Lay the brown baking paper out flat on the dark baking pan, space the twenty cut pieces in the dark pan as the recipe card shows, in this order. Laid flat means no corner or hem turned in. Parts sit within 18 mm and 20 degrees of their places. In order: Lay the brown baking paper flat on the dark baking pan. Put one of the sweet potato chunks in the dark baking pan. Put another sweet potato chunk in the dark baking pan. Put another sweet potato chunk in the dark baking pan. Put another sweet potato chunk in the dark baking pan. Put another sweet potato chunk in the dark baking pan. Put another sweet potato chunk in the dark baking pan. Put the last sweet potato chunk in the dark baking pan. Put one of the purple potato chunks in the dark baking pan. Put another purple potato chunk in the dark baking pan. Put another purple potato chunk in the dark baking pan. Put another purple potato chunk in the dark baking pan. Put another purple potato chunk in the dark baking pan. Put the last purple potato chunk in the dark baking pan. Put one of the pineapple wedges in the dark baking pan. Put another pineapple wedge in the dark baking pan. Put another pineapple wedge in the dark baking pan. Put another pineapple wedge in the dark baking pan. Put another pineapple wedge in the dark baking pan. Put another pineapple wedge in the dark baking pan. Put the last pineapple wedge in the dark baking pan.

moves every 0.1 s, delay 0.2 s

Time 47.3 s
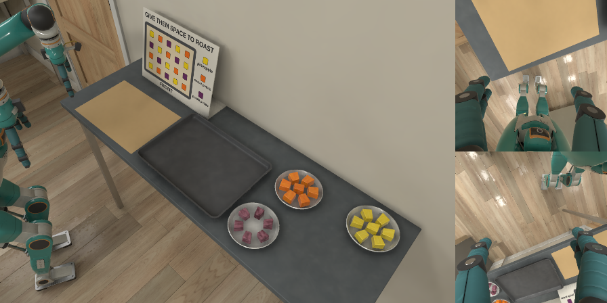C549 R369669408501600500460500592126t500425646i512574647m488574647e338640345 L363691499500600500540500408126t500575645i512426647m488426647e325664557

hold
R500497500e496495500 L500497500
R499490500e489484501 L499490500e499492498
R498482499500500499500e483472501 L498481499500500499500e497484497
R497476499e478464502 L498474499e495477496
R497471499501500499500e476460505 L499470500501500499500e493472494
R498473500e477462505 L499473500501500499500e492473495
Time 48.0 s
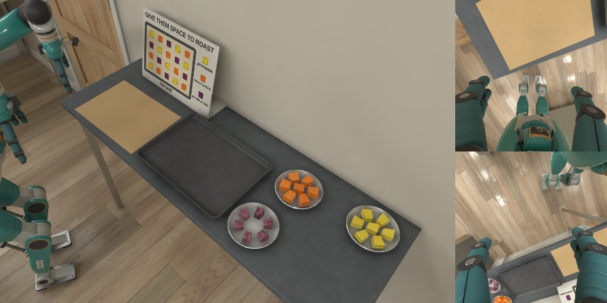C549 R368662407502600500460501592126t500425646i512574647m488574647e332629346 L362683499501600500540499408126t500575645i512426647m488426647e324657555

R499478500e480464505 L499477499e491475496
R499480499e481465506 L499479499e490476495
R499480499500500499500e481466506 L500480500e489476495
R499482500e482466507 L500482500e488477494
R500482500e481463512 L500483500e486477493
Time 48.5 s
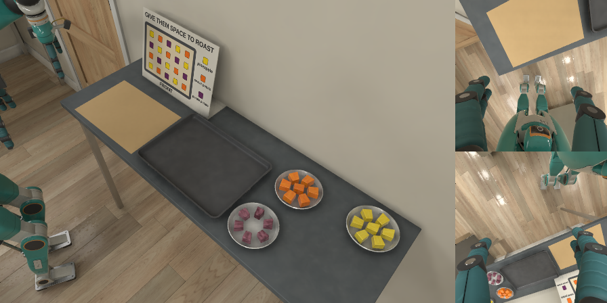C549 R367648407503600501460501592126t500425646i512574647m488574647e320609350 L362669499502600501540500408126t500575645i512426647m488426647e319642552

R502484500500500501500e483464514 L501486501e485478491
R504492501500500502500e492472512 L503495502499500501500e485484490
R506502502500500502500e502487508 L504504502499500502500
R505505502e505498503 L503506501
Re505503500
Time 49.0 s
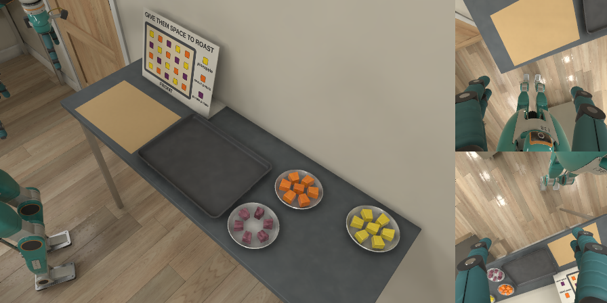C549 R368642408502600500460500591126t500425646i512574647m488574647e314593356 L362663499501600500540500408126t500575645i512426647m488426647e312632548

L500494499500500499500
L498496499
R499500498 L499500499500499500500
R501507493500499500500e506509488 L503510498502494498500e499498500
R503517485500497500500e510517478 L508521495504487496500e499494500
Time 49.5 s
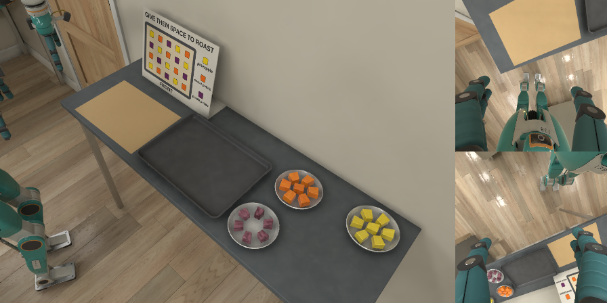C549 R369643408501600500460500592126t500425646i512574647m488574647e315594356 L363665499500600499540500409126t500575645i512426647m488426647e312634548

R505530474500494500500e508523471 L512534491505475493500e500492497
R507539466500491500500 L514545489507464489500e505499493
R507542464500489500500 L515547489507459486500e509506489
R508543465500488500500 L514546489505459484500
R511547471500487500500 L514543490504458481500
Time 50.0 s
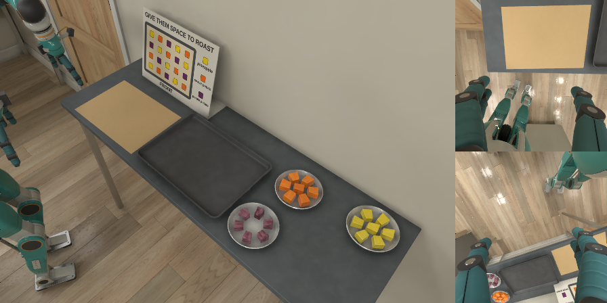C549 R372660393500600500448500586126t500425646i512574647m488574647e320609339 L370685495512598514581499441126t500575645i512426647m488426647e315634545

R515551478499486500500 L514544490503457479500
R518547491499487500500e519533490 L513541491500461479500
R520539506499489499500e537557491 L511536492499466480500
R522534516500491499500e546569499 L511536492498468480500
R524530526500491500500e548566513 L511543492497466476500
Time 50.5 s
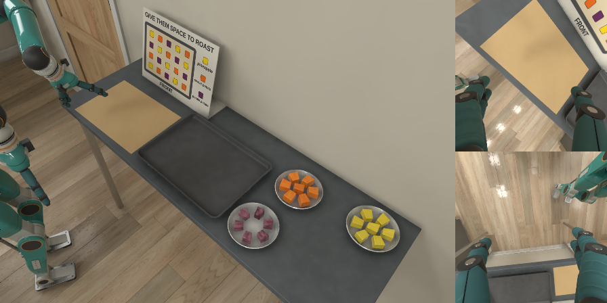C549 R381686385500600500429500571126t500425646i512574647m488574647e332634328 L377709491529590533594466510126t500575645i512426647m488426647e322643535

R524527535500491500500 L510553493496465474500
R519518533499493499500 L507557495496471477500
R512511522e519511517 L504554497496479482500
R505505510500499499500 L501541498498489490500
R501501502 L499526499
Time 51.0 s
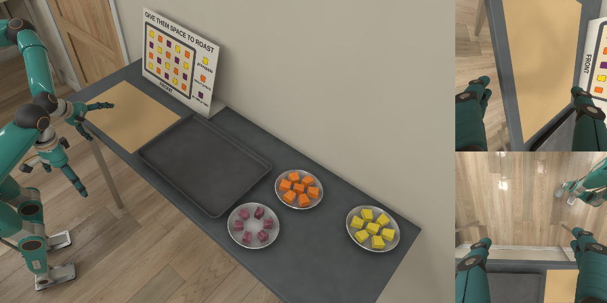C549 R392698399500600499421500561126t500425646i512574647m488574647e353658339 L382736488541578548554437556126t500575645i512426647m488426647e327664522

L499513500500500499500
hold
hold
hold
hold
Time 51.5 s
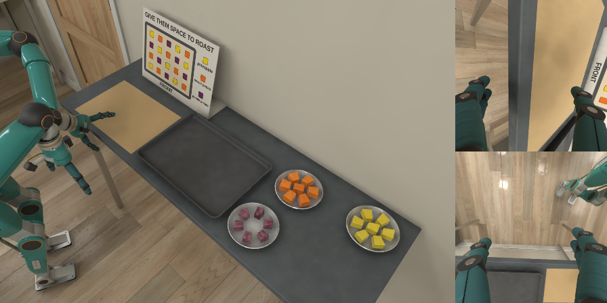C549 R392699400500600500421500561126t500425646i512574647m488574647e353657339 L382743488542576549550435558126t500575645i512426647m488426647e326669520

L499501499
L498503498
L497504497
L498504497
L498504497
L497504497
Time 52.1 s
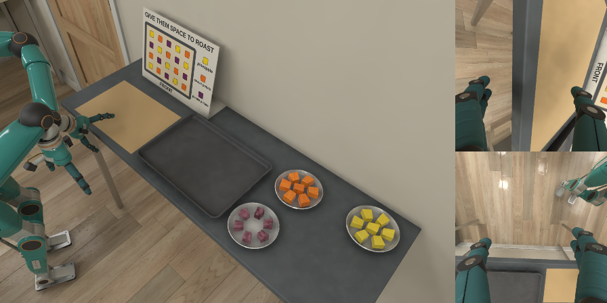C549 R392699399500600500421500561126t500425646i512574647m488574647e353657339 L381745487542576549550436558126t500575645i512426647m488426647e326670520

L498505498
L499506499
L500506500
L500505500
L500505500
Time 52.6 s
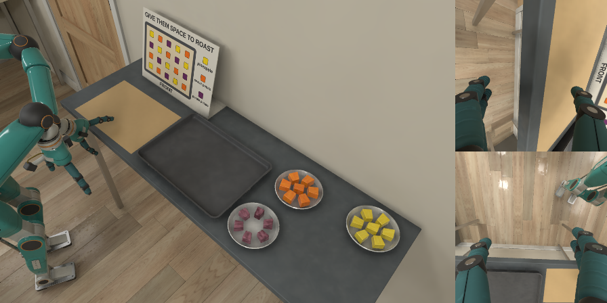C549 R392699399500600500421500561126t500425646i512574647m488574647e353657339 L380748486542576549550436558126t500575645i512426647m488426647e326672519

L500505501
L501505501
L501506500
L500506500
L500505500
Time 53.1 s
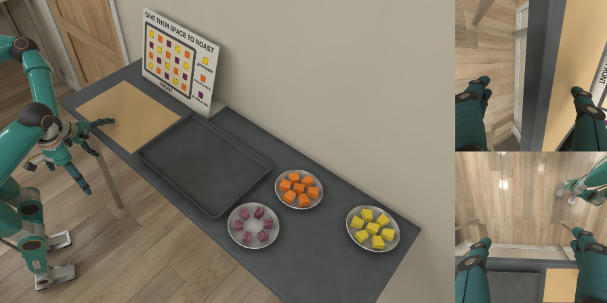C549 R392699399500600500421500561126t500425646i512574647m488574647e353657339 L381751486542576549550436558126t500575645i512426647m488426647e326674518

L500506500
L500500500500500500500t500497501
L500496500t500495502
Lt500495502
Lt500496502
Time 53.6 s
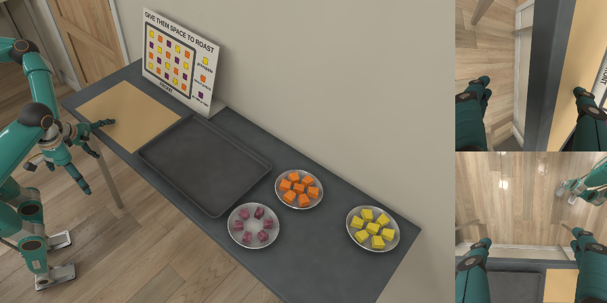C549 R392699399500600500421500561126t500425646i512574647m488574647e353657339 L381751486543576549550435557126t500576645i512426647m488426647e326674518

L500500500
hold
L500500500
L496499496
L491499490
L485500482
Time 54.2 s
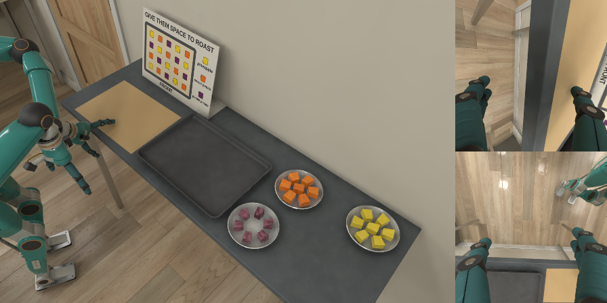C549 R392699399500600500421500561126t500425646i512574647m488574647e353657339 L380751485543576549550435557126t500574646i512426647m488426647e326674518

L481500477
L481500478t500499500
L483500481
L489499488
L496497495
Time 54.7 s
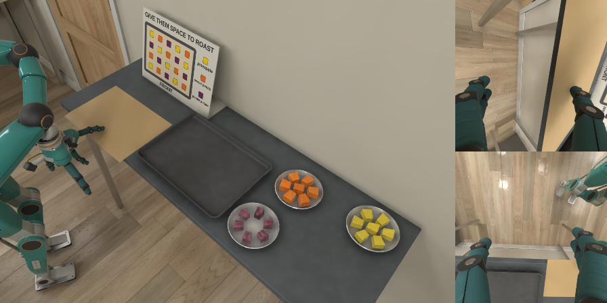C549 R392699399500600500421500561126t500425646i512574647m488574647e353657339 L371751475543576549550435557126t500574646i512426647m488426647e326676512

L502489502t500501500
L506478507
L510475512
L514477515t500501500
L511485512
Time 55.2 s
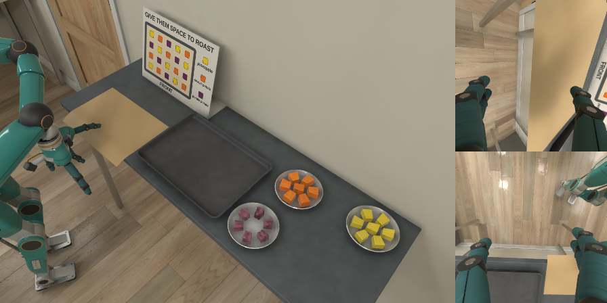C549 R392698399500600500421500561126t500425646i512574647m488574647e353657339 L372743476543576549550435557126t500574646i512426647m488426647e327671514

L505494506
hold
L500500500
hold
hold
L500501500
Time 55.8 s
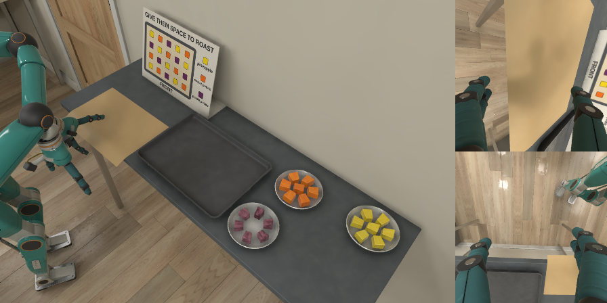C549 R392699399500600500421500561126t500425646i512574647m488574647e353657339 L375739479542576549550435558126t500575646i512426647m488426647e327668517

L499503500
L499503500
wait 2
Lt500500498i500503500m500503500
Lt500498500i500515504m500515504
Lt500478507i500523506m500523506
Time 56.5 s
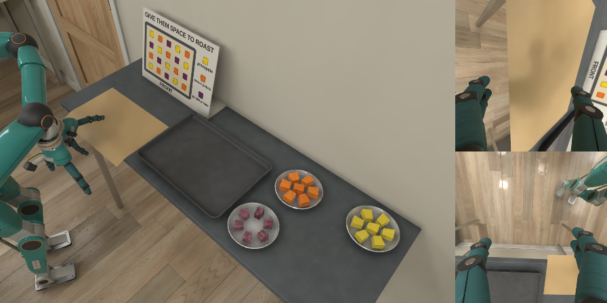C549 R392699399500600500421500561126t500425646i512574647m488574647e353657339 L375740479542576549550435558126t500575646i512427647m488427647e327668517

Lt500470508i500523505m500523505
Lt500470507i500524503m500524503
Lt500470503i500524501m500524501
Lt500474500i500524499m500524499
Lt500479498i500523497m500523497
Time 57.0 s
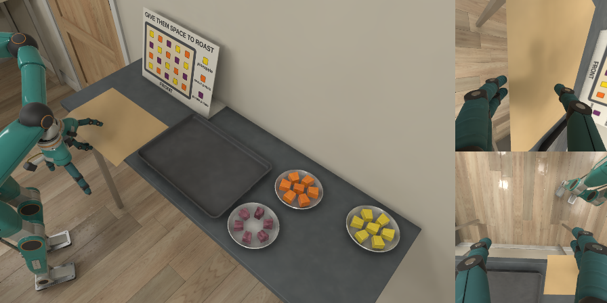C549 R392699399500600500421500561126t500425646i512574647m488574647e353657339 L375740479542576549550435558066t500542654i512459653m488459653e327668517

Lt500484497i500523496m500523496
Lt500487495i500520494m500520494
Lt500487494i500514495m500514495
Lt500489494
hold
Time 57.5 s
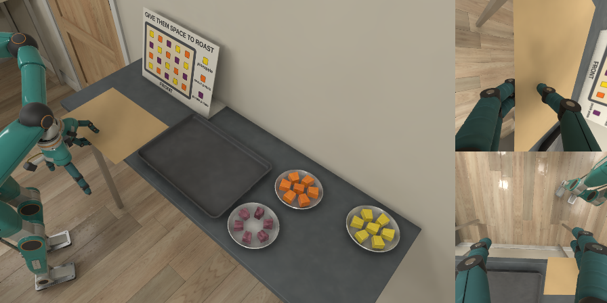C549 R392699399500600500421500561126t500425646i512574647m488574647e353657339 L375740479542576549550435558006t500514649i512491647m488491647e327668517

hold
hold
Lt500499499
hold
hold
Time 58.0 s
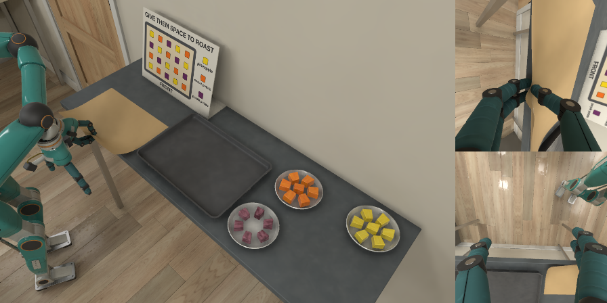C549 R392699399500600500421500561126t500425646i512574647m488574647e353657339 L375740479542576549550435558000t500508645i512493646m488493646e327668517

hold
hold
L501491501
L502479502
L503466504499500501500
L504456506497500502500
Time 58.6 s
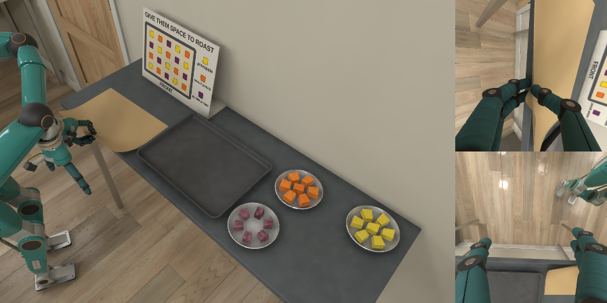C549 R392699399500600500421500561126t500425646i512574647m488574647e353657339 L375737480542576549550435557000t500507645i512493646m488493646e327666518

L507448511492500506500
L510444515488500511500
L512444519486500514500
L513446521485501514500
L515447524486502512500
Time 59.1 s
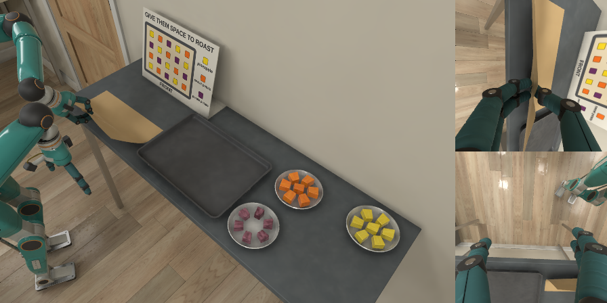C549 R392699399500600500421500561126t500425646i512574647m488574647e353657339 L378710485533587538557450565000t500507645i512493646m488493646e324650531

L516449527489503510500
L518451529493503507500
L518454530497503503500
L517459528500503500500
L515465524501503500500
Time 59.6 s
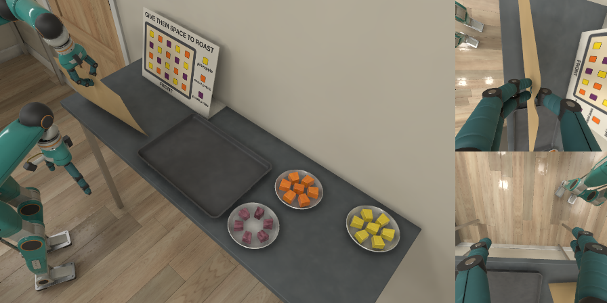C549 R392699399500600500421500561126t500425646i512574647m488574647e353657339 L387682499517597517567476570000t500507645i512493646m488493646e320638536

L511474518
L507484511
L503493506
L501497502500500499500
hold
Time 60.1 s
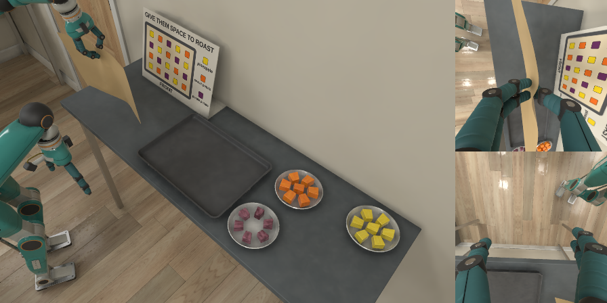C549 R392699399500600500421500561126t500425646i512574647m488574647e353657339 L393667509517597517569476568000t500507645i512493646m488493646e319632533

hold
L500501500
hold
L501501501
hold
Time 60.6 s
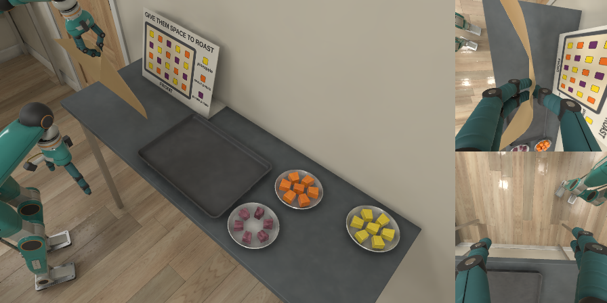C549 R392699399500600500421500561126t500425646i512574647m488574647e353657339 L393667509518597517569476568000t500507645i512493646m488493646e319632533

L501501500
hold
hold
hold
hold
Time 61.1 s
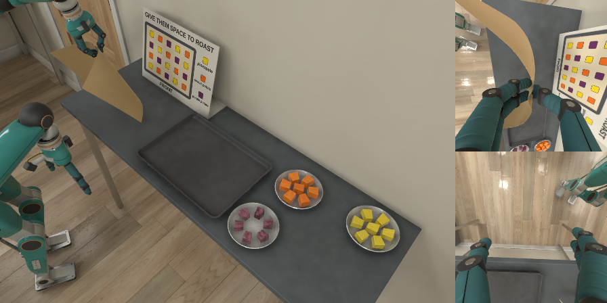C549 R392699399500600500421500561126t500425646i512574647m488574647e353657339 L394667509518597517569476568000t500507645i512493646m488493646e319632533

hold
hold
B502498500
B504494500
B507490501
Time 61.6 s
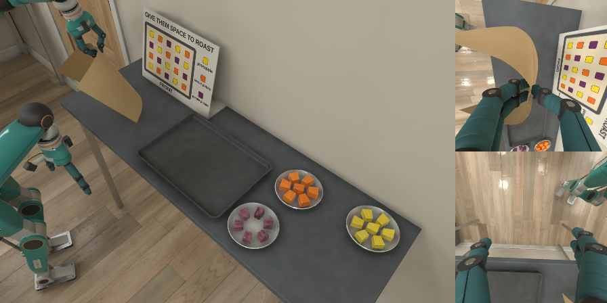C549 R392699399500600500421500561126t500425646i512574647m488574647e353657339 L394667509518597517569476568000t500507645i512493646m488493646e320632533

B509487501
B511484501
B513481502
B516478502
B518476502
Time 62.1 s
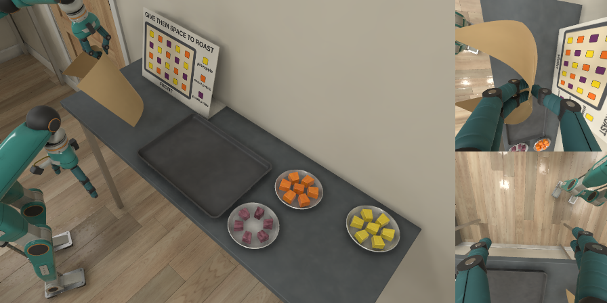C549 R399699396500600500421500561126t500425646i512574647m488574647e362657334 L400667506518597517569476568000t500507645i512493646m488493646e327632528

B519473502
B520471503
B522469503
B524467503
B525465503
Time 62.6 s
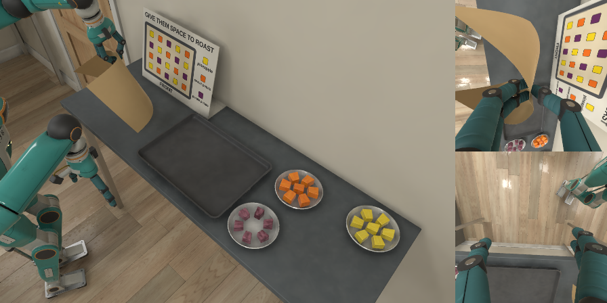C549 R415699388500600500420500560126t500425646i512574647m488574647e379657325 L415667498518597517568476569000t500507645i512493646m488493646e343632520

B526464503
B526463503
B527462503
B527462503
B527462503
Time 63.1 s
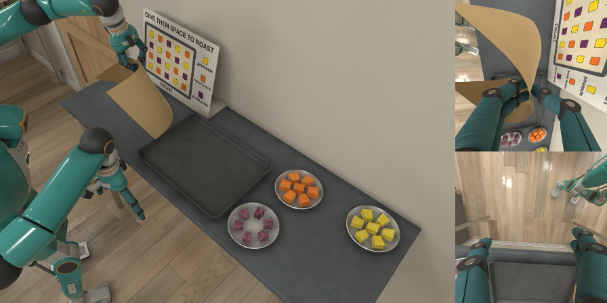C549 R437699377500600500419500559126t500425646i512574647m488574647e402657314 L436667487517597517567476570000t500507645i512493646m488493646e363632508

B527462503
B527462503
B526463503
B525464503
B525466503
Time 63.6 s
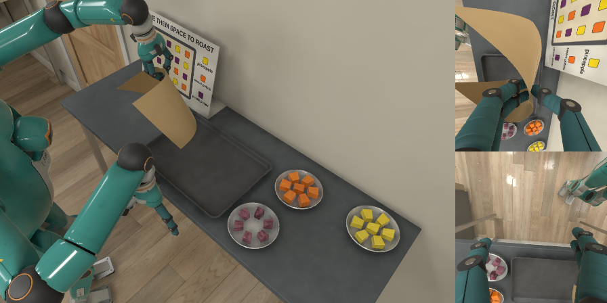C549 R460699366500600500419500558126t500425646i512574647m488574647e425657303 L458667476517597517567476570000t500507645i512493646m488493646e385632496

B524467503
B522469503
B520471502
B518474502
B517476502
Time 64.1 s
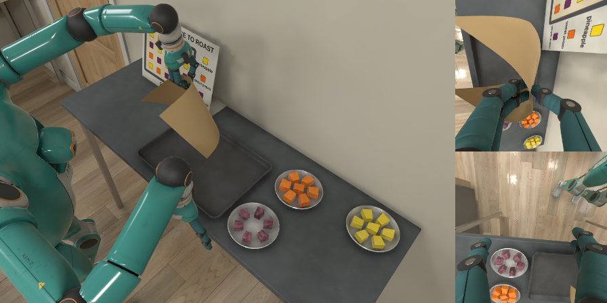C549 R481699356500600500418500557126t500425646i512574647m488574647e446657293 L477668466517597518566476571000t500507645i512493646m488493646e403632486

B515479502
B513482502
B510485501
B508489501
B506492501
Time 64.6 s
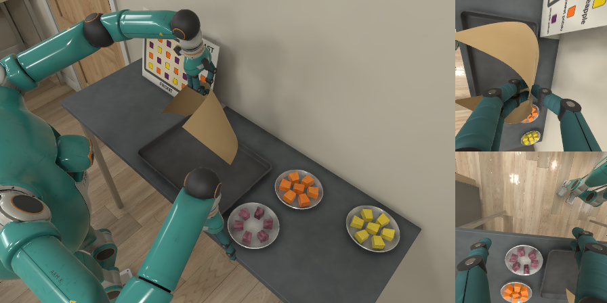C549 R494699350500600500418500557126t500425646i512574647m488574647e458657287 L489668460517597518565476572000t500507645i512493646m488493646e414632480

B504495500
hold
hold
hold
hold
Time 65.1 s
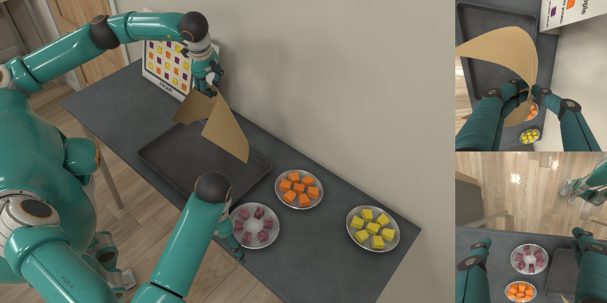C549 R497699349500600500418500557126t500425646i512574647m488574647e461657286 L493668459517597518565476572000t500507645i512493646m488493646e417632478

hold
hold
hold
hold
hold
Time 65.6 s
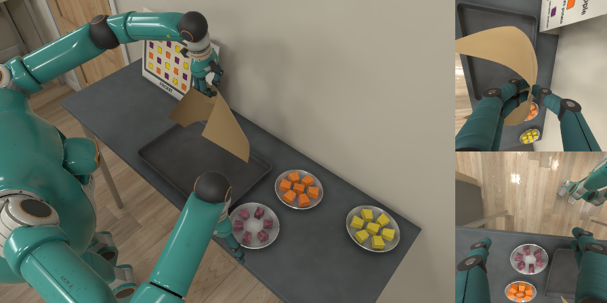C549 R497699349500600500418500557126t500425646i512574647m488574647e461657286 L492667459517597518565476572000t500507645i512493646m488493646e417632478

hold
hold
hold
hold
hold
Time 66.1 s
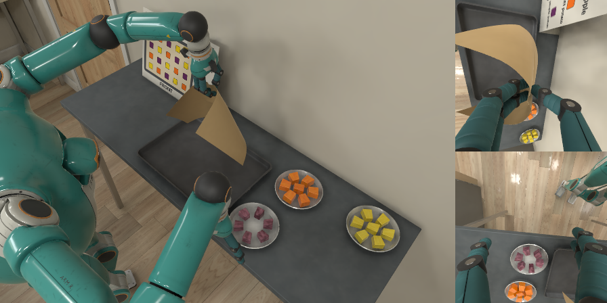C549 R497699349500600500418500557126t500425646i512574647m488574647e461657286 L492667459517597518565476572000t500507645i512493646m488493646e417632478

hold
hold
hold
hold
L503503505
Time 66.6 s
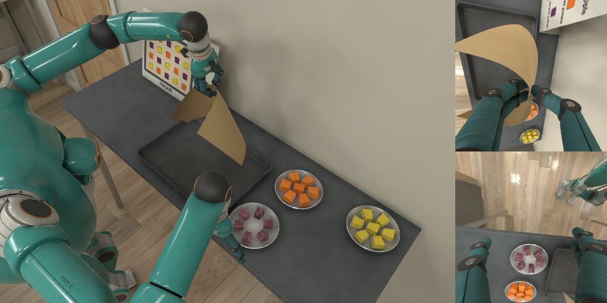C549 R497699349500600500418500557126t500425646i512574647m488574647e461657286 L492667459517597518565476572000t500507645i512493646m488493646e417632478

L506511511
L506524511
L504532507
L497534498
L490531490
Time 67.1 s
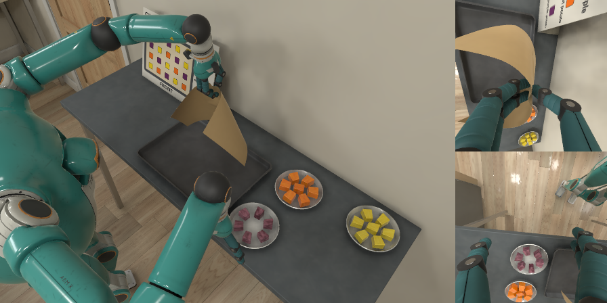C549 R497699349500600500418500557126t500425646i512574647m488574647e461657286 L494675462517597518565476572000t500507645i512493646m488493646e417637481

L483526483501500499500
L479522478
L478520476502500498500
L478520476503500497500
L478520476504500496500
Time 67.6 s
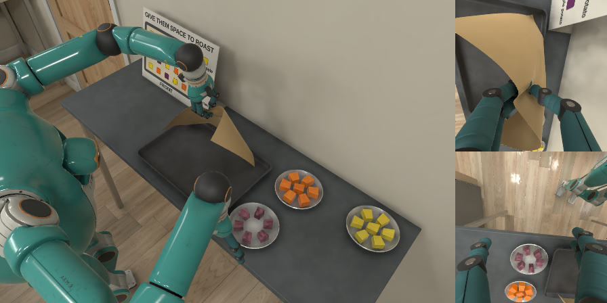C549 R497699349500600500418500557126t500425646i512574647m488574647e461657286 L487690454518596519565474571000t500507645i512493646m488493646e415644487

L479521477505500496500
L479523477506500495500
L480525478506500494500
L481527479507500494500
L483529481508500493500
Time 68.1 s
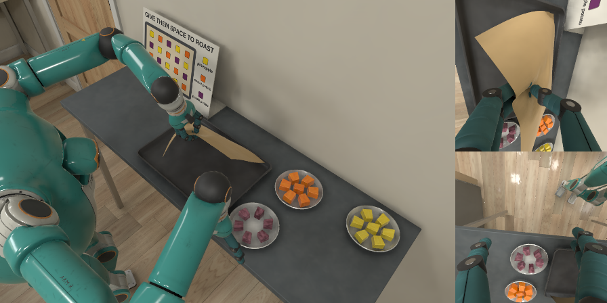C549 R497699349500600500418500557126t500425646i512574647m488574647e461657286 L475702442527592529562461568000t500507645i512493646m488493646e416648486

L485531483509500492500
L487533486509500492500
L489534488508500493500
L491534490507500494500
L493528493505500495500
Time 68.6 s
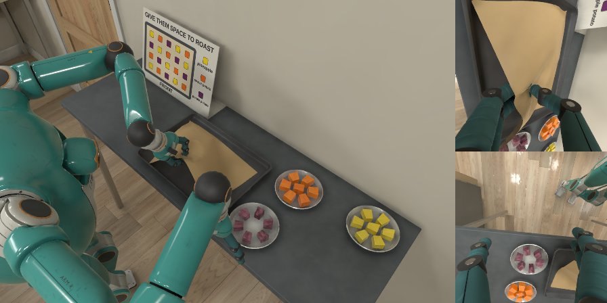C549 R497699349500600500418500557126t500425646i512574647m488574647e461657286 L467719433539581543555442560000t500507645i512493646m488493646e422657477

L496519496
L498510498
hold
hold
hold
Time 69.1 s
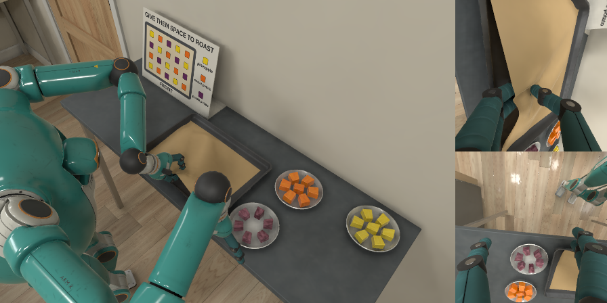C549 R497699349500600500418500557126t500425646i512574647m488574647e461657286 L464730430544576547551435556000t500507645i512493646m488493646e423663473

hold
hold
L499498500
hold
hold
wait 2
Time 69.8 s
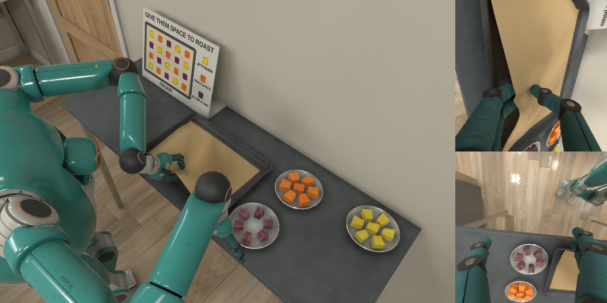C549 R497699349500600500418500557126t500425646i512574647m488574647e461657286 L464729430544577547552436557000t500507645i512493646m488493646e423663473

hold
L504500499500499500500
L509500499
L511500500500499500500
L510500501
L506500500500499500500
hold
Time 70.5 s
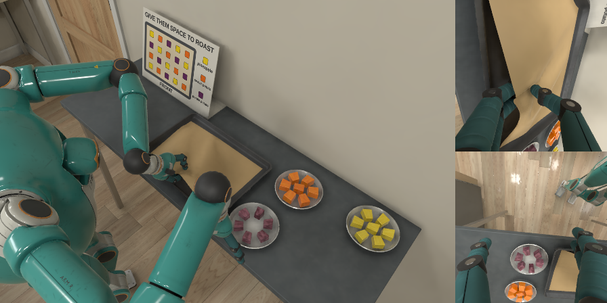C549 R497699349500600500418500557126t500425646i512574647m488574647e461657286 L468729430543577548551436557000t500507645i512493646m488493646e424663471

hold
hold
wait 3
L500499500t500511501i500490501m500490501
L500498500t500514501i500487501m500487501
L496496496
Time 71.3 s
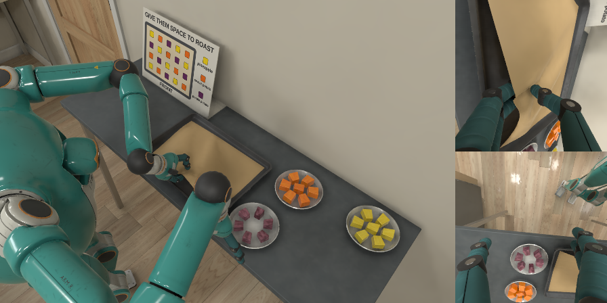C549 R497699349500600500418500557126t500425646i512574647m488574647e461657286 L468729430542577548550436558000t500507645i512493646m488493646e424663471

L492495491e503489491
L488491485e505482486
L484487481e505478482
L480483478500500500500e505471478
L480479478e503467476
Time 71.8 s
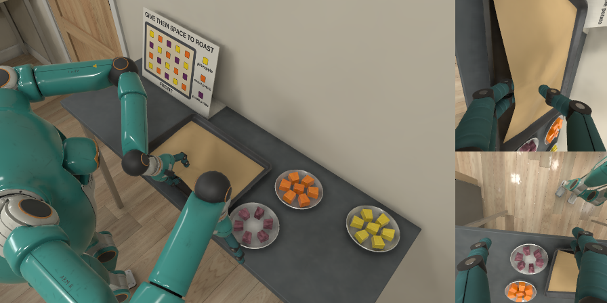C549 R497699349500600500418500557126t500425646i512574647m488574647e461657286 L464726425543577548550436558024t500521646i512480647m488480647e425656466

L487486486e501479484
hold
hold
hold
L500500500
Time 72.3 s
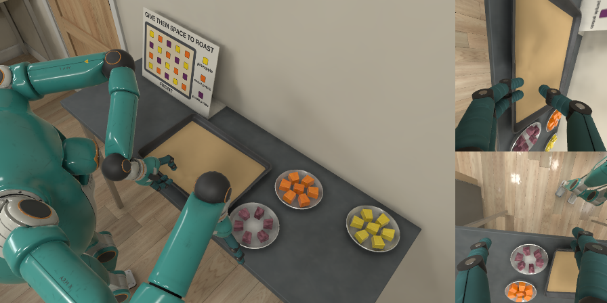C549 R497699349500600500418500557126t500425646i512574647m488574647e461657286 L458719418543576548550435557024t500521646i512480647m488480647e426647459

hold
R506501501500496500500t500508500i500492500m500492500 L499500506
R516507504500489499500t500512500i500488500m500488500 L496500518498500502500
R530516508500477500500t500511500i500489500m500489500 L493500534496500504500
R544524511500463500500t500509499i500490499m500490499e518514524 L490500550494500506500
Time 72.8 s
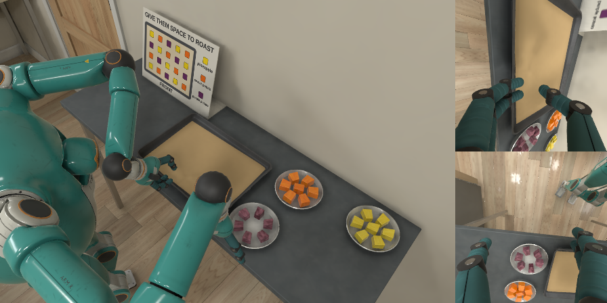C549 R499699349501600500415501553123t500429646i512569647m488569647e462659288 L457719420542577548550436558024t500521646i512480647m488480647e425646463

R550528513500454500500t500507500i500489500m500489500e519511529 L487500559492500507500
R549527512500451499500t500506500i500489500m500489500 L486500561490500508500
R547526511501452499500t500506500i500488500m500488500 L484500560490500509500
R548528511501454499500t500507500i500489500m500489500 L480500560489500510500e446493560
R546526511500458498500t500507500i500489500m500489500 L477500560489500511500e439492553
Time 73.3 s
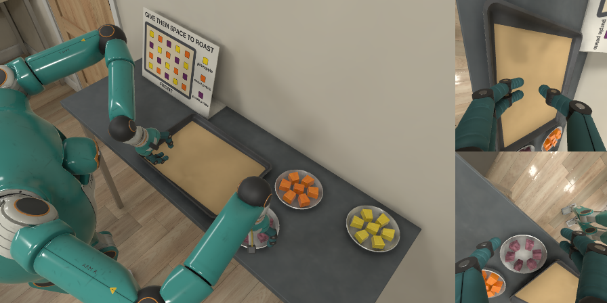C549 R523712355499600500402499479092t500443646i512552647m488552647e473667305 L450719448532588536558452566024t500521646i512480647m488480647e407643498

R536520509500470498500t500508500i500488500m500488500 L474500560489500511500e435495545
R524511506500483498500t500508500i500488500m500488500 L470499559488500511500e432495536
R511507502500493499500t500509500i500488500m500488500 L465501557489500511500e433497528
R504501500500498499500t500509500i500488500m500488500 L463500555490500510500e437497519
Rt500509500i500495500m500495500 L464500552491500509500e443497512
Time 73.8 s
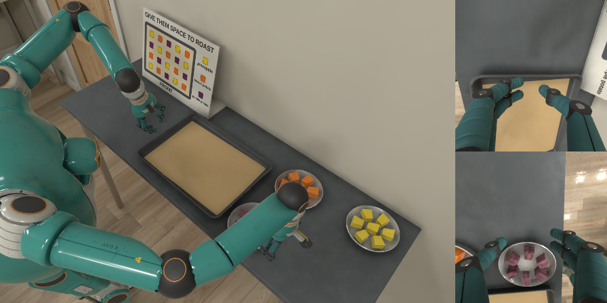C549 R541723359499600500428500430064t500454646i512535647m488535647e478669321 L435720480513598515565480574024t500521646i512480647m488480647e371640521

Rt500512500i500494500m500494500 L468501546492500507500e455497506
Rt500512500 L476500534495500505500
Ri500499500m500499500 L484501521498500503500
Rt500509498i500491498m500491498 L493500509
Rt500504500i500499500m500499500
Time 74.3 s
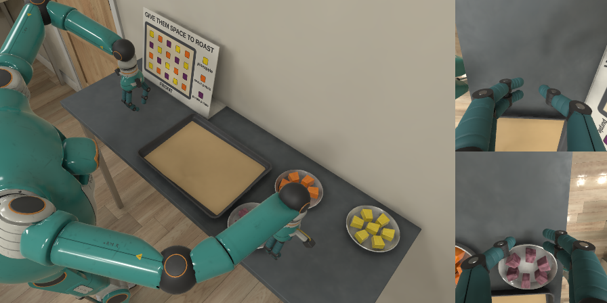C549 R542723359500600500429500430039t500469646i512525647m488525647e478670321 L418720504501600500566499575024t500521646i512480647m488480647e348639525

Rt500509497i500493498m500493498
Rt500500501i500503501m500503501
hold
Rt500497501
R499502500
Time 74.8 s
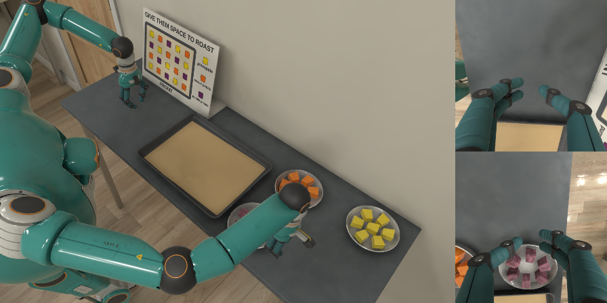C549 R542723359500600500429500430027t500477645i512521646m488521646e478669321 L417720505501600500566499575024t500521646i512480647m488480647e348639525

R499503500
hold
R500501500
hold
hold
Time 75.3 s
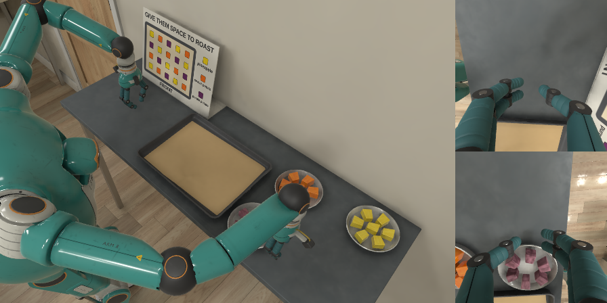C549 R542724359500600500429500430032t500475645i512524647m488524647e478670321 L417720505501600501566499575024t500521646i512480647m488480647e348639525

hold
B501497505
B502492513
B503486523
L501499499 B505480531
B507475538
B508471544
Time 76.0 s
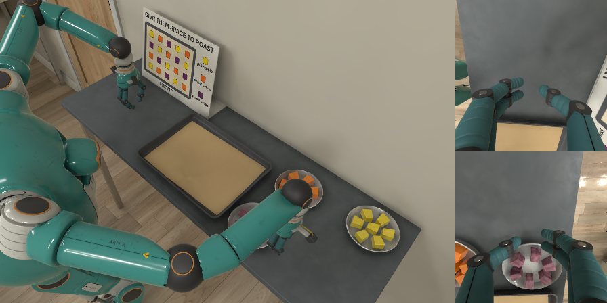C549 R546724365500600500432500426032t500475645i512524647m488524647e486670323 L414720504501600500562499579024t500521646i512480647m488480647e343639519

B509468549
B510466552
B510466553
B510466553
B510468551
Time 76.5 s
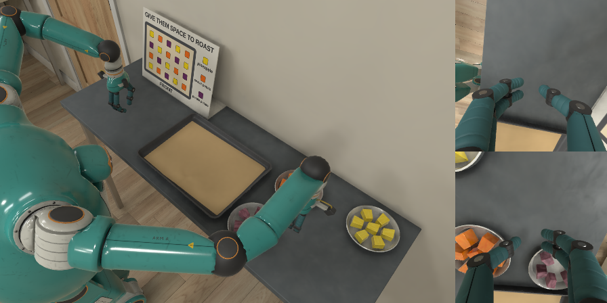C549 R560724384500600500447500415032t500475645i512524647m488524647e510670334 L406720498501600501547499588024t500521646i512480647m488480647e333639499

B509470547
B507474542
B506478535
B505483527
B503488518
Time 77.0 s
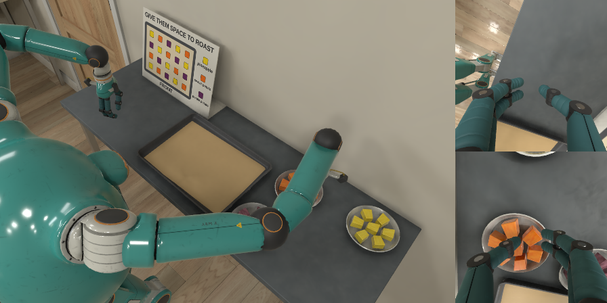C549 R571724407500600500463500407032t500475645i512524647m488524647e529670348 L398720491500600501530499595024t500521646i512480647m488480647e326639480

B501494509
hold
hold
hold
hold
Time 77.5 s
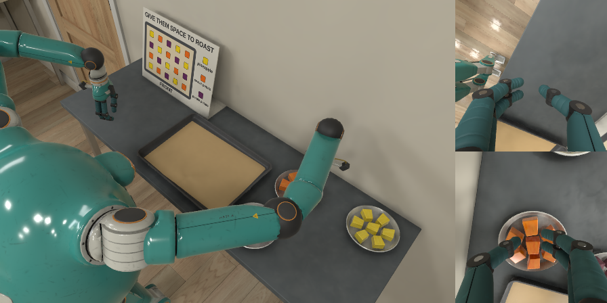C549 R573724413500600500467500405032t500475645i512524647m488524647e533670351 L396720489500600501525499597024t500521646i512480647m488480647e325639476

hold
hold
hold
R507502499
R513508497500501500500
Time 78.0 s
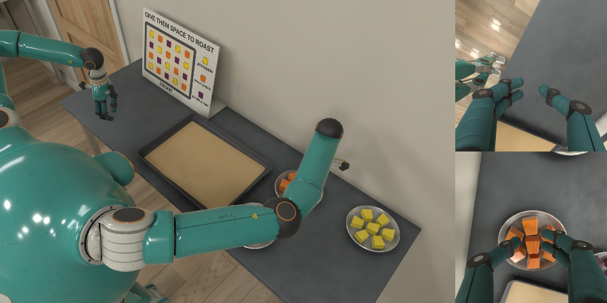C549 R573724413500600500467500405032t500475645i512524647m488524647e533670351 L396720489500600501525499597024t500521646i512480647m488480647e325639476

R513515497
R509519498
R505516499
R501512500
R500506500
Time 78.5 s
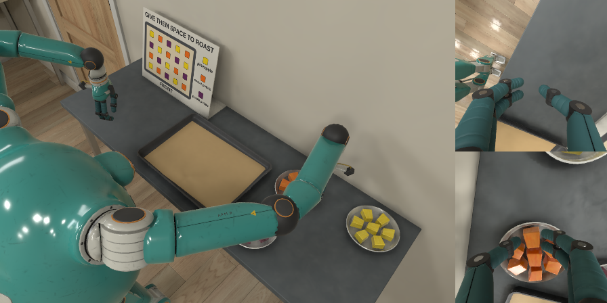C549 R578731412500600500466500406032t500475645i512524647m488524647e531672354 L396720489500600501525499597024t500521646i512480647m488480647e325639476

R500505500
hold
hold
hold
R500501500
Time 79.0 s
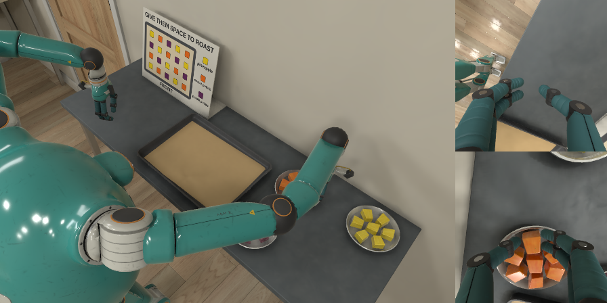C549 R578732412500600500466500406031t500475645i512523646m488524647e531672354 L396720489500600501525499597024t500521646i512480647m488480647e325639476

R500498500
R498497501
R497497501i500501501
R497502501i500501500
R499506500i500500499
R500505500i500499499
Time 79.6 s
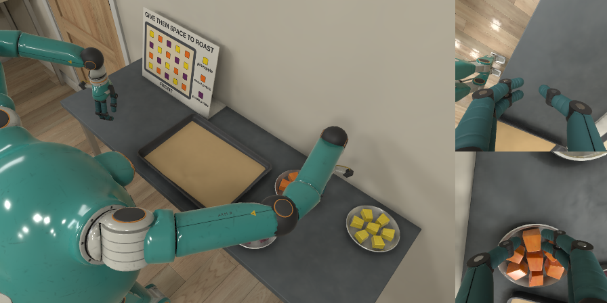C549 R577731412500600500466500406032t500475645i512525647m488524647e532673353 L396719489500600501525499597024t500521646i512480647m488480647e325639476

hold
hold
R499501500t500504500i500496500m500495499
Rm500494499
R500501500t500504500i500496500m500494500
Rt500500501i500501500m500500501
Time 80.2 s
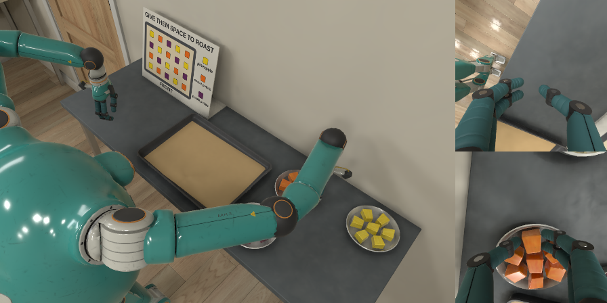C549 R577733412500600500467500406029t500477645i512523646m488522647e531673353 L396720489500600501525499597024t500521646i512480647m488480647e325639476

Rt500504499i500498499m500498499
R500501500t500508497i500495498m500495498
Rt500510496i500493498m500493497
hold
Rt500509497i500492498m500492498
hold
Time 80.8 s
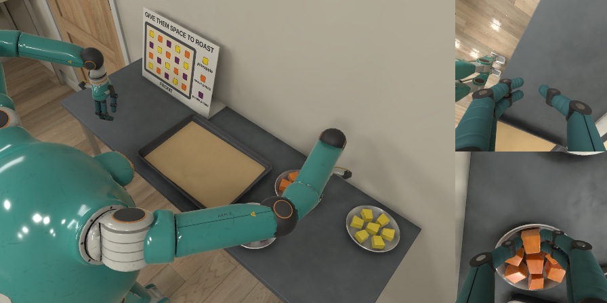C549 R577733412500600500467500406025t500479645i512521646m488520646e531673353 L396720489500600501525499597024t500521646i512480647m488480647e325639476

R500493500
R500481500
R495472504500496500500
R484471511500490500500
R470477521500480500500
R455487530500469500500
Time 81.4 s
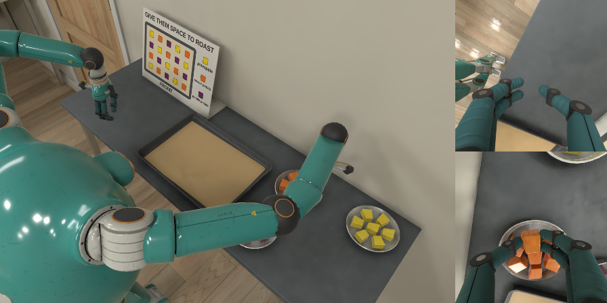C549 R575724414500600500471500404024t500479645i512521646m488520647e532669353 L396719489500600501525499597024t500521646i512480647m488480647e325639476

R446496536500461500500
R444499538500456500500
R444500539500452500500
R444500539500450500500
R444500538500449501500
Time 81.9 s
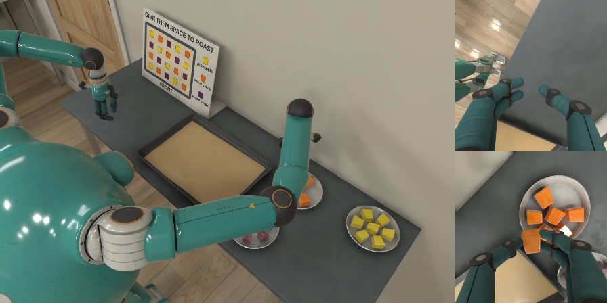C549 R549720432501600500538500407024t500479645i512521646m488520647e529669362 L396720489500600501525499597024t500521646i512480647m488480647e325639476

R445500537500448501500
R445500537500448500500
R444500538500448500500e475501539
R444500539500450501500e470500540
R444500538501453501500e466497539
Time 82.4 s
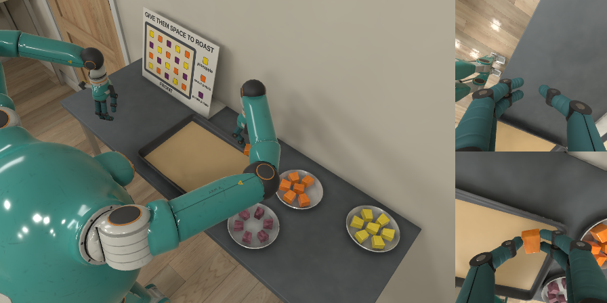C549 R518720453501600500598499481024t500479645i512521646m488520647e519669382 L396720489500600501525499597024t500521646i512480647m488480647e325639476

R446501537501458500500e462495537
R449508535501464500500e459498536
R461518527500473500500
R478526515501485500500
R492528506501494500500
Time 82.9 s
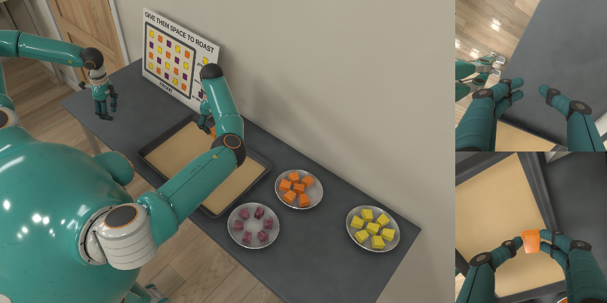C549 R488723473500600500582500557024t500479645i512521646m488520647e498668401 L396720489500600501525499597024t500521646i512480647m488480647e325639476

R499523501
R500513501
R500505500
hold
hold
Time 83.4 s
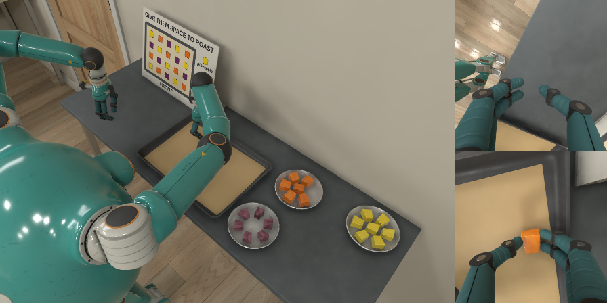C549 R485734476500600500577500564024t500479645i512521646m488520647e494673402 L396720489500600501525499597024t500521646i512480647m488480647e325639476

hold
R500499500t500504499i500497500m500496499
Rt500499500i500499500m500499500
Rt500498500i500501500m500502500
R500497500t500498500i500503500m500503500
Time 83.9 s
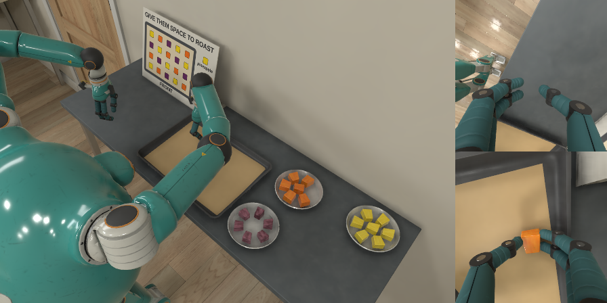C549 R485733476500600501577499564026t500478645i512522647m488520647e495672402 L396720489500600501525499597024t500521646i512480647m488480647e325639476

R500487500t500498500m500504500
R503478499i500503500
R514476492500504500500t500498500i500501500m500503500
R527480483500510500500i500501500
R543489474499519500500
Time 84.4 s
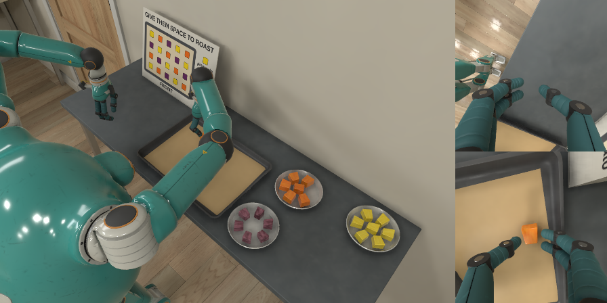C549 R487725475500600501578499562032t500475645i512525647m488524647e498669401 L396720489500600501525499597024t500521646i512480647m488480647e325639476

R554497468499527500500t500499500
R558501466500532501500e536507464
R558500466500535501500
R558501465500537500500
R558501466500539500500
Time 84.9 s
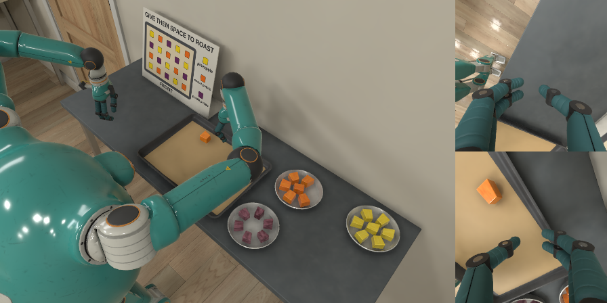C549 R516723458500600501599500515034t500474645i512525647m488526647e517670383 L396720489500600501525499597024t500521646i512480647m488480647e325639476

R558502466499539500500
R558502466499539500500
R558501466500538500500
R558501466500535500500
R556501467500531500500
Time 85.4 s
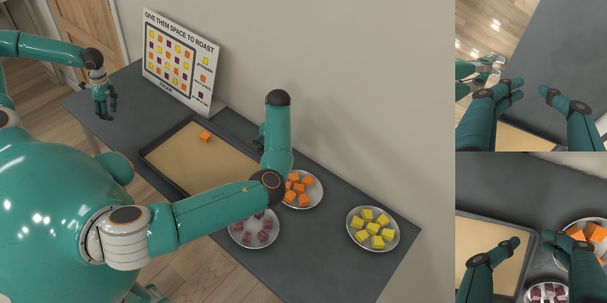C549 R548723438500600501583500444035t500474645i512525647m488526647e527669367 L396720489500600501525499597024t500521646i512480647m488480647e325639476

R551501470499526500500
R539501477499518499500
R526500485500510499500
R513500493500504499500
hold
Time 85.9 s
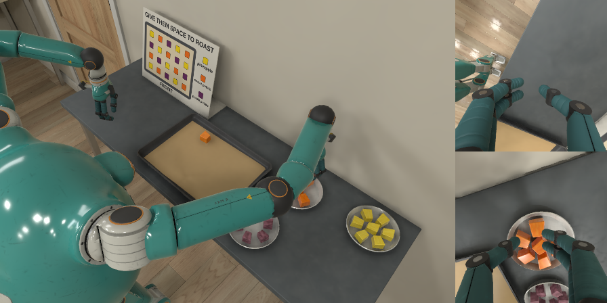C549 R572724424500600500552501415035t500474645i512525647m488526647e529667363 L396720489500600501525499597024t500521646i512480647m488480647e325639476

hold
R499500500500500500500
R500503500
R500513501500498500500
R500523502500496500500
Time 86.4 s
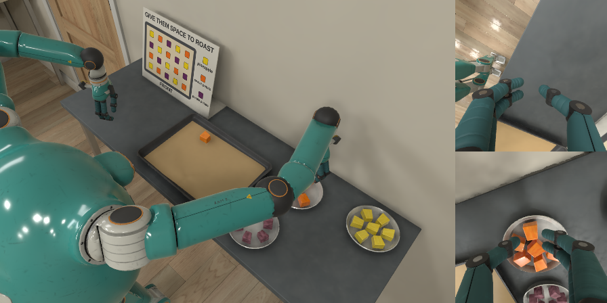C549 R573724423500600501552500414035t500474645i512525647m488526647e529667363 L396720489500600501525499597024t500521646i512480647m488480647e325639476

R500524501500497500500
R500518501
R500509500
hold
hold
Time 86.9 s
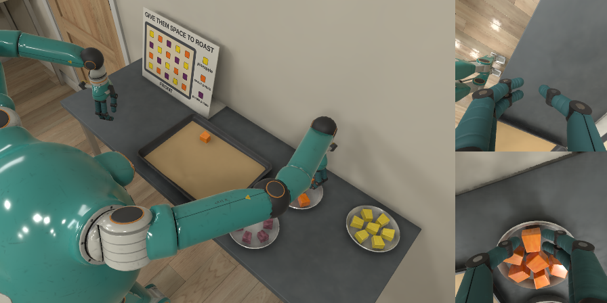C549 R573734424500600500555500416035t500474645i512525647m488526647e528671364 L396720489500600501525499597024t500521646i512480647m488480647e325639476

hold
R500501500t500504500i500496500m500495500
R500502500t500505500i500495500
Ri500495500m500495500
Rt500505500i500495500m500495500
Rt500499500i500501500m500494500
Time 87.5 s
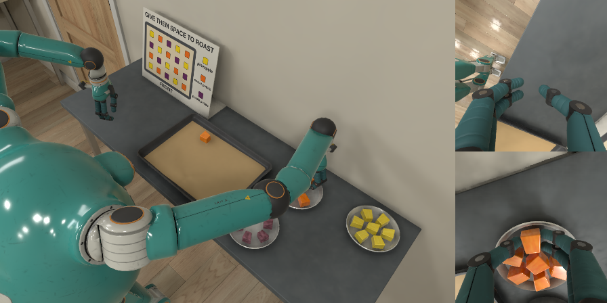C549 R573734424500600500555500416027t500477645i512521647m488521647e528672364 L396720489500600501525499597024t500521646i512480647m488480647e325639476

Rt500503499i500498499m500498499
Rt500507498i500495498m500496498
Rt500511496i500492497m500494497
R500498500i500493498
R500488500t500510497i500492498m500493498
R499477501500498500500
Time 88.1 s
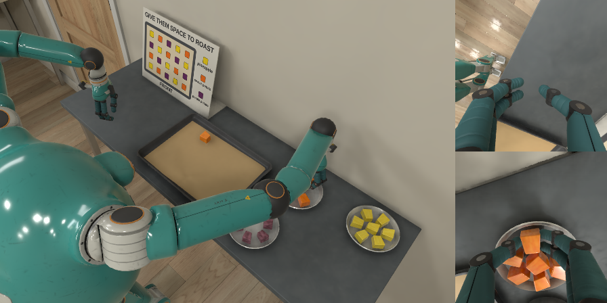C549 R573734424500600500555500416024t500479645i512521646m488520646e528672364 L396720489500600501525499597024t500521646i512480647m488480647e325639476

R491471503500491500500
R479472506500482500500
R465481512500468500500e503498492
R455491515500456500500
R453498516500451500500
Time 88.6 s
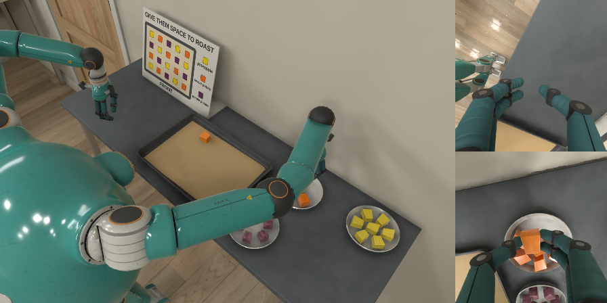C549 R566721426501600501571500429024t500479645i512521646m488520646e530667360 L396720489500600501525499597024t500521646i512480647m488480647e325639476

R455499516500450501500
R455501515500450501500
R455501516500451500500
R454506516500454500500
R457513515500459501500
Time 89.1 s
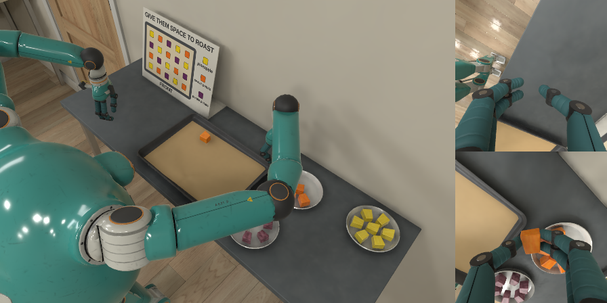C549 R541721435501600501599499516024t500479645i512521646m488520646e529668362 L396720489500600501525499597024t500521646i512480647m488480647e325639476

R471523510500474501500
R487529504500488500500
R496524501
R500516500
R500508501
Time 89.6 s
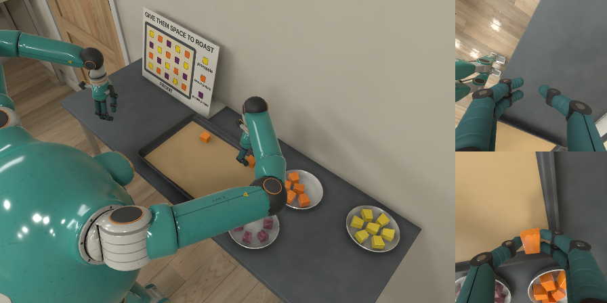C549 R525731440501600500578499563024t500479645i512521646m488520646e527674366 L396720489500600501525499597024t500521646i512480647m488480647e325639476

hold
hold
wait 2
Rt500507498i500494499m500494499
R500499500t500502499i500498499m500498499
Rt500499500i500501500m500501500
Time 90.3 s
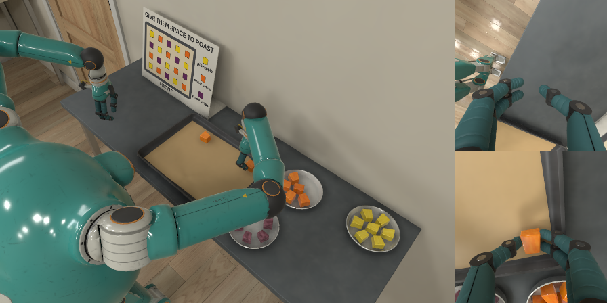C549 R525734441501600501578499563024t500479645i512521646m488520647e526675366 L396720489500600501525499597024t500521646i512480647m488480647e325639476

R500497500t500498500i500502500m500502500
R501488500t500497500i500503500m500504500
R503479499t500497500i500503500
R512476495500504500500m500503500
R526480490500510501500
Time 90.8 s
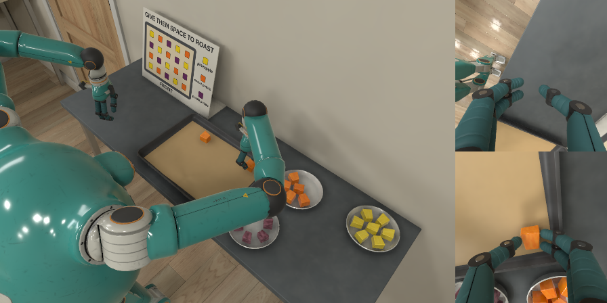C549 R526729441501600501578499563031t500475645i512524647m488523647e527672366 L396720489500600501526499597024t500521646i512480647m488480647e325639476

R543488485500520501500t500499500
R555496481499529500500m500501500
R557501479499531500500
R553501480500528500500
R541501485500520499500
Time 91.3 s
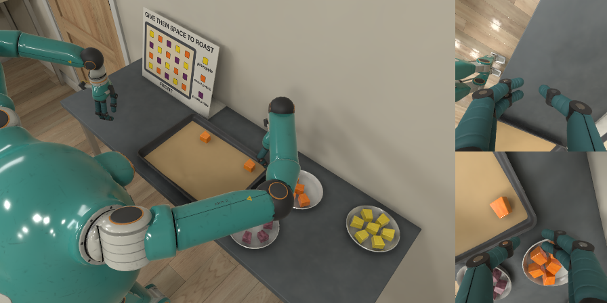C549 R549724432500600500596500527034t500474645i512525647m488525647e530668360 L396720489500600501525499597024t500521646i512480647m488480647e325639476

R527500491500512499500
R512500496
R503500499500501499500
hold
hold
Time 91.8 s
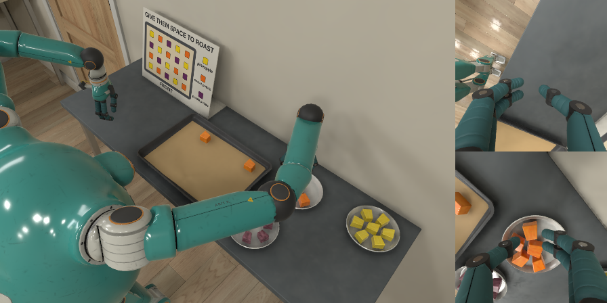C549 R562724427500600500600500506034t500474645i512525647m488525647e530667360 L396720489500600501525499597024t500521646i512480647m488480647e325639476

R500512501
R501524501500501500500
R501525501
R500517500
R499509500
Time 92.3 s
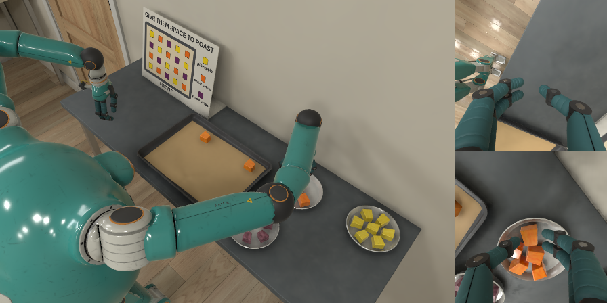C549 R563731427500600500600500505034t500474645i512525647m488525647e530670360 L396720489500600501525499597024t500521646i512480647m488480647e325639476

hold
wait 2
R501501500t500505500i500495500m500495500
hold
R500501500t500505500i500495500m500495500
Rt500505500i500495500m500495500
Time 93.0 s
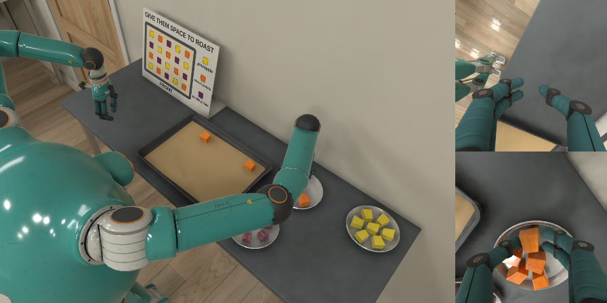C549 R563734427501600500600499505031t500476645i512523647m488524647e529672361 L396720489500600501525499597024t500521646i512480647m488480647e325639476

Rt500499500i500499500m500495500
Rt500503499i500497499m500498499
Rt500507497i500495498m500496498
Rt500512496i500492497m500494497
hold
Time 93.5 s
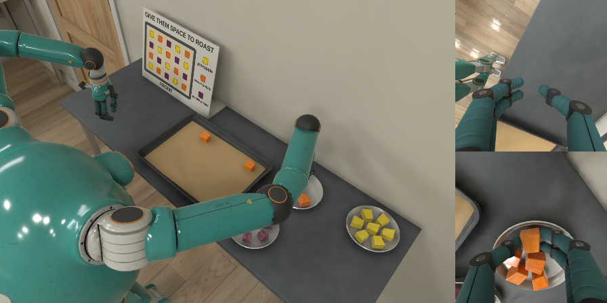C549 R563734427501600500600499505025t500478646i512521647m488520647e529672361 L396720489500600501525499597024t500521646i512480647m488480647e325639476

Rt500510497
R500493500
R500482500
R495473502500499500500e502492498
R484470505500497500500
R469476510500493500500
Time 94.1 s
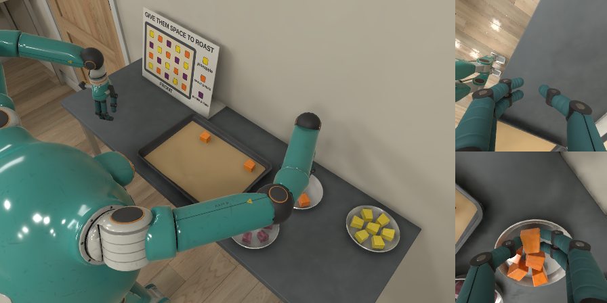C549 R562729427501600500600499505024t500479645i512520646m488520646e530669360 L396720489500600501525499597024t500521646i512480647m488480647e325639476

R453486517500489500500
R441496520500486501500
R437499521500484501500
R438499521500482500500
R438500521500482500500
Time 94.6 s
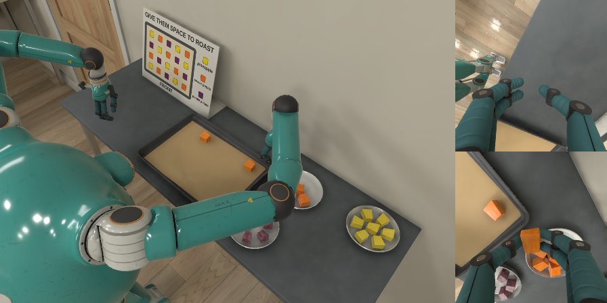C549 R539721435501600501597499524024t500479645i512520646m488520646e529668362 L396720489500600501525499597024t500521646i512480647m488480647e325639476

R438500521500482501500
R438500521500483501500
R441503520500485500500
R445509519500487500500
R459517514500491500500
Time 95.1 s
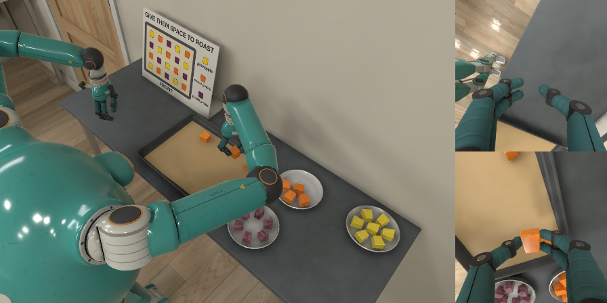C549 R504721447501600501584499554024t500479645i512520646m488520646e522670377 L396720489500600501525499597024t500521646i512480647m488480647e325639476

R478527507500495501500
R492528502
R498521501
R500512501
hold
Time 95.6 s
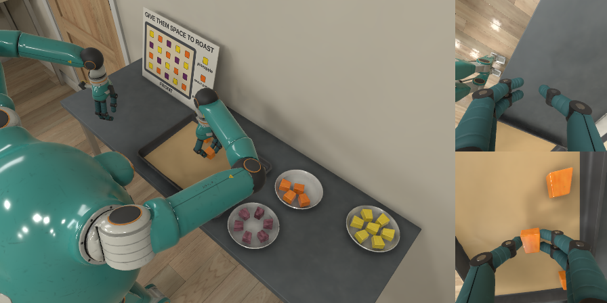C549 R489732452500600500577500564024t500479645i512520646m488520646e516676383 L396720489500600501526499597024t500521646i512480647m488480647e325639476

R500501500
hold
hold
R501499500t500505499i500496499m500497499
R500498500t500501500i500499500m500499500
Rt500498500i500502500m500502500
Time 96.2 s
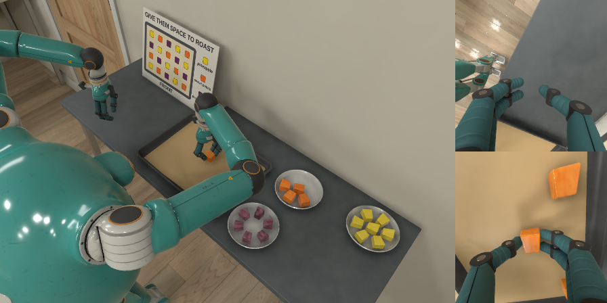C549 R490735452500600500577500564024t500479645i512520646m488520646e516677383 L396720489500600501525499597024t500521646i512480647m488480647e325639476

R500497500t500497500i500503500m500503500
R501488500i500503500m500504500
R503478498t500498500e502492499
R515476491500501500500i500502500e509491490
R529480482500502500500t500499500
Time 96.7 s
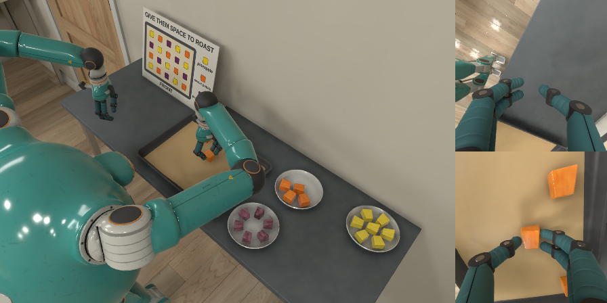C549 R490730452500600501577499564031t500475646i512524647m488523646e516675383 L396720489500600501525499597024t500521646i512480647m488480647e325639476

R544490473499504500500t500499500m500501500
R555497467500506500500
R559500464500507500500
R559500464500508500500
R559501465499508500500
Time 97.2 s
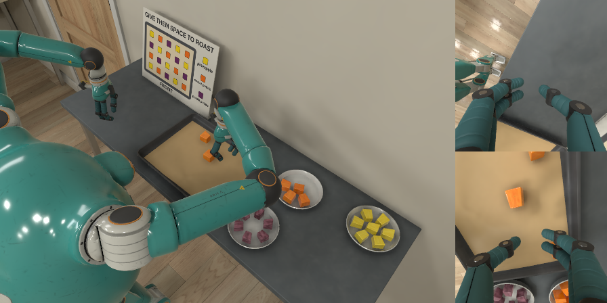C549 R511723439500600501581499558034t500474646i512525647m488525646e528671364 L396720489500600501525499597024t500521646i512480647m488480647e325639476

R559501465499508500500
R559501465500508500500
R559501465500508500500
R558501466500507500500
R553501468500506500500
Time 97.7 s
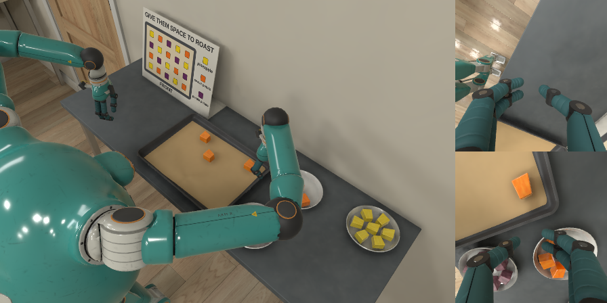C549 R544724419500600501589500545034t500474646i512525647m488525646e534667344 L396720489500600501525499597024t500521646i512480647m488480647e325639476

R540501476500504499500
R526501484500502499500
R513500492
hold
hold
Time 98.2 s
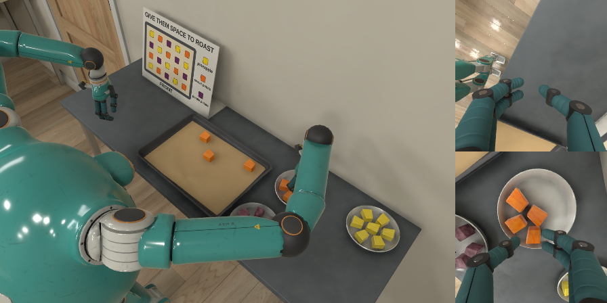C549 R566724405500600501593500538034t500474646i512525647m488525646e535666338 L396720489500600501525499597024t500521646i512480647m488480647e325639476

hold
R502513499500501500500
R504524498500502500500
R503525498
R501518500500501500500
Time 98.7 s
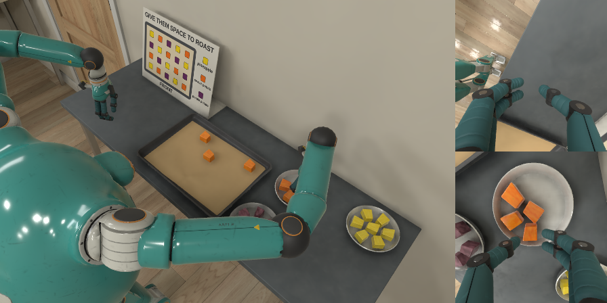C549 R567727405500600501593499537034t500474646i512525647m488525646e535668338 L396720489500600501525499597024t500521646i512480647m488480647e325639476

R499509501
R499503500
hold
hold
Rt500504500i500496500m500496500
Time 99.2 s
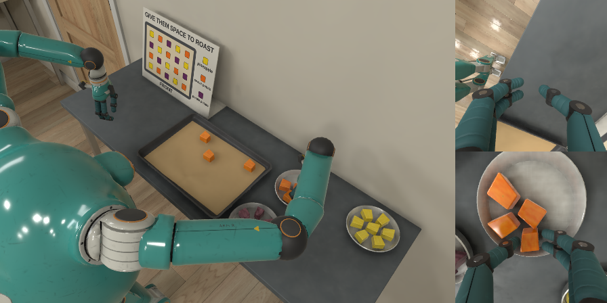C549 R568734405500600501594499535034t500474646i512525647m488525646e534670339 L396720489500600501525499597024t500521646i512480647m488480647e325639476

R500501500t500505500i500495500
Rt500505500i500495500m500495500
Rt500505500i500495500m500495500
Rt500500499i500495500m500501500
Rt500502500i500499500m500499500
Rt500506498i500497499m500496499
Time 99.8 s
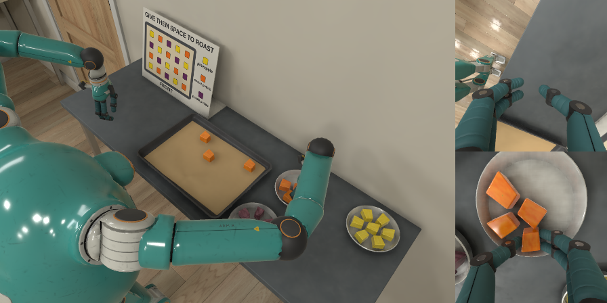C549 R568734405500600501594499535026t500478646i512520647m488522647e534670338 L396720489500600501525499597024t500521646i512480647m488480647e325639476

Rt500510497i500495498m500493498
R500498500t500511496i500493497m500492498
R501487500
R499475501500501500500t500510497i500492498m500492498
R488470506500506500500i500492498
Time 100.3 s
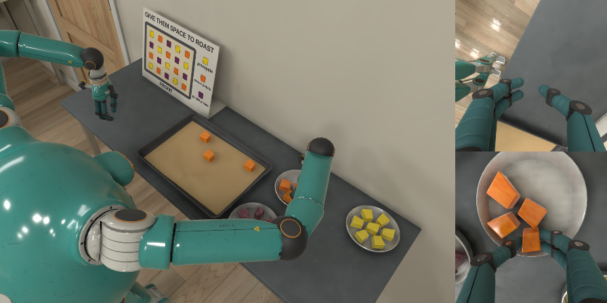C549 R568732405500600501594499535024t500479645i512519646m488521647e534669338 L396720489500600501525499597024t500521646i512480647m488480647e325639476

R474472513500513500500
R458482522499523500500
R445492529499531500500
R439499532500537501500
R439499532500540501500
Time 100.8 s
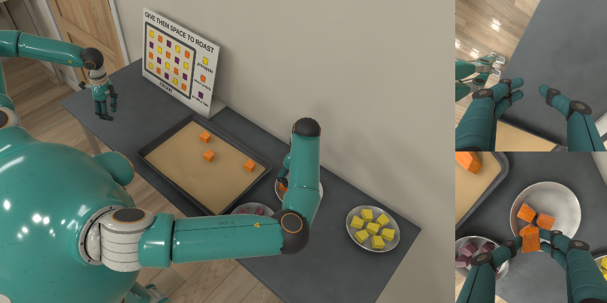C549 R550721414501600500600499503024t500479645i512519647m488521647e535666342 L396720489500600501525499597024t500521646i512480647m488480647e325639476

R440500531500542500500e493513531
R442500531500544500500
R442500530500546501500
R442499531500546501500
R440500531500546501500
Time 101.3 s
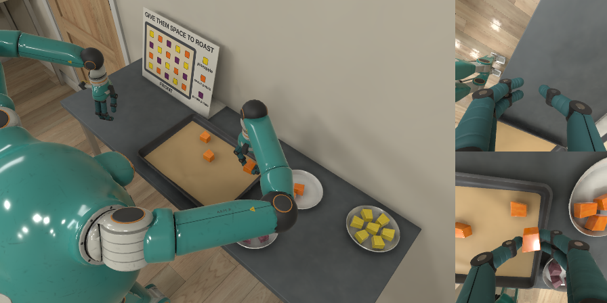C549 R517721432501600500571500430024t500479645i512519647m488521647e530672359 L396720489500600501525499597024t500521646i512480647m488480647e325639476

R440500531500548500500
R439500532500547500500e473499546
R439500532500545500500e469496545
R439500532500543500500
R439500532500541501500
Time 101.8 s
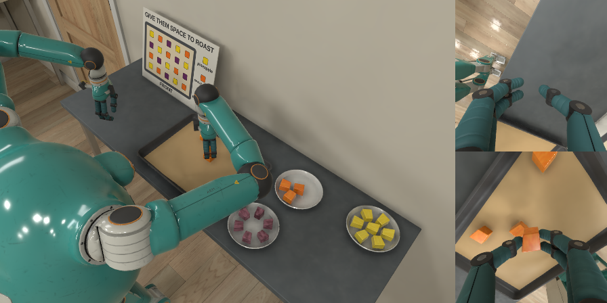C549 R484721449501600500492500400024t500479645i512519647m488521647e516673384 L396720489500600501525499597024t500521646i512480647m488480647e325639476

R441504531501536501500
R446509528501530500500
R462519520500521500500
R480528510500511500500
R493527503501505500500
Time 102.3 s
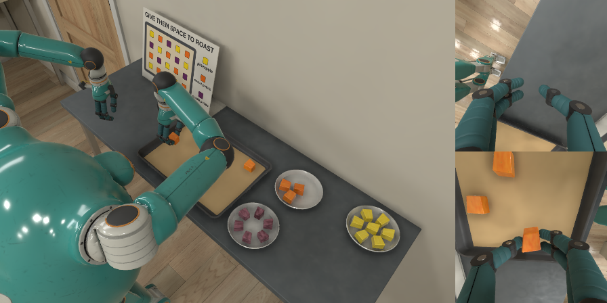C549 R454725465500600500436500423024t500479645i512519647m488521647e493676402 L396720489500600501525499597024t500521646i512480647m488480647e325639476

R499520501
R500511500
hold
hold
hold
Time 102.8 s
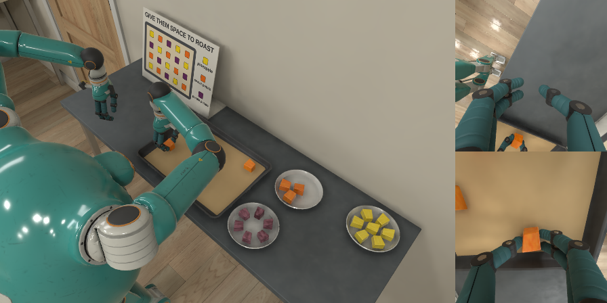C549 R453735466501600501433501426024t500479645i512519647m488521647e491680402 L396720489500600501526499597024t500521646i512480647m488480647e325639476

R500499500t500506498i500495498m500495498
Rt500501500i500499500m500499500
R500499500t500499500i500501500m500501500
R500497500t500498500i500503500m500503500
R501487500t500497500i500504500m500504500
R503478499t500497500
R514476492500496500500t500497500i500503500
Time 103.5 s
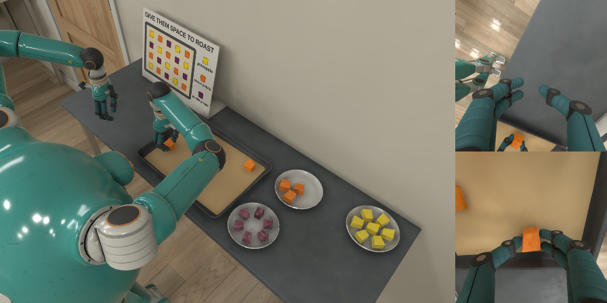C549 R453733466500600501433501426028t500477646i512521647m488523647e491679402 L396720489500600501525499597024t500521646i512480647m488480647e325639476

R529480484500491500500
R545489476499485500500
R555496470499479500500m500499500e543502466
R559499468500474500500
R559501467500471500500
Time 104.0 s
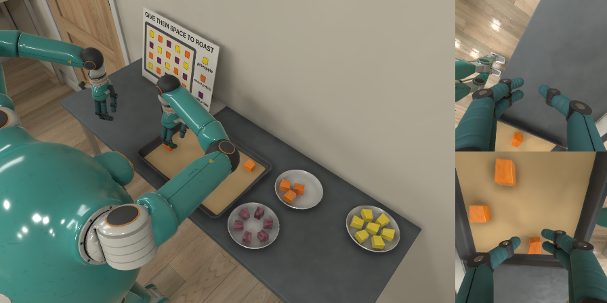C549 R468723457501600501447501415034t500474646i512525647m488526647e507675392 L396720489500600501525499597024t500521646i512480647m488480647e325639476

R559500468499469500500
R559501468499468500500
R560501468500467500500
R560501467500466500500
R559501468500467500500
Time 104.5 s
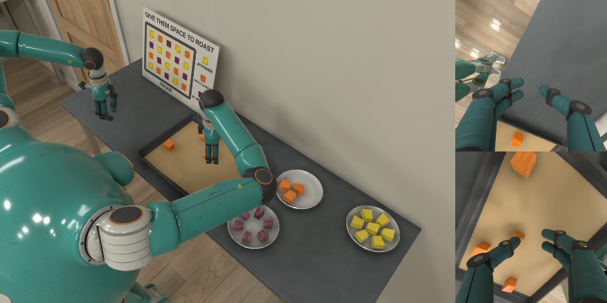C549 R501724439500600501502501400034t500474646i512525647m488525647e527673367 L396720489500600501525499597024t500521646i512480647m488480647e325639476

R559501468499468500500
R559501468500469499500
R559501468500471500500
R557501469500474500500
R553501471500478500500
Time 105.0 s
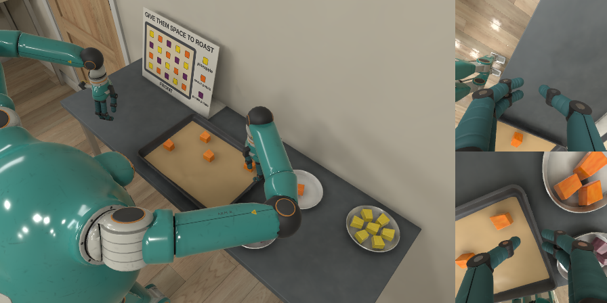C549 R534724421500600501558500419034t500474646i512525647m488525647e534668345 L396720489500600501525499597024t500521646i512480647m488480647e325639476

R541501478500484499500
R526500486500490499500
R512500493
R504500498
hold
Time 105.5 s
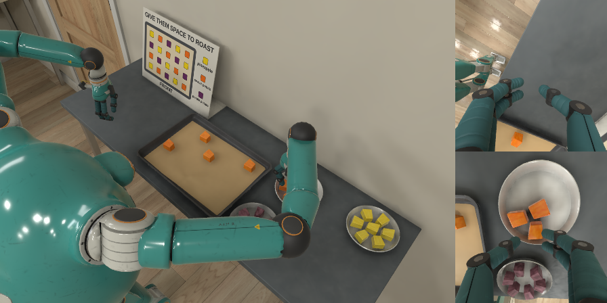C549 R556724409500600501580500440034t500474646i512525647m488525647e535665337 L396720489500600501525499597024t500521646i512480647m488480647e325639476

hold
R500512501
R501524500
R502525500
R501518500
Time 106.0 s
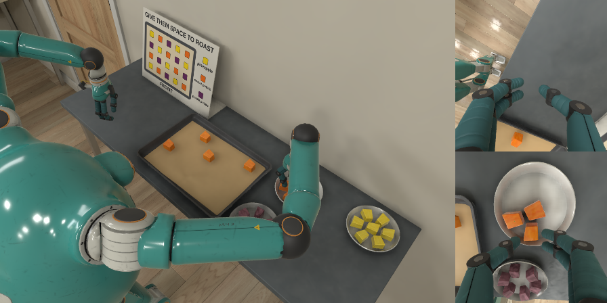C549 R556728409500600500580500441034t500474646i512525647m488525647e535668338 L396720489500600501526499597024t500521646i512480647m488480647e325639476

R499510500
hold
R500500500
hold
Rt500505500i500495500m500495500
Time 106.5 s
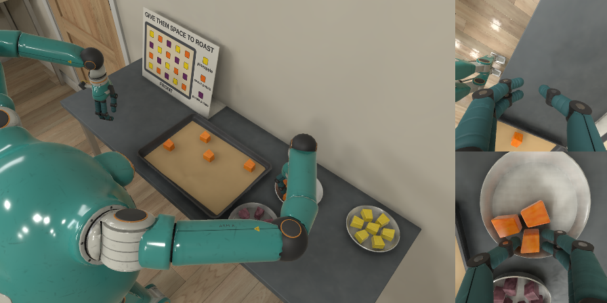C549 R557734409500600500580500441034t500474646i512525647m488525647e534670338 L396720489500600501525499597024t500521646i512480647m488480647e325639476

R500501500i500494500m500494500
Rt500505500
R500501500t500506500i500494500m500494500
Rt500503499i500498499m500498499
Rt500506498i500495498m500495498
Rt500510496i500493497m500493497
Ri500492497m500492497
Rt500510497m500492498
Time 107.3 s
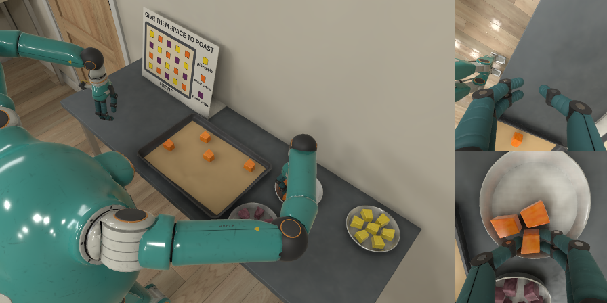C549 R557734409500600500580500441024t500479646i512520647m488520647e534670338 L396720489500600501525499597024t500521646i512480647m488480647e325639476

R500498500
R500487500
R498475501500501500500t500510496
R487470504500508500500
R474472508500517500500
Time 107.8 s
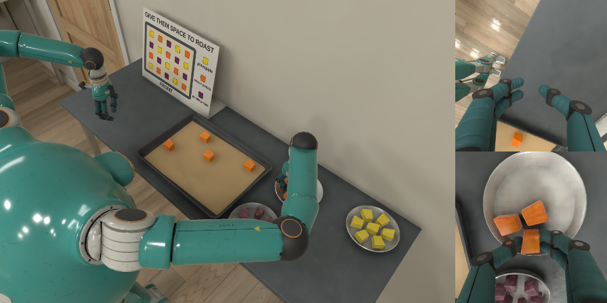C549 R556729409501600500580500440023t500479646i512519646m488520647e535668338 L396720489500600501525499597024t500521646i512480647m488480647e325639476

R459482513500527500500
R448492516500536500500
R445498517499541501500
R446499517499544501500
R446500517500545501500
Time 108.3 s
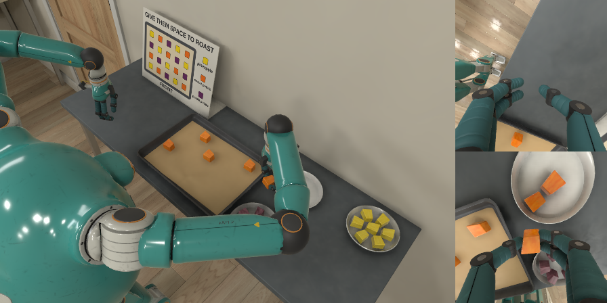C549 R533721416501600500537500407023t500479645i512520646m488520647e535666342 L396720489500600501525499597024t500521646i512480647m488480647e325639476

R446500517500544500500
R446501517500544500500
R445504518500542501500
R445510517500538501500
R461520512500526500500
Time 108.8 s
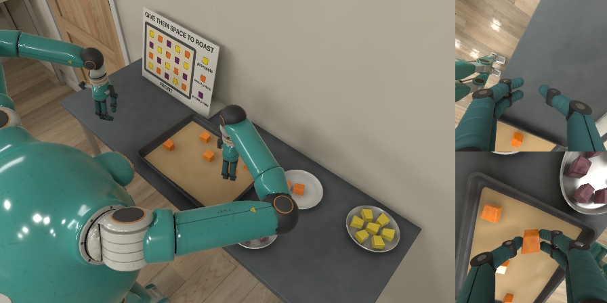C549 R503722426501600501457501410023t500480645i512520646m488520647e531672357 L396720489500600501525499597024t500521646i512480647m488480647e325639476

R480529506500513501500
R493527502500505501500
R499519501
R500510500m500491497
hold
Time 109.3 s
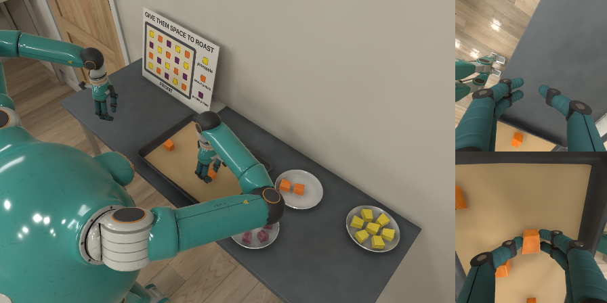C549 R492734429500600500435501424023t500480645i512520646m488520647e526680364 L396720489500600501526499597024t500521646i512480647m488480647e325639476

hold
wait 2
R500499500t500508498i500494499m500493498
Rt500503499i500498499m500497499
R500499500t500499500i500501500m500501500
R501497500t500498500i500502500m500502500
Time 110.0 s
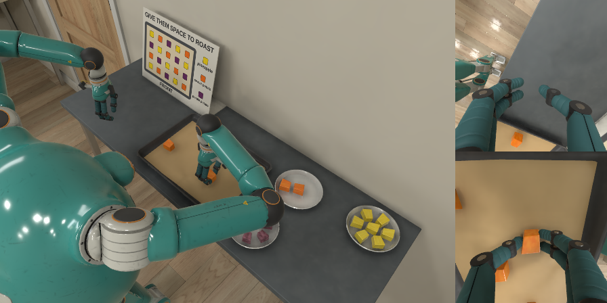C549 R492735429500600500436500424024t500479645i512520647m488520647e526680364 L396720489500600501525499597024t500521646i512480647m488480647e325639476

R501489500t500497500i500503500m500503500
R502480500t500497500i500504500m500504500
R511477498
R523479497500498500500
R540487494500494500500t500499500
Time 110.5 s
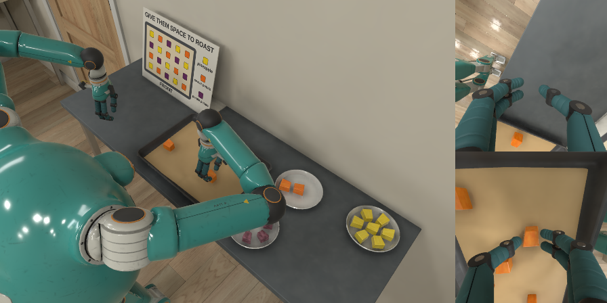C549 R494727429500600501436501423032t500475645i512524647m488524647e527676363 L396720489500600501525499597024t500521646i512480647m488480647e325639476

R554495492500492500500
R560500491500490500500t500499500
R561501491500488500500
R561501491500488500500
R560501491500489499500
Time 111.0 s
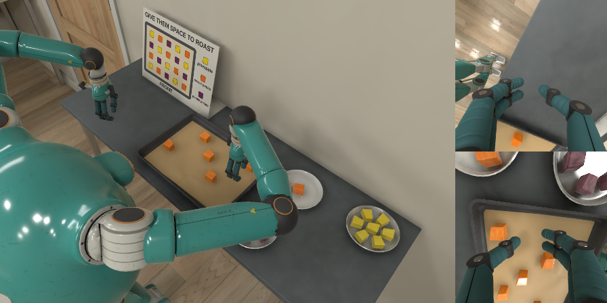C549 R522724425500600500449500414034t500474645i512525647m488525647e532671351 L396720489500600501525499597024t500521646i512480647m488480647e325639476

R557501491500490499500
R552501492500491499500
R539501495500494499500
R525500497500496499500
R512500499
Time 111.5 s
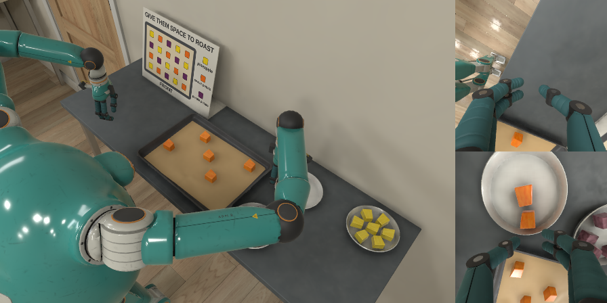C549 R551724420500600500464500407034t500474646i512525647m488525647e533668348 L396720489500600501525499597024t500521646i512480647m488480647e325639476

hold
hold
hold
R501512499
R502523499
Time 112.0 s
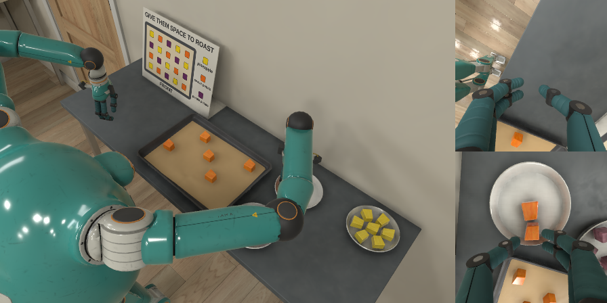C549 R554724420501600500466500406034t500474646i512525647m488525647e533668348 L396720489500600501525499597024t500521646i512480647m488480647e325639476

R501524499
R501518499
R500510500
hold
hold
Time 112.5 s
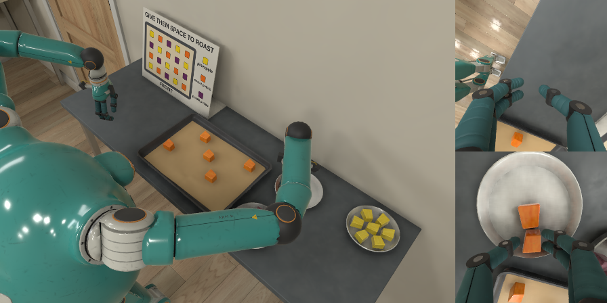C549 R555734419501600500466500406034t500474645i512525647m488525647e533672348 L396720489500600501526499597024t500521646i512480647m488480647e325639476

hold
R500501500t500505500i500495500m500494500
hold
R500501500t500505500i500495500m500494500
Rt500505500i500495500m500494500
Rt500501500i500499500m500498500
Rt500504499i500497499m500496499
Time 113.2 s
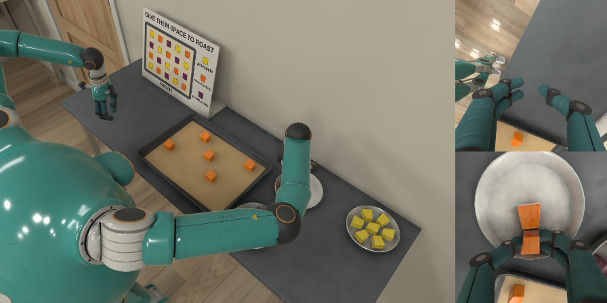C549 R555734419501600500466500406024t500478646i512520647m488520647e533672348 L396720489500600501525499597024t500521646i512480647m488480647e325639476

Rt500508497i500495498m500494497
Rt500511496i500493497m500492496
R500498500t500510496i500493498m500492497
R500489500t500510497i500493498m500491498
R499478500
R491472502500501500500
R480471504500502500500
R462480508500503500500
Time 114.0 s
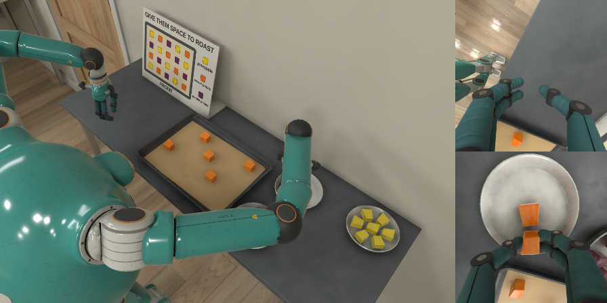C549 R554728419501600500466501406023t500479645i512519646m488519647e533669348 L396720489500600501525499597024t500521646i512480647m488480647e325639476

R446490512500504501500
R439497513500505501500
R438499513500506500500
R438500513500507500500
R438500514500507501500
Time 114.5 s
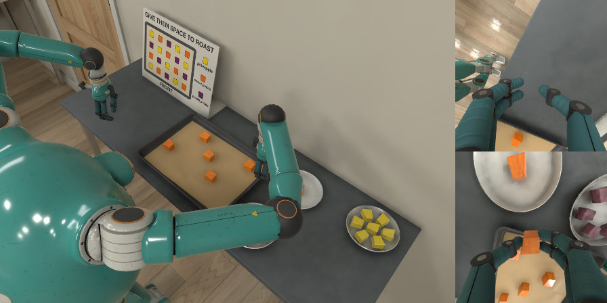C549 R528721425501600501459501409023t500479645i512519646m488519647e533669352 L396720489500600501525499597024t500521646i512480647m488480647e325639476

R439500514500506501500
R439500513499506501500
R438500513499507500500
R438499514500507500500
R438500513500506501500
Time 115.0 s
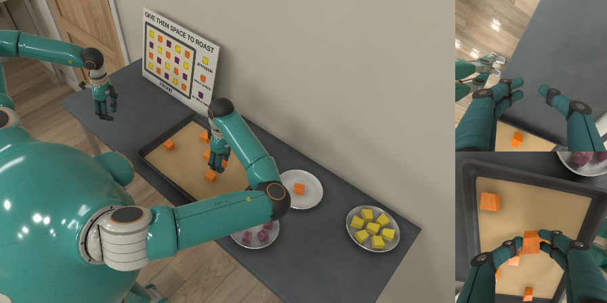C549 R494721433501600500448500415023t500479645i512519646m488519647e526673369 L396720489500600501525499597024t500521646i512480647m488480647e325639476

R439501513500505501500e475496538
R444507512500505500500e474496535
R453514510500504500500
R470523506500502501500
R488527503501501501500
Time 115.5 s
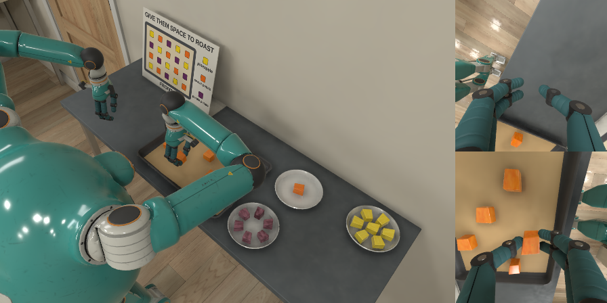C549 R461723440501600500439501421023t500479645i512519646m488519647e511674389 L396720489500600501525499597024t500521646i512480647m488480647e325639476

R498524501
R499516500
R500508500
hold
hold
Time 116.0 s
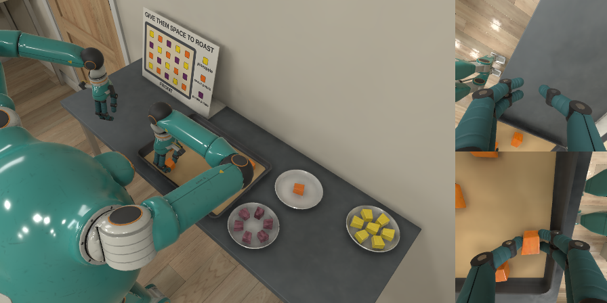C549 R456735441500600500438501422023t500479645i512519646m488519647e509680389 L396720489500600501526499597024t500521646i512480647m488480647e325639476

hold
hold
hold
R500499500
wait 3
R500499500t500505498i500497499m500495498
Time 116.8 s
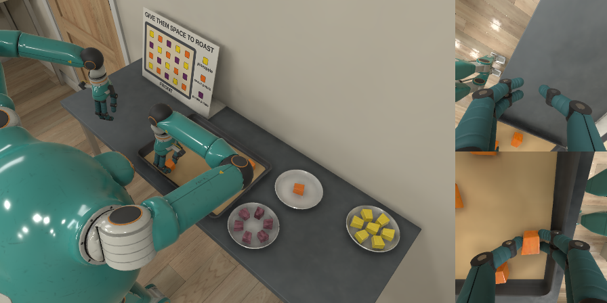C549 R456735441500600501438501422023t500479645i512519646m488519647e509680389 L396720489500600501525499597024t500521646i512480647m488480647e325639476

Rt500499500i500499500m500499500
R500499500t500498500i500502500m500502500
R500497500t500498500i500503500m500503500
R500488500t500497500i500504500m500504500
R502479499t500496500i500505500m500506500
R514477497t500497500m500504500
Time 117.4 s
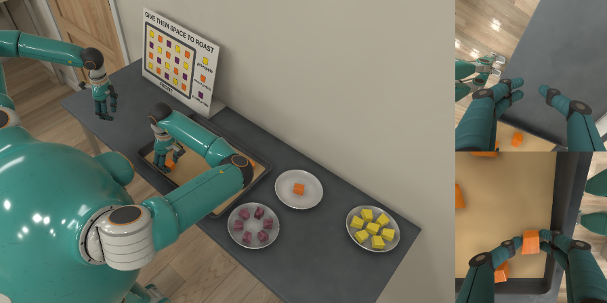C549 R456732441500600501438501422028t500476646i512522646m488522647e509679390 L396720489500600501525499597024t500521646i512480647m488480647e325639476

R528480494500499500500i500502500
R545487490500497500500
R557495487499496500500m500500499
R563500486499496500500
R563501486500496500500
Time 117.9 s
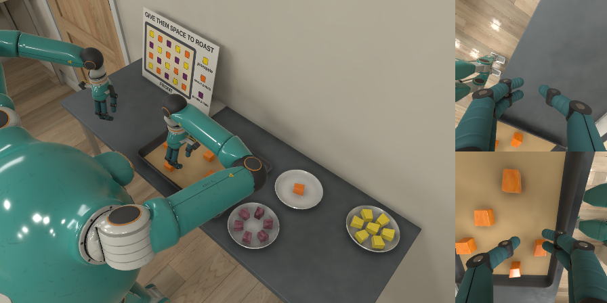C549 R475723437500600501441501420035t500473646i512525646m488526647e520673379 L396720489500600501525499597024t500521646i512480647m488480647e325639476

R563500486500495500500
R563500485500495499500
R563501485500495499500
R563501486500495500500
R564501486500495500500
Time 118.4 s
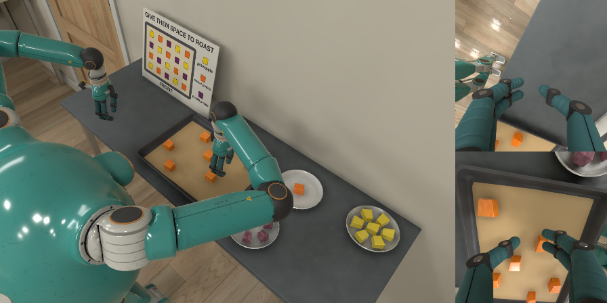C549 R510723428500600501448501414035t500473646i512525646m488525646e531669357 L396720489500600501525499597024t500521646i512480647m488480647e325639476

R564501486500495500500
R563501486500495499500
R562500486500495499500
R560500487500496499500
R556501488500497499500
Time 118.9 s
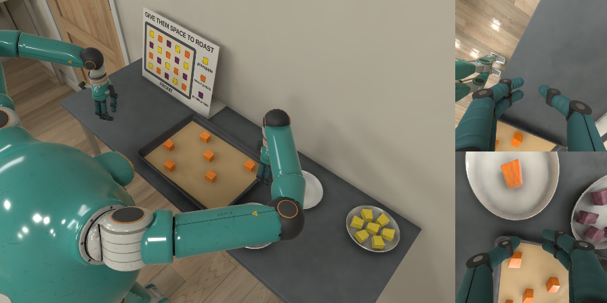C549 R545724420500600500456500410035t500473646i512525646m488526646e534666347 L396720489500600501525499597024t500521646i512480647m488480647e325639476

R542501491500497499500
R527500494
R513499498
hold
hold
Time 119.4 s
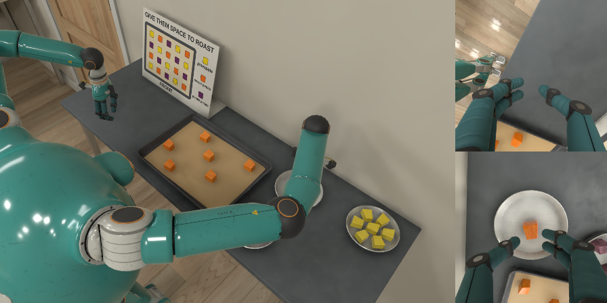C549 R565724416500600500460500408035t500473646i512525646m488526646e534665348 L396720489500600501525499597024t500521646i512480647m488480647e325639476

R500501500500500500500
hold
R499500500
hold
R500502500
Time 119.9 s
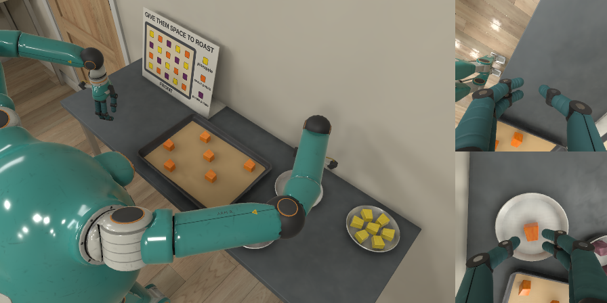C549 R565724416500600500460500408035t500473646i512525646m488526646e534665348 L396720489500600501525499597024t500521646i512480647m488480647e325639476

R500513500
R499523499
R499523500
R500518500
R500510500
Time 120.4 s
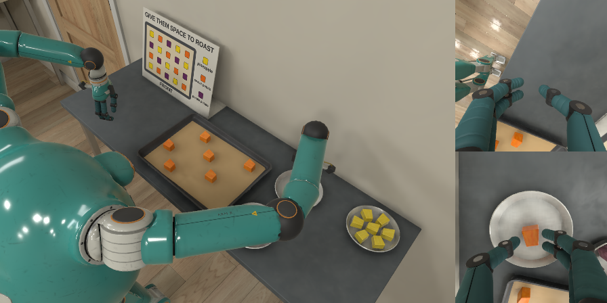C549 R565731416500600500460500408035t500473646i512525646m488526646e533669348 L396720489500600501525499597024t500521646i512480647m488480647e325639476

hold
hold
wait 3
R500501500
hold
hold
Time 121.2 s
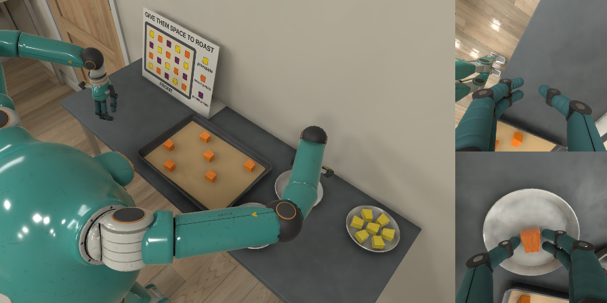C549 R565734416500600500460500408035t500473646i512525646m488526646e533670349 L396720489500600501525499597024t500521646i512480647m488480647e325639476

hold
R500501500t500505500i500495500m500496500
hold
Rt500505500m500496500
Rt500505500i500495500m500496500
Rt500500499i500501500m500496500
Rm500496500
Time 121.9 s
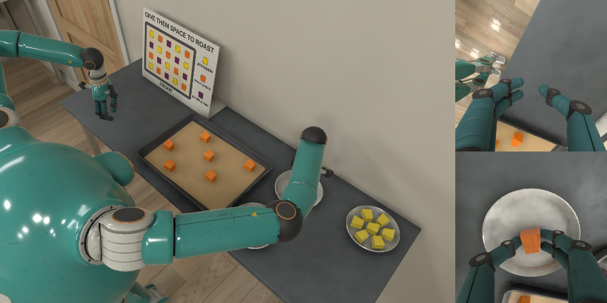C549 R565734416500600500460500408027t500478646i512522647m488522646e533670349 L396720489500600501525499597024t500521646i512480647m488480647e325639476

Rt500505499i500497499m500498500
Rt500510498i500493499m500497499
R500498500t500513497i500491498m500495498
R500488500m500494498
R498476499500498500500i500490497m500492497
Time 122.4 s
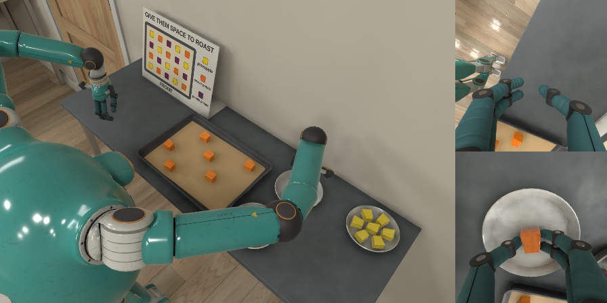C549 R565734416500600500460500408025t500479646i512522647m488520647e533670349 L396720489500600501525499597024t500521646i512480647m488480647e325639476

R488470498500489500500
R474472497500477500500
R461482494500463500500
R453492493500452500500
R452498492500448501500
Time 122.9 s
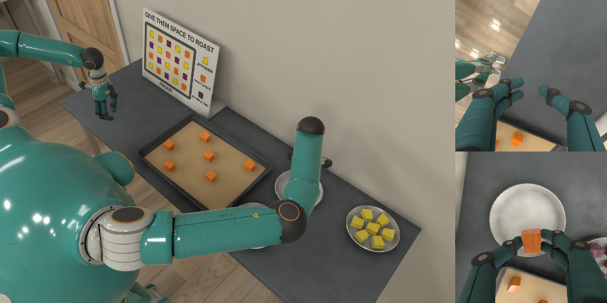C549 R557722415501600501484501401024t500480646i512521647m488520646e535664342 L396720489500600501525499597024t500521646i512480647m488480647e325639476

R454500493500447501500
R456500494500447501500
R458500494500448500500
R458500494500448500500
R457501494499447501500
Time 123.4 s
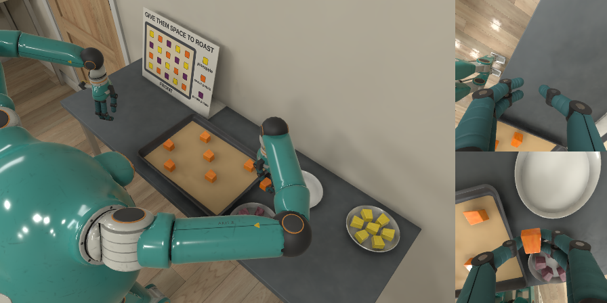C549 R531721411501600501574500433024t500480646i512521647m488520646e535663336 L396720489500600501525499597024t500521646i512480647m488480647e325639476

R456501494499447501500
R454501494500448500500
R452505493500450500500
R453511493500454501500
R467521496500469501500
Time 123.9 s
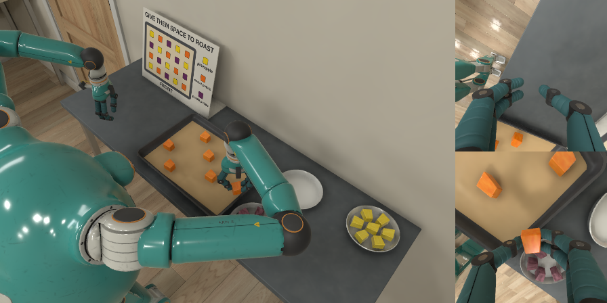C549 R507722408501600501596499527024t500480646i512521647m488520646e535665340 L396720489500600501525499597024t500521646i512480647m488480647e325639476

R483529498500484501500
R494526499500494501500e498511502
R499518499
R500508500
hold
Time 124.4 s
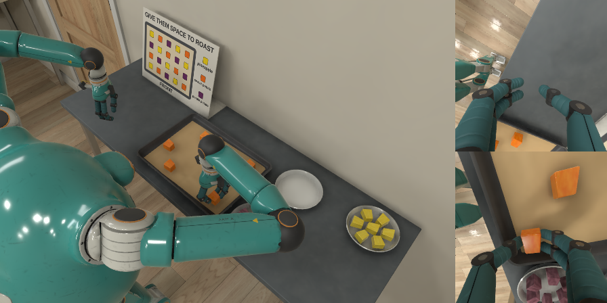C549 R494734406500600500578500563024t500480646i512521647m488520646e534671343 L396720489500600501525499597024t500521646i512480647m488480647e325639476

R500500501
hold
hold
hold
R500499500
hold
R500499500
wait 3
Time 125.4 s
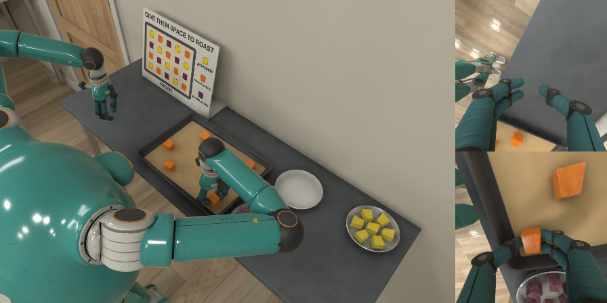C549 R494735406500600500578500563024t500480646i512521647m488520646e534672343 L396720489500600501525499597024t500521646i512480647m488480647e325639476

R500499500t500505498i500495498m500497499
Rt500501500i500499500m500499500
R500499500t500498500i500502500m500501500
R500497500t500497500i500503500m500503500
R500488500
R503478499i500502500
R514476492t500499500i500500499
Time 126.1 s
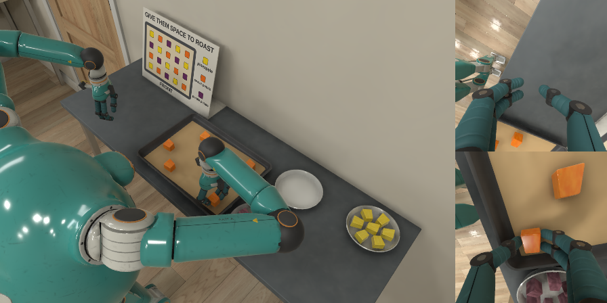C549 R494733406500600500578500563029t500477646i512524647m488522646e534670343 L396720489500600501525499597024t500521646i512480647m488480647e325639476

R526481484500502500500t500499500i500499500
R539490478500504500500
R546497474499504500500
R539500478499503500500
R526500486500502500500
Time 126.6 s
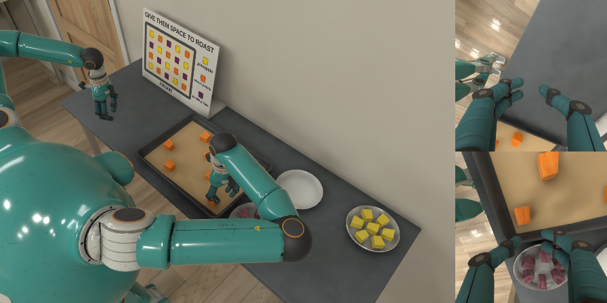C549 R508724398500600501580499560031t500476646i512524647m488523646e535661327 L396720489500600501525499597024t500521646i512480647m488480647e325639476

R513501493
hold
R500500500
hold
R500501500t500502500i500498500m500498500
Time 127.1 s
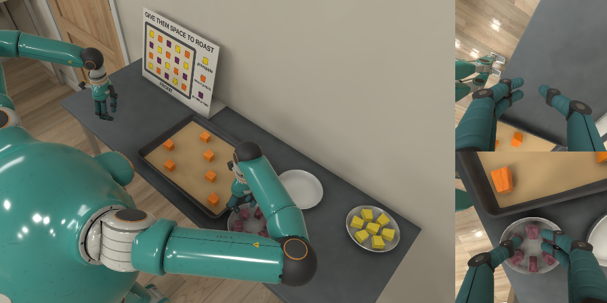C549 R518724393500600501582500558031t500475646i512524647m488523646e534658321 L396720489500600501525499597024t500521646i512480647m488480647e325639476

R501506501500502500500t500504499i500497499
R502512502500504500500t500502500i500498500
R502516502500504500500
R502516501
R501513501
R500510500
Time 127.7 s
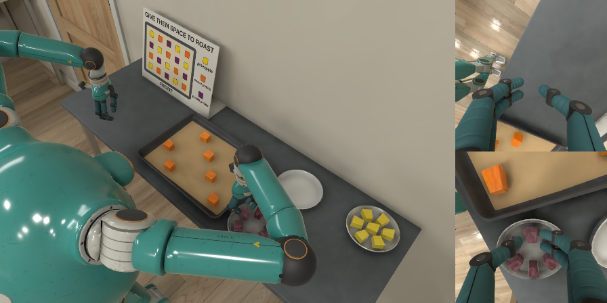C549 R518729393500600500584500554027t500478646i512522647m488522646e535662322 L396720489500600501525499597024t500521646i512480647m488480647e325639476

hold
R500501500
hold
hold
R500501500t500506500i500494500m500496500
hold
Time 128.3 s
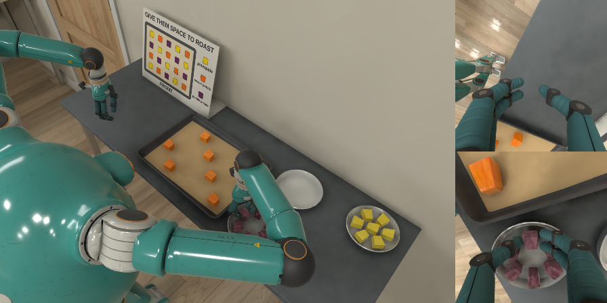C549 R519733394500600500584499554027t500478646i512521647m488522646e535663322 L396720489500600501525499597024t500521646i512480647m488480647e325639476

R500501500t500506500i500494500m500496501
Rt500500499i500499499m500496500
R500501500t500503499i500497499m500499500
Rt500507497i500494498m500497498
Rt500512496i500491497m500495497
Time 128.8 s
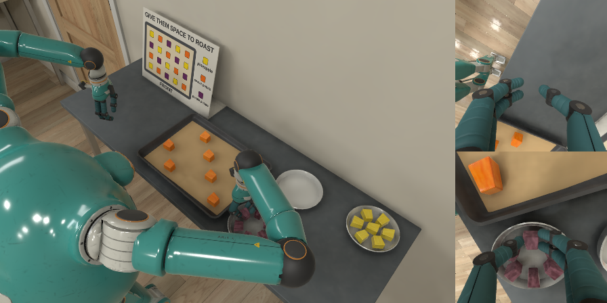C549 R519733394500600500584499554021t500480646i512519647m488518647e534663322 L396720489500600501525499597024t500521646i512480647m488480647e325639476

Rt500512496i500491497m500494498
R500498500i500490497
R500489500m500494498
R500478502m500493498
R498472509
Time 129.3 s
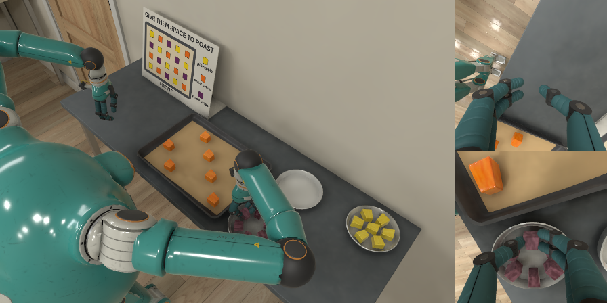C549 R518731394500600500584499554019t500482645i512518647m488518646e535662322 L396720489500600501525499597024t500521646i512480647m488480647e325639476

R495472520500498500500
R490481538499496500500
R486490553499495500500e500508558
R484497561500495500500
R484499562501494499500
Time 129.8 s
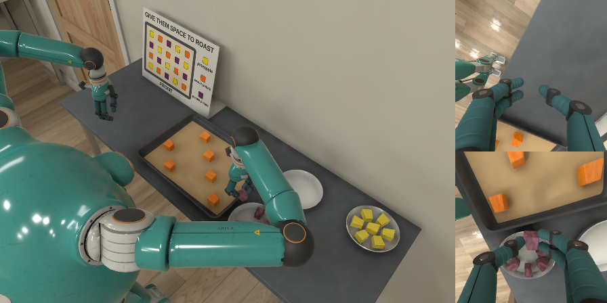C549 R514720409500600500582500558019t500482645i512518647m488518646e535662338 L396720489500600501525499597024t500521646i512480647m488480647e325639476

R484500561500493499500
R484499561500493500500
R483500561501494500500
R484502561501494499500
R485508556501495499500
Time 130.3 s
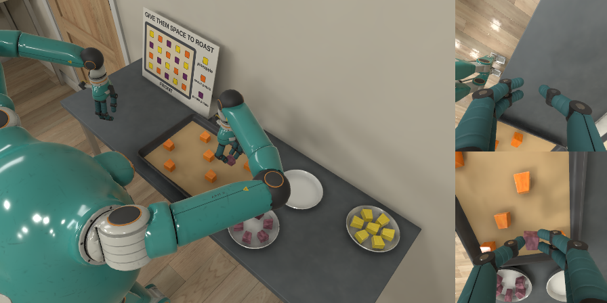C549 R505719443500600500574500567018t500482645i512518647m488518646e525665372 L396720489500600501525499597024t500521646i512480647m488480647e325639476

R487514548501496500500
R493523530
R497529513
R500525503
R501517500
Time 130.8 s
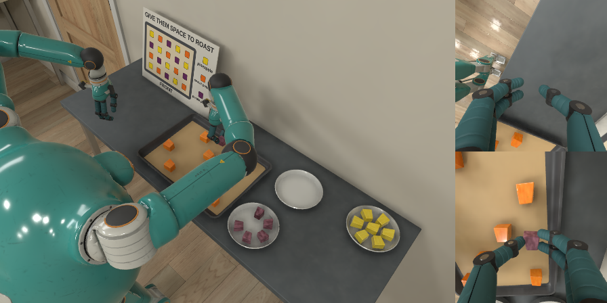C549 R500729464500600499570500571018t500482645i512518647m488517646e510669391 L396720489500600501526499597024t500521646i512480647m488480647e325639476

R501508500
hold
hold
hold
R500500499500499500500
R500500500
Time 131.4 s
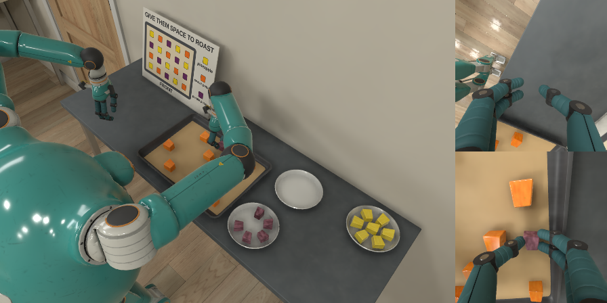C549 R500733465500600500570500571018t500482645i512518647m488517646e509671391 L396720489500600501525499597024t500521646i512480647m488480647e325639476

Rt500505499i500495499m500497499
R500499500t500499500i500499500m500499500
R500498500t500499500i500502500m500502500
Rt500498500i500503500m500503500
R500494500t500497500i500504500m500504500
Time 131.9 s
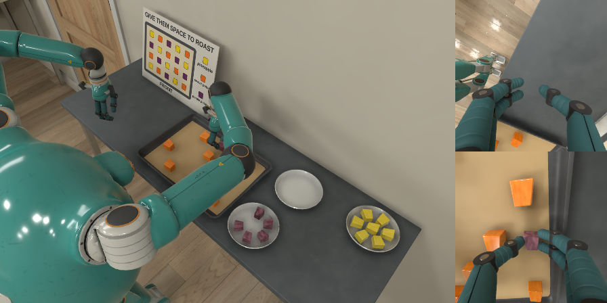C549 R500733464500600500569500572020t500481646i512519647m488518646e510671391 L396720489500600501525499597024t500521646i512480647m488480647e325639476

R500483500t500495500i500504500m500505500
R502476492m500503500
R504477479500498500500i500502499m500502500
R507485463500495500500
R509493448500492500500
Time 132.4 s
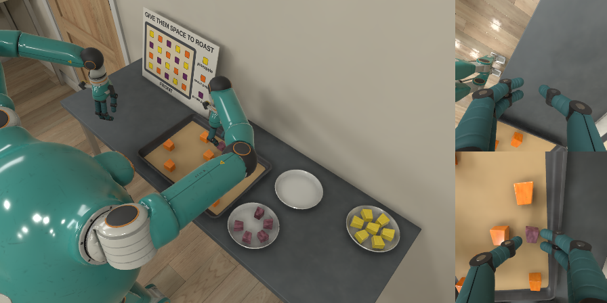C549 R500725462500600501569499572030t500476646i512524647m488523646e514667387 L396720489500600501525499597024t500521646i512480647m488480647e325639476

R510498438500489500500
R511501435499487501500
R511502435499486501500
R511502435499486501500
R511502435499486500500
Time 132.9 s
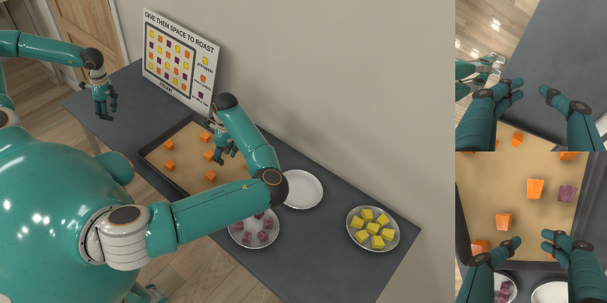C549 R505722431501600501554499584031t500475646i512524646m488523646e531665358 L396720489500600501525499597024t500521646i512480647m488480647e325639476

R511502435499486500500
R510502437499487501500
R509502440499489501500
R508501451500492501500
R506501465500495500500
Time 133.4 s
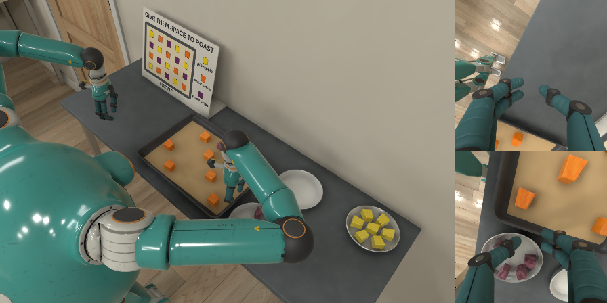C549 R511723396501600501531499595031t500475646i512524646m488523646e535658322 L396720489500600501525499597024t500521646i512480647m488480647e325639476

R503501480499497500500
R501500493
hold
hold
hold
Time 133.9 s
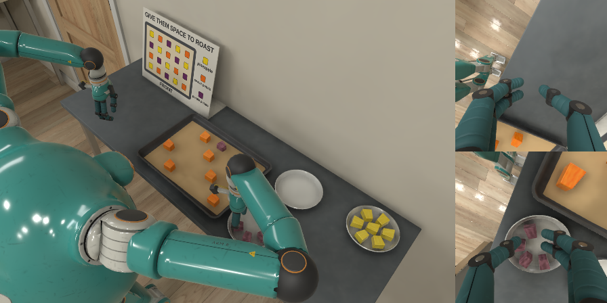C549 R513724383501600501524499597031t500475646i512524646m488523646e532653312 L396720489500600501525499597024t500521646i512480647m488480647e325639476

R500513500
R499524500500499500500
R499524500
R500517500
R499509500
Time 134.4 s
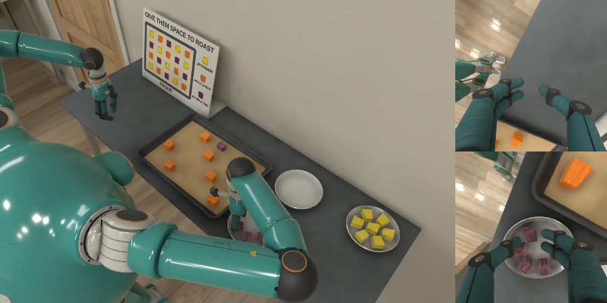C549 R513730383500600500523500597031t500475646i512524646m488523646e533657313 L396720489500600501526499597024t500521646i512480647m488480647e325639476

hold
R500501499
hold
Rt500505499i500496500m500496500
Rt500506499
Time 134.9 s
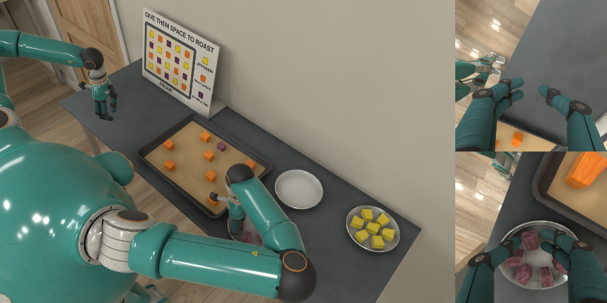C549 R513734382501600500523500597031t500475646i512524646m488523646e533658313 L396720489500600501525499597024t500521646i512480647m488480647e325639476

R500501500i500495500m500496500
Rt500505500i500495500m500495500
Rt500504500
Rt500501500i500499500m500499500
Rt500504498i500497499m500497499
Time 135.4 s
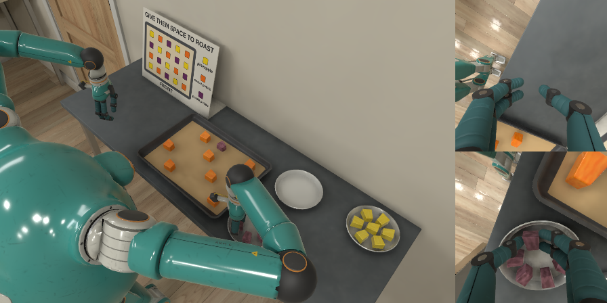C549 R513734382501600500523500597021t500481646i512520647m488519647e533658313 L396720489500600501525499597024t500521646i512480647m488480647e325639476

Rt500508497i500494498m500494498
Rt500509496i500493497m500493497
R500498500t500510497i500492498m500492498
R500488500m500493498
R500477502
R495471510500502500500t500509497
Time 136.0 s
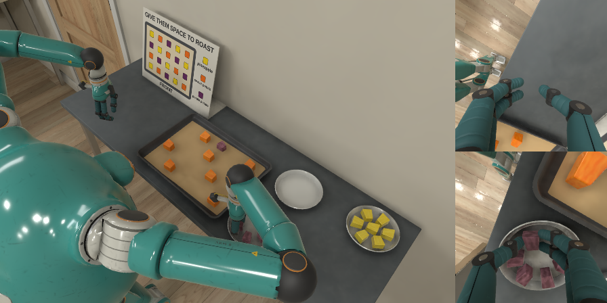C549 R513733382501600500523500597019t500482645i512519646m488518646e533657313 L396720489500600501525499597024t500521646i512480647m488480647e325639476

R489472521500504500500
R481481538500506500500
R474492551499508500500
R470498557499510500500e502519571
R469499558500511500500
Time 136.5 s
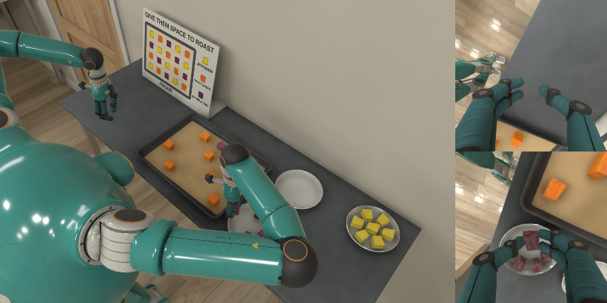C549 R507721395500600501530499595019t500482645i512519647m488518646e535660331 L396720489500600501525499597024t500521646i512480647m488480647e325639476

R470499558501512500500
R470500558501513500500
R469500558500513500500
R469500558500513499500
R469500558501512499500
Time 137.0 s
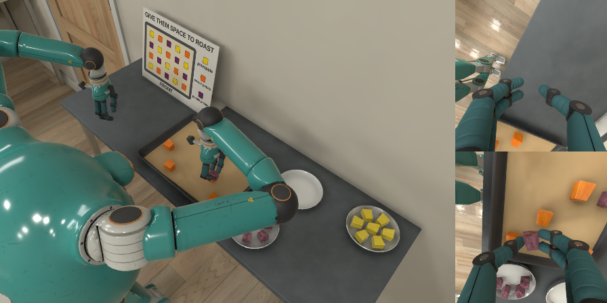C549 R490720427500600500551500586019t500482645i512519647m488518646e527667368 L396720489500600501525499597024t500521646i512480647m488480647e325639476

R469500558501512500500
R470500558501512500500
R470501557501511500500
R472506554502509500500
R476513547502507500500
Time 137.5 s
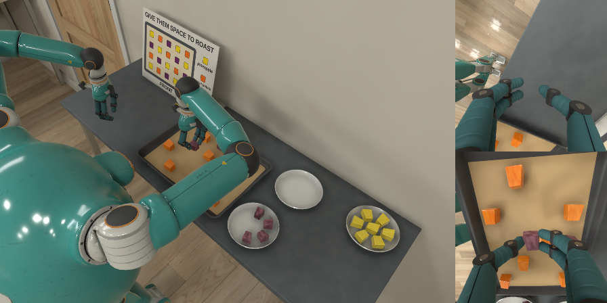C549 R473720459500600499570501571019t500482645i512519647m488518646e504666397 L396720489500600501525499597024t500521646i512480647m488480647e325639476

R485523530501504500500
R494529514
R500526505
R501517501
R500508500501500500500
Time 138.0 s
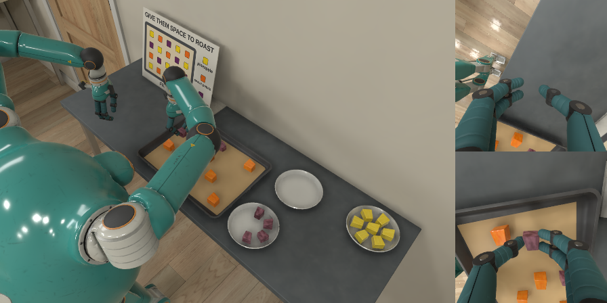C549 R464731477500600499576500565019t500482645i512519647m488518646e487670407 L396720489500600501525499597024t500521646i512480647m488480647e325639476

hold
hold
hold
hold
hold
R501501500
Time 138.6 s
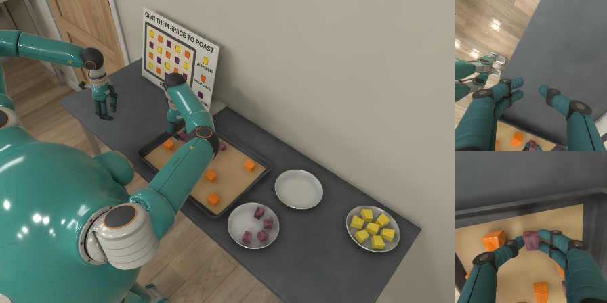C549 R464734477500600500576500565019t500482645i512519647m488518646e487671406 L396720489500600501525499597024t500521646i512480647m488480647e325639476

hold
R500501500
hold
hold
R500500500t500504499i500496499m500497499
R500499500t500499500i500499500m500499500
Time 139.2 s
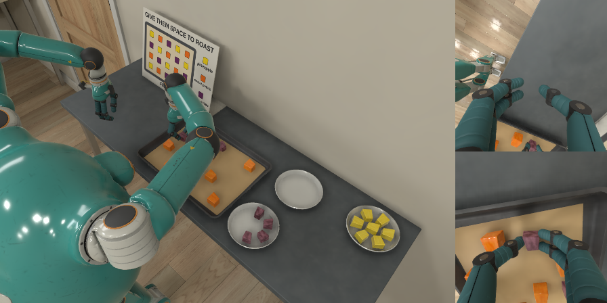C549 R464734477500600500576500565019t500482645i512519647m488518646e487671406 L396720489500600501525499597024t500521646i512480647m488480647e325639476

Rt500498500i500502500m500502500
R500498500t500498500i500503500m500503500
R500488500t500497500i500504500m500505500
R502477498500502500500i500503500m500503500
R510475488500511500500t500497500
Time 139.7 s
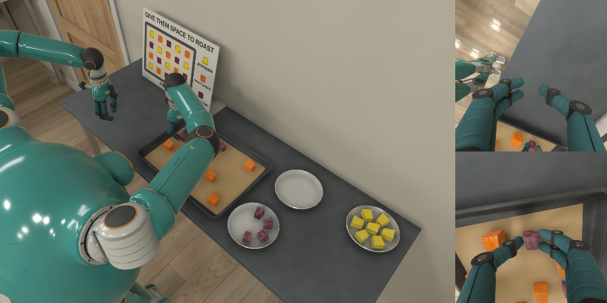C549 R464732477500600500576500565025t500479646i512522647m488521647e487670406 L396720489500600501525499597024t500521646i512480647m488480647e325639476

R519480477500522500500
R527489467500536500500
R530496462500547500500i500499500e542508469
R530499462499551501500e537511467
R528500465499552501500
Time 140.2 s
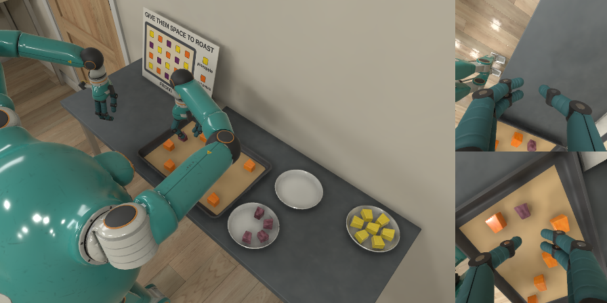C549 R475723463501600501598499518030t500476646i512524647m488522647e505668395 L396720489500600501525499597024t500521646i512480647m488480647e325639476

R526500468499552500500
R524502469499552500500
R524501470499553500500
R524500470500553500500
R523500471500552500500
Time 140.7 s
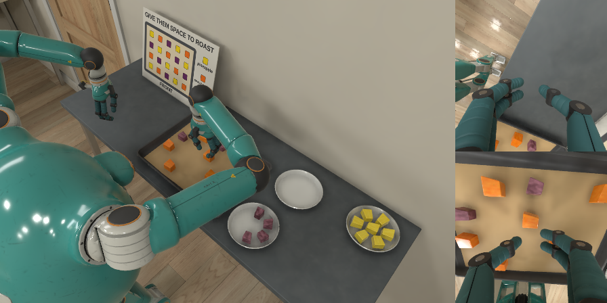C549 R489723445501600501569500427029t500476646i512523647m488522647e520672378 L396720489500600501525499597024t500521646i512480647m488480647e325639476

R523501471499552501500
R523501471499552501500
R523501472500552500500
R523501471500552500500
R523500470499552501500
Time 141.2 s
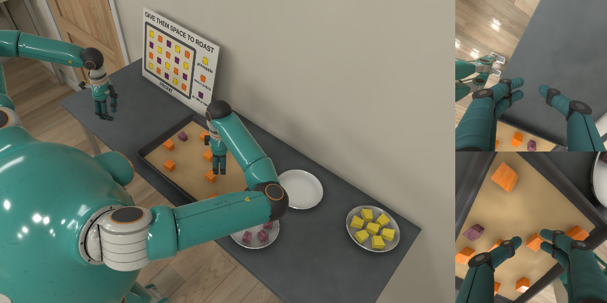C549 R502724429501600501477501403029t500476646i512523647m488522647e529674360 L396720489500600501525499597024t500521646i512480647m488480647e325639476

R524500470499552501500
R525501469499552500500
R526501467499552500500
R527501466500552500500
R529501464500551501500
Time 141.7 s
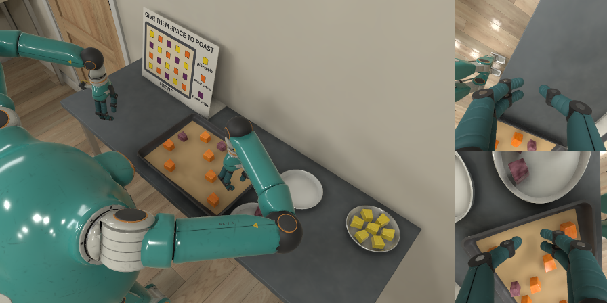C549 R515724411500600500406501467029t500476646i512523647m488522647e534673340 L396720489500600501525499597024t500521646i512480647m488480647e325639476

R530501462499548501500
R524501469499537500500
R516500479500523500500
R508500489500511500500
hold
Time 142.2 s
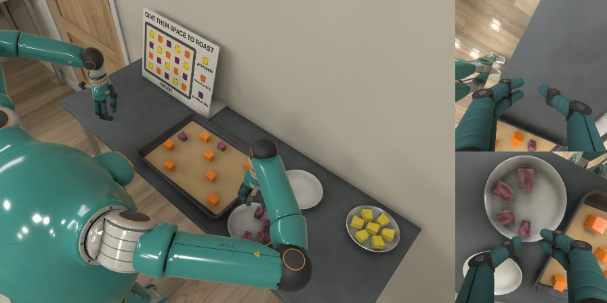C549 R529724394500600501409500541029t500476646i512523647m488522647e534668320 L396720489500600501525499597024t500521646i512480647m488480647e325639476

hold
R500500501500500500500
R501502500
R502513499500501500500
R502524499500502500500
R501525500
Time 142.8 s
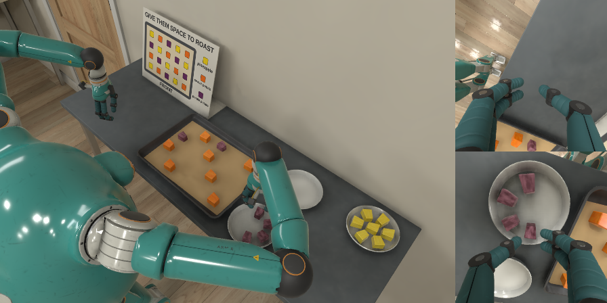C549 R530725393501600501410500544029t500476646i512523647m488522647e534668318 L396720489500600501525499597024t500521646i512480647m488480647e325639476

R500519500500501500500
R500510500
hold
hold
hold
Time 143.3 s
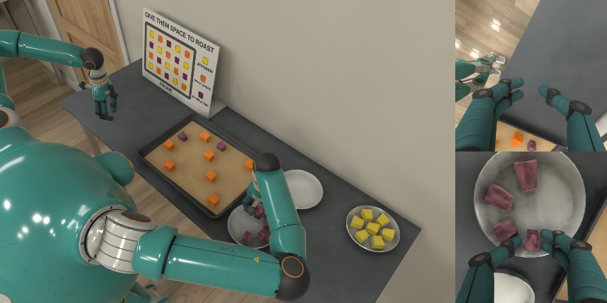C549 R530735393500600500411500546029t500476646i512523647m488522647e533672319 L396720489500600501526499597024t500521646i512480647m488480647e325639476

hold
hold
R499499500
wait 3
Rt500505500i500494500m500495500
R500501500
Rt500505500i500494500m500495500
Rt500505500i500494500m500495500
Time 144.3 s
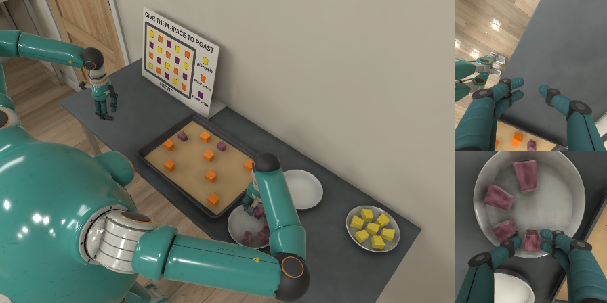C549 R530735393500600500411500546025t500478646i512520647m488521647e533672318 L396720489500600501525499597024t500521646i512480647m488480647e325639476

Rt500503499i500498499m500498499
Rt500506498i500495498m500496499
Rt500510496i500493497m500493497
Ri500492497
R500499500t500511496i500491497m500492497
R500490500
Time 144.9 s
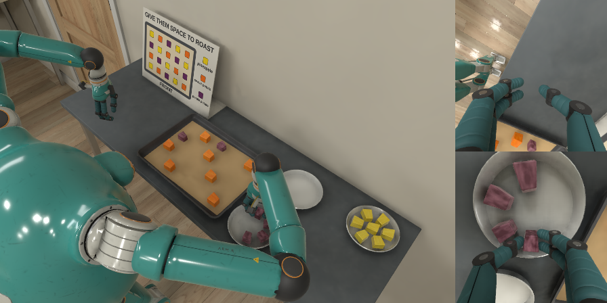C549 R530735393500600500411500546019t500481646i512517647m488518647e533672318 L396720489500600501525499597024t500521646i512480647m488480647e325639476

R500479501500499500500
R496472507500494500500
R491471516500487500500
R482480532500476500500
R474490546500465500500
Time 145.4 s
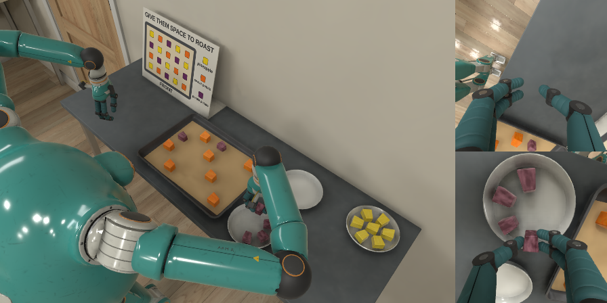C549 R529725395500600501408500540019t500481645i512517647m488518646e534669322 L396720489500600501525499597024t500521646i512480647m488480647e325639476

R470496551500457499500
R470498552500453499500
R469500552500452500500
R470502552500454500500
R472508547501461500500
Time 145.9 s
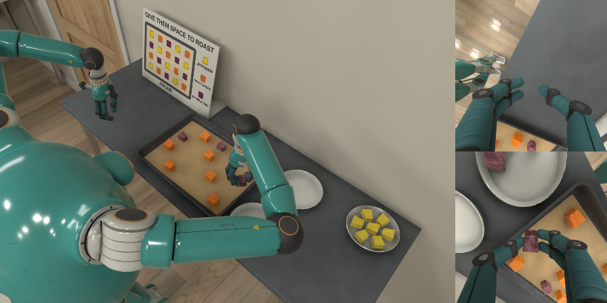C549 R514721420500600500405500467019t500481645i512517647m488518646e531674353 L396720489500600501525499597024t500521646i512480647m488480647e325639476

R476515540501469500500
R486523524501481499500
R495527510501492499500
R499523501
R500516500
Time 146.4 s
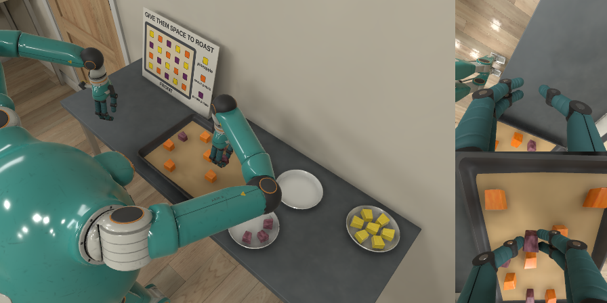C549 R502729441501600500438500421019t500481645i512517647m488518646e524678370 L396720489500600501525499597024t500521646i512480647m488480647e325639476

R500508500
hold
hold
R500499500t500508497i500494498m500494498
R500498500t500503499i500498499m500498499
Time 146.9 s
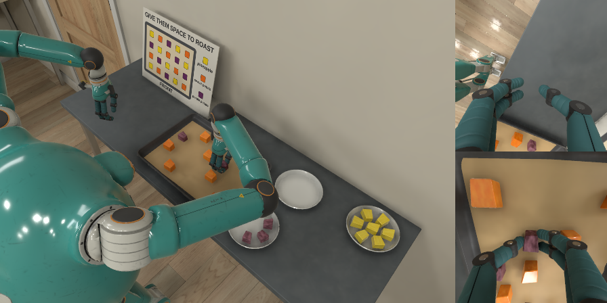C549 R502735441501600500439501421019t500481645i512517647m488518646e523680370 L396720489500600501525499597024t500521646i512480647m488480647e325639476

Rt500499500i500501500m500501500
R500498500t500498500i500502500m500502500
R500488500t500497500i500503500m500503500
R501478497500501500500t500496500i500504500m500504500
R504476485500505500500t500497500i500504500m500503500
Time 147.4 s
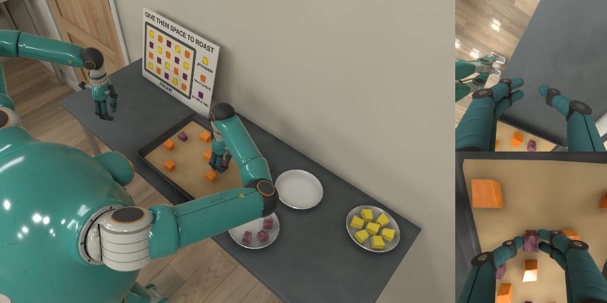C549 R502733441501600500439501421023t500479646i512519647m488520646e523679370 L396720489500600501525499597024t500521646i512480647m488480647e325639476

R508480470500512501500
R513488454500523501500
R516496442500533500500
R517500436499540501500
R517501435499544501500
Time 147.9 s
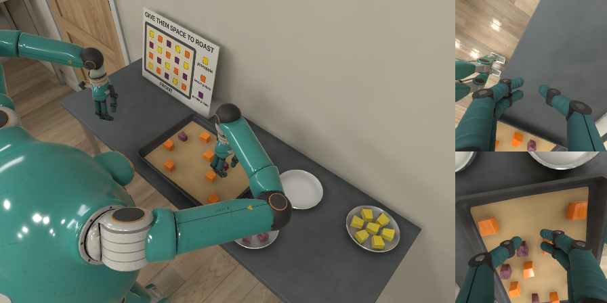C549 R507724422501600501416501446029t500476646i512523647m488523647e531675352 L396720489500600501525499597024t500521646i512480647m488480647e325639476

R517501436499546501500
R517501436499545501500
R516502438499540501500
R515502444499533501500
R511500457499523500500
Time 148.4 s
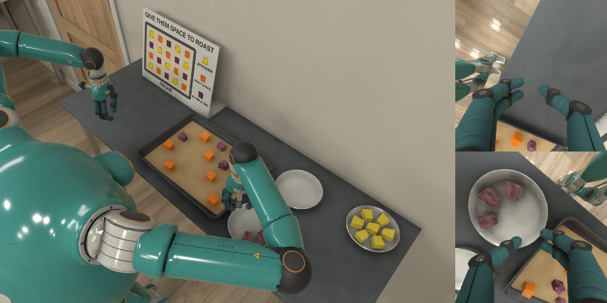C549 R517724386500600501403500525029t500476646i512523647m488523647e533666313 L396720489500600501525499597024t500521646i512480647m488480647e325639476

R507500472500513500500
R504500487500506501500
hold
hold
hold
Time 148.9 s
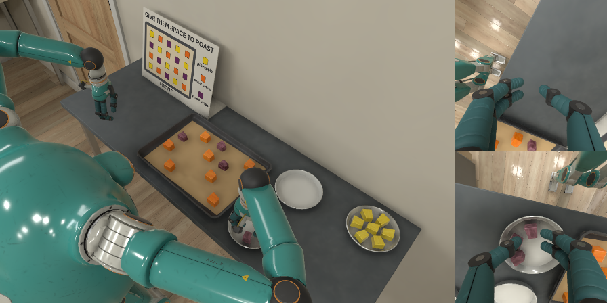C549 R520724373500600501412500547029t500476646i512523647m488523647e528654299 L396720489500600501525499597024t500521646i512480647m488480647e325639476

R499512500
R499523500
R500523500
R500516500
R499509500
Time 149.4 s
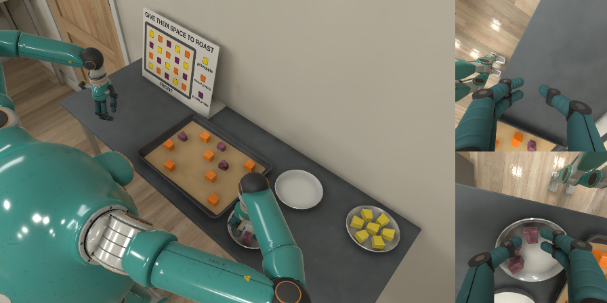C549 R520732373500600500412500547029t500476646i512523647m488523647e529659300 L396720489500600501526499597024t500521646i512480647m488480647e325639476

hold
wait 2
Rt500505500i500495500m500495500
R500501500
Rt500505500i500495500m500495500
Rt500505500i500494500m500495500
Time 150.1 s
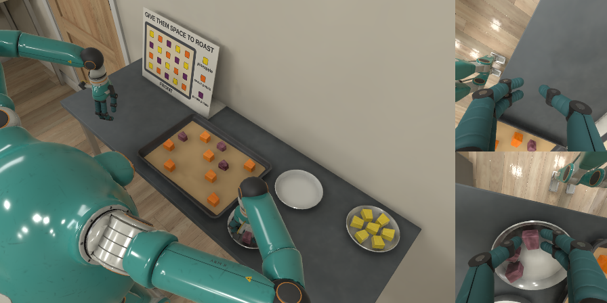C549 R520734373500600500412500547026t500478646i512521647m488521647e529660300 L396720489500600501525499597024t500521646i512480647m488480647e325639476

Rt500503499i500498499m500499499
Rt500506497i500496498m500496498
Rt500510496i500493497m500494497
Ri500492497m500493498
R500498500
R500487500
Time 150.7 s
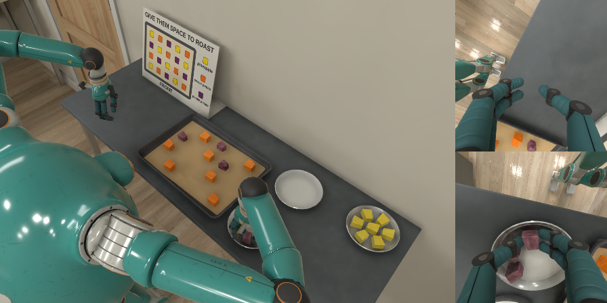C549 R520734373500600500412500547020t500481645i512518647m488518646e529660300 L396720489500600501525499597024t500521646i512480647m488480647e325639476

R500476502500498500500
R494471511500487500500
R486472521500473500500
R480482531500460499500
R477492537500451499500
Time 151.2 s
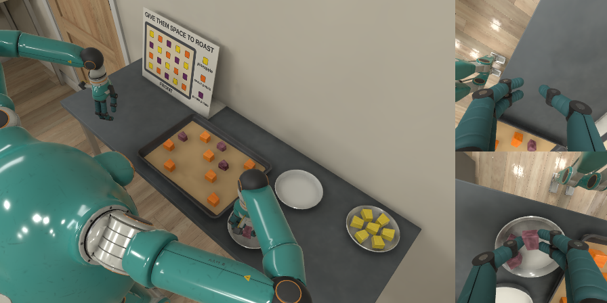C549 R518724376500600501406500534019t500482645i512518646m488518646e530659304 L396720489500600501525499597024t500521646i512480647m488480647e325639476

R476498537500448500500
R477499535500448500500
R478500533501448499500
R479500531501447499500
R480500530500447500500
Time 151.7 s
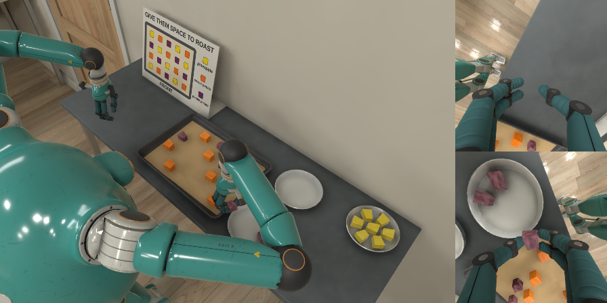C549 R505720395500600500417500445019t500482645i512518646m488518646e534672330 L396720489500600501525499597024t500521646i512480647m488480647e325639476

R481500530500448500500
R481500530501448500500
R481500529501447500500
R480500528501447500500
R480500529501447500500
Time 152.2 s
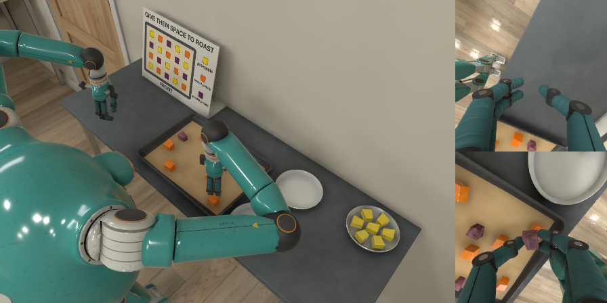C549 R495721412500600500502500400019t500482645i512518646m488518646e531675351 L396720489500600501525499597024t500521646i512480647m488480647e325639476

R481500530501447499500
R481500530500447499500
R480499530500447500500
R478499531501447500500
R477500533501448500500
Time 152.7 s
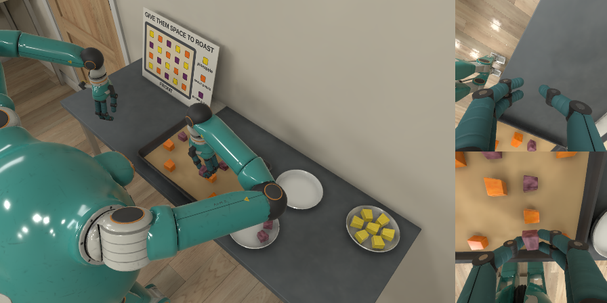C549 R484721428501600500586499449019t500482645i512518646m488518646e524674371 L396720489500600501525499597024t500521646i512480647m488480647e325639476

R477501536500448500500
R475505538500448500500
R475511537501451500500
R482521526501466500500
R491529513501482500500
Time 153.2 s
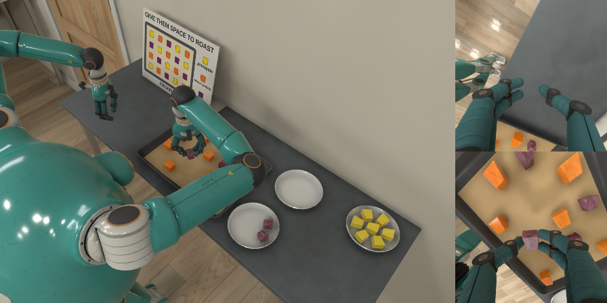C549 R471722448500600500590500544019t500482645i512518646m488518646e511671390 L396720489500600501525499597024t500521646i512480647m488480647e325639476

R498527504501493500500
R500518501501498500500
R500508500
hold
R500500500
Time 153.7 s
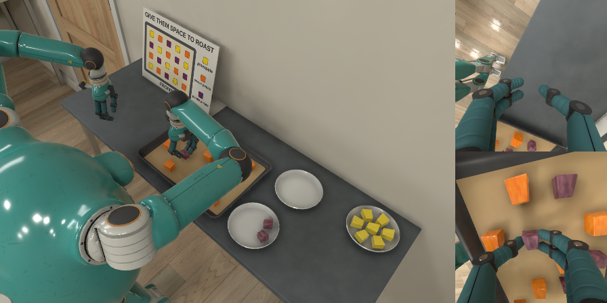C549 R467734454501600500576499565019t500482645i512518646m488518646e508676392 L396720489500600501525499597024t500521646i512480647m488480647e325639476

hold
Rt500507498i500494499m500495499
R500499500t500502499i500498499m500498499
Rt500499500i500501500m500501500
Rt500498500i500502500m500502500
R500497500t500497500i500503500m500504500
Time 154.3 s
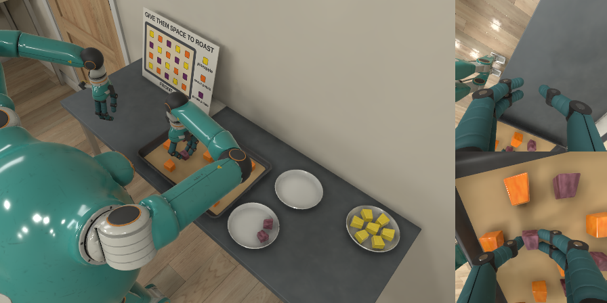C549 R467734454501600501576499565021t500480645i512519647m488518646e508676392 L396720489500600501525499597024t500521646i512480647m488480647e325639476

R500487500t500497500i500503500
R502478497500501500500
R510476487499509500500t500498500
R520480476499520500500
R530488465500534500500e529502466
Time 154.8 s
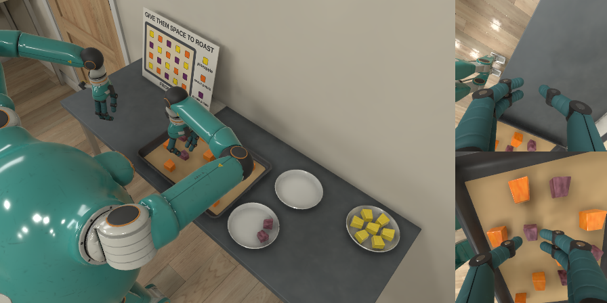C549 R469726451501600500580499560028t500477645i512522647m488522646e510672390 L396720489500600501525499597024t500521646i512480647m488480647e325639476

R535496457500546501500
R535500456500551501500
R533500460499552500500
R530501463499552500500
R529501464499553500500m500501500
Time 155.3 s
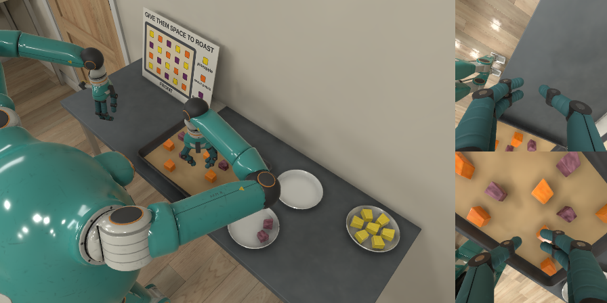C549 R487723429500600501598500482029t500476645i512522647m488522646e526674367 L396720489500600501525499597024t500521646i512480647m488480647e325639476

R529501465499553501500
R528501465499552501500
R528500465499552500500
R528500466500552500500
R528501465500552500500
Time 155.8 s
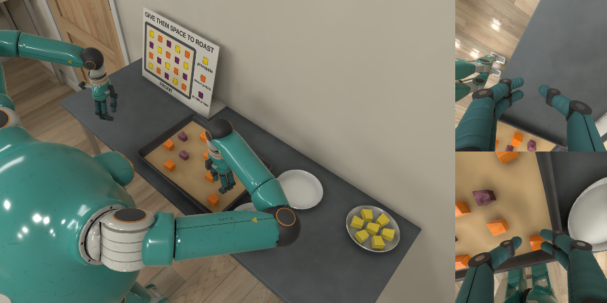C549 R502723410500600501538500407029t500476645i512522647m488523646e534673343 L396720489500600501525499597024t500521646i512480647m488480647e325639476

R529501464499553500500
R530501463499553501500
R532501461499552501500
R534501458499550500500
R533501458499546500500
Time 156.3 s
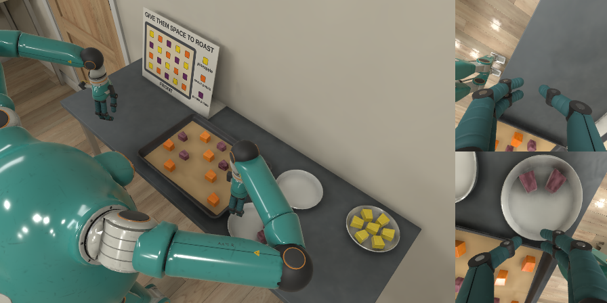C549 R519723389500600501442501418030t500476645i512522647m488523646e533665316 L396720489500600501525499597024t500521646i512480647m488480647e325639476

R526501466500534500500
R518500478500520500500
R509500489500510500500
R503500497
hold
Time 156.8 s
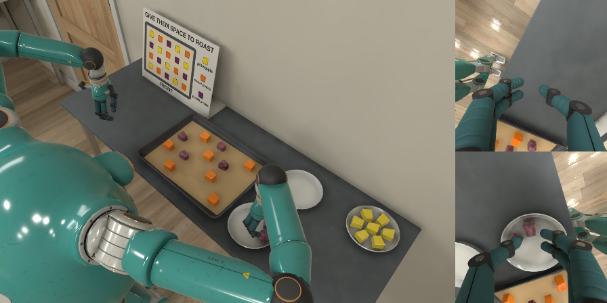C549 R531724373500600501408501461030t500476645i512522647m488523646e528653300 L396720489500600501525499597024t500521646i512480647m488480647e325639476

hold
R503512499
R505524499
R503525499
R501519500
R500510500
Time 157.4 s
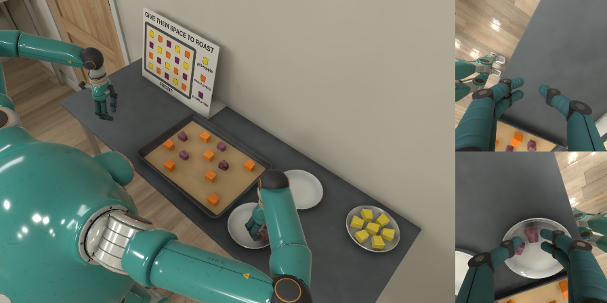C549 R533730373500600501408501461030t500476645i512523647m488523646e529657300 L396720489500600501525499597024t500521646i512480647m488480647e325639476

hold
hold
R500501500t500504500i500496500m500496500
Rt500505500i500495500
Rt500505500i500495500m500496500
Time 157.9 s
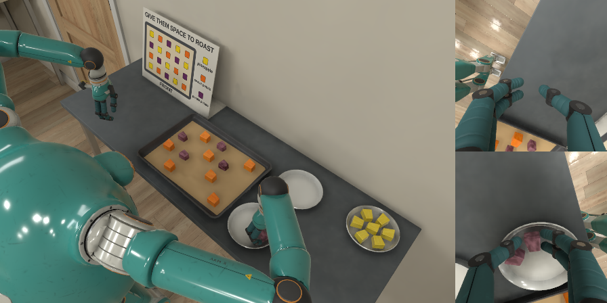C549 R533734373501600501408501461029t500477645i512522647m488523646e529658301 L396720489500600501525499597024t500521646i512480647m488480647e325639476

Rt500505500i500495500m500495500
Rt500501500i500499500m500499500
Rt500504498i500496498m500497499
Rt500508496i500494497m500495498
Rt500511496i500492497m500493498
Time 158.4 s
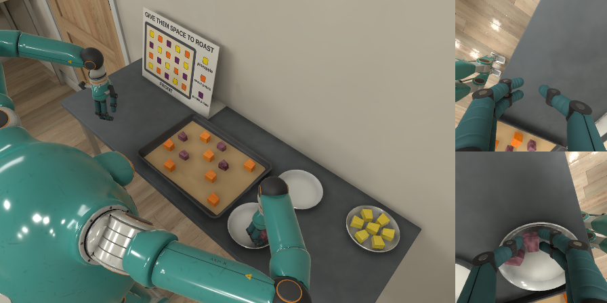C549 R533734373501600501408501461022t500480646i512519647m488520647e529658301 L396720489500600501525499597024t500521646i512480647m488480647e325639476

R500498500t500510497
R500489500t500509497
R499478501500498500500
R496472508500486500500
R492472515500472500500
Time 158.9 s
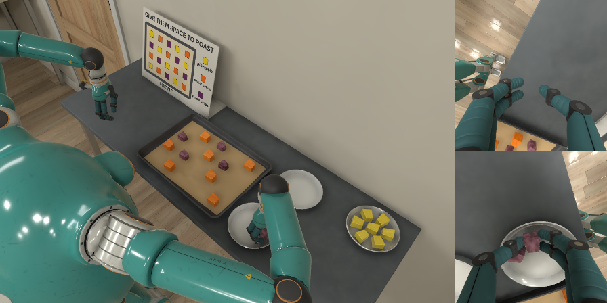C549 R533729373501600501408501460020t500482645i512518646m488519646e528656300 L396720489500600501525499597024t500521646i512480647m488480647e325639476

R487481521500461500500
R485491525500453500500e509513524
R486497525500450500500
R487498523500450500500
R487500522500450500500
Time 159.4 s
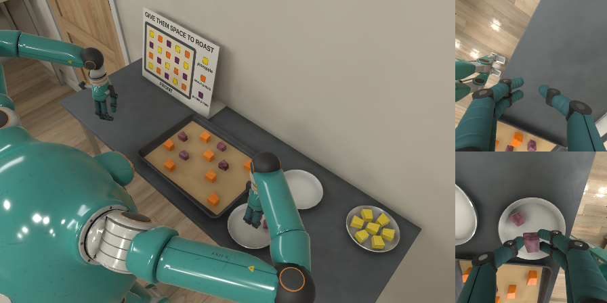C549 R526721384500600500460500408020t500482645i512518646m488519646e532660310 L396720489500600501525499597024t500521646i512480647m488480647e325639476

R487500521501450499500
R487500521501450499500
R487500521500449500500
R487500521500449500500
R488500520501450500500
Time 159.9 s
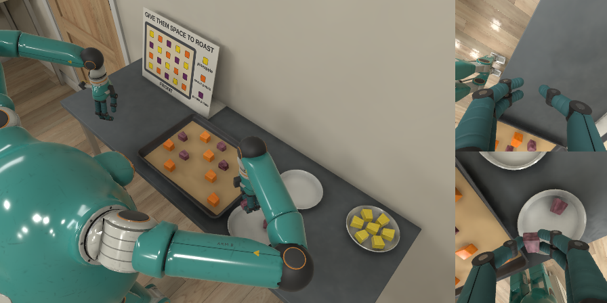C549 R519721396500600500553500415020t500482645i512518646m488519646e534667324 L396720489500600501525499597024t500521646i512480647m488480647e325639476

R487500521501450500500
R487500522501450500500
R486500523500450500500
R485502523500450499500
R485507525501450499500
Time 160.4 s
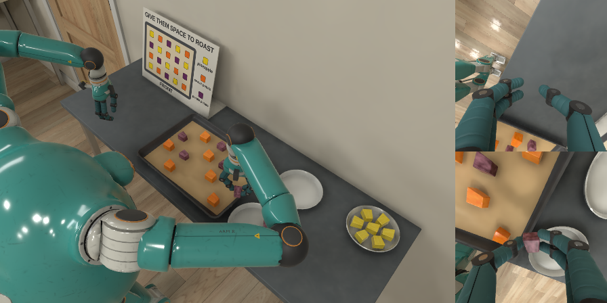C549 R511721408500600500600500494020t500482645i512518646m488519646e534671338 L396720489500600501525499597024t500521646i512480647m488480647e325639476

R485512525501452500500
R489521518500466500500
R494528509500482500500
R498525503
R500516500501499500500
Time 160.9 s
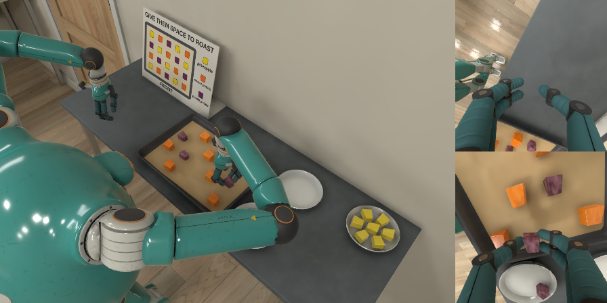C549 R505730419500600500579500561020t500482645i512518646m488519646e532676350 L396720489500600501525499597024t500521646i512480647m488480647e325639476

R500508500
R499503500500500500500
R500500500
hold
hold
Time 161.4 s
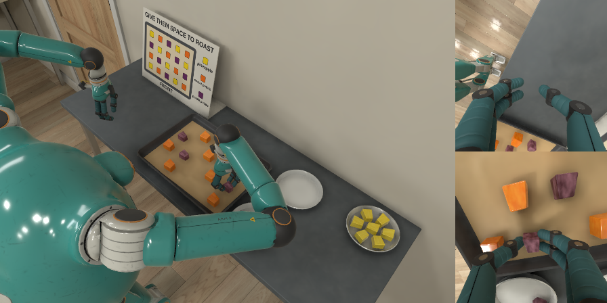C549 R505734419500600500579499562020t500482645i512518646m488519646e531678350 L396720489500600501525499597024t500521646i512480647m488480647e325639476

hold
Rt500504499i500496499m500497499
R500499500t500501500i500499500m500499500
Rt500498500i500502500m500502500
R500497500t500497500i500503500m500503500
R500488500i500503500m500503500
R502478498500502500500t500498500
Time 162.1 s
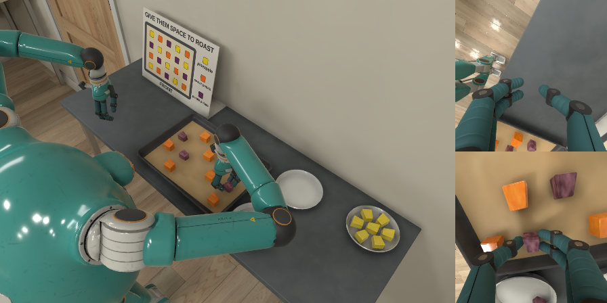C549 R505734419500600501579499562024t500479645i512520647m488520647e531678350 L396720489500600501525499597024t500521646i512480647m488480647e325639476

R509476490500513500500t500498500
R517480481500526500500i500501500m500501500
R522489475499538501500
R524496475499547501500t500499500
R522500476499551500500
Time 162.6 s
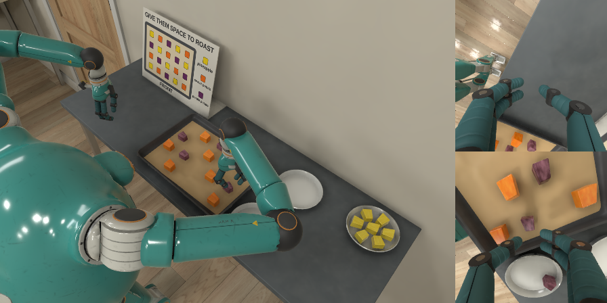C549 R511723412500600501596500529029t500477645i512522647m488523647e534672341 L396720489500600501525499597024t500521646i512480647m488480647e325639476

R520500477500552500500
R520500479500552500500
R520501479500552500500
R520502478499552500500
R520501478499552501500
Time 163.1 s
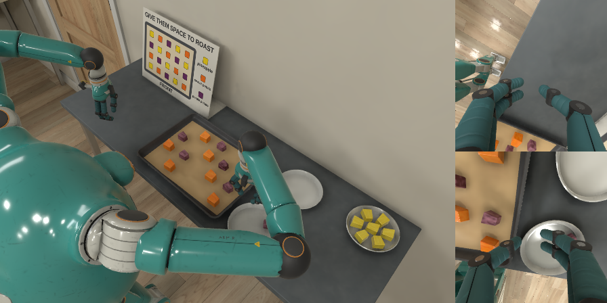C549 R523723399500600501577500436029t500476645i512523647m488523647e534669326 L396720489500600501525499597024t500521646i512480647m488480647e325639476

R522501476500552501500
R523501475500550500500
R521501477499541500500
R517500482499530500500
R509500490500516500500
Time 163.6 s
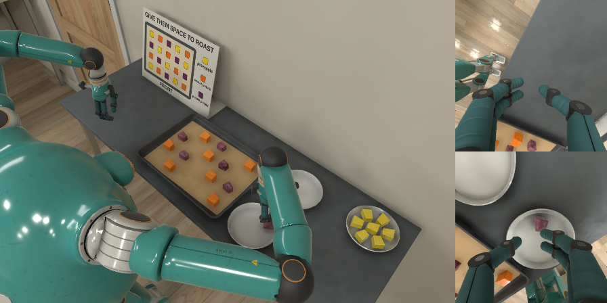C549 R535724386500600501496501400029t500476645i512523647m488523647e532663312 L396720489500600501525499597024t500521646i512480647m488480647e325639476

R503500497500505500500
R500500500
hold
R500502501
R499513501500501500500
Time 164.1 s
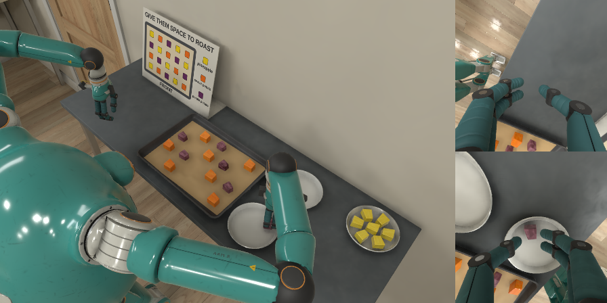C549 R537724384500600500481500402029t500476645i512523647m488523647e532662309 L396720489500600501525499597024t500521646i512480647m488480647e325639476

R498523501500503500500
R499524501
R500518501
R500510500
hold
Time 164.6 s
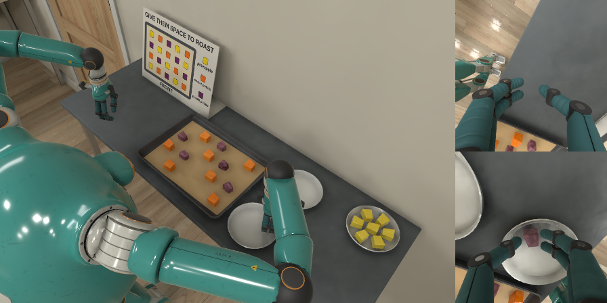C549 R537733384500600500479500402029t500476645i512523647m488523647e532667311 L396720489500600501525499597024t500521646i512480647m488480647e325639476

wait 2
R500501500t500505500i500495500m500495500
hold
Rt500505500i500495500m500495500
Rt500505500i500494500m500495500
Rt500502499i500498499m500498499
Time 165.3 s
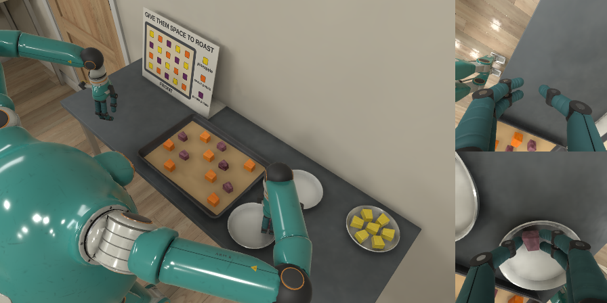C549 R537734384500600500479500402023t500480646i512519647m488519647e532667310 L396720489500600501525499597024t500521646i512480647m488480647e325639476

Rt500506498i500495498m500496498
Rt500509496i500493497m500493497
Rt500510496
R500498500t500510496i500492497m500493498
R500488500
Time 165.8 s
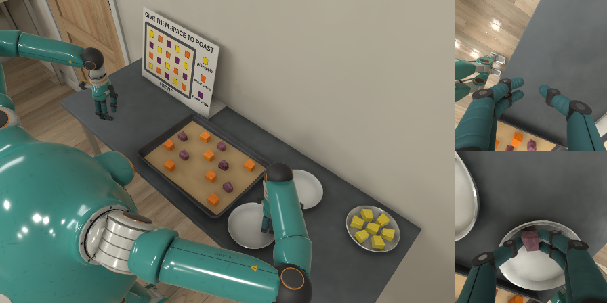C549 R537734384500600500479500402020t500481645i512518647m488518646e532667310 L396720489500600501525499597024t500521646i512480647m488480647e325639476

R499477501500499500500
R490471506500492500500
R479472513500482500500
R465481524500468500500
R454492532500456500500e507512538
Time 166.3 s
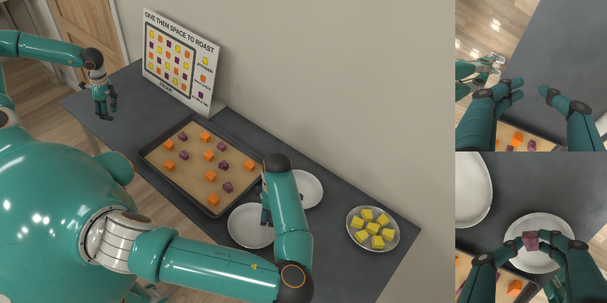C549 R532723387500600501492501400019t500481645i512518646m488518646e533663312 L396720489500600501525499597024t500521646i512480647m488480647e325639476

R451498534500451499500
R453499532500449500500
R456499530500449500500
R457500529501449500500
R457500529501449500500
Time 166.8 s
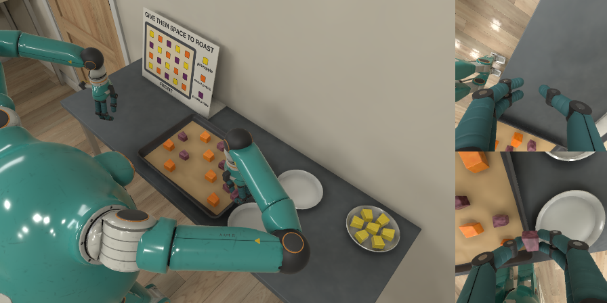C549 R507721404501600500574500433019t500481645i512518646m488518646e534671336 L396720489500600501525499597024t500521646i512480647m488480647e325639476

R456500529500449500500
R454500530500449500500
R452501532500449500500
R453505532500453500500
R456512530501460501500
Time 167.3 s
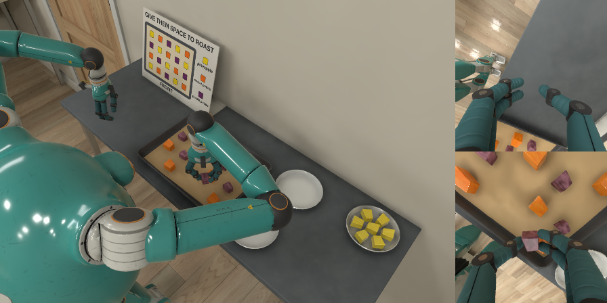C549 R482721421501600500597499525019t500481645i512518646m488518646e527675365 L396720489500600501525499597024t500521646i512480647m488480647e325639476

R471522519501474501500
R487529509501488500500
R496525502
R499517500
R500508500
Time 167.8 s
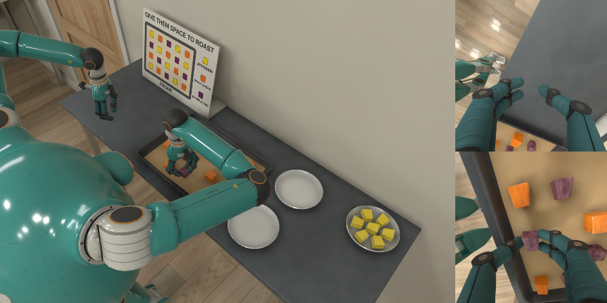C549 R468733431501600500578499562019t500481645i512518646m488518646e519681377 L396720489500600501525499597024t500521646i512480647m488480647e325639476

R500503500
hold
hold
Rt500507498i500494498m500495499
R500498500t500502499i500498499m500498499
Rt500499500i500501500m500501500
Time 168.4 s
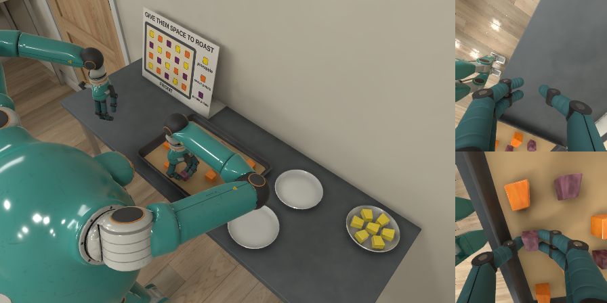C549 R468735431500600501578499562020t500481645i512518646m488518646e519682376 L396720489500600501525499597024t500521646i512480647m488480647e325639476

R500497500t500498500i500502500m500502500
R501489500t500497500i500503500m500504500
R502480499t500497500i500503500
R511477492i500503500m500503500
R522479484499502500500
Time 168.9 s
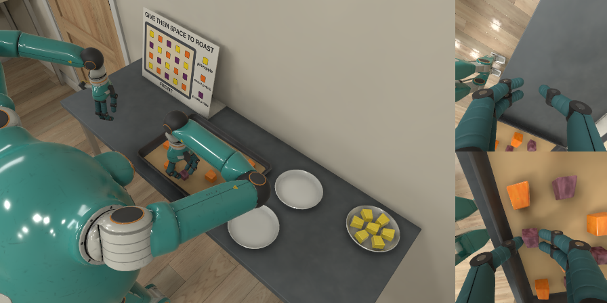C549 R469730430500600501578499562026t500478645i512521647m488521646e519679377 L396720489500600501525499597024t500521646i512480647m488480647e325639476

R536487474499504500500t500499500
R546496466500506500500t500499500m500501500
R551500462500507500500
R552500462499508500500
R551501463499509500500
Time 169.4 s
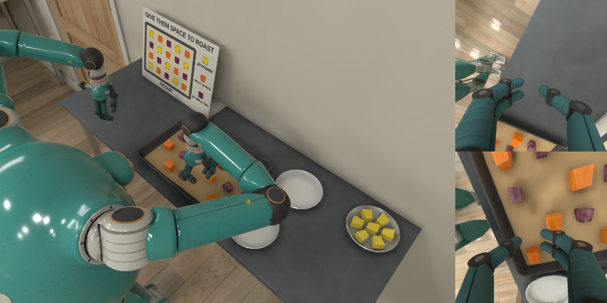C549 R489724415500600501583499555030t500476645i512523647m488523646e531673354 L396720489500600501525499597024t500521646i512480647m488480647e325639476

R551501462500509500500
R552501462500510500500
R552501462499510500500
R551501463499510500500
R551501463500510500500
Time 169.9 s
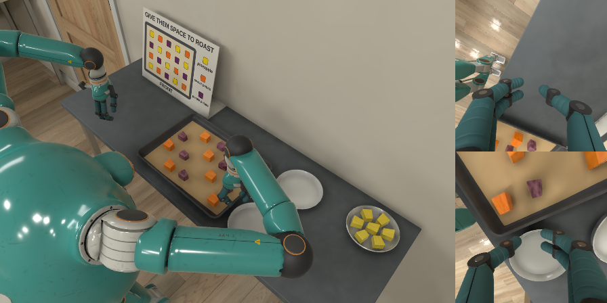C549 R518724394500600500592499539030t500476645i512523647m488523646e534663322 L396720489500600501525499597024t500521646i512480647m488480647e325639476

R552501463500510500500
R552502462500510500500
R551502462500510500500
R551501462500510500500
R551501463500510500500
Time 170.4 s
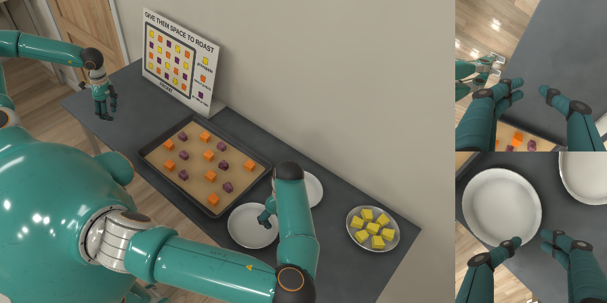C549 R547724373500600501598500521030t500476645i512523647m488523646e529652302 L396720489500600501525499597024t500521646i512480647m488480647e325639476

R552501463500510500500
R552502462499509500500
R551502462499508499500
R549501464500507499500
R545501468500506499500
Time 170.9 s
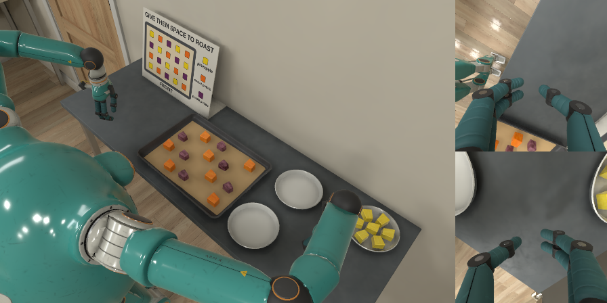C549 R575724352500600500600500503030t500476645i512523647m488523646e527650298 L396720489500600501525499597024t500521646i512480647m488480647e325639476

R534501476499504500500
R522501485499502500500
R510500493500501499500
R503500498
hold
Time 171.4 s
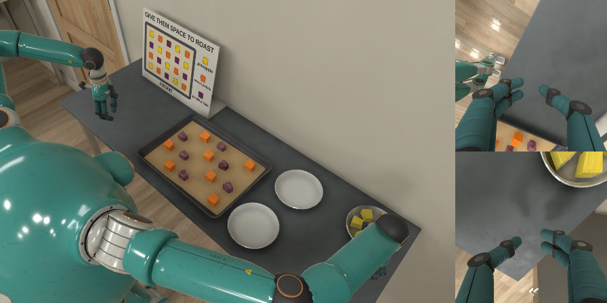C549 R591725340500600501600500497030t500476645i512523647m488523646e529655301 L396720489500600501525499597024t500521646i512480647m488480647e325639476

hold
hold
B504495505
B510488513
B517480522
B522474527
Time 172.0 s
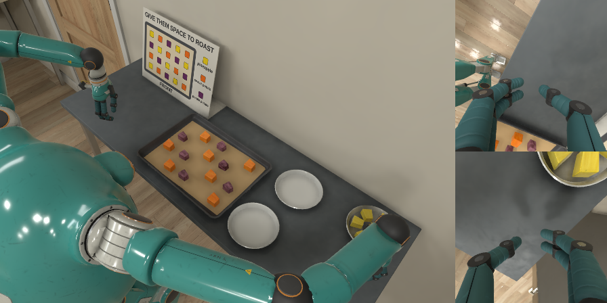C549 R593724342501600501600499498030t500476645i512523647m488523646e533655304 L396720489501600501524499597024t500521646i512480647m488480647e326639474

B524472530
B523473529
B520477524
B514484517
B507493509
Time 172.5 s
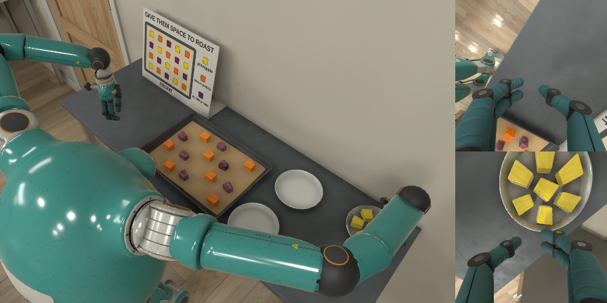C549 R613725364500600501600500508030t500476645i512523647m488523646e557655319 L402720489500600501514499599024t500521646i512480647m488480647e334639467

hold
hold
hold
hold
hold
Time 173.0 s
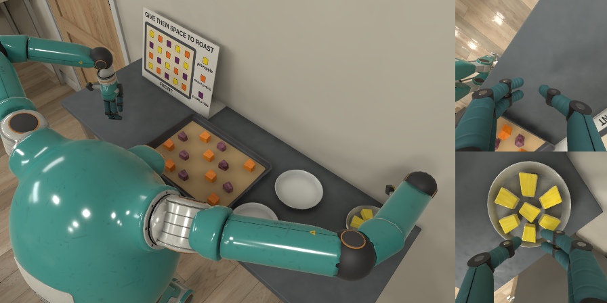C549 R616724369500600501599500510030t500476645i512523647m488523646e560655322 L403720489500600501512499599024t500521646i512480647m488480647e335639467

hold
hold
R499509497500498500500
R499520494500497500500
R499522496
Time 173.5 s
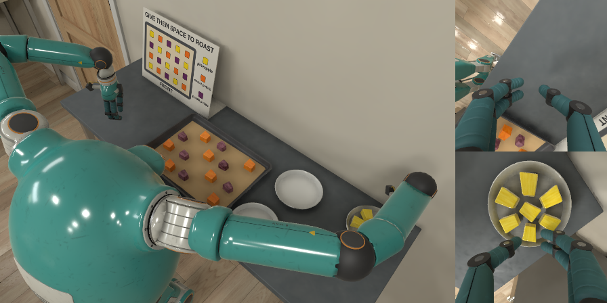C549 R617725369500600501599500511030t500476645i512523647m488523646e560655322 L403720489500600501512499599024t500521646i512480647m488480647e335639467

R499516498
R500508500
R500503500
hold
hold
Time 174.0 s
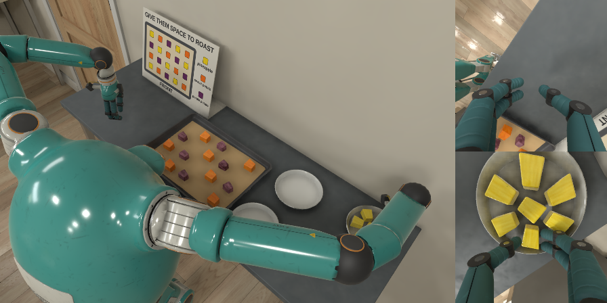C549 R617733368500600501599500513030t500476645i512523647m488523646e560658322 L403720489500600501512499599024t500521646i512480647m488480647e335639467

hold
R500501500t500504500i500496500m500496500
Ri500495500m500495500
R500501500t500504500i500495500
Rt500500501i500499500m500499500
Rt500504499i500498499m500498499
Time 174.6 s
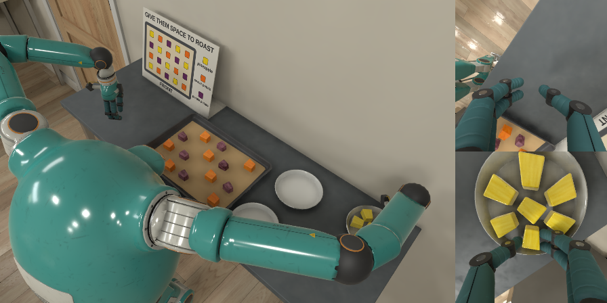C549 R617733367500600501599500513025t500478646i512520647m488521647e560658322 L403720489500600501512499599024t500521646i512480647m488480647e335639467

Rt500508497i500495498m500495498
Rt500511496i500493498m500493498
Ri500493498
R500498500i500492498m500492498
R500487500
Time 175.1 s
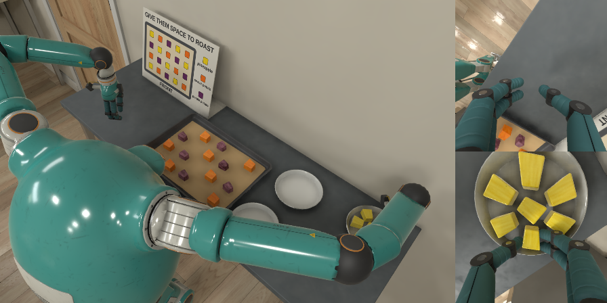C549 R617734367500600501599500513023t500480645i512520646m488520646e560658322 L403720489500600501512499599024t500521646i512480647m488480647e335639467

R499475502
R490470508500503500500i500493498
R479472517500507500500
R465481529499513500500
R453492539499517500500
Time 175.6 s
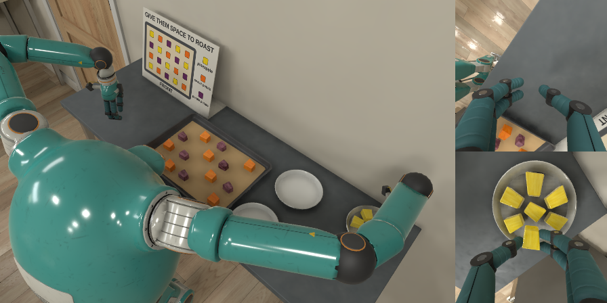C549 R612722371501600501600499508023t500480645i512519647m488520646e559651320 L403720489500600501512499599024t500521646i512480647m488480647e335639467

R449497543500519500500
R448499544500521501500
R448499544500523501500
R447499544500524500500
R448499544500525500500
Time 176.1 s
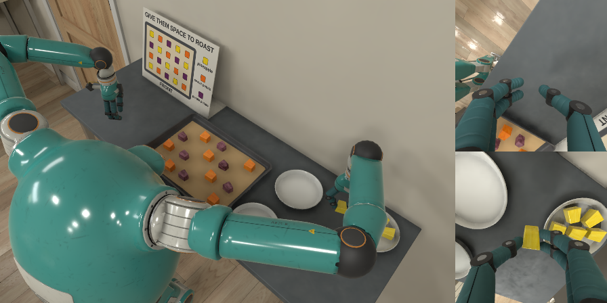C549 R584720394501600500596499471023t500480645i512519647m488520646e561653325 L403720489500600501512499599024t500521646i512480647m488480647e335639467

R448500544500527501500
R448500543500528501500
R448499543500528500500
R448499544500528500500
R448500544500528500500e494514553
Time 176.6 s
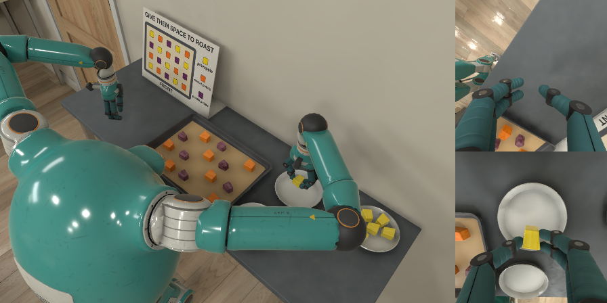C549 R555720419500600500570500428023t500480645i512519646m488520646e563664345 L403720489500600501512499599024t500521646i512480647m488480647e335639467

R448500544501528500500
R448499544501528500500
R448499543500528501500
R448500543500527501500
R447500543500527500500
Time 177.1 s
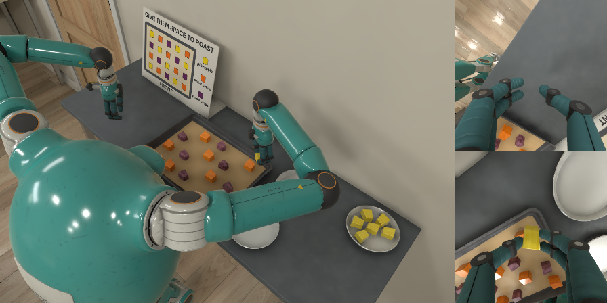C549 R526720443500600500524500403023t500480645i512519646m488520646e555671376 L403720489500600501512499599024t500521646i512480647m488480647e335639467

R447500544500526500500
R448499544501524500500
R448500543501523500500
R448500543501522500500
R448501543500521500500
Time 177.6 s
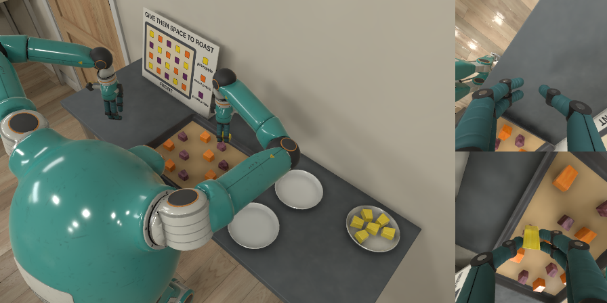C549 R497720468500600500477500403023t500480645i512519646m488520646e534673404 L403720489500600501512499599024t500521646i512480647m488480647e335639467

R450505541500518500500
R456511537501515500500
R471521524502510500500
R487529512501505500500
R497527504
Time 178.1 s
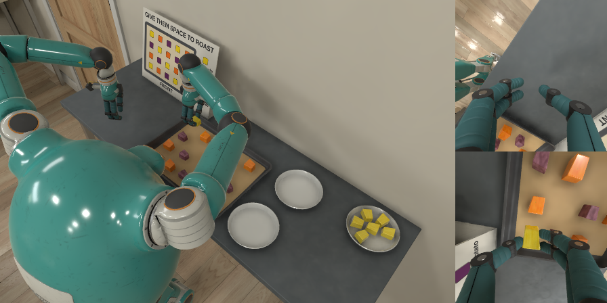C549 R473725488500600500448500415023t500480645i512519646m488520646e505671420 L403720490500600501512499599024t500521646i512480647m488480647e335639467

R500518501
R500509501
R500503500501500500500
hold
hold
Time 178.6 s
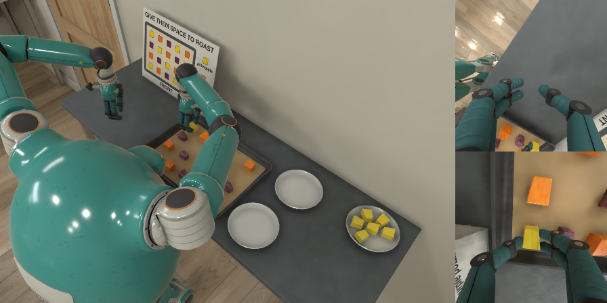C549 R472734489500600501447501415023t500480645i512519646m488520646e502675420 L403720489500600501512499599024t500521646i512480647m488480647e335639467

hold
hold
R500500500
R500501500
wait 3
R500499500t500505499i500496499m500496499
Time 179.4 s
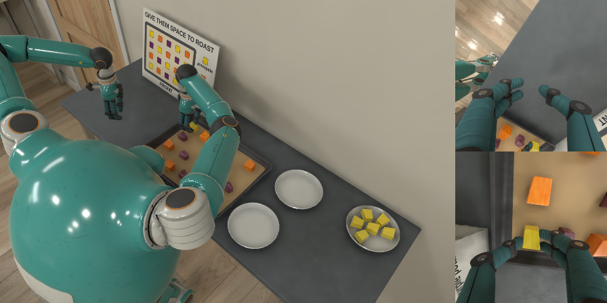C549 R472734489500600501447501415023t500480645i512519646m488520646e502675420 L403720489500600501512499599024t500521646i512480647m488480647e335639467

R500498500t500500501i500499500m500499500
Rt500498500i500502500m500502500
R500498500t500498500i500503500m500503500
R500488500t500497499i500504500m500504500
R502478498
R512476489499499500500
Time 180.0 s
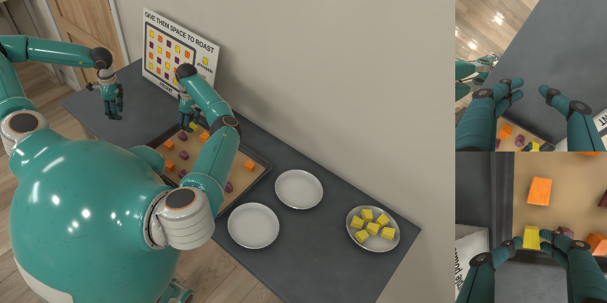C549 R472731489500600501447501415028t500477646i512522647m488523647e503673421 L403720489500600501512499599024t500521646i512480647m488480647e335639467

R525480479499497500500e534500487
R539488469500493500500i500501500
R547496461500491500500
R551501456499489500500
R551501456499488500500
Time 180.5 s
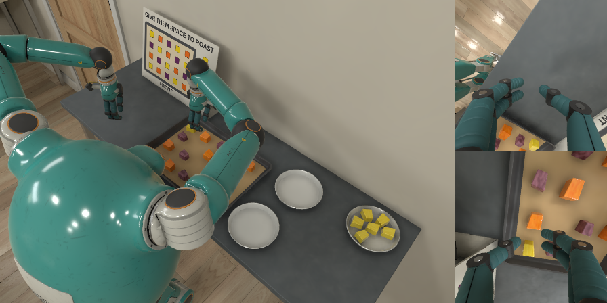C549 R488723475501600501454501411032t500475645i512524647m488525647e524674411 L403720489500600501512499599024t500521646i512480647m488480647e335639467

R551501456499487500500
R552501456499487500500
R552501457499486501500
R551501457499485501500
R551501457499485500500
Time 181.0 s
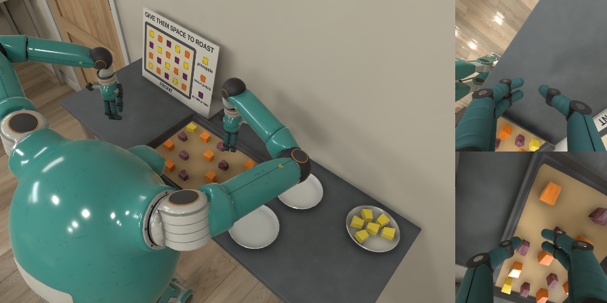C549 R516723451500600501478501402032t500475645i512524647m488525647e550674385 L403720489500600501512499599024t500521646i512480647m488480647e335639467

R551501457500485500500
R551501456500485500500
R551501456499485500500
R550501457499485500500
R551502457500485500500
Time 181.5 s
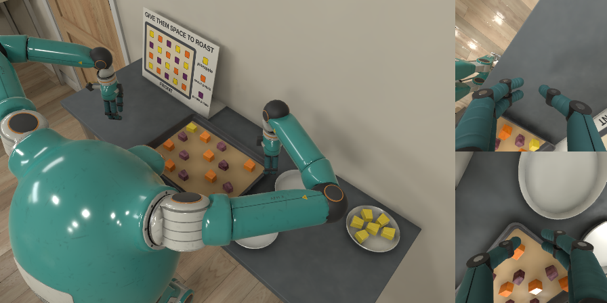C549 R544723427500600501507501400032t500475645i512524647m488525647e562668354 L403720489500600501512499599024t500521646i512480647m488480647e335639467

R551501457500485500500
R551501457500485500500
R551501457500486500500
R551502457500487500500
R551502457500487500500
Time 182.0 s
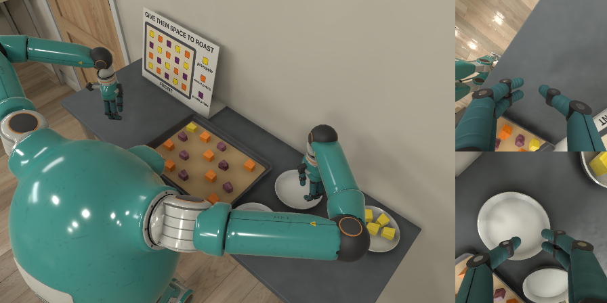C549 R573724402500600501534501406032t500475645i512524647m488525647e562658329 L403720489500600501512499599024t500521646i512480647m488480647e335639467

R550502457500488500500
R549501458500489500500
R545501461500491499500
R534501471500493499500
R522501481
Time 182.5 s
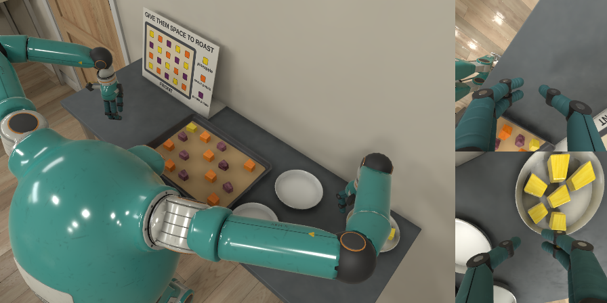C549 R600724379500600501553501415032t500475645i512524647m488525647e559651319 L403720489500600501512499599024t500521646i512480647m488480647e335639467

R511500491500498500500
hold
R500500500
hold
R500502500
R501512500500495500500
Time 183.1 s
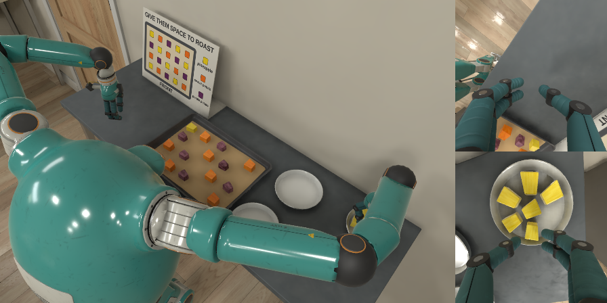C549 R606724374500600501557501418032t500475645i512524647m488525647e559651318 L403720489500600501512499599024t500521646i512480647m488480647e335639467

R502523500500491500500
R501523500500494500500
R500517500
R500509500
hold
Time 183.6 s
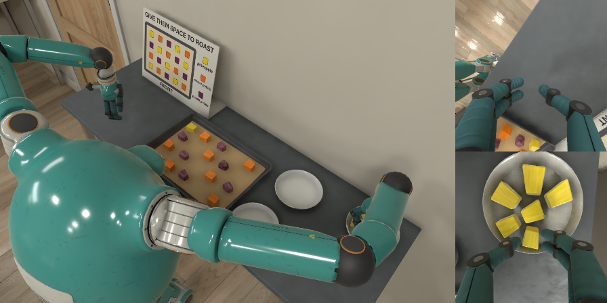C549 R606732374500600501563501423032t500475645i512524647m488525647e560656319 L403720489500600501512499599024t500521646i512480647m488480647e335639467

hold
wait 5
Rt500504501i500494500m500495500
R500501500
Rt500505500m500495500
Rt500506500i500494500m500494500
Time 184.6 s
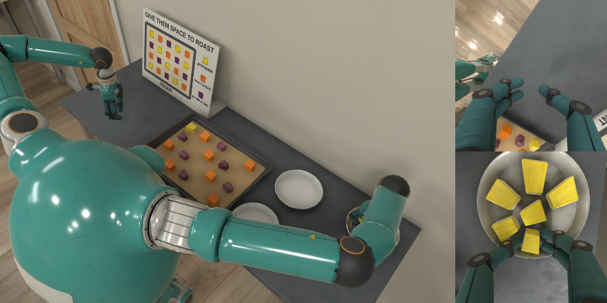C549 R607734374500600501563501422027t500477646i512521647m488522647e560656320 L403720489500600501512499599024t500521646i512480647m488480647e335639467

Rt500501500i500499500m500495500
Rt500502499i500498499m500499499
Rt500506497i500496498m500497498
Rt500510496i500493497m500494497
R500498500t500511496i500492497m500492497
R501488500m500492498
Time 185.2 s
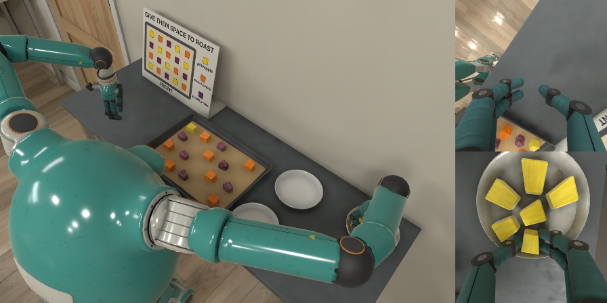C549 R606734374500600501563501422022t500479645i512519647m488519646e560656320 L403720489500600501512499599024t500521646i512480647m488480647e335639467

R499476501
R491471507500502499500
R482472515500506500500
R468480527499511500500
R456491537499515500500
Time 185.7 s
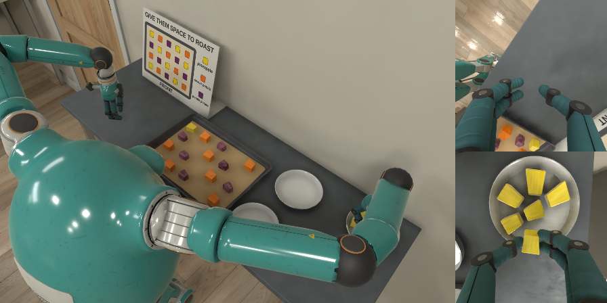C549 R604724376501600501561500421021t500480645i512518646m488519647e559651318 L403720489500600501512499599024t500521646i512480647m488480647e335639467

R451497542500518500500
R450499543500520501500
R449499542500522501500
R449499542500523500500
R450499542500523500500
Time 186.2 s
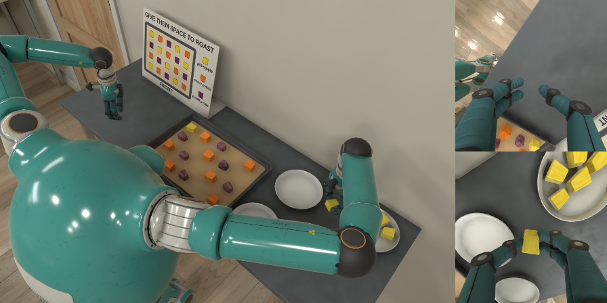C549 R579720397500600500533500406021t500480645i512518646m488519647e561656327 L403720489500600501512499599024t500521646i512480647m488480647e335639467

R450500542500524501500
R450500542500524501500e501517545
R449499542500524500500
R449499542500524500500
R449500542500523501500
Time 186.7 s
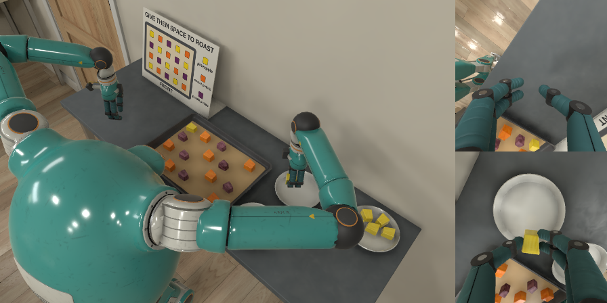C549 R551720421500600501489501401021t500480645i512518646m488519647e562666350 L403720489500600501512499599024t500521646i512480647m488480647e335639467

R450500542500521500500
R451501542500519500500
R454506539500517500500
R459512534501514500500
R473521521501509500500
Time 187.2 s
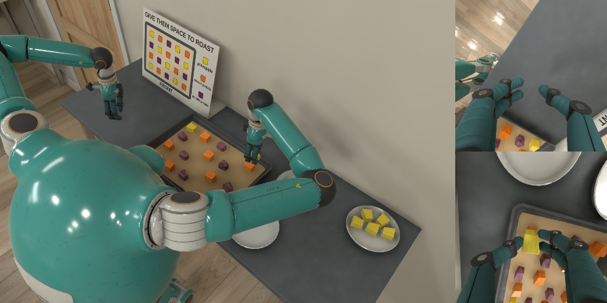C549 R523721444500600500451500413021t500480645i512518646m488519647e553674380 L403720489500600501512499599024t500521646i512480647m488480647e335639467

R488528509
R497525503501501501500
R500518500
R500508500
R500503500
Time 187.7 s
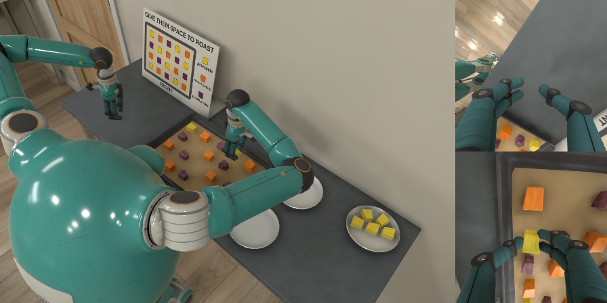C549 R513733452500600501441501419021t500480645i512518646m488519647e547680386 L403720489500600501512499599024t500521646i512480647m488480647e335639467

hold
hold
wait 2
R500499500t500505499i500497500m500496499
R500498500t500499500i500499500m500499500
Rt500498500i500501500m500502500
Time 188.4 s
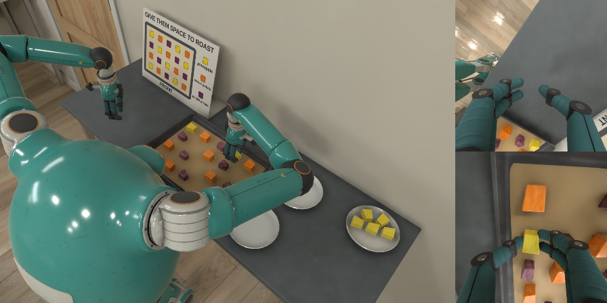C549 R513734452500600501442501419021t500480645i512518646m488519647e547681386 L403720489500600501512499599024t500521646i512480647m488480647e335639467

R500497500t500497500i500503500m500503500
R500488500499500499500t500497500i500504500m500504500
R502479498i500504500
R512476491500500500500i500503500m500503500
R525480482500499500500t500499500i500502500
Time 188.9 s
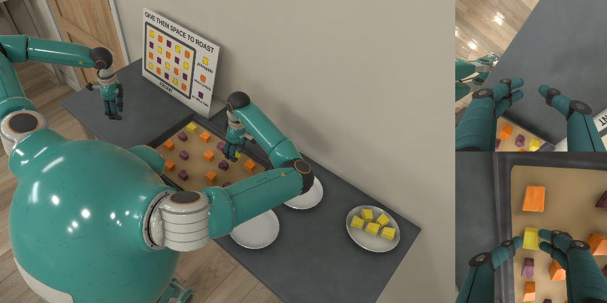C549 R513730452501600500442501419028t500476646i512521647m488522647e548678387 L403720489500600501512499599024t500521646i512480647m488480647e335639467

R539489472500497500500
R549496465500496501500i500501500
R553499462500496501500
R553500462500495500500
R553501462499494500500
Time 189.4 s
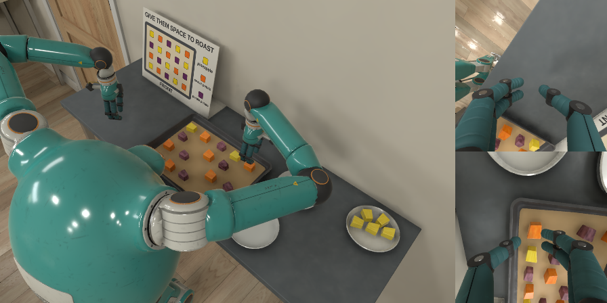C549 R532723438500600501445501416032t500475646i512524647m488524647e559672366 L403720489500600501512499599024t500521646i512480647m488480647e335639467

R553502462499494500500
R554502462500495500500
R554501462500495500500
R554501462500494500500
R553501462500494500500
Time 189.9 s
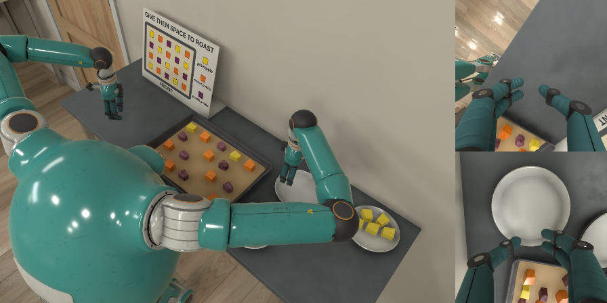C549 R562723417500600501454501411032t500475646i512524647m488524647e563664340 L403720489500600501512499599024t500521646i512480647m488480647e335639467

R553501461500495500500
R553501462500495499500
R552501464500495499500
R547501466500496500500
R535501475500497500500
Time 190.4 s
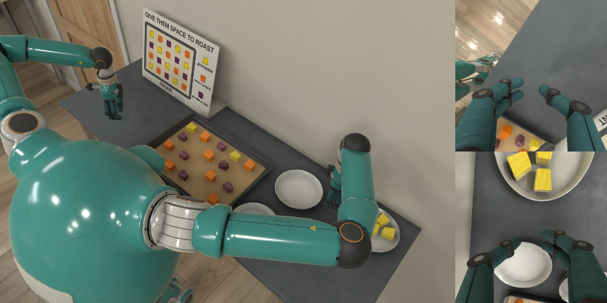C549 R592723396500600501464501407032t500475646i512524647m488524647e562658327 L403720489500600501512499599024t500521646i512480647m488480647e335639467

R523501483
R511501492
hold
hold
hold
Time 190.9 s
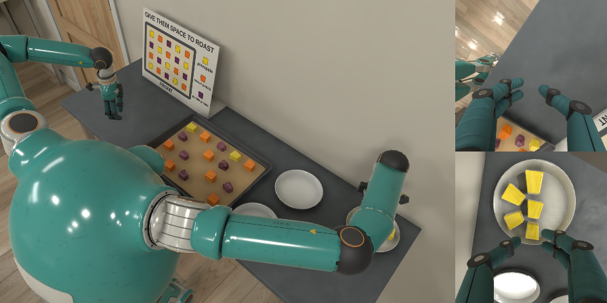C549 R606724385500600501467501406032t500475646i512524647m488524647e561658326 L403720489500600501512499599024t500521646i512480647m488480647e335639467

hold
R500512499
R499524499500499500500
R499525499
R500518500
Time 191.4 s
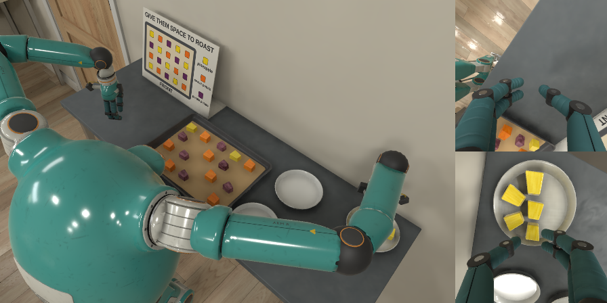C549 R606727385500600501467501405032t500475646i512524647m488524647e561660326 L403720489500600501512499599024t500521646i512480647m488480647e335639467

R500510500
hold
hold
hold
Rt500505500i500495500m500494500
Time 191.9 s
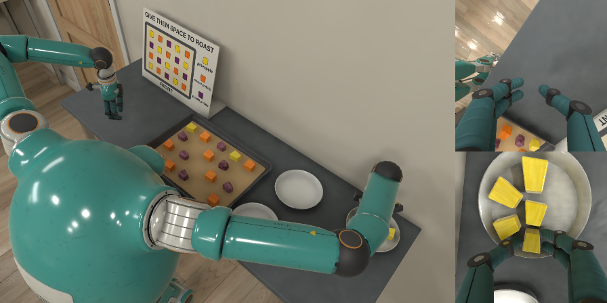C549 R606734385500600501468501405032t500475646i512524647m488524647e561662327 L403720489500600501512499599024t500521646i512480647m488480647e335639467

R500501500
Rt500505500i500495500
Rt500505500i500495500m500494500
Rt500501499i500499499m500498499
Rt500505498i500496498m500496498
Rt500509497i500494498m500493498
Rt500511496i500493498m500492497
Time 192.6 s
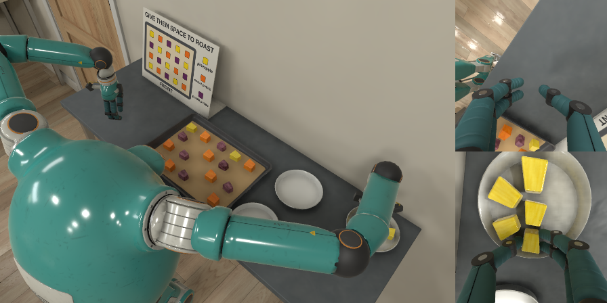C549 R606734385500600501468501405023t500479646i512520646m488519647e561662327 L403720489500600501512499599024t500521646i512480647m488480647e335639467

R500498500
R500488500i500493498m500492497
R499477501
R491471506500501500500t500509497
R479472513
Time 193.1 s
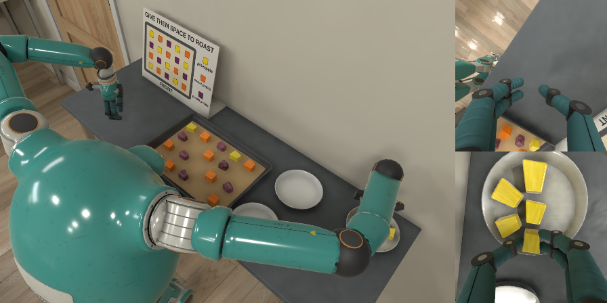C549 R606729385500600501468501405022t500480645i512519646m488519646e561660326 L403720489500600501512499599024t500521646i512480647m488480647e335639467

R464480522500501500500
R451491530499502500500
R445497534500503500500
R444499535500503500500
R444499535500503500500
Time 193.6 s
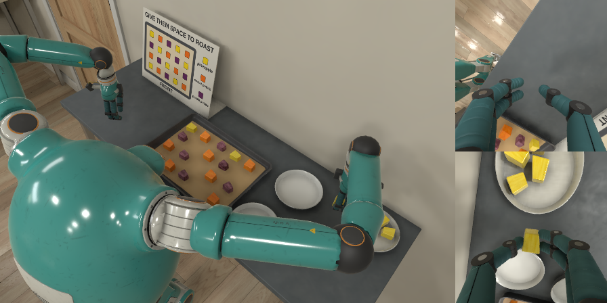C549 R584721398501600501465501406022t500480645i512519646m488519646e562657327 L403720489500600501512499599024t500521646i512480647m488480647e335639467

R444499535500504501500
R444500534500504501500
R444500534500504500500
R444499535500504500500
R444499535500503501500e495513547
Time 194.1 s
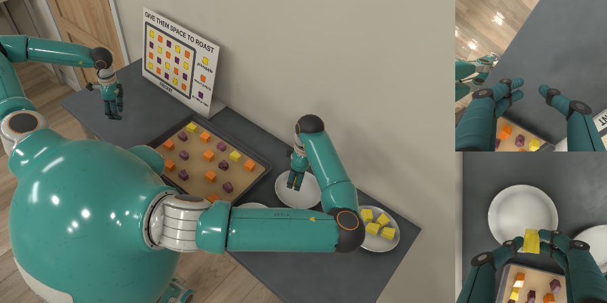C549 R553721418501600500458501409022t500480645i512519646m488519646e563665344 L403720489500600501512499599024t500521646i512480647m488480647e335639467

R444500535500503501500
R444500535500504500500
R444500535500504500500
R445499534500504501500
R445499534501504501500
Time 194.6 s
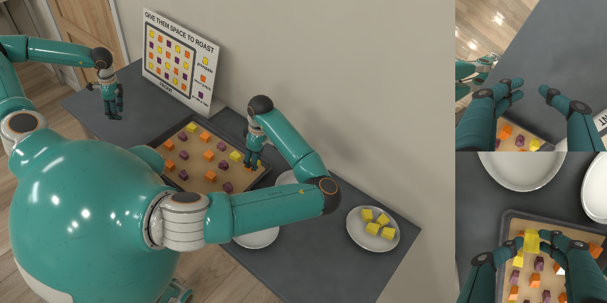C549 R522721437501600500452500412022t500480645i512519646m488519646e556673373 L403720489500600501512499599024t500521646i512480647m488480647e335639467

R444500534501503500500
R443500534500503500500e466492550
R445501534500503500500e463489547
R449506532501502500500
R454513528501502500500
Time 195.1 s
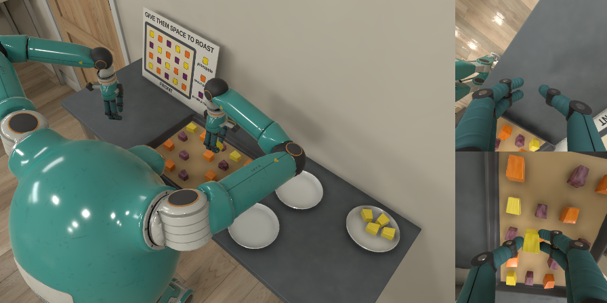C549 R491721456500600500446500416022t500480645i512519646m488519646e538672400 L403720490500600501512499599024t500521646i512480647m488480647e335639467

R471521518
R487528508
R497525502
R500517500
R500509500
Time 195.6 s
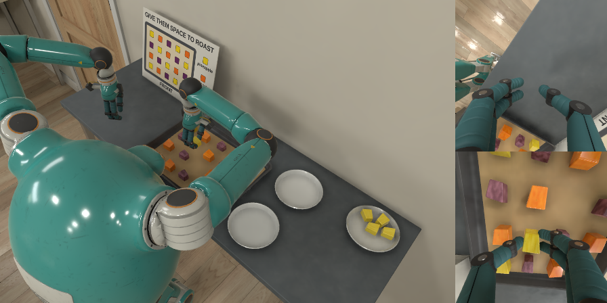C549 R477732465501600500445501417022t500480645i512519646m488519646e525677409 L403720489500600501512499599024t500521646i512480647m488480647e335639467

R500503500
hold
hold
Rt500505499i500496499m500496499
R500499500t500501500i500499500m500499500
R500498500t500499500i500502500m500502500
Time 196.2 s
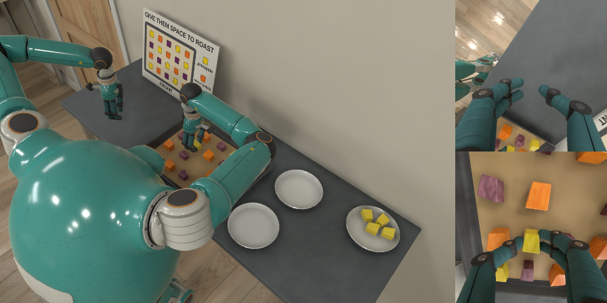C549 R477734465500600501445501417022t500480645i512519646m488519646e525678409 L403720489500600501512499599024t500521646i512480647m488480647e335639467

R500497500t500497500i500503500m500503500
R500488500t500496500i500504500m500504500
R503479499
R513476493500501500500
R526480486499503500500
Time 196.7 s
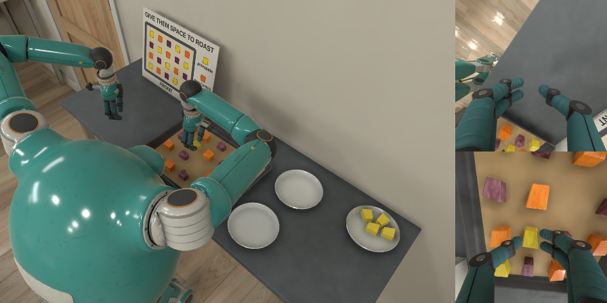C549 R478729465500600501445501417030t500476646i512523647m488523647e526676409 L403720489500600501512499599024t500521646i512480647m488480647e335639467

R541488478499505500500i500501500
R552496472500507500500t500499500
R557499470500509501500
R558500469499510500500
R558501470499511500500
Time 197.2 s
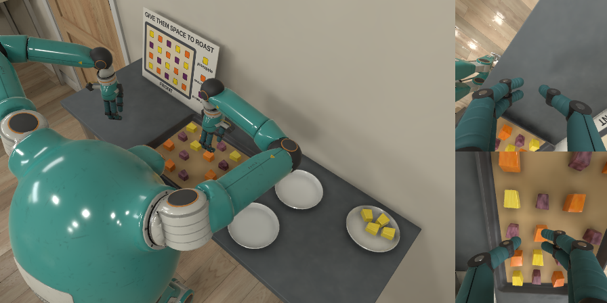C549 R501723452500600501436501423032t500475646i512524647m488524647e545673393 L403720489500600501512499599024t500521646i512480647m488480647e335639467

R557501470500511500500
R558501469500511500500
R558501469499512500500
R557501470499513500500
R557500470500512500500
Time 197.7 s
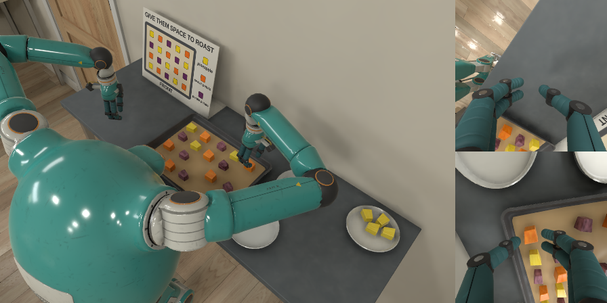C549 R533723435500600501421501439033t500474646i512524647m488524647e559669366 L403720489500600501512499599024t500521646i512480647m488480647e335639467

R558500470500512500500
R558501470500513500500
R557501470500512500500
R558501470500512500500
R558501470499512500500
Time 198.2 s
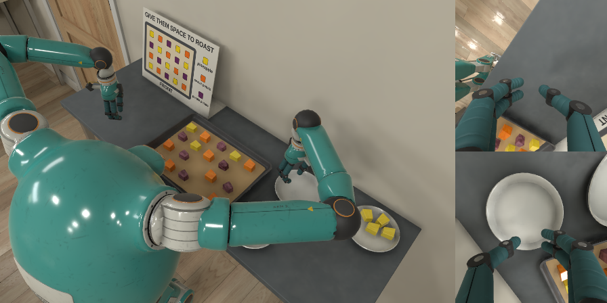C549 R565723418500600501409500459033t500474646i512524647m488524647e563663344 L403720489500600501512499599024t500521646i512480647m488480647e335639467

R558501470499511499500
R557501470500510499500
R557501470500510500500
R555501471500509500500
R551501474500507499500
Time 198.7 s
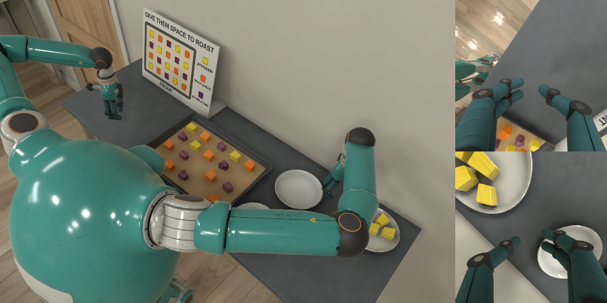C549 R597724401500600501402500479033t500474646i512524647m488524647e563660335 L403720489500600501512499599024t500521646i512480647m488480647e335639467

R539501480500505499500
R524501487
R511500494499501499500
hold
hold
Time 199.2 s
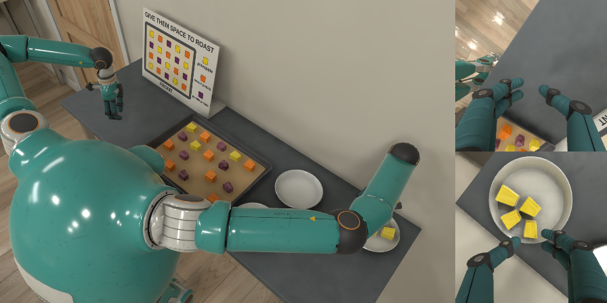C549 R615724391500600501401500487033t500474646i512524647m488524647e563662338 L403720489500600501512499599024t500521646i512480647m488480647e335639467

hold
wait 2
R501500500
R501501501
R500501501
hold
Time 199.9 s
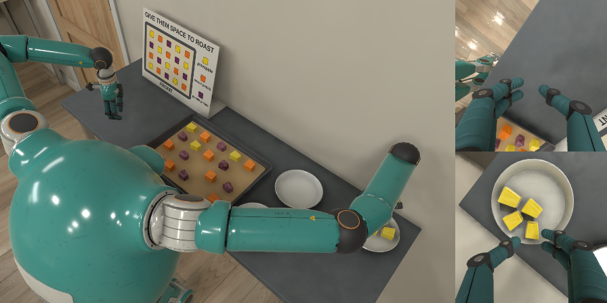C549 R615724391500600500401500487033t500474646i512524647m488524647e563662339 L403720489500600501512499599024t500521646i512480647m488480647e335639467

hold
R499513499
R498525499
R498526499500499500500
R500518500
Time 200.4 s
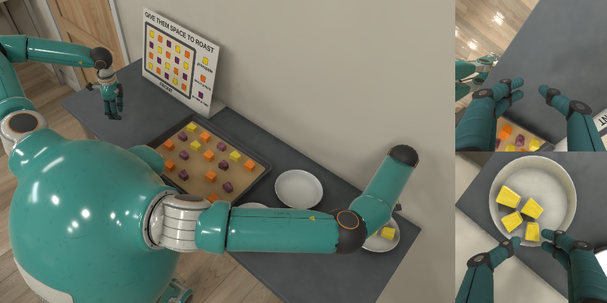C549 R615730391500600500401500487033t500474646i512524647m488524647e563664339 L403720489500600501512499599024t500521646i512480647m488480647e335639467

R500510500
hold
hold
hold
R500500500t500505500i500496500m500495500
R500501500t500506500i500495500m500494500
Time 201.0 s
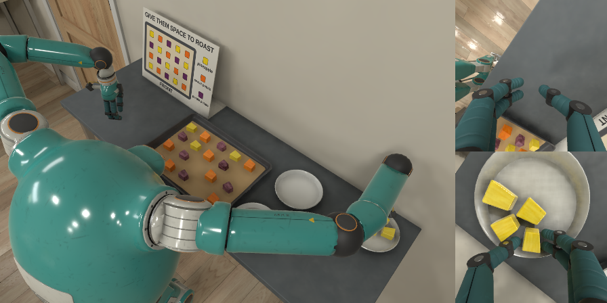C549 R615735391500600500401500486033t500474646i512524647m488524647e563666339 L403720489500600501512499599024t500521646i512480647m488480647e335639467

Ri500495500
Rt500506500i500495500m500494500
Rt500502499i500499499m500498499
Rt500506498i500497499m500495498
Rt500509496i500494498m500493497
Rt500511496i500492498m500491497
R500498500
R500488500
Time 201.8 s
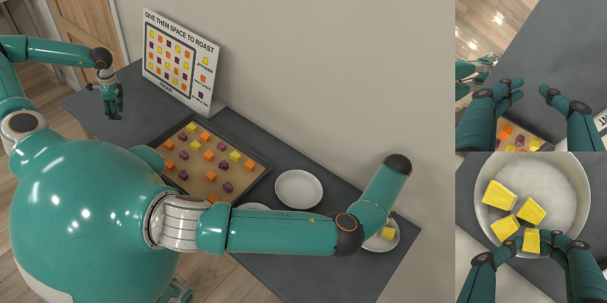C549 R615735391500600500401501486023t500480645i512520647m488520647e563666339 L403720489500600501512499599024t500521646i512480647m488480647e335639467

R498477501
R490471504500498500500
R478472508500496500500
R460481514500492500500
R446491520500489501500
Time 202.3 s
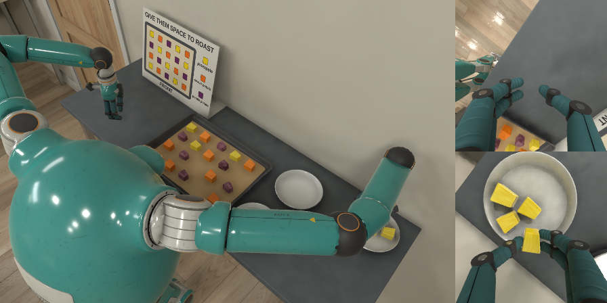C549 R612725393501600500401501484022t500480645i512519647m488519647e563660335 L403720489500600501512499599024t500521646i512480647m488480647e335639467

R440497522500486501500
R439499523500485500500
R438500524500484500500
R438500524500483501500
R438500523500482501500
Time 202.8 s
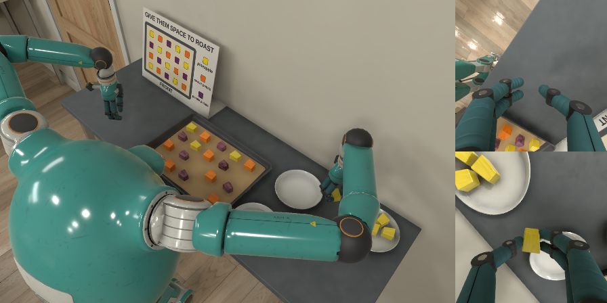C549 R581721404502600500408502461022t500480645i512519647m488519647e562658333 L403720489500600501512499599024t500521646i512480647m488480647e335639467

R439499523500482501500
R439499524500483501500e501510529
R439500524500484501500
R439500523500484500500
R440501523500485500500
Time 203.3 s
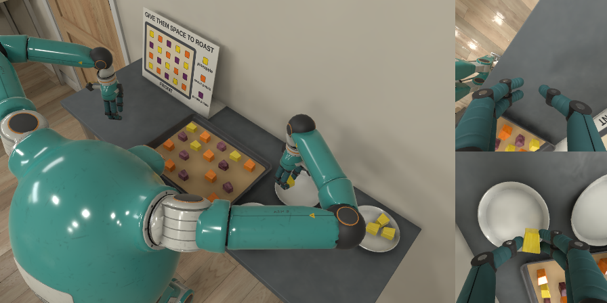C549 R547721417501600500425501433022t500480645i512519647m488519647e563664347 L403720489500600501512499599024t500521646i512480647m488480647e335639467

R443505522500488501500
R450512519500490501500
R468522512501493501500
R486529505
R496525501
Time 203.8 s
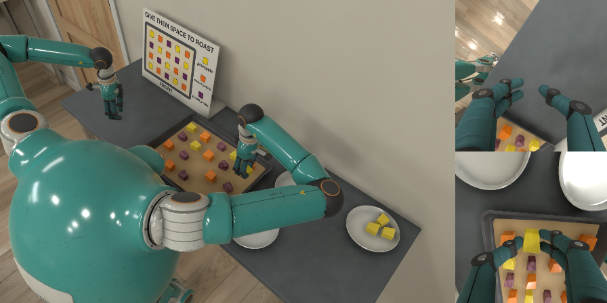C549 R517725429500600500444500417022t500480645i512519647m488519647e558674368 L403720490500600501512499599024t500521646i512480647m488480647e335639467

R500517500500500500500
R500508500
hold
R500500500
hold
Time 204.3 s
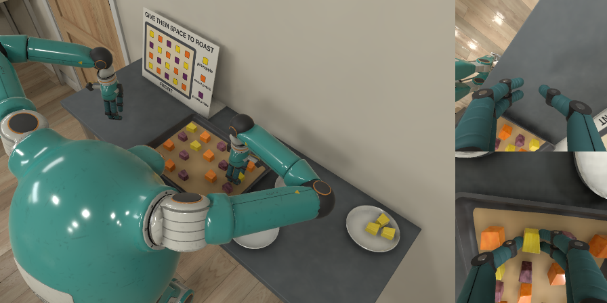C549 R515735429500600500444500417022t500480645i512519647m488519647e557678368 L403720489500600501512499599024t500521646i512480647m488480647e335639467

Rt500507498i500495498m500493498
R500499500t500502499i500498499m500498499
R500498500t500499500i500501500m500501500
Rt500498500i500502500m500502500
R500498500t500497500i500504500m500503500
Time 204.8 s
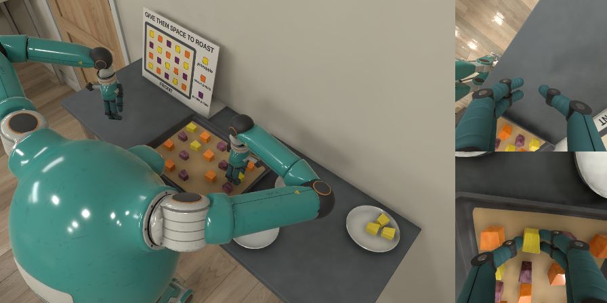C549 R515735429500600501444500417023t500479646i512520646m488520647e557678368 L403720489500600501512499599024t500521646i512480647m488480647e335639467

R500489500t500496500i500505500m500504500
R502479499m500504500
R512477494i500502500
R525480488
R540487481
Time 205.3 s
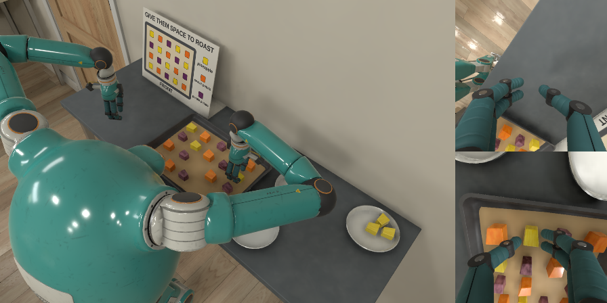C549 R516729429500600501445501417033t500475646i512525647m488524647e558674366 L403720489500600501512499599024t500521646i512480647m488480647e335639467

R552495475
R557500473
R557501473
R557501472
R557501472
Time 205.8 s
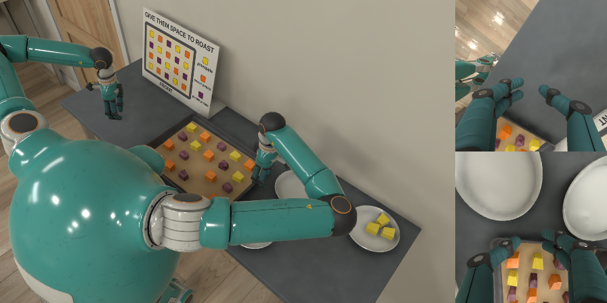C549 R541724417500600501444501417034t500474646i512525647m488525647e563664343 L403720489500600501512499599024t500521646i512480647m488480647e335639467

R558501473
R558501473e496483477
R558501472
R557501472
R557503473
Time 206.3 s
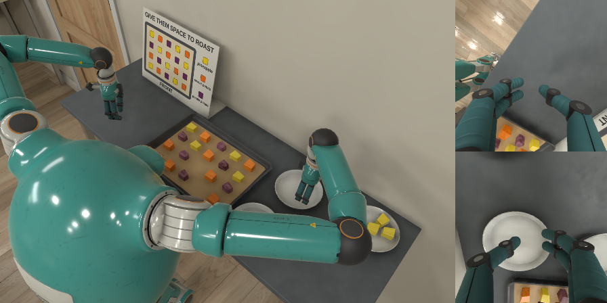C549 R574724401500600501445501417034t500474646i512525647m488525647e561655328 L403719489500600501512499599024t500521646i512480647m488480647e335639466

R558501473
R558500473
R557501473
R555501474
R550501477
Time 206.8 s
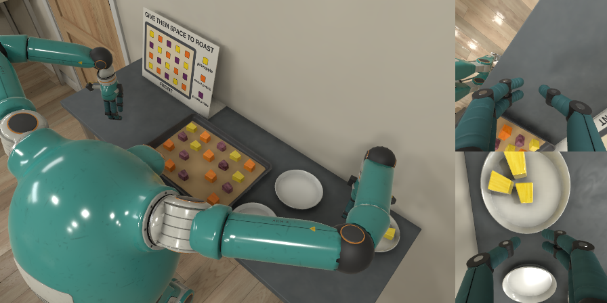C549 R606724386500600501444501417034t500474646i512525647m488525647e561657327 L403720489500600501512499599024t500521646i512480647m488480647e335639467

R538501484
R525501490
R512500496
R503500499
hold
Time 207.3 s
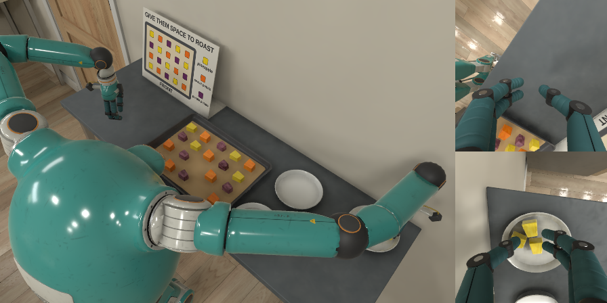C549 R626724376500600501444501417034t500474646i512525647m488525647e563662337 L403720489500600501512499599024t500521646i512480647m488480647e335639467

hold
R501512500
R502524500500499500500
R501525500
R500518500
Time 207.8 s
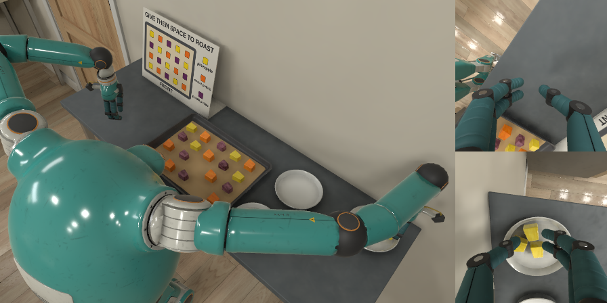C549 R627728375501600501445501417034t500474646i512525647m488525647e563664338 L403720489500600501512499599024t500521646i512480647m488480647e335639467

R499509500
hold
hold
hold
hold
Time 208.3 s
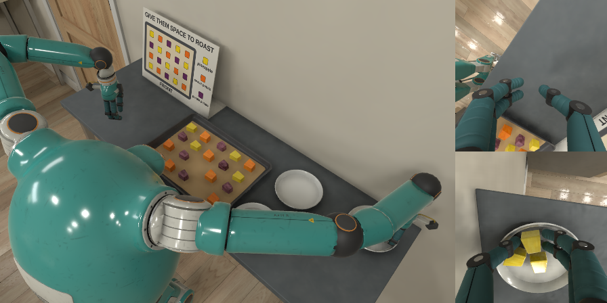C549 R627734375501600501445501416034t500474646i512525647m488525647e563667339 L403720489500600501512499599024t500521646i512480647m488480647e335639467

R500501500t500505500i500495500m500494500
hold
R500501500t500505500i500495500m500494500
Rt500505500i500495500m500494500
Rt500501500i500499500m500498500
Rt500505498i500497499m500496498
Rt500508497i500495498m500493497
Rt500511496i500493497m500492497
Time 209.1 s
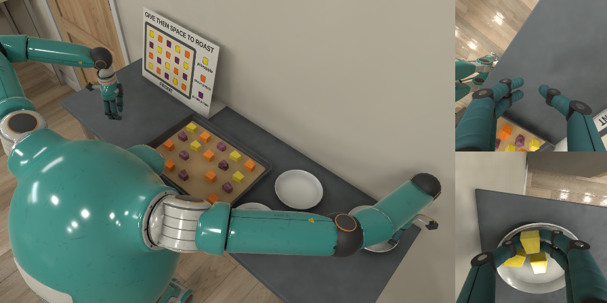C549 R627735375501600501445501416025t500478646i512520647m488520648e563667339 L403720489500600501512499599024t500521646i512480647m488480647e335639467

R500498500
R501488500i500493498m500492498
R499477501500499500500
R490471504500496500500
R479472509500491500500
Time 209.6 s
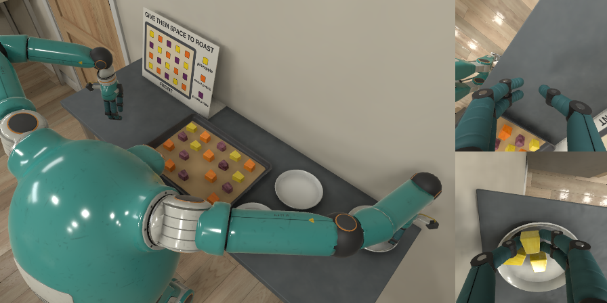C549 R627731375501600501445501416023t500480645i512520646m488519647e563664338 L403720489500600501512499599024t500521646i512480647m488480647e335639467

R463481516500484500500
R449491523500478501500
R441497526500473501500
R440499527501470501500
R440499526501468501500
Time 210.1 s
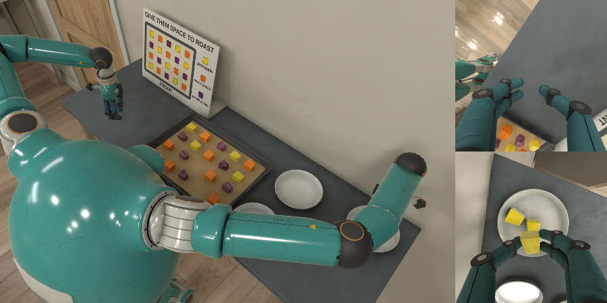C549 R608721384501600500471500404023t500480645i512520646m488519647e561655326 L403720489500600501512499599024t500521646i512480647m488480647e335639467

R441500526500466501500
R441500527500465500500
R441500528501463501500
R441499527501462501500e504508518
R441499527500462500500e505511524
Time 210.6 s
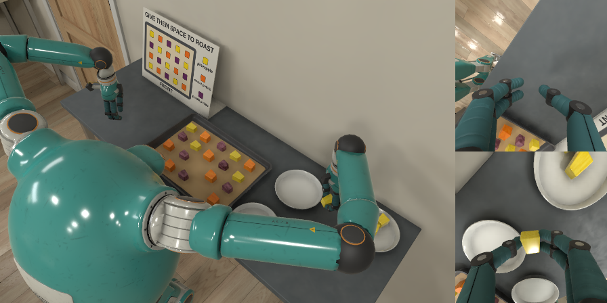C549 R575721399501600500534500406023t500480645i512520646m488519647e561655327 L403720489500600501512499599024t500521646i512480647m488480647e335639467

R441499527500462500500
R442499527500462501500
R441499527500462501500
R441500527500462500500
R441500527501463500500
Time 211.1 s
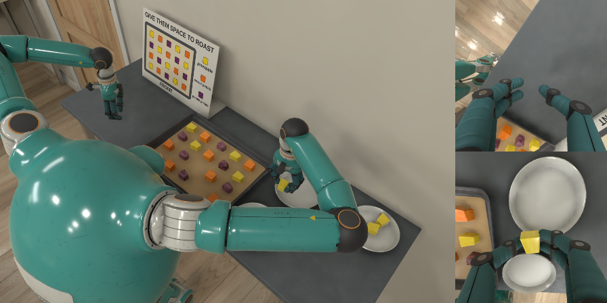C549 R543721414501600500589500453023t500480645i512520646m488519647e563664345 L403719489500600501512499599024t500521646i512480647m488480647e335639467

R441500527501465501500
R441500526500466501500
R442500526500468500500
R442499527500470500500
R442500526500472500500
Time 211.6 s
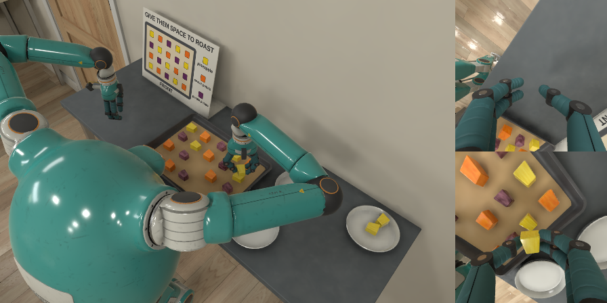C549 R510721429500600500598500520023t500480645i512520646m488519647e555672376 L403720489500600501512499599024t500521646i512480647m488480647e335639467

R446506524501476500500
R453513521501480501500
R470522513500487501500
R487529506500494500500
R497525502
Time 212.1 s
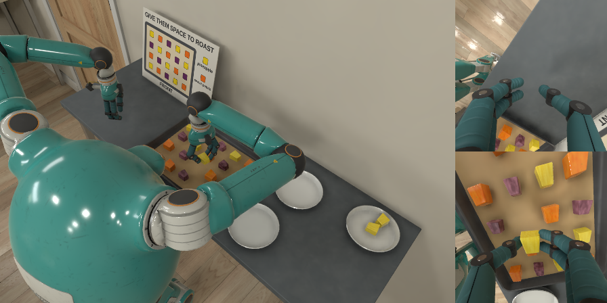C549 R481725442500600500578500562023t500480645i512520646m488519647e539677398 L403720489500600501512499599024t500521646i512480647m488480647e335639467

R500516500501500501500
R500508500
hold
hold
hold
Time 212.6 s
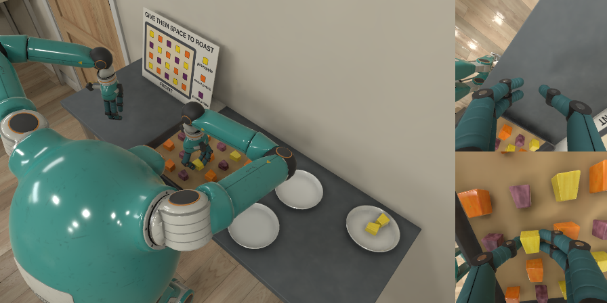C549 R479735443500600501577500564023t500480645i512520646m488519647e538681398 L403720489500600501512499599024t500521646i512480647m488480647e335639467

hold
R500499500500500499500t500507497i500494498m500494498
Rt500502499i500498499m500498499
R500499500500500500500t500499500i500501500m500501500
R500498500t500498500i500502500m500502500
R500488500t500497500i500504500m500504500
R502479499500501500500t500497500
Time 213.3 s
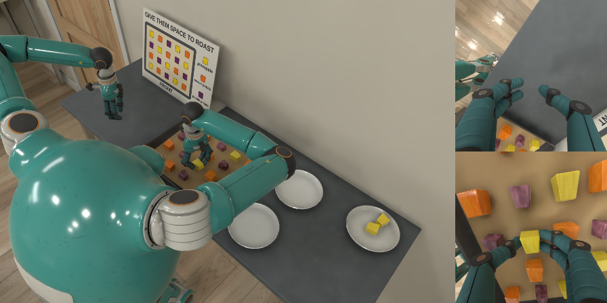C549 R479735443500600501577499564025t500478645i512521646m488520647e538681398 L403720489500600501512499599024t500521646i512480647m488480647e335639467

R513476495500507500500i500502500m500503500
R527479490500515500500m500502500
R543487483500527500500
R554496479499539500500
R558500478499546501500
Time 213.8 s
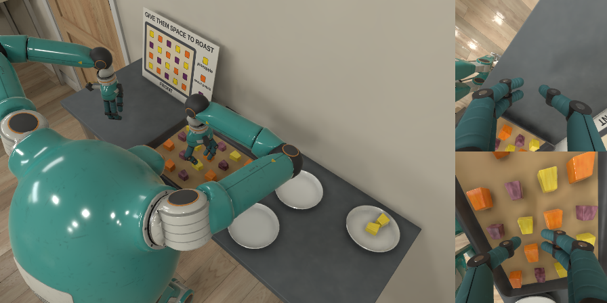C549 R487724440500600501586499551032t500475645i512524646m488524647e546675390 L403720490500600501512499599024t500521646i512480647m488480647e335639467

R556500478500549501500
R553500479499550500500
R551501480499550500500i500501500
R549501481499550500500
R548500482499550500500
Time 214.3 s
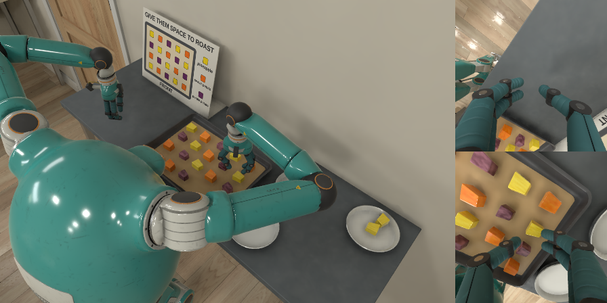C549 R518724428500600501593500464032t500475645i512524646m488524647e560672363 L403720489500600501512499599024t500521646i512480647m488480647e335639467

R547500483500550500500
R545501483500550500500
R544501483499550500500
R545501483499550500500
R545500483500550500500
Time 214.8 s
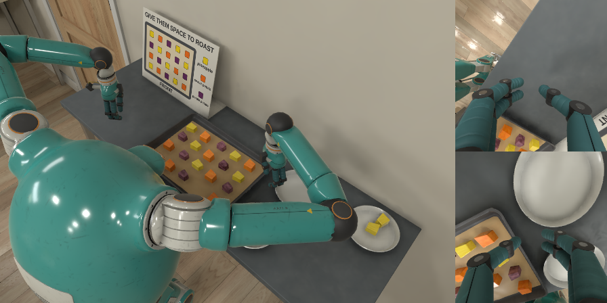C549 R544724417500600501523501403033t500475645i512525646m488525647e563667344 L403720489500600501512499599024t500521646i512480647m488480647e335639467

R544500482499550500500
R544501483499549500500
R545501483499549500500
R547500482499550499500
R548500481499550499500
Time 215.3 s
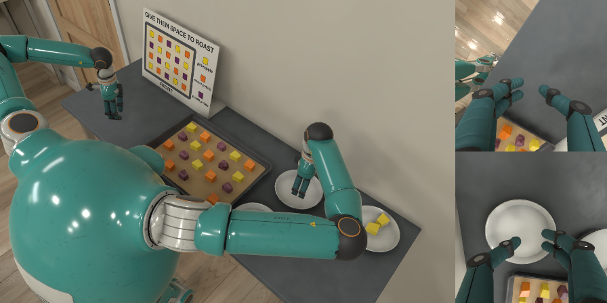C549 R569724408499600500434500425033t500475645i512525646m488525647e563662333 L403720489500600501512499599024t500521646i512480647m488480647e335639467

R549501481500550500500
R551501481500550500500
R554501480499550500500
R556501479499549499500
R556501479499544499500
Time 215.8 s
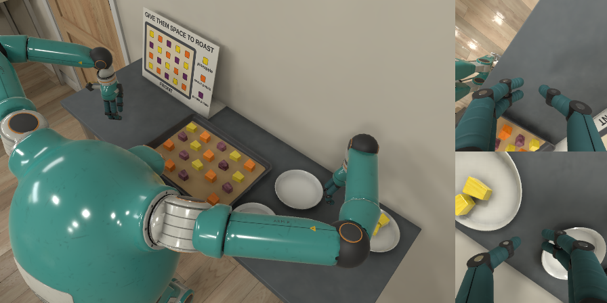C549 R597724397499600501401499511033t500475645i512525646m488525647e562662332 L403720489500600501512499599024t500521646i512480647m488480647e335639467

R553500481500538499500
R540500486500527499500
R526500491499517499500
R513500496
R504500499500502499500
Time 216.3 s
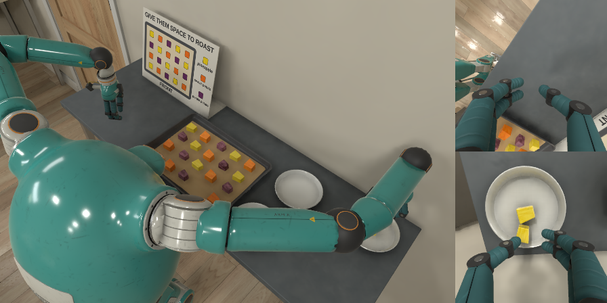C549 R623724387499600501432499573033t500475645i512525646m488525647e563665344 L403720489500600501512499599024t500521646i512480647m488480647e335639467

R500500500500500499500
hold
hold
R499513501
R499525500500499500500
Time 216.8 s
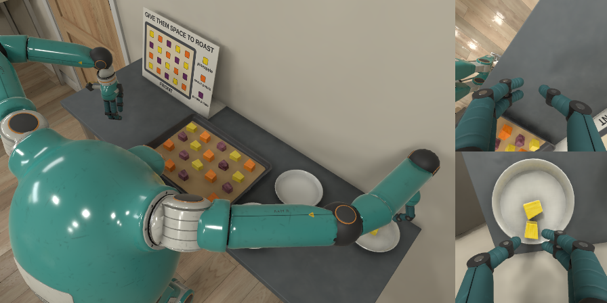C549 R625724386500600501435500576033t500475645i512525646m488525647e563665344 L403720489500600501512499599024t500521646i512480647m488480647e335639467

R499525500
R500518501
R499510500
hold
R500500500
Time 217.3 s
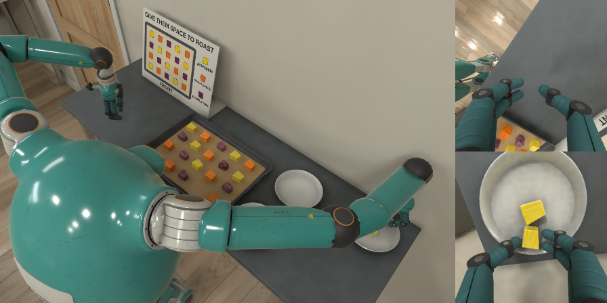C549 R625734386500600501434500575033t500475645i512525646m488525647e563669345 L403720489500600501512499599024t500521646i512480647m488480647e335639467

hold
Rt500504500i500496500m500495500
Rt500505500
R500501500i500496500m500495500
Rt500505500i500496500m500495500
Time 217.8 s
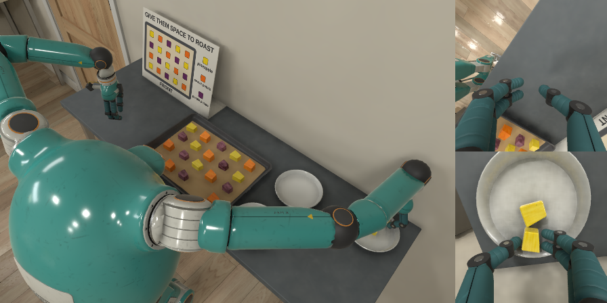C549 R625734386501600501434500575027t500478645i512522646m488522647e563669345 L403720489500600501512499599024t500521646i512480647m488480647e335639467

Rt500499500i500496500m500499500
Rt500501500i500500501m500498499
Rt500505498i500498499m500496498
Rt500510497i500496498m500493498
Rt500511496i500493497m500492497
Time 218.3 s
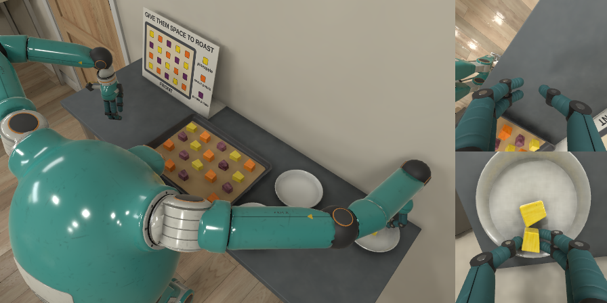C549 R625734386501600501434500575024t500479645i512520647m488520647e563670345 L403720489500600501512499599024t500521646i512480647m488480647e335639467

R500498500m500492498
R500488500
R499477501t500509497
R490471504500498500500
R477472508500495500500
R462481513500492500500
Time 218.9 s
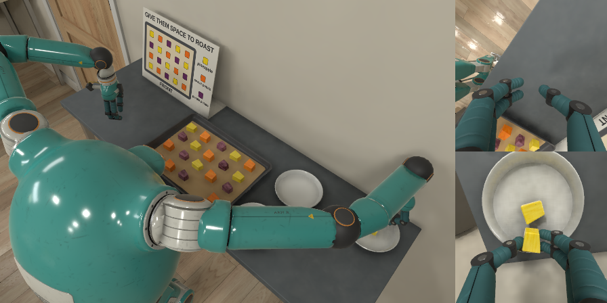C549 R624728386501600501434500575022t500480645i512520646m488520647e563665342 L403720489500600501512499599024t500521646i512480647m488480647e335639467

R448491518500489501500
R441497521500486501500
R439499523500485501500
R438500523500484501500
R438500524501483501500
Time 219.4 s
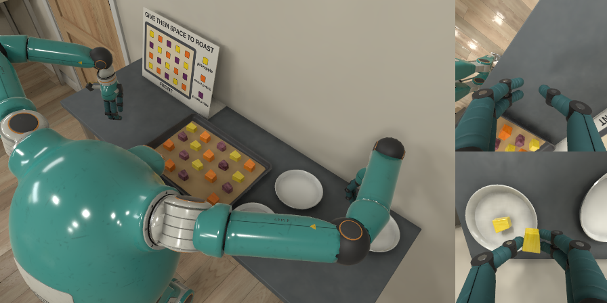C549 R599721396501600500420501560022t500480645i512520646m488520647e562659330 L403720489500600501512499599024t500521646i512480647m488480647e335639467

R438499524501482501500
R438499524500481501500
R438500524500480501500
R439500523500480501500
R439499523500480500500e501512532
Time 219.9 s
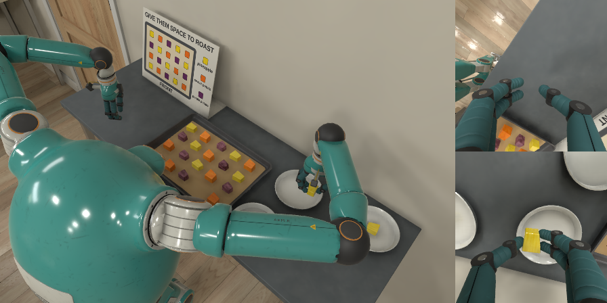C549 R564721409501600500405501530022t500480645i512520646m488520647e563663336 L403720489500600501512499599024t500521646i512480647m488480647e335639467

R439499524500479500500e499513538
R439500524500479501500
R439500523500479501500
R439500523500479500500
R439499523501480500500
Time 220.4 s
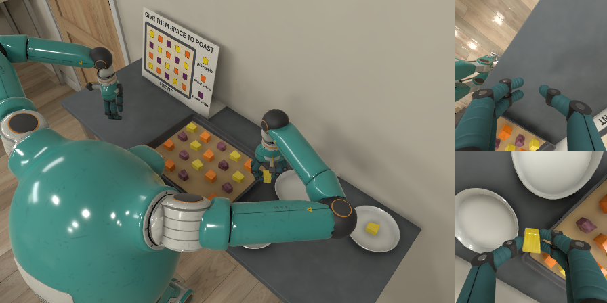C549 R530721422500600500400500490022t500480645i512520646m488520647e561671358 L403720489500600501512499599024t500521646i512480647m488480647e335639467

R439499523501480501500
R438500523500480501500e475498555
R439500523500481500500e471492555
R439499523500482500500e465497553
R439500522500482500500
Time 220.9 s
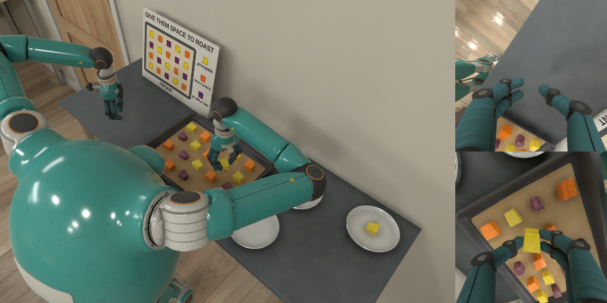C549 R496721435500600501412501453022t500480645i512519646m488520647e548673388 L403720489500600501512499599024t500521646i512480647m488480647e335639467

R439500523501483500500
R439500523501484501500
R439501522500485501500
R443505521500487500500
R449512519501489500500
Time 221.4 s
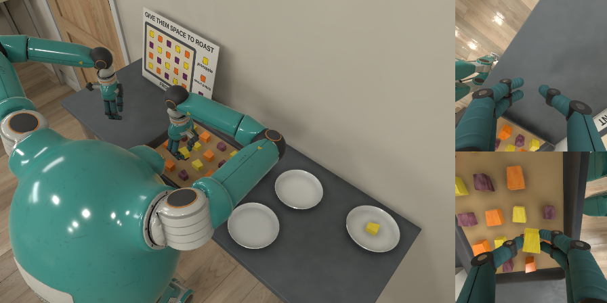C549 R462721448500600500431500427022t500480645i512519646m488520647e522673412 L403720489500600501512499599024t500521646i512480647m488480647e335639467

R466521513501493501500
R485528506501497501500
R497526502
R500518500
R500509500
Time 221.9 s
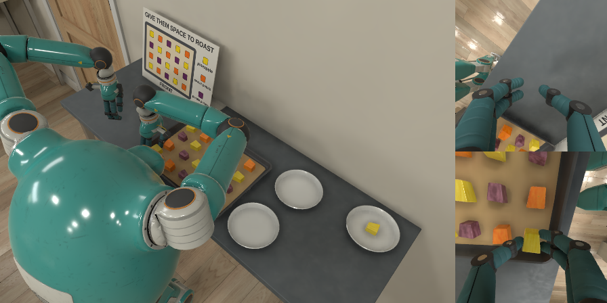C549 R443732455500600500442501418022t500480645i512519646m488520647e507677418 L403720489500600501512499599024t500521646i512480647m488480647e335639467

hold
hold
hold
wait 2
R500499499
hold
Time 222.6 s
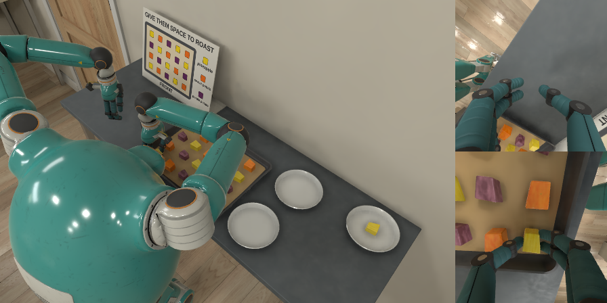C549 R443735455500600501442501418022t500480645i512519646m488520647e507678418 L403720489500600501512499599024t500521646i512480647m488480647e335639467

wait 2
Rt500505498i500497499m500495498
R500499500t500501500i500499500m500499500
Rt500499500i500501500m500501500
R500497500t500497500i500503500m500503500
R500488500t500497500i500504500m500504500
R502478499t500497500
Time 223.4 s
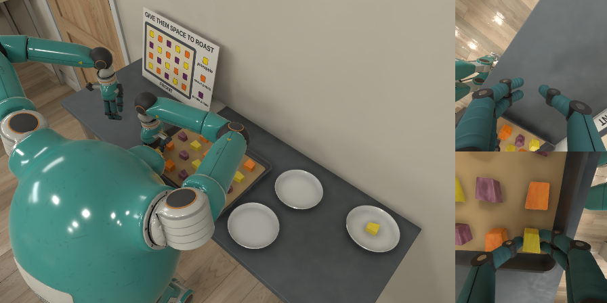C549 R443734455500600501442501418025t500479645i512520646m488521647e508678418 L403720489500600501512499599024t500521646i512480647m488480647e335639467

R514476494
R528480488t500498500
R544488481
R556496476
R561500474i500501500
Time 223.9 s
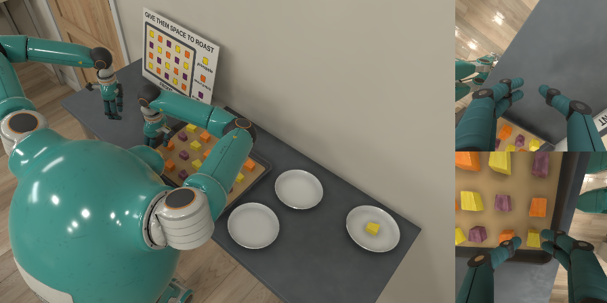C549 R452724451500600502442501418032t500475645i512524646m488524647e520673414 L403720489500600501512499599024t500521646i512480647m488480647e335639467

R561500474
R560500474
R560501474
R560501474
R560501474
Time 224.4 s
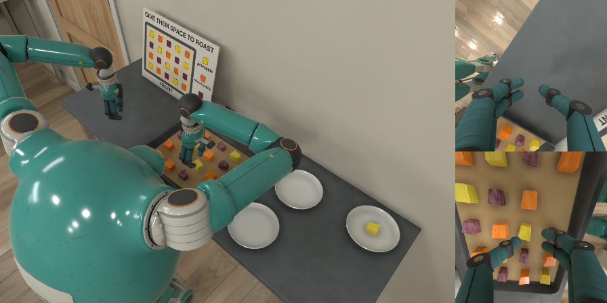C549 R485723436500600502442501418033t500475645i512525646m488524647e547672390 L403720489500600501512499599024t500521646i512480647m488480647e335639467

R560501474
R560501474
R560501474
R560501474
R561501474
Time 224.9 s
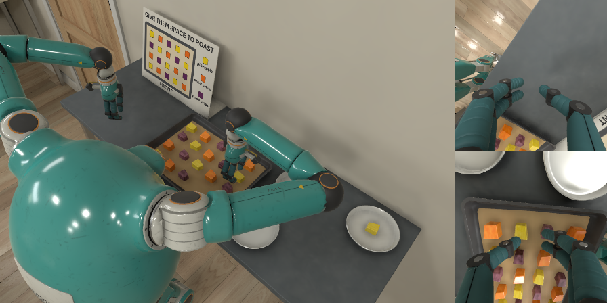C549 R519724422500600501442501418033t500475645i512525646m488524647e562665357 L403720489500600501512499599024t500521646i512480647m488480647e335639467

R561501474
R560501474
R560501474
R560501474
R560501474
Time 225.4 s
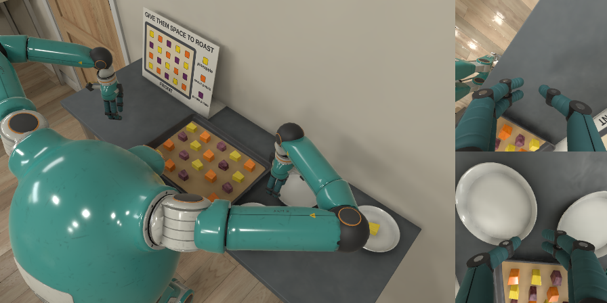C549 R552724407500600501442501418033t500475645i512525646m488524647e562655332 L403720489500600501512499599024t500521646i512480647m488480647e335639467

R561501474
R561501474
R561501474
R560501474
R557501475
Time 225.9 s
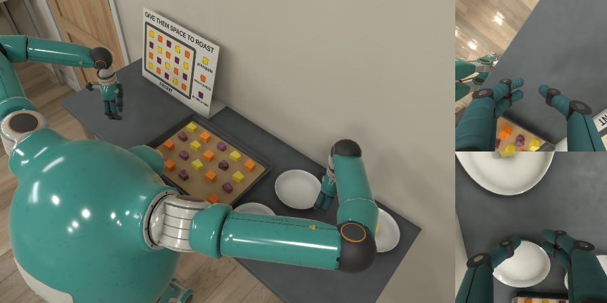C549 R586724392500600501442501418033t500475645i512525646m488524647e560651324 L403720489500600501512499599024t500521646i512480647m488480647e335639467

R553501478
R540501484e504506513
R526501490499499500500
R513500496
hold
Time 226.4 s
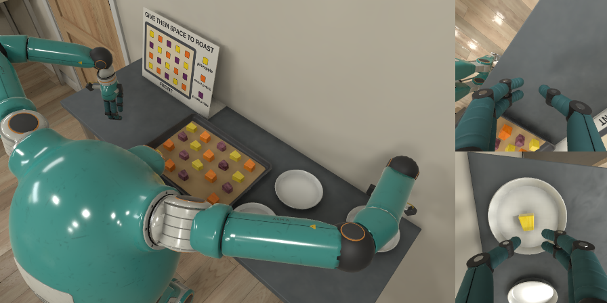C549 R613724380500600501442501418033t500475645i512525646m488524647e562655328 L403719489500600501512499599024t500521646i512480647m488480647e335639467

R500500500
hold
R500502500
R502512501
R503522502
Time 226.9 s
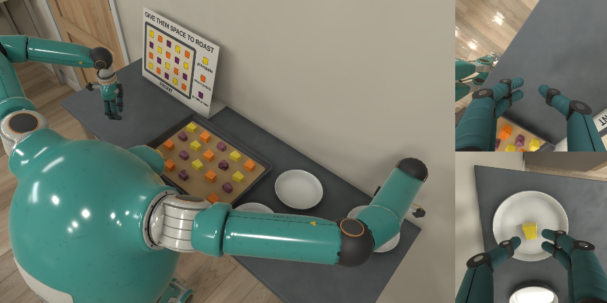C549 R615724379500600500443500418033t500475645i512525646m488524647e562656329 L403720489500600501512499599024t500521646i512480647m488480647e335639467

R502523502
R501518501
R500509500
hold
hold
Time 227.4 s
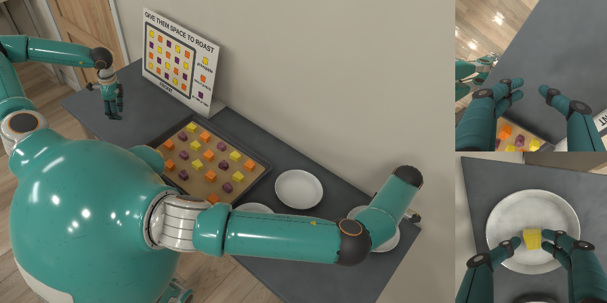C549 R616734380500600500443500418033t500475645i512525646m488524647e562661331 L403720489500600501512499599024t500521646i512480647m488480647e335639467

R500500501
Rt500504500i500497500m500495499
R500501500t500505500i500496500m500494499
R500501500m500494500
R500501500t500505500i500496500m500495500
Rt500499500i500496500m500501500
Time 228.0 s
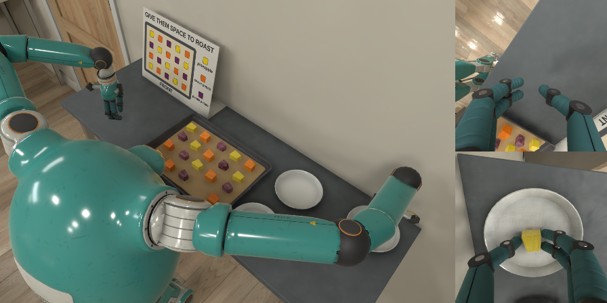C549 R616734380500600500443500418026t500478645i512522646m488521646e562661331 L403720489500600501512499599024t500521646i512480647m488480647e335639467

Rt500502499i500499500m500499499
Rt500505498i500497499m500496498
Rt500510497i500495498m500493498
Rt500510497i500494498m500493498
R500498500
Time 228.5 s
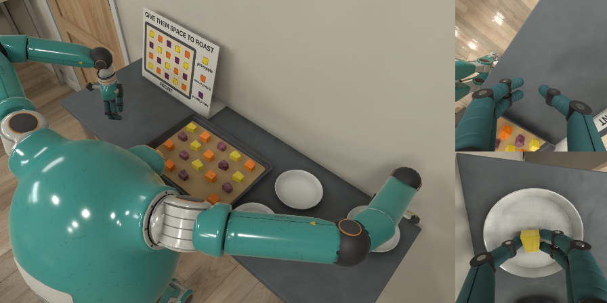C549 R616734380500600500443500418023t500480645i512521646m488519646e562661331 L403720489500600501512499599024t500521646i512480647m488480647e335639467

R500488500i500494498m500493498
R498476500500499500500
R488470503500494500500
R475472507500488500500
R458481512501479500500
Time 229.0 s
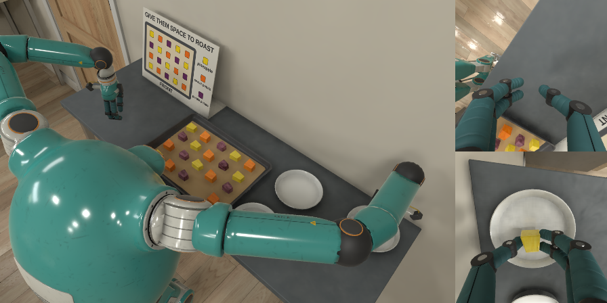C549 R614726381500600500446500416022t500480645i512521646m488519646e562656329 L403720489500600501512499599024t500521646i512480647m488480647e335639467

R443491516501471500500
R436498518500465500500
R435500518500462500500
R436499519500459501500
R436499519500456501500
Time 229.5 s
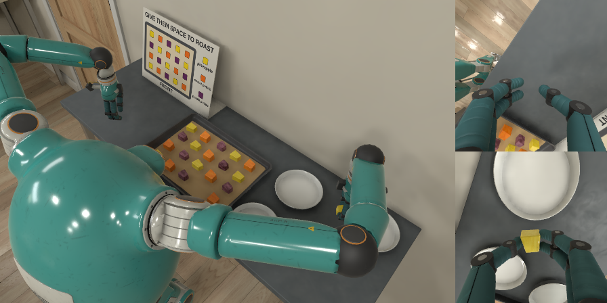C549 R584721390501600501499501400022t500480645i512521646m488519646e559648321 L403720489500600501512499599024t500521646i512480647m488480647e335639467

R435500519500454501500
R436500519500454501500
R436500519501454501500
R436499519501453501500e507516530
R436499518500453500500e506519539
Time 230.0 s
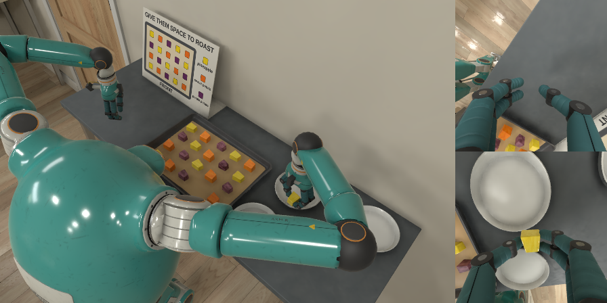C549 R548721400501600501576500435022t500480645i512521646m488519646e561653328 L403720489500600501512499599024t500521646i512480647m488480647e335639467

R436500518500455500500
R436499519500456500500
R436501519500458501500
R437500519500461501500
R437501518500464500500
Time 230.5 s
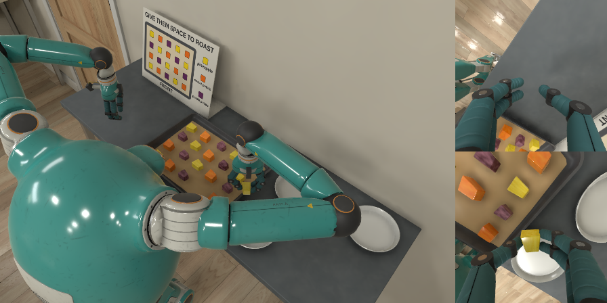C549 R513721411501600501599499516022t500480645i512521646m488519646e562665355 L403720489500600501512499599024t500521646i512480647m488480647e335639467

R440505517501468500500
R447511515500474501500
R465521510500483501500
R484528505500492500500
R496526501
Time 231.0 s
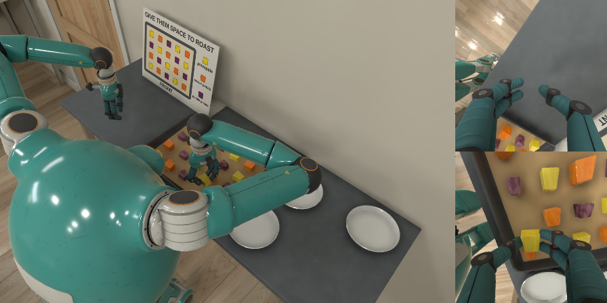C549 R483727419500600500576500565022t500480645i512521646m488519646e549676385 L403720490500600501512499599024t500521646i512480647m488480647e335639467

R499518500501500501500
R500509500
hold
hold
hold
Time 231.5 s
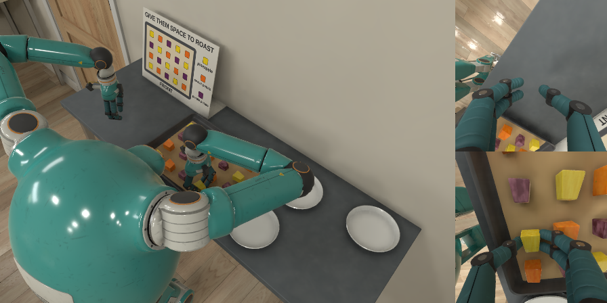C549 R482735420500600501575499566022t500480645i512521646m488519646e548681385 L403720489500600501512499599024t500521646i512480647m488480647e335639467

R500499500t500504498i500497499m500497499
R500498500t500501500i500499500m500499500
Rt500498500i500501500m500502500
R500498500t500497500i500503500m500503500
R500490500t500496500i500504500m500504500
R502479500t500494500i500506500m500506500
R510469498i500504500m500506500
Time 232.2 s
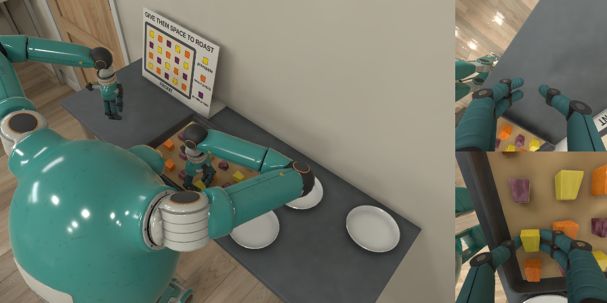C549 R482734419500600501575500566027t500478645i512522646m488521646e548680385 L403720489500600501512499599024t500521646i512480647m488480647e335639467

R521462495t500496500
R534461492499500499500i500501500
R542463491
R542466491
R539471491
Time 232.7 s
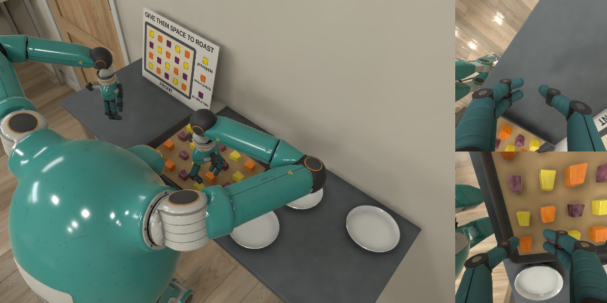C549 R493715417501600501575499566038t500472645i512527646m488527646e556665375 L403720489500600501512499599024t500521646i512480647m488480647e335639467

R529479494
R519486496
R509493498
R503498500
hold
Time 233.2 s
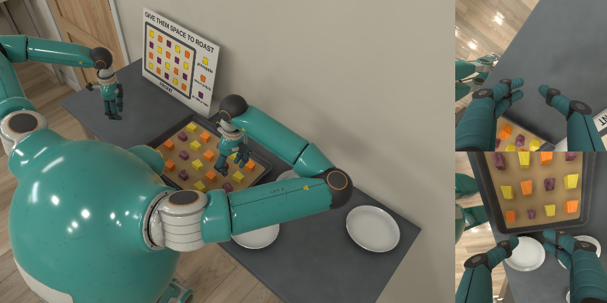C549 R510702413500600501575499566039t500471645i512527646m488527646e561657361 L403720489500600501512499599024t500521646i512480647m488480647e335639467

hold
hold
hold
hold
R500500501
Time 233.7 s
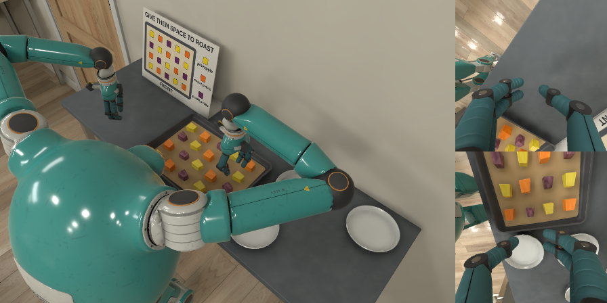C549 R510702413500600500575499566039t500471645i512527646m488527646e561657361 L403720489500600501512499599024t500521646i512480647m488480647e335639467

hold
hold
hold
hold
hold
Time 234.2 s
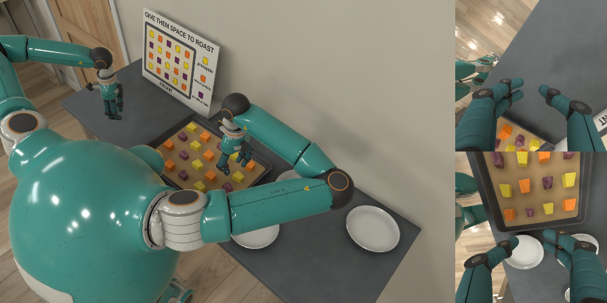C549 R510702414500600500575499566039t500471645i512527646m488527646e561657362 L403720489500600501512499599024t500521646i512480647m488480647e335639467

done
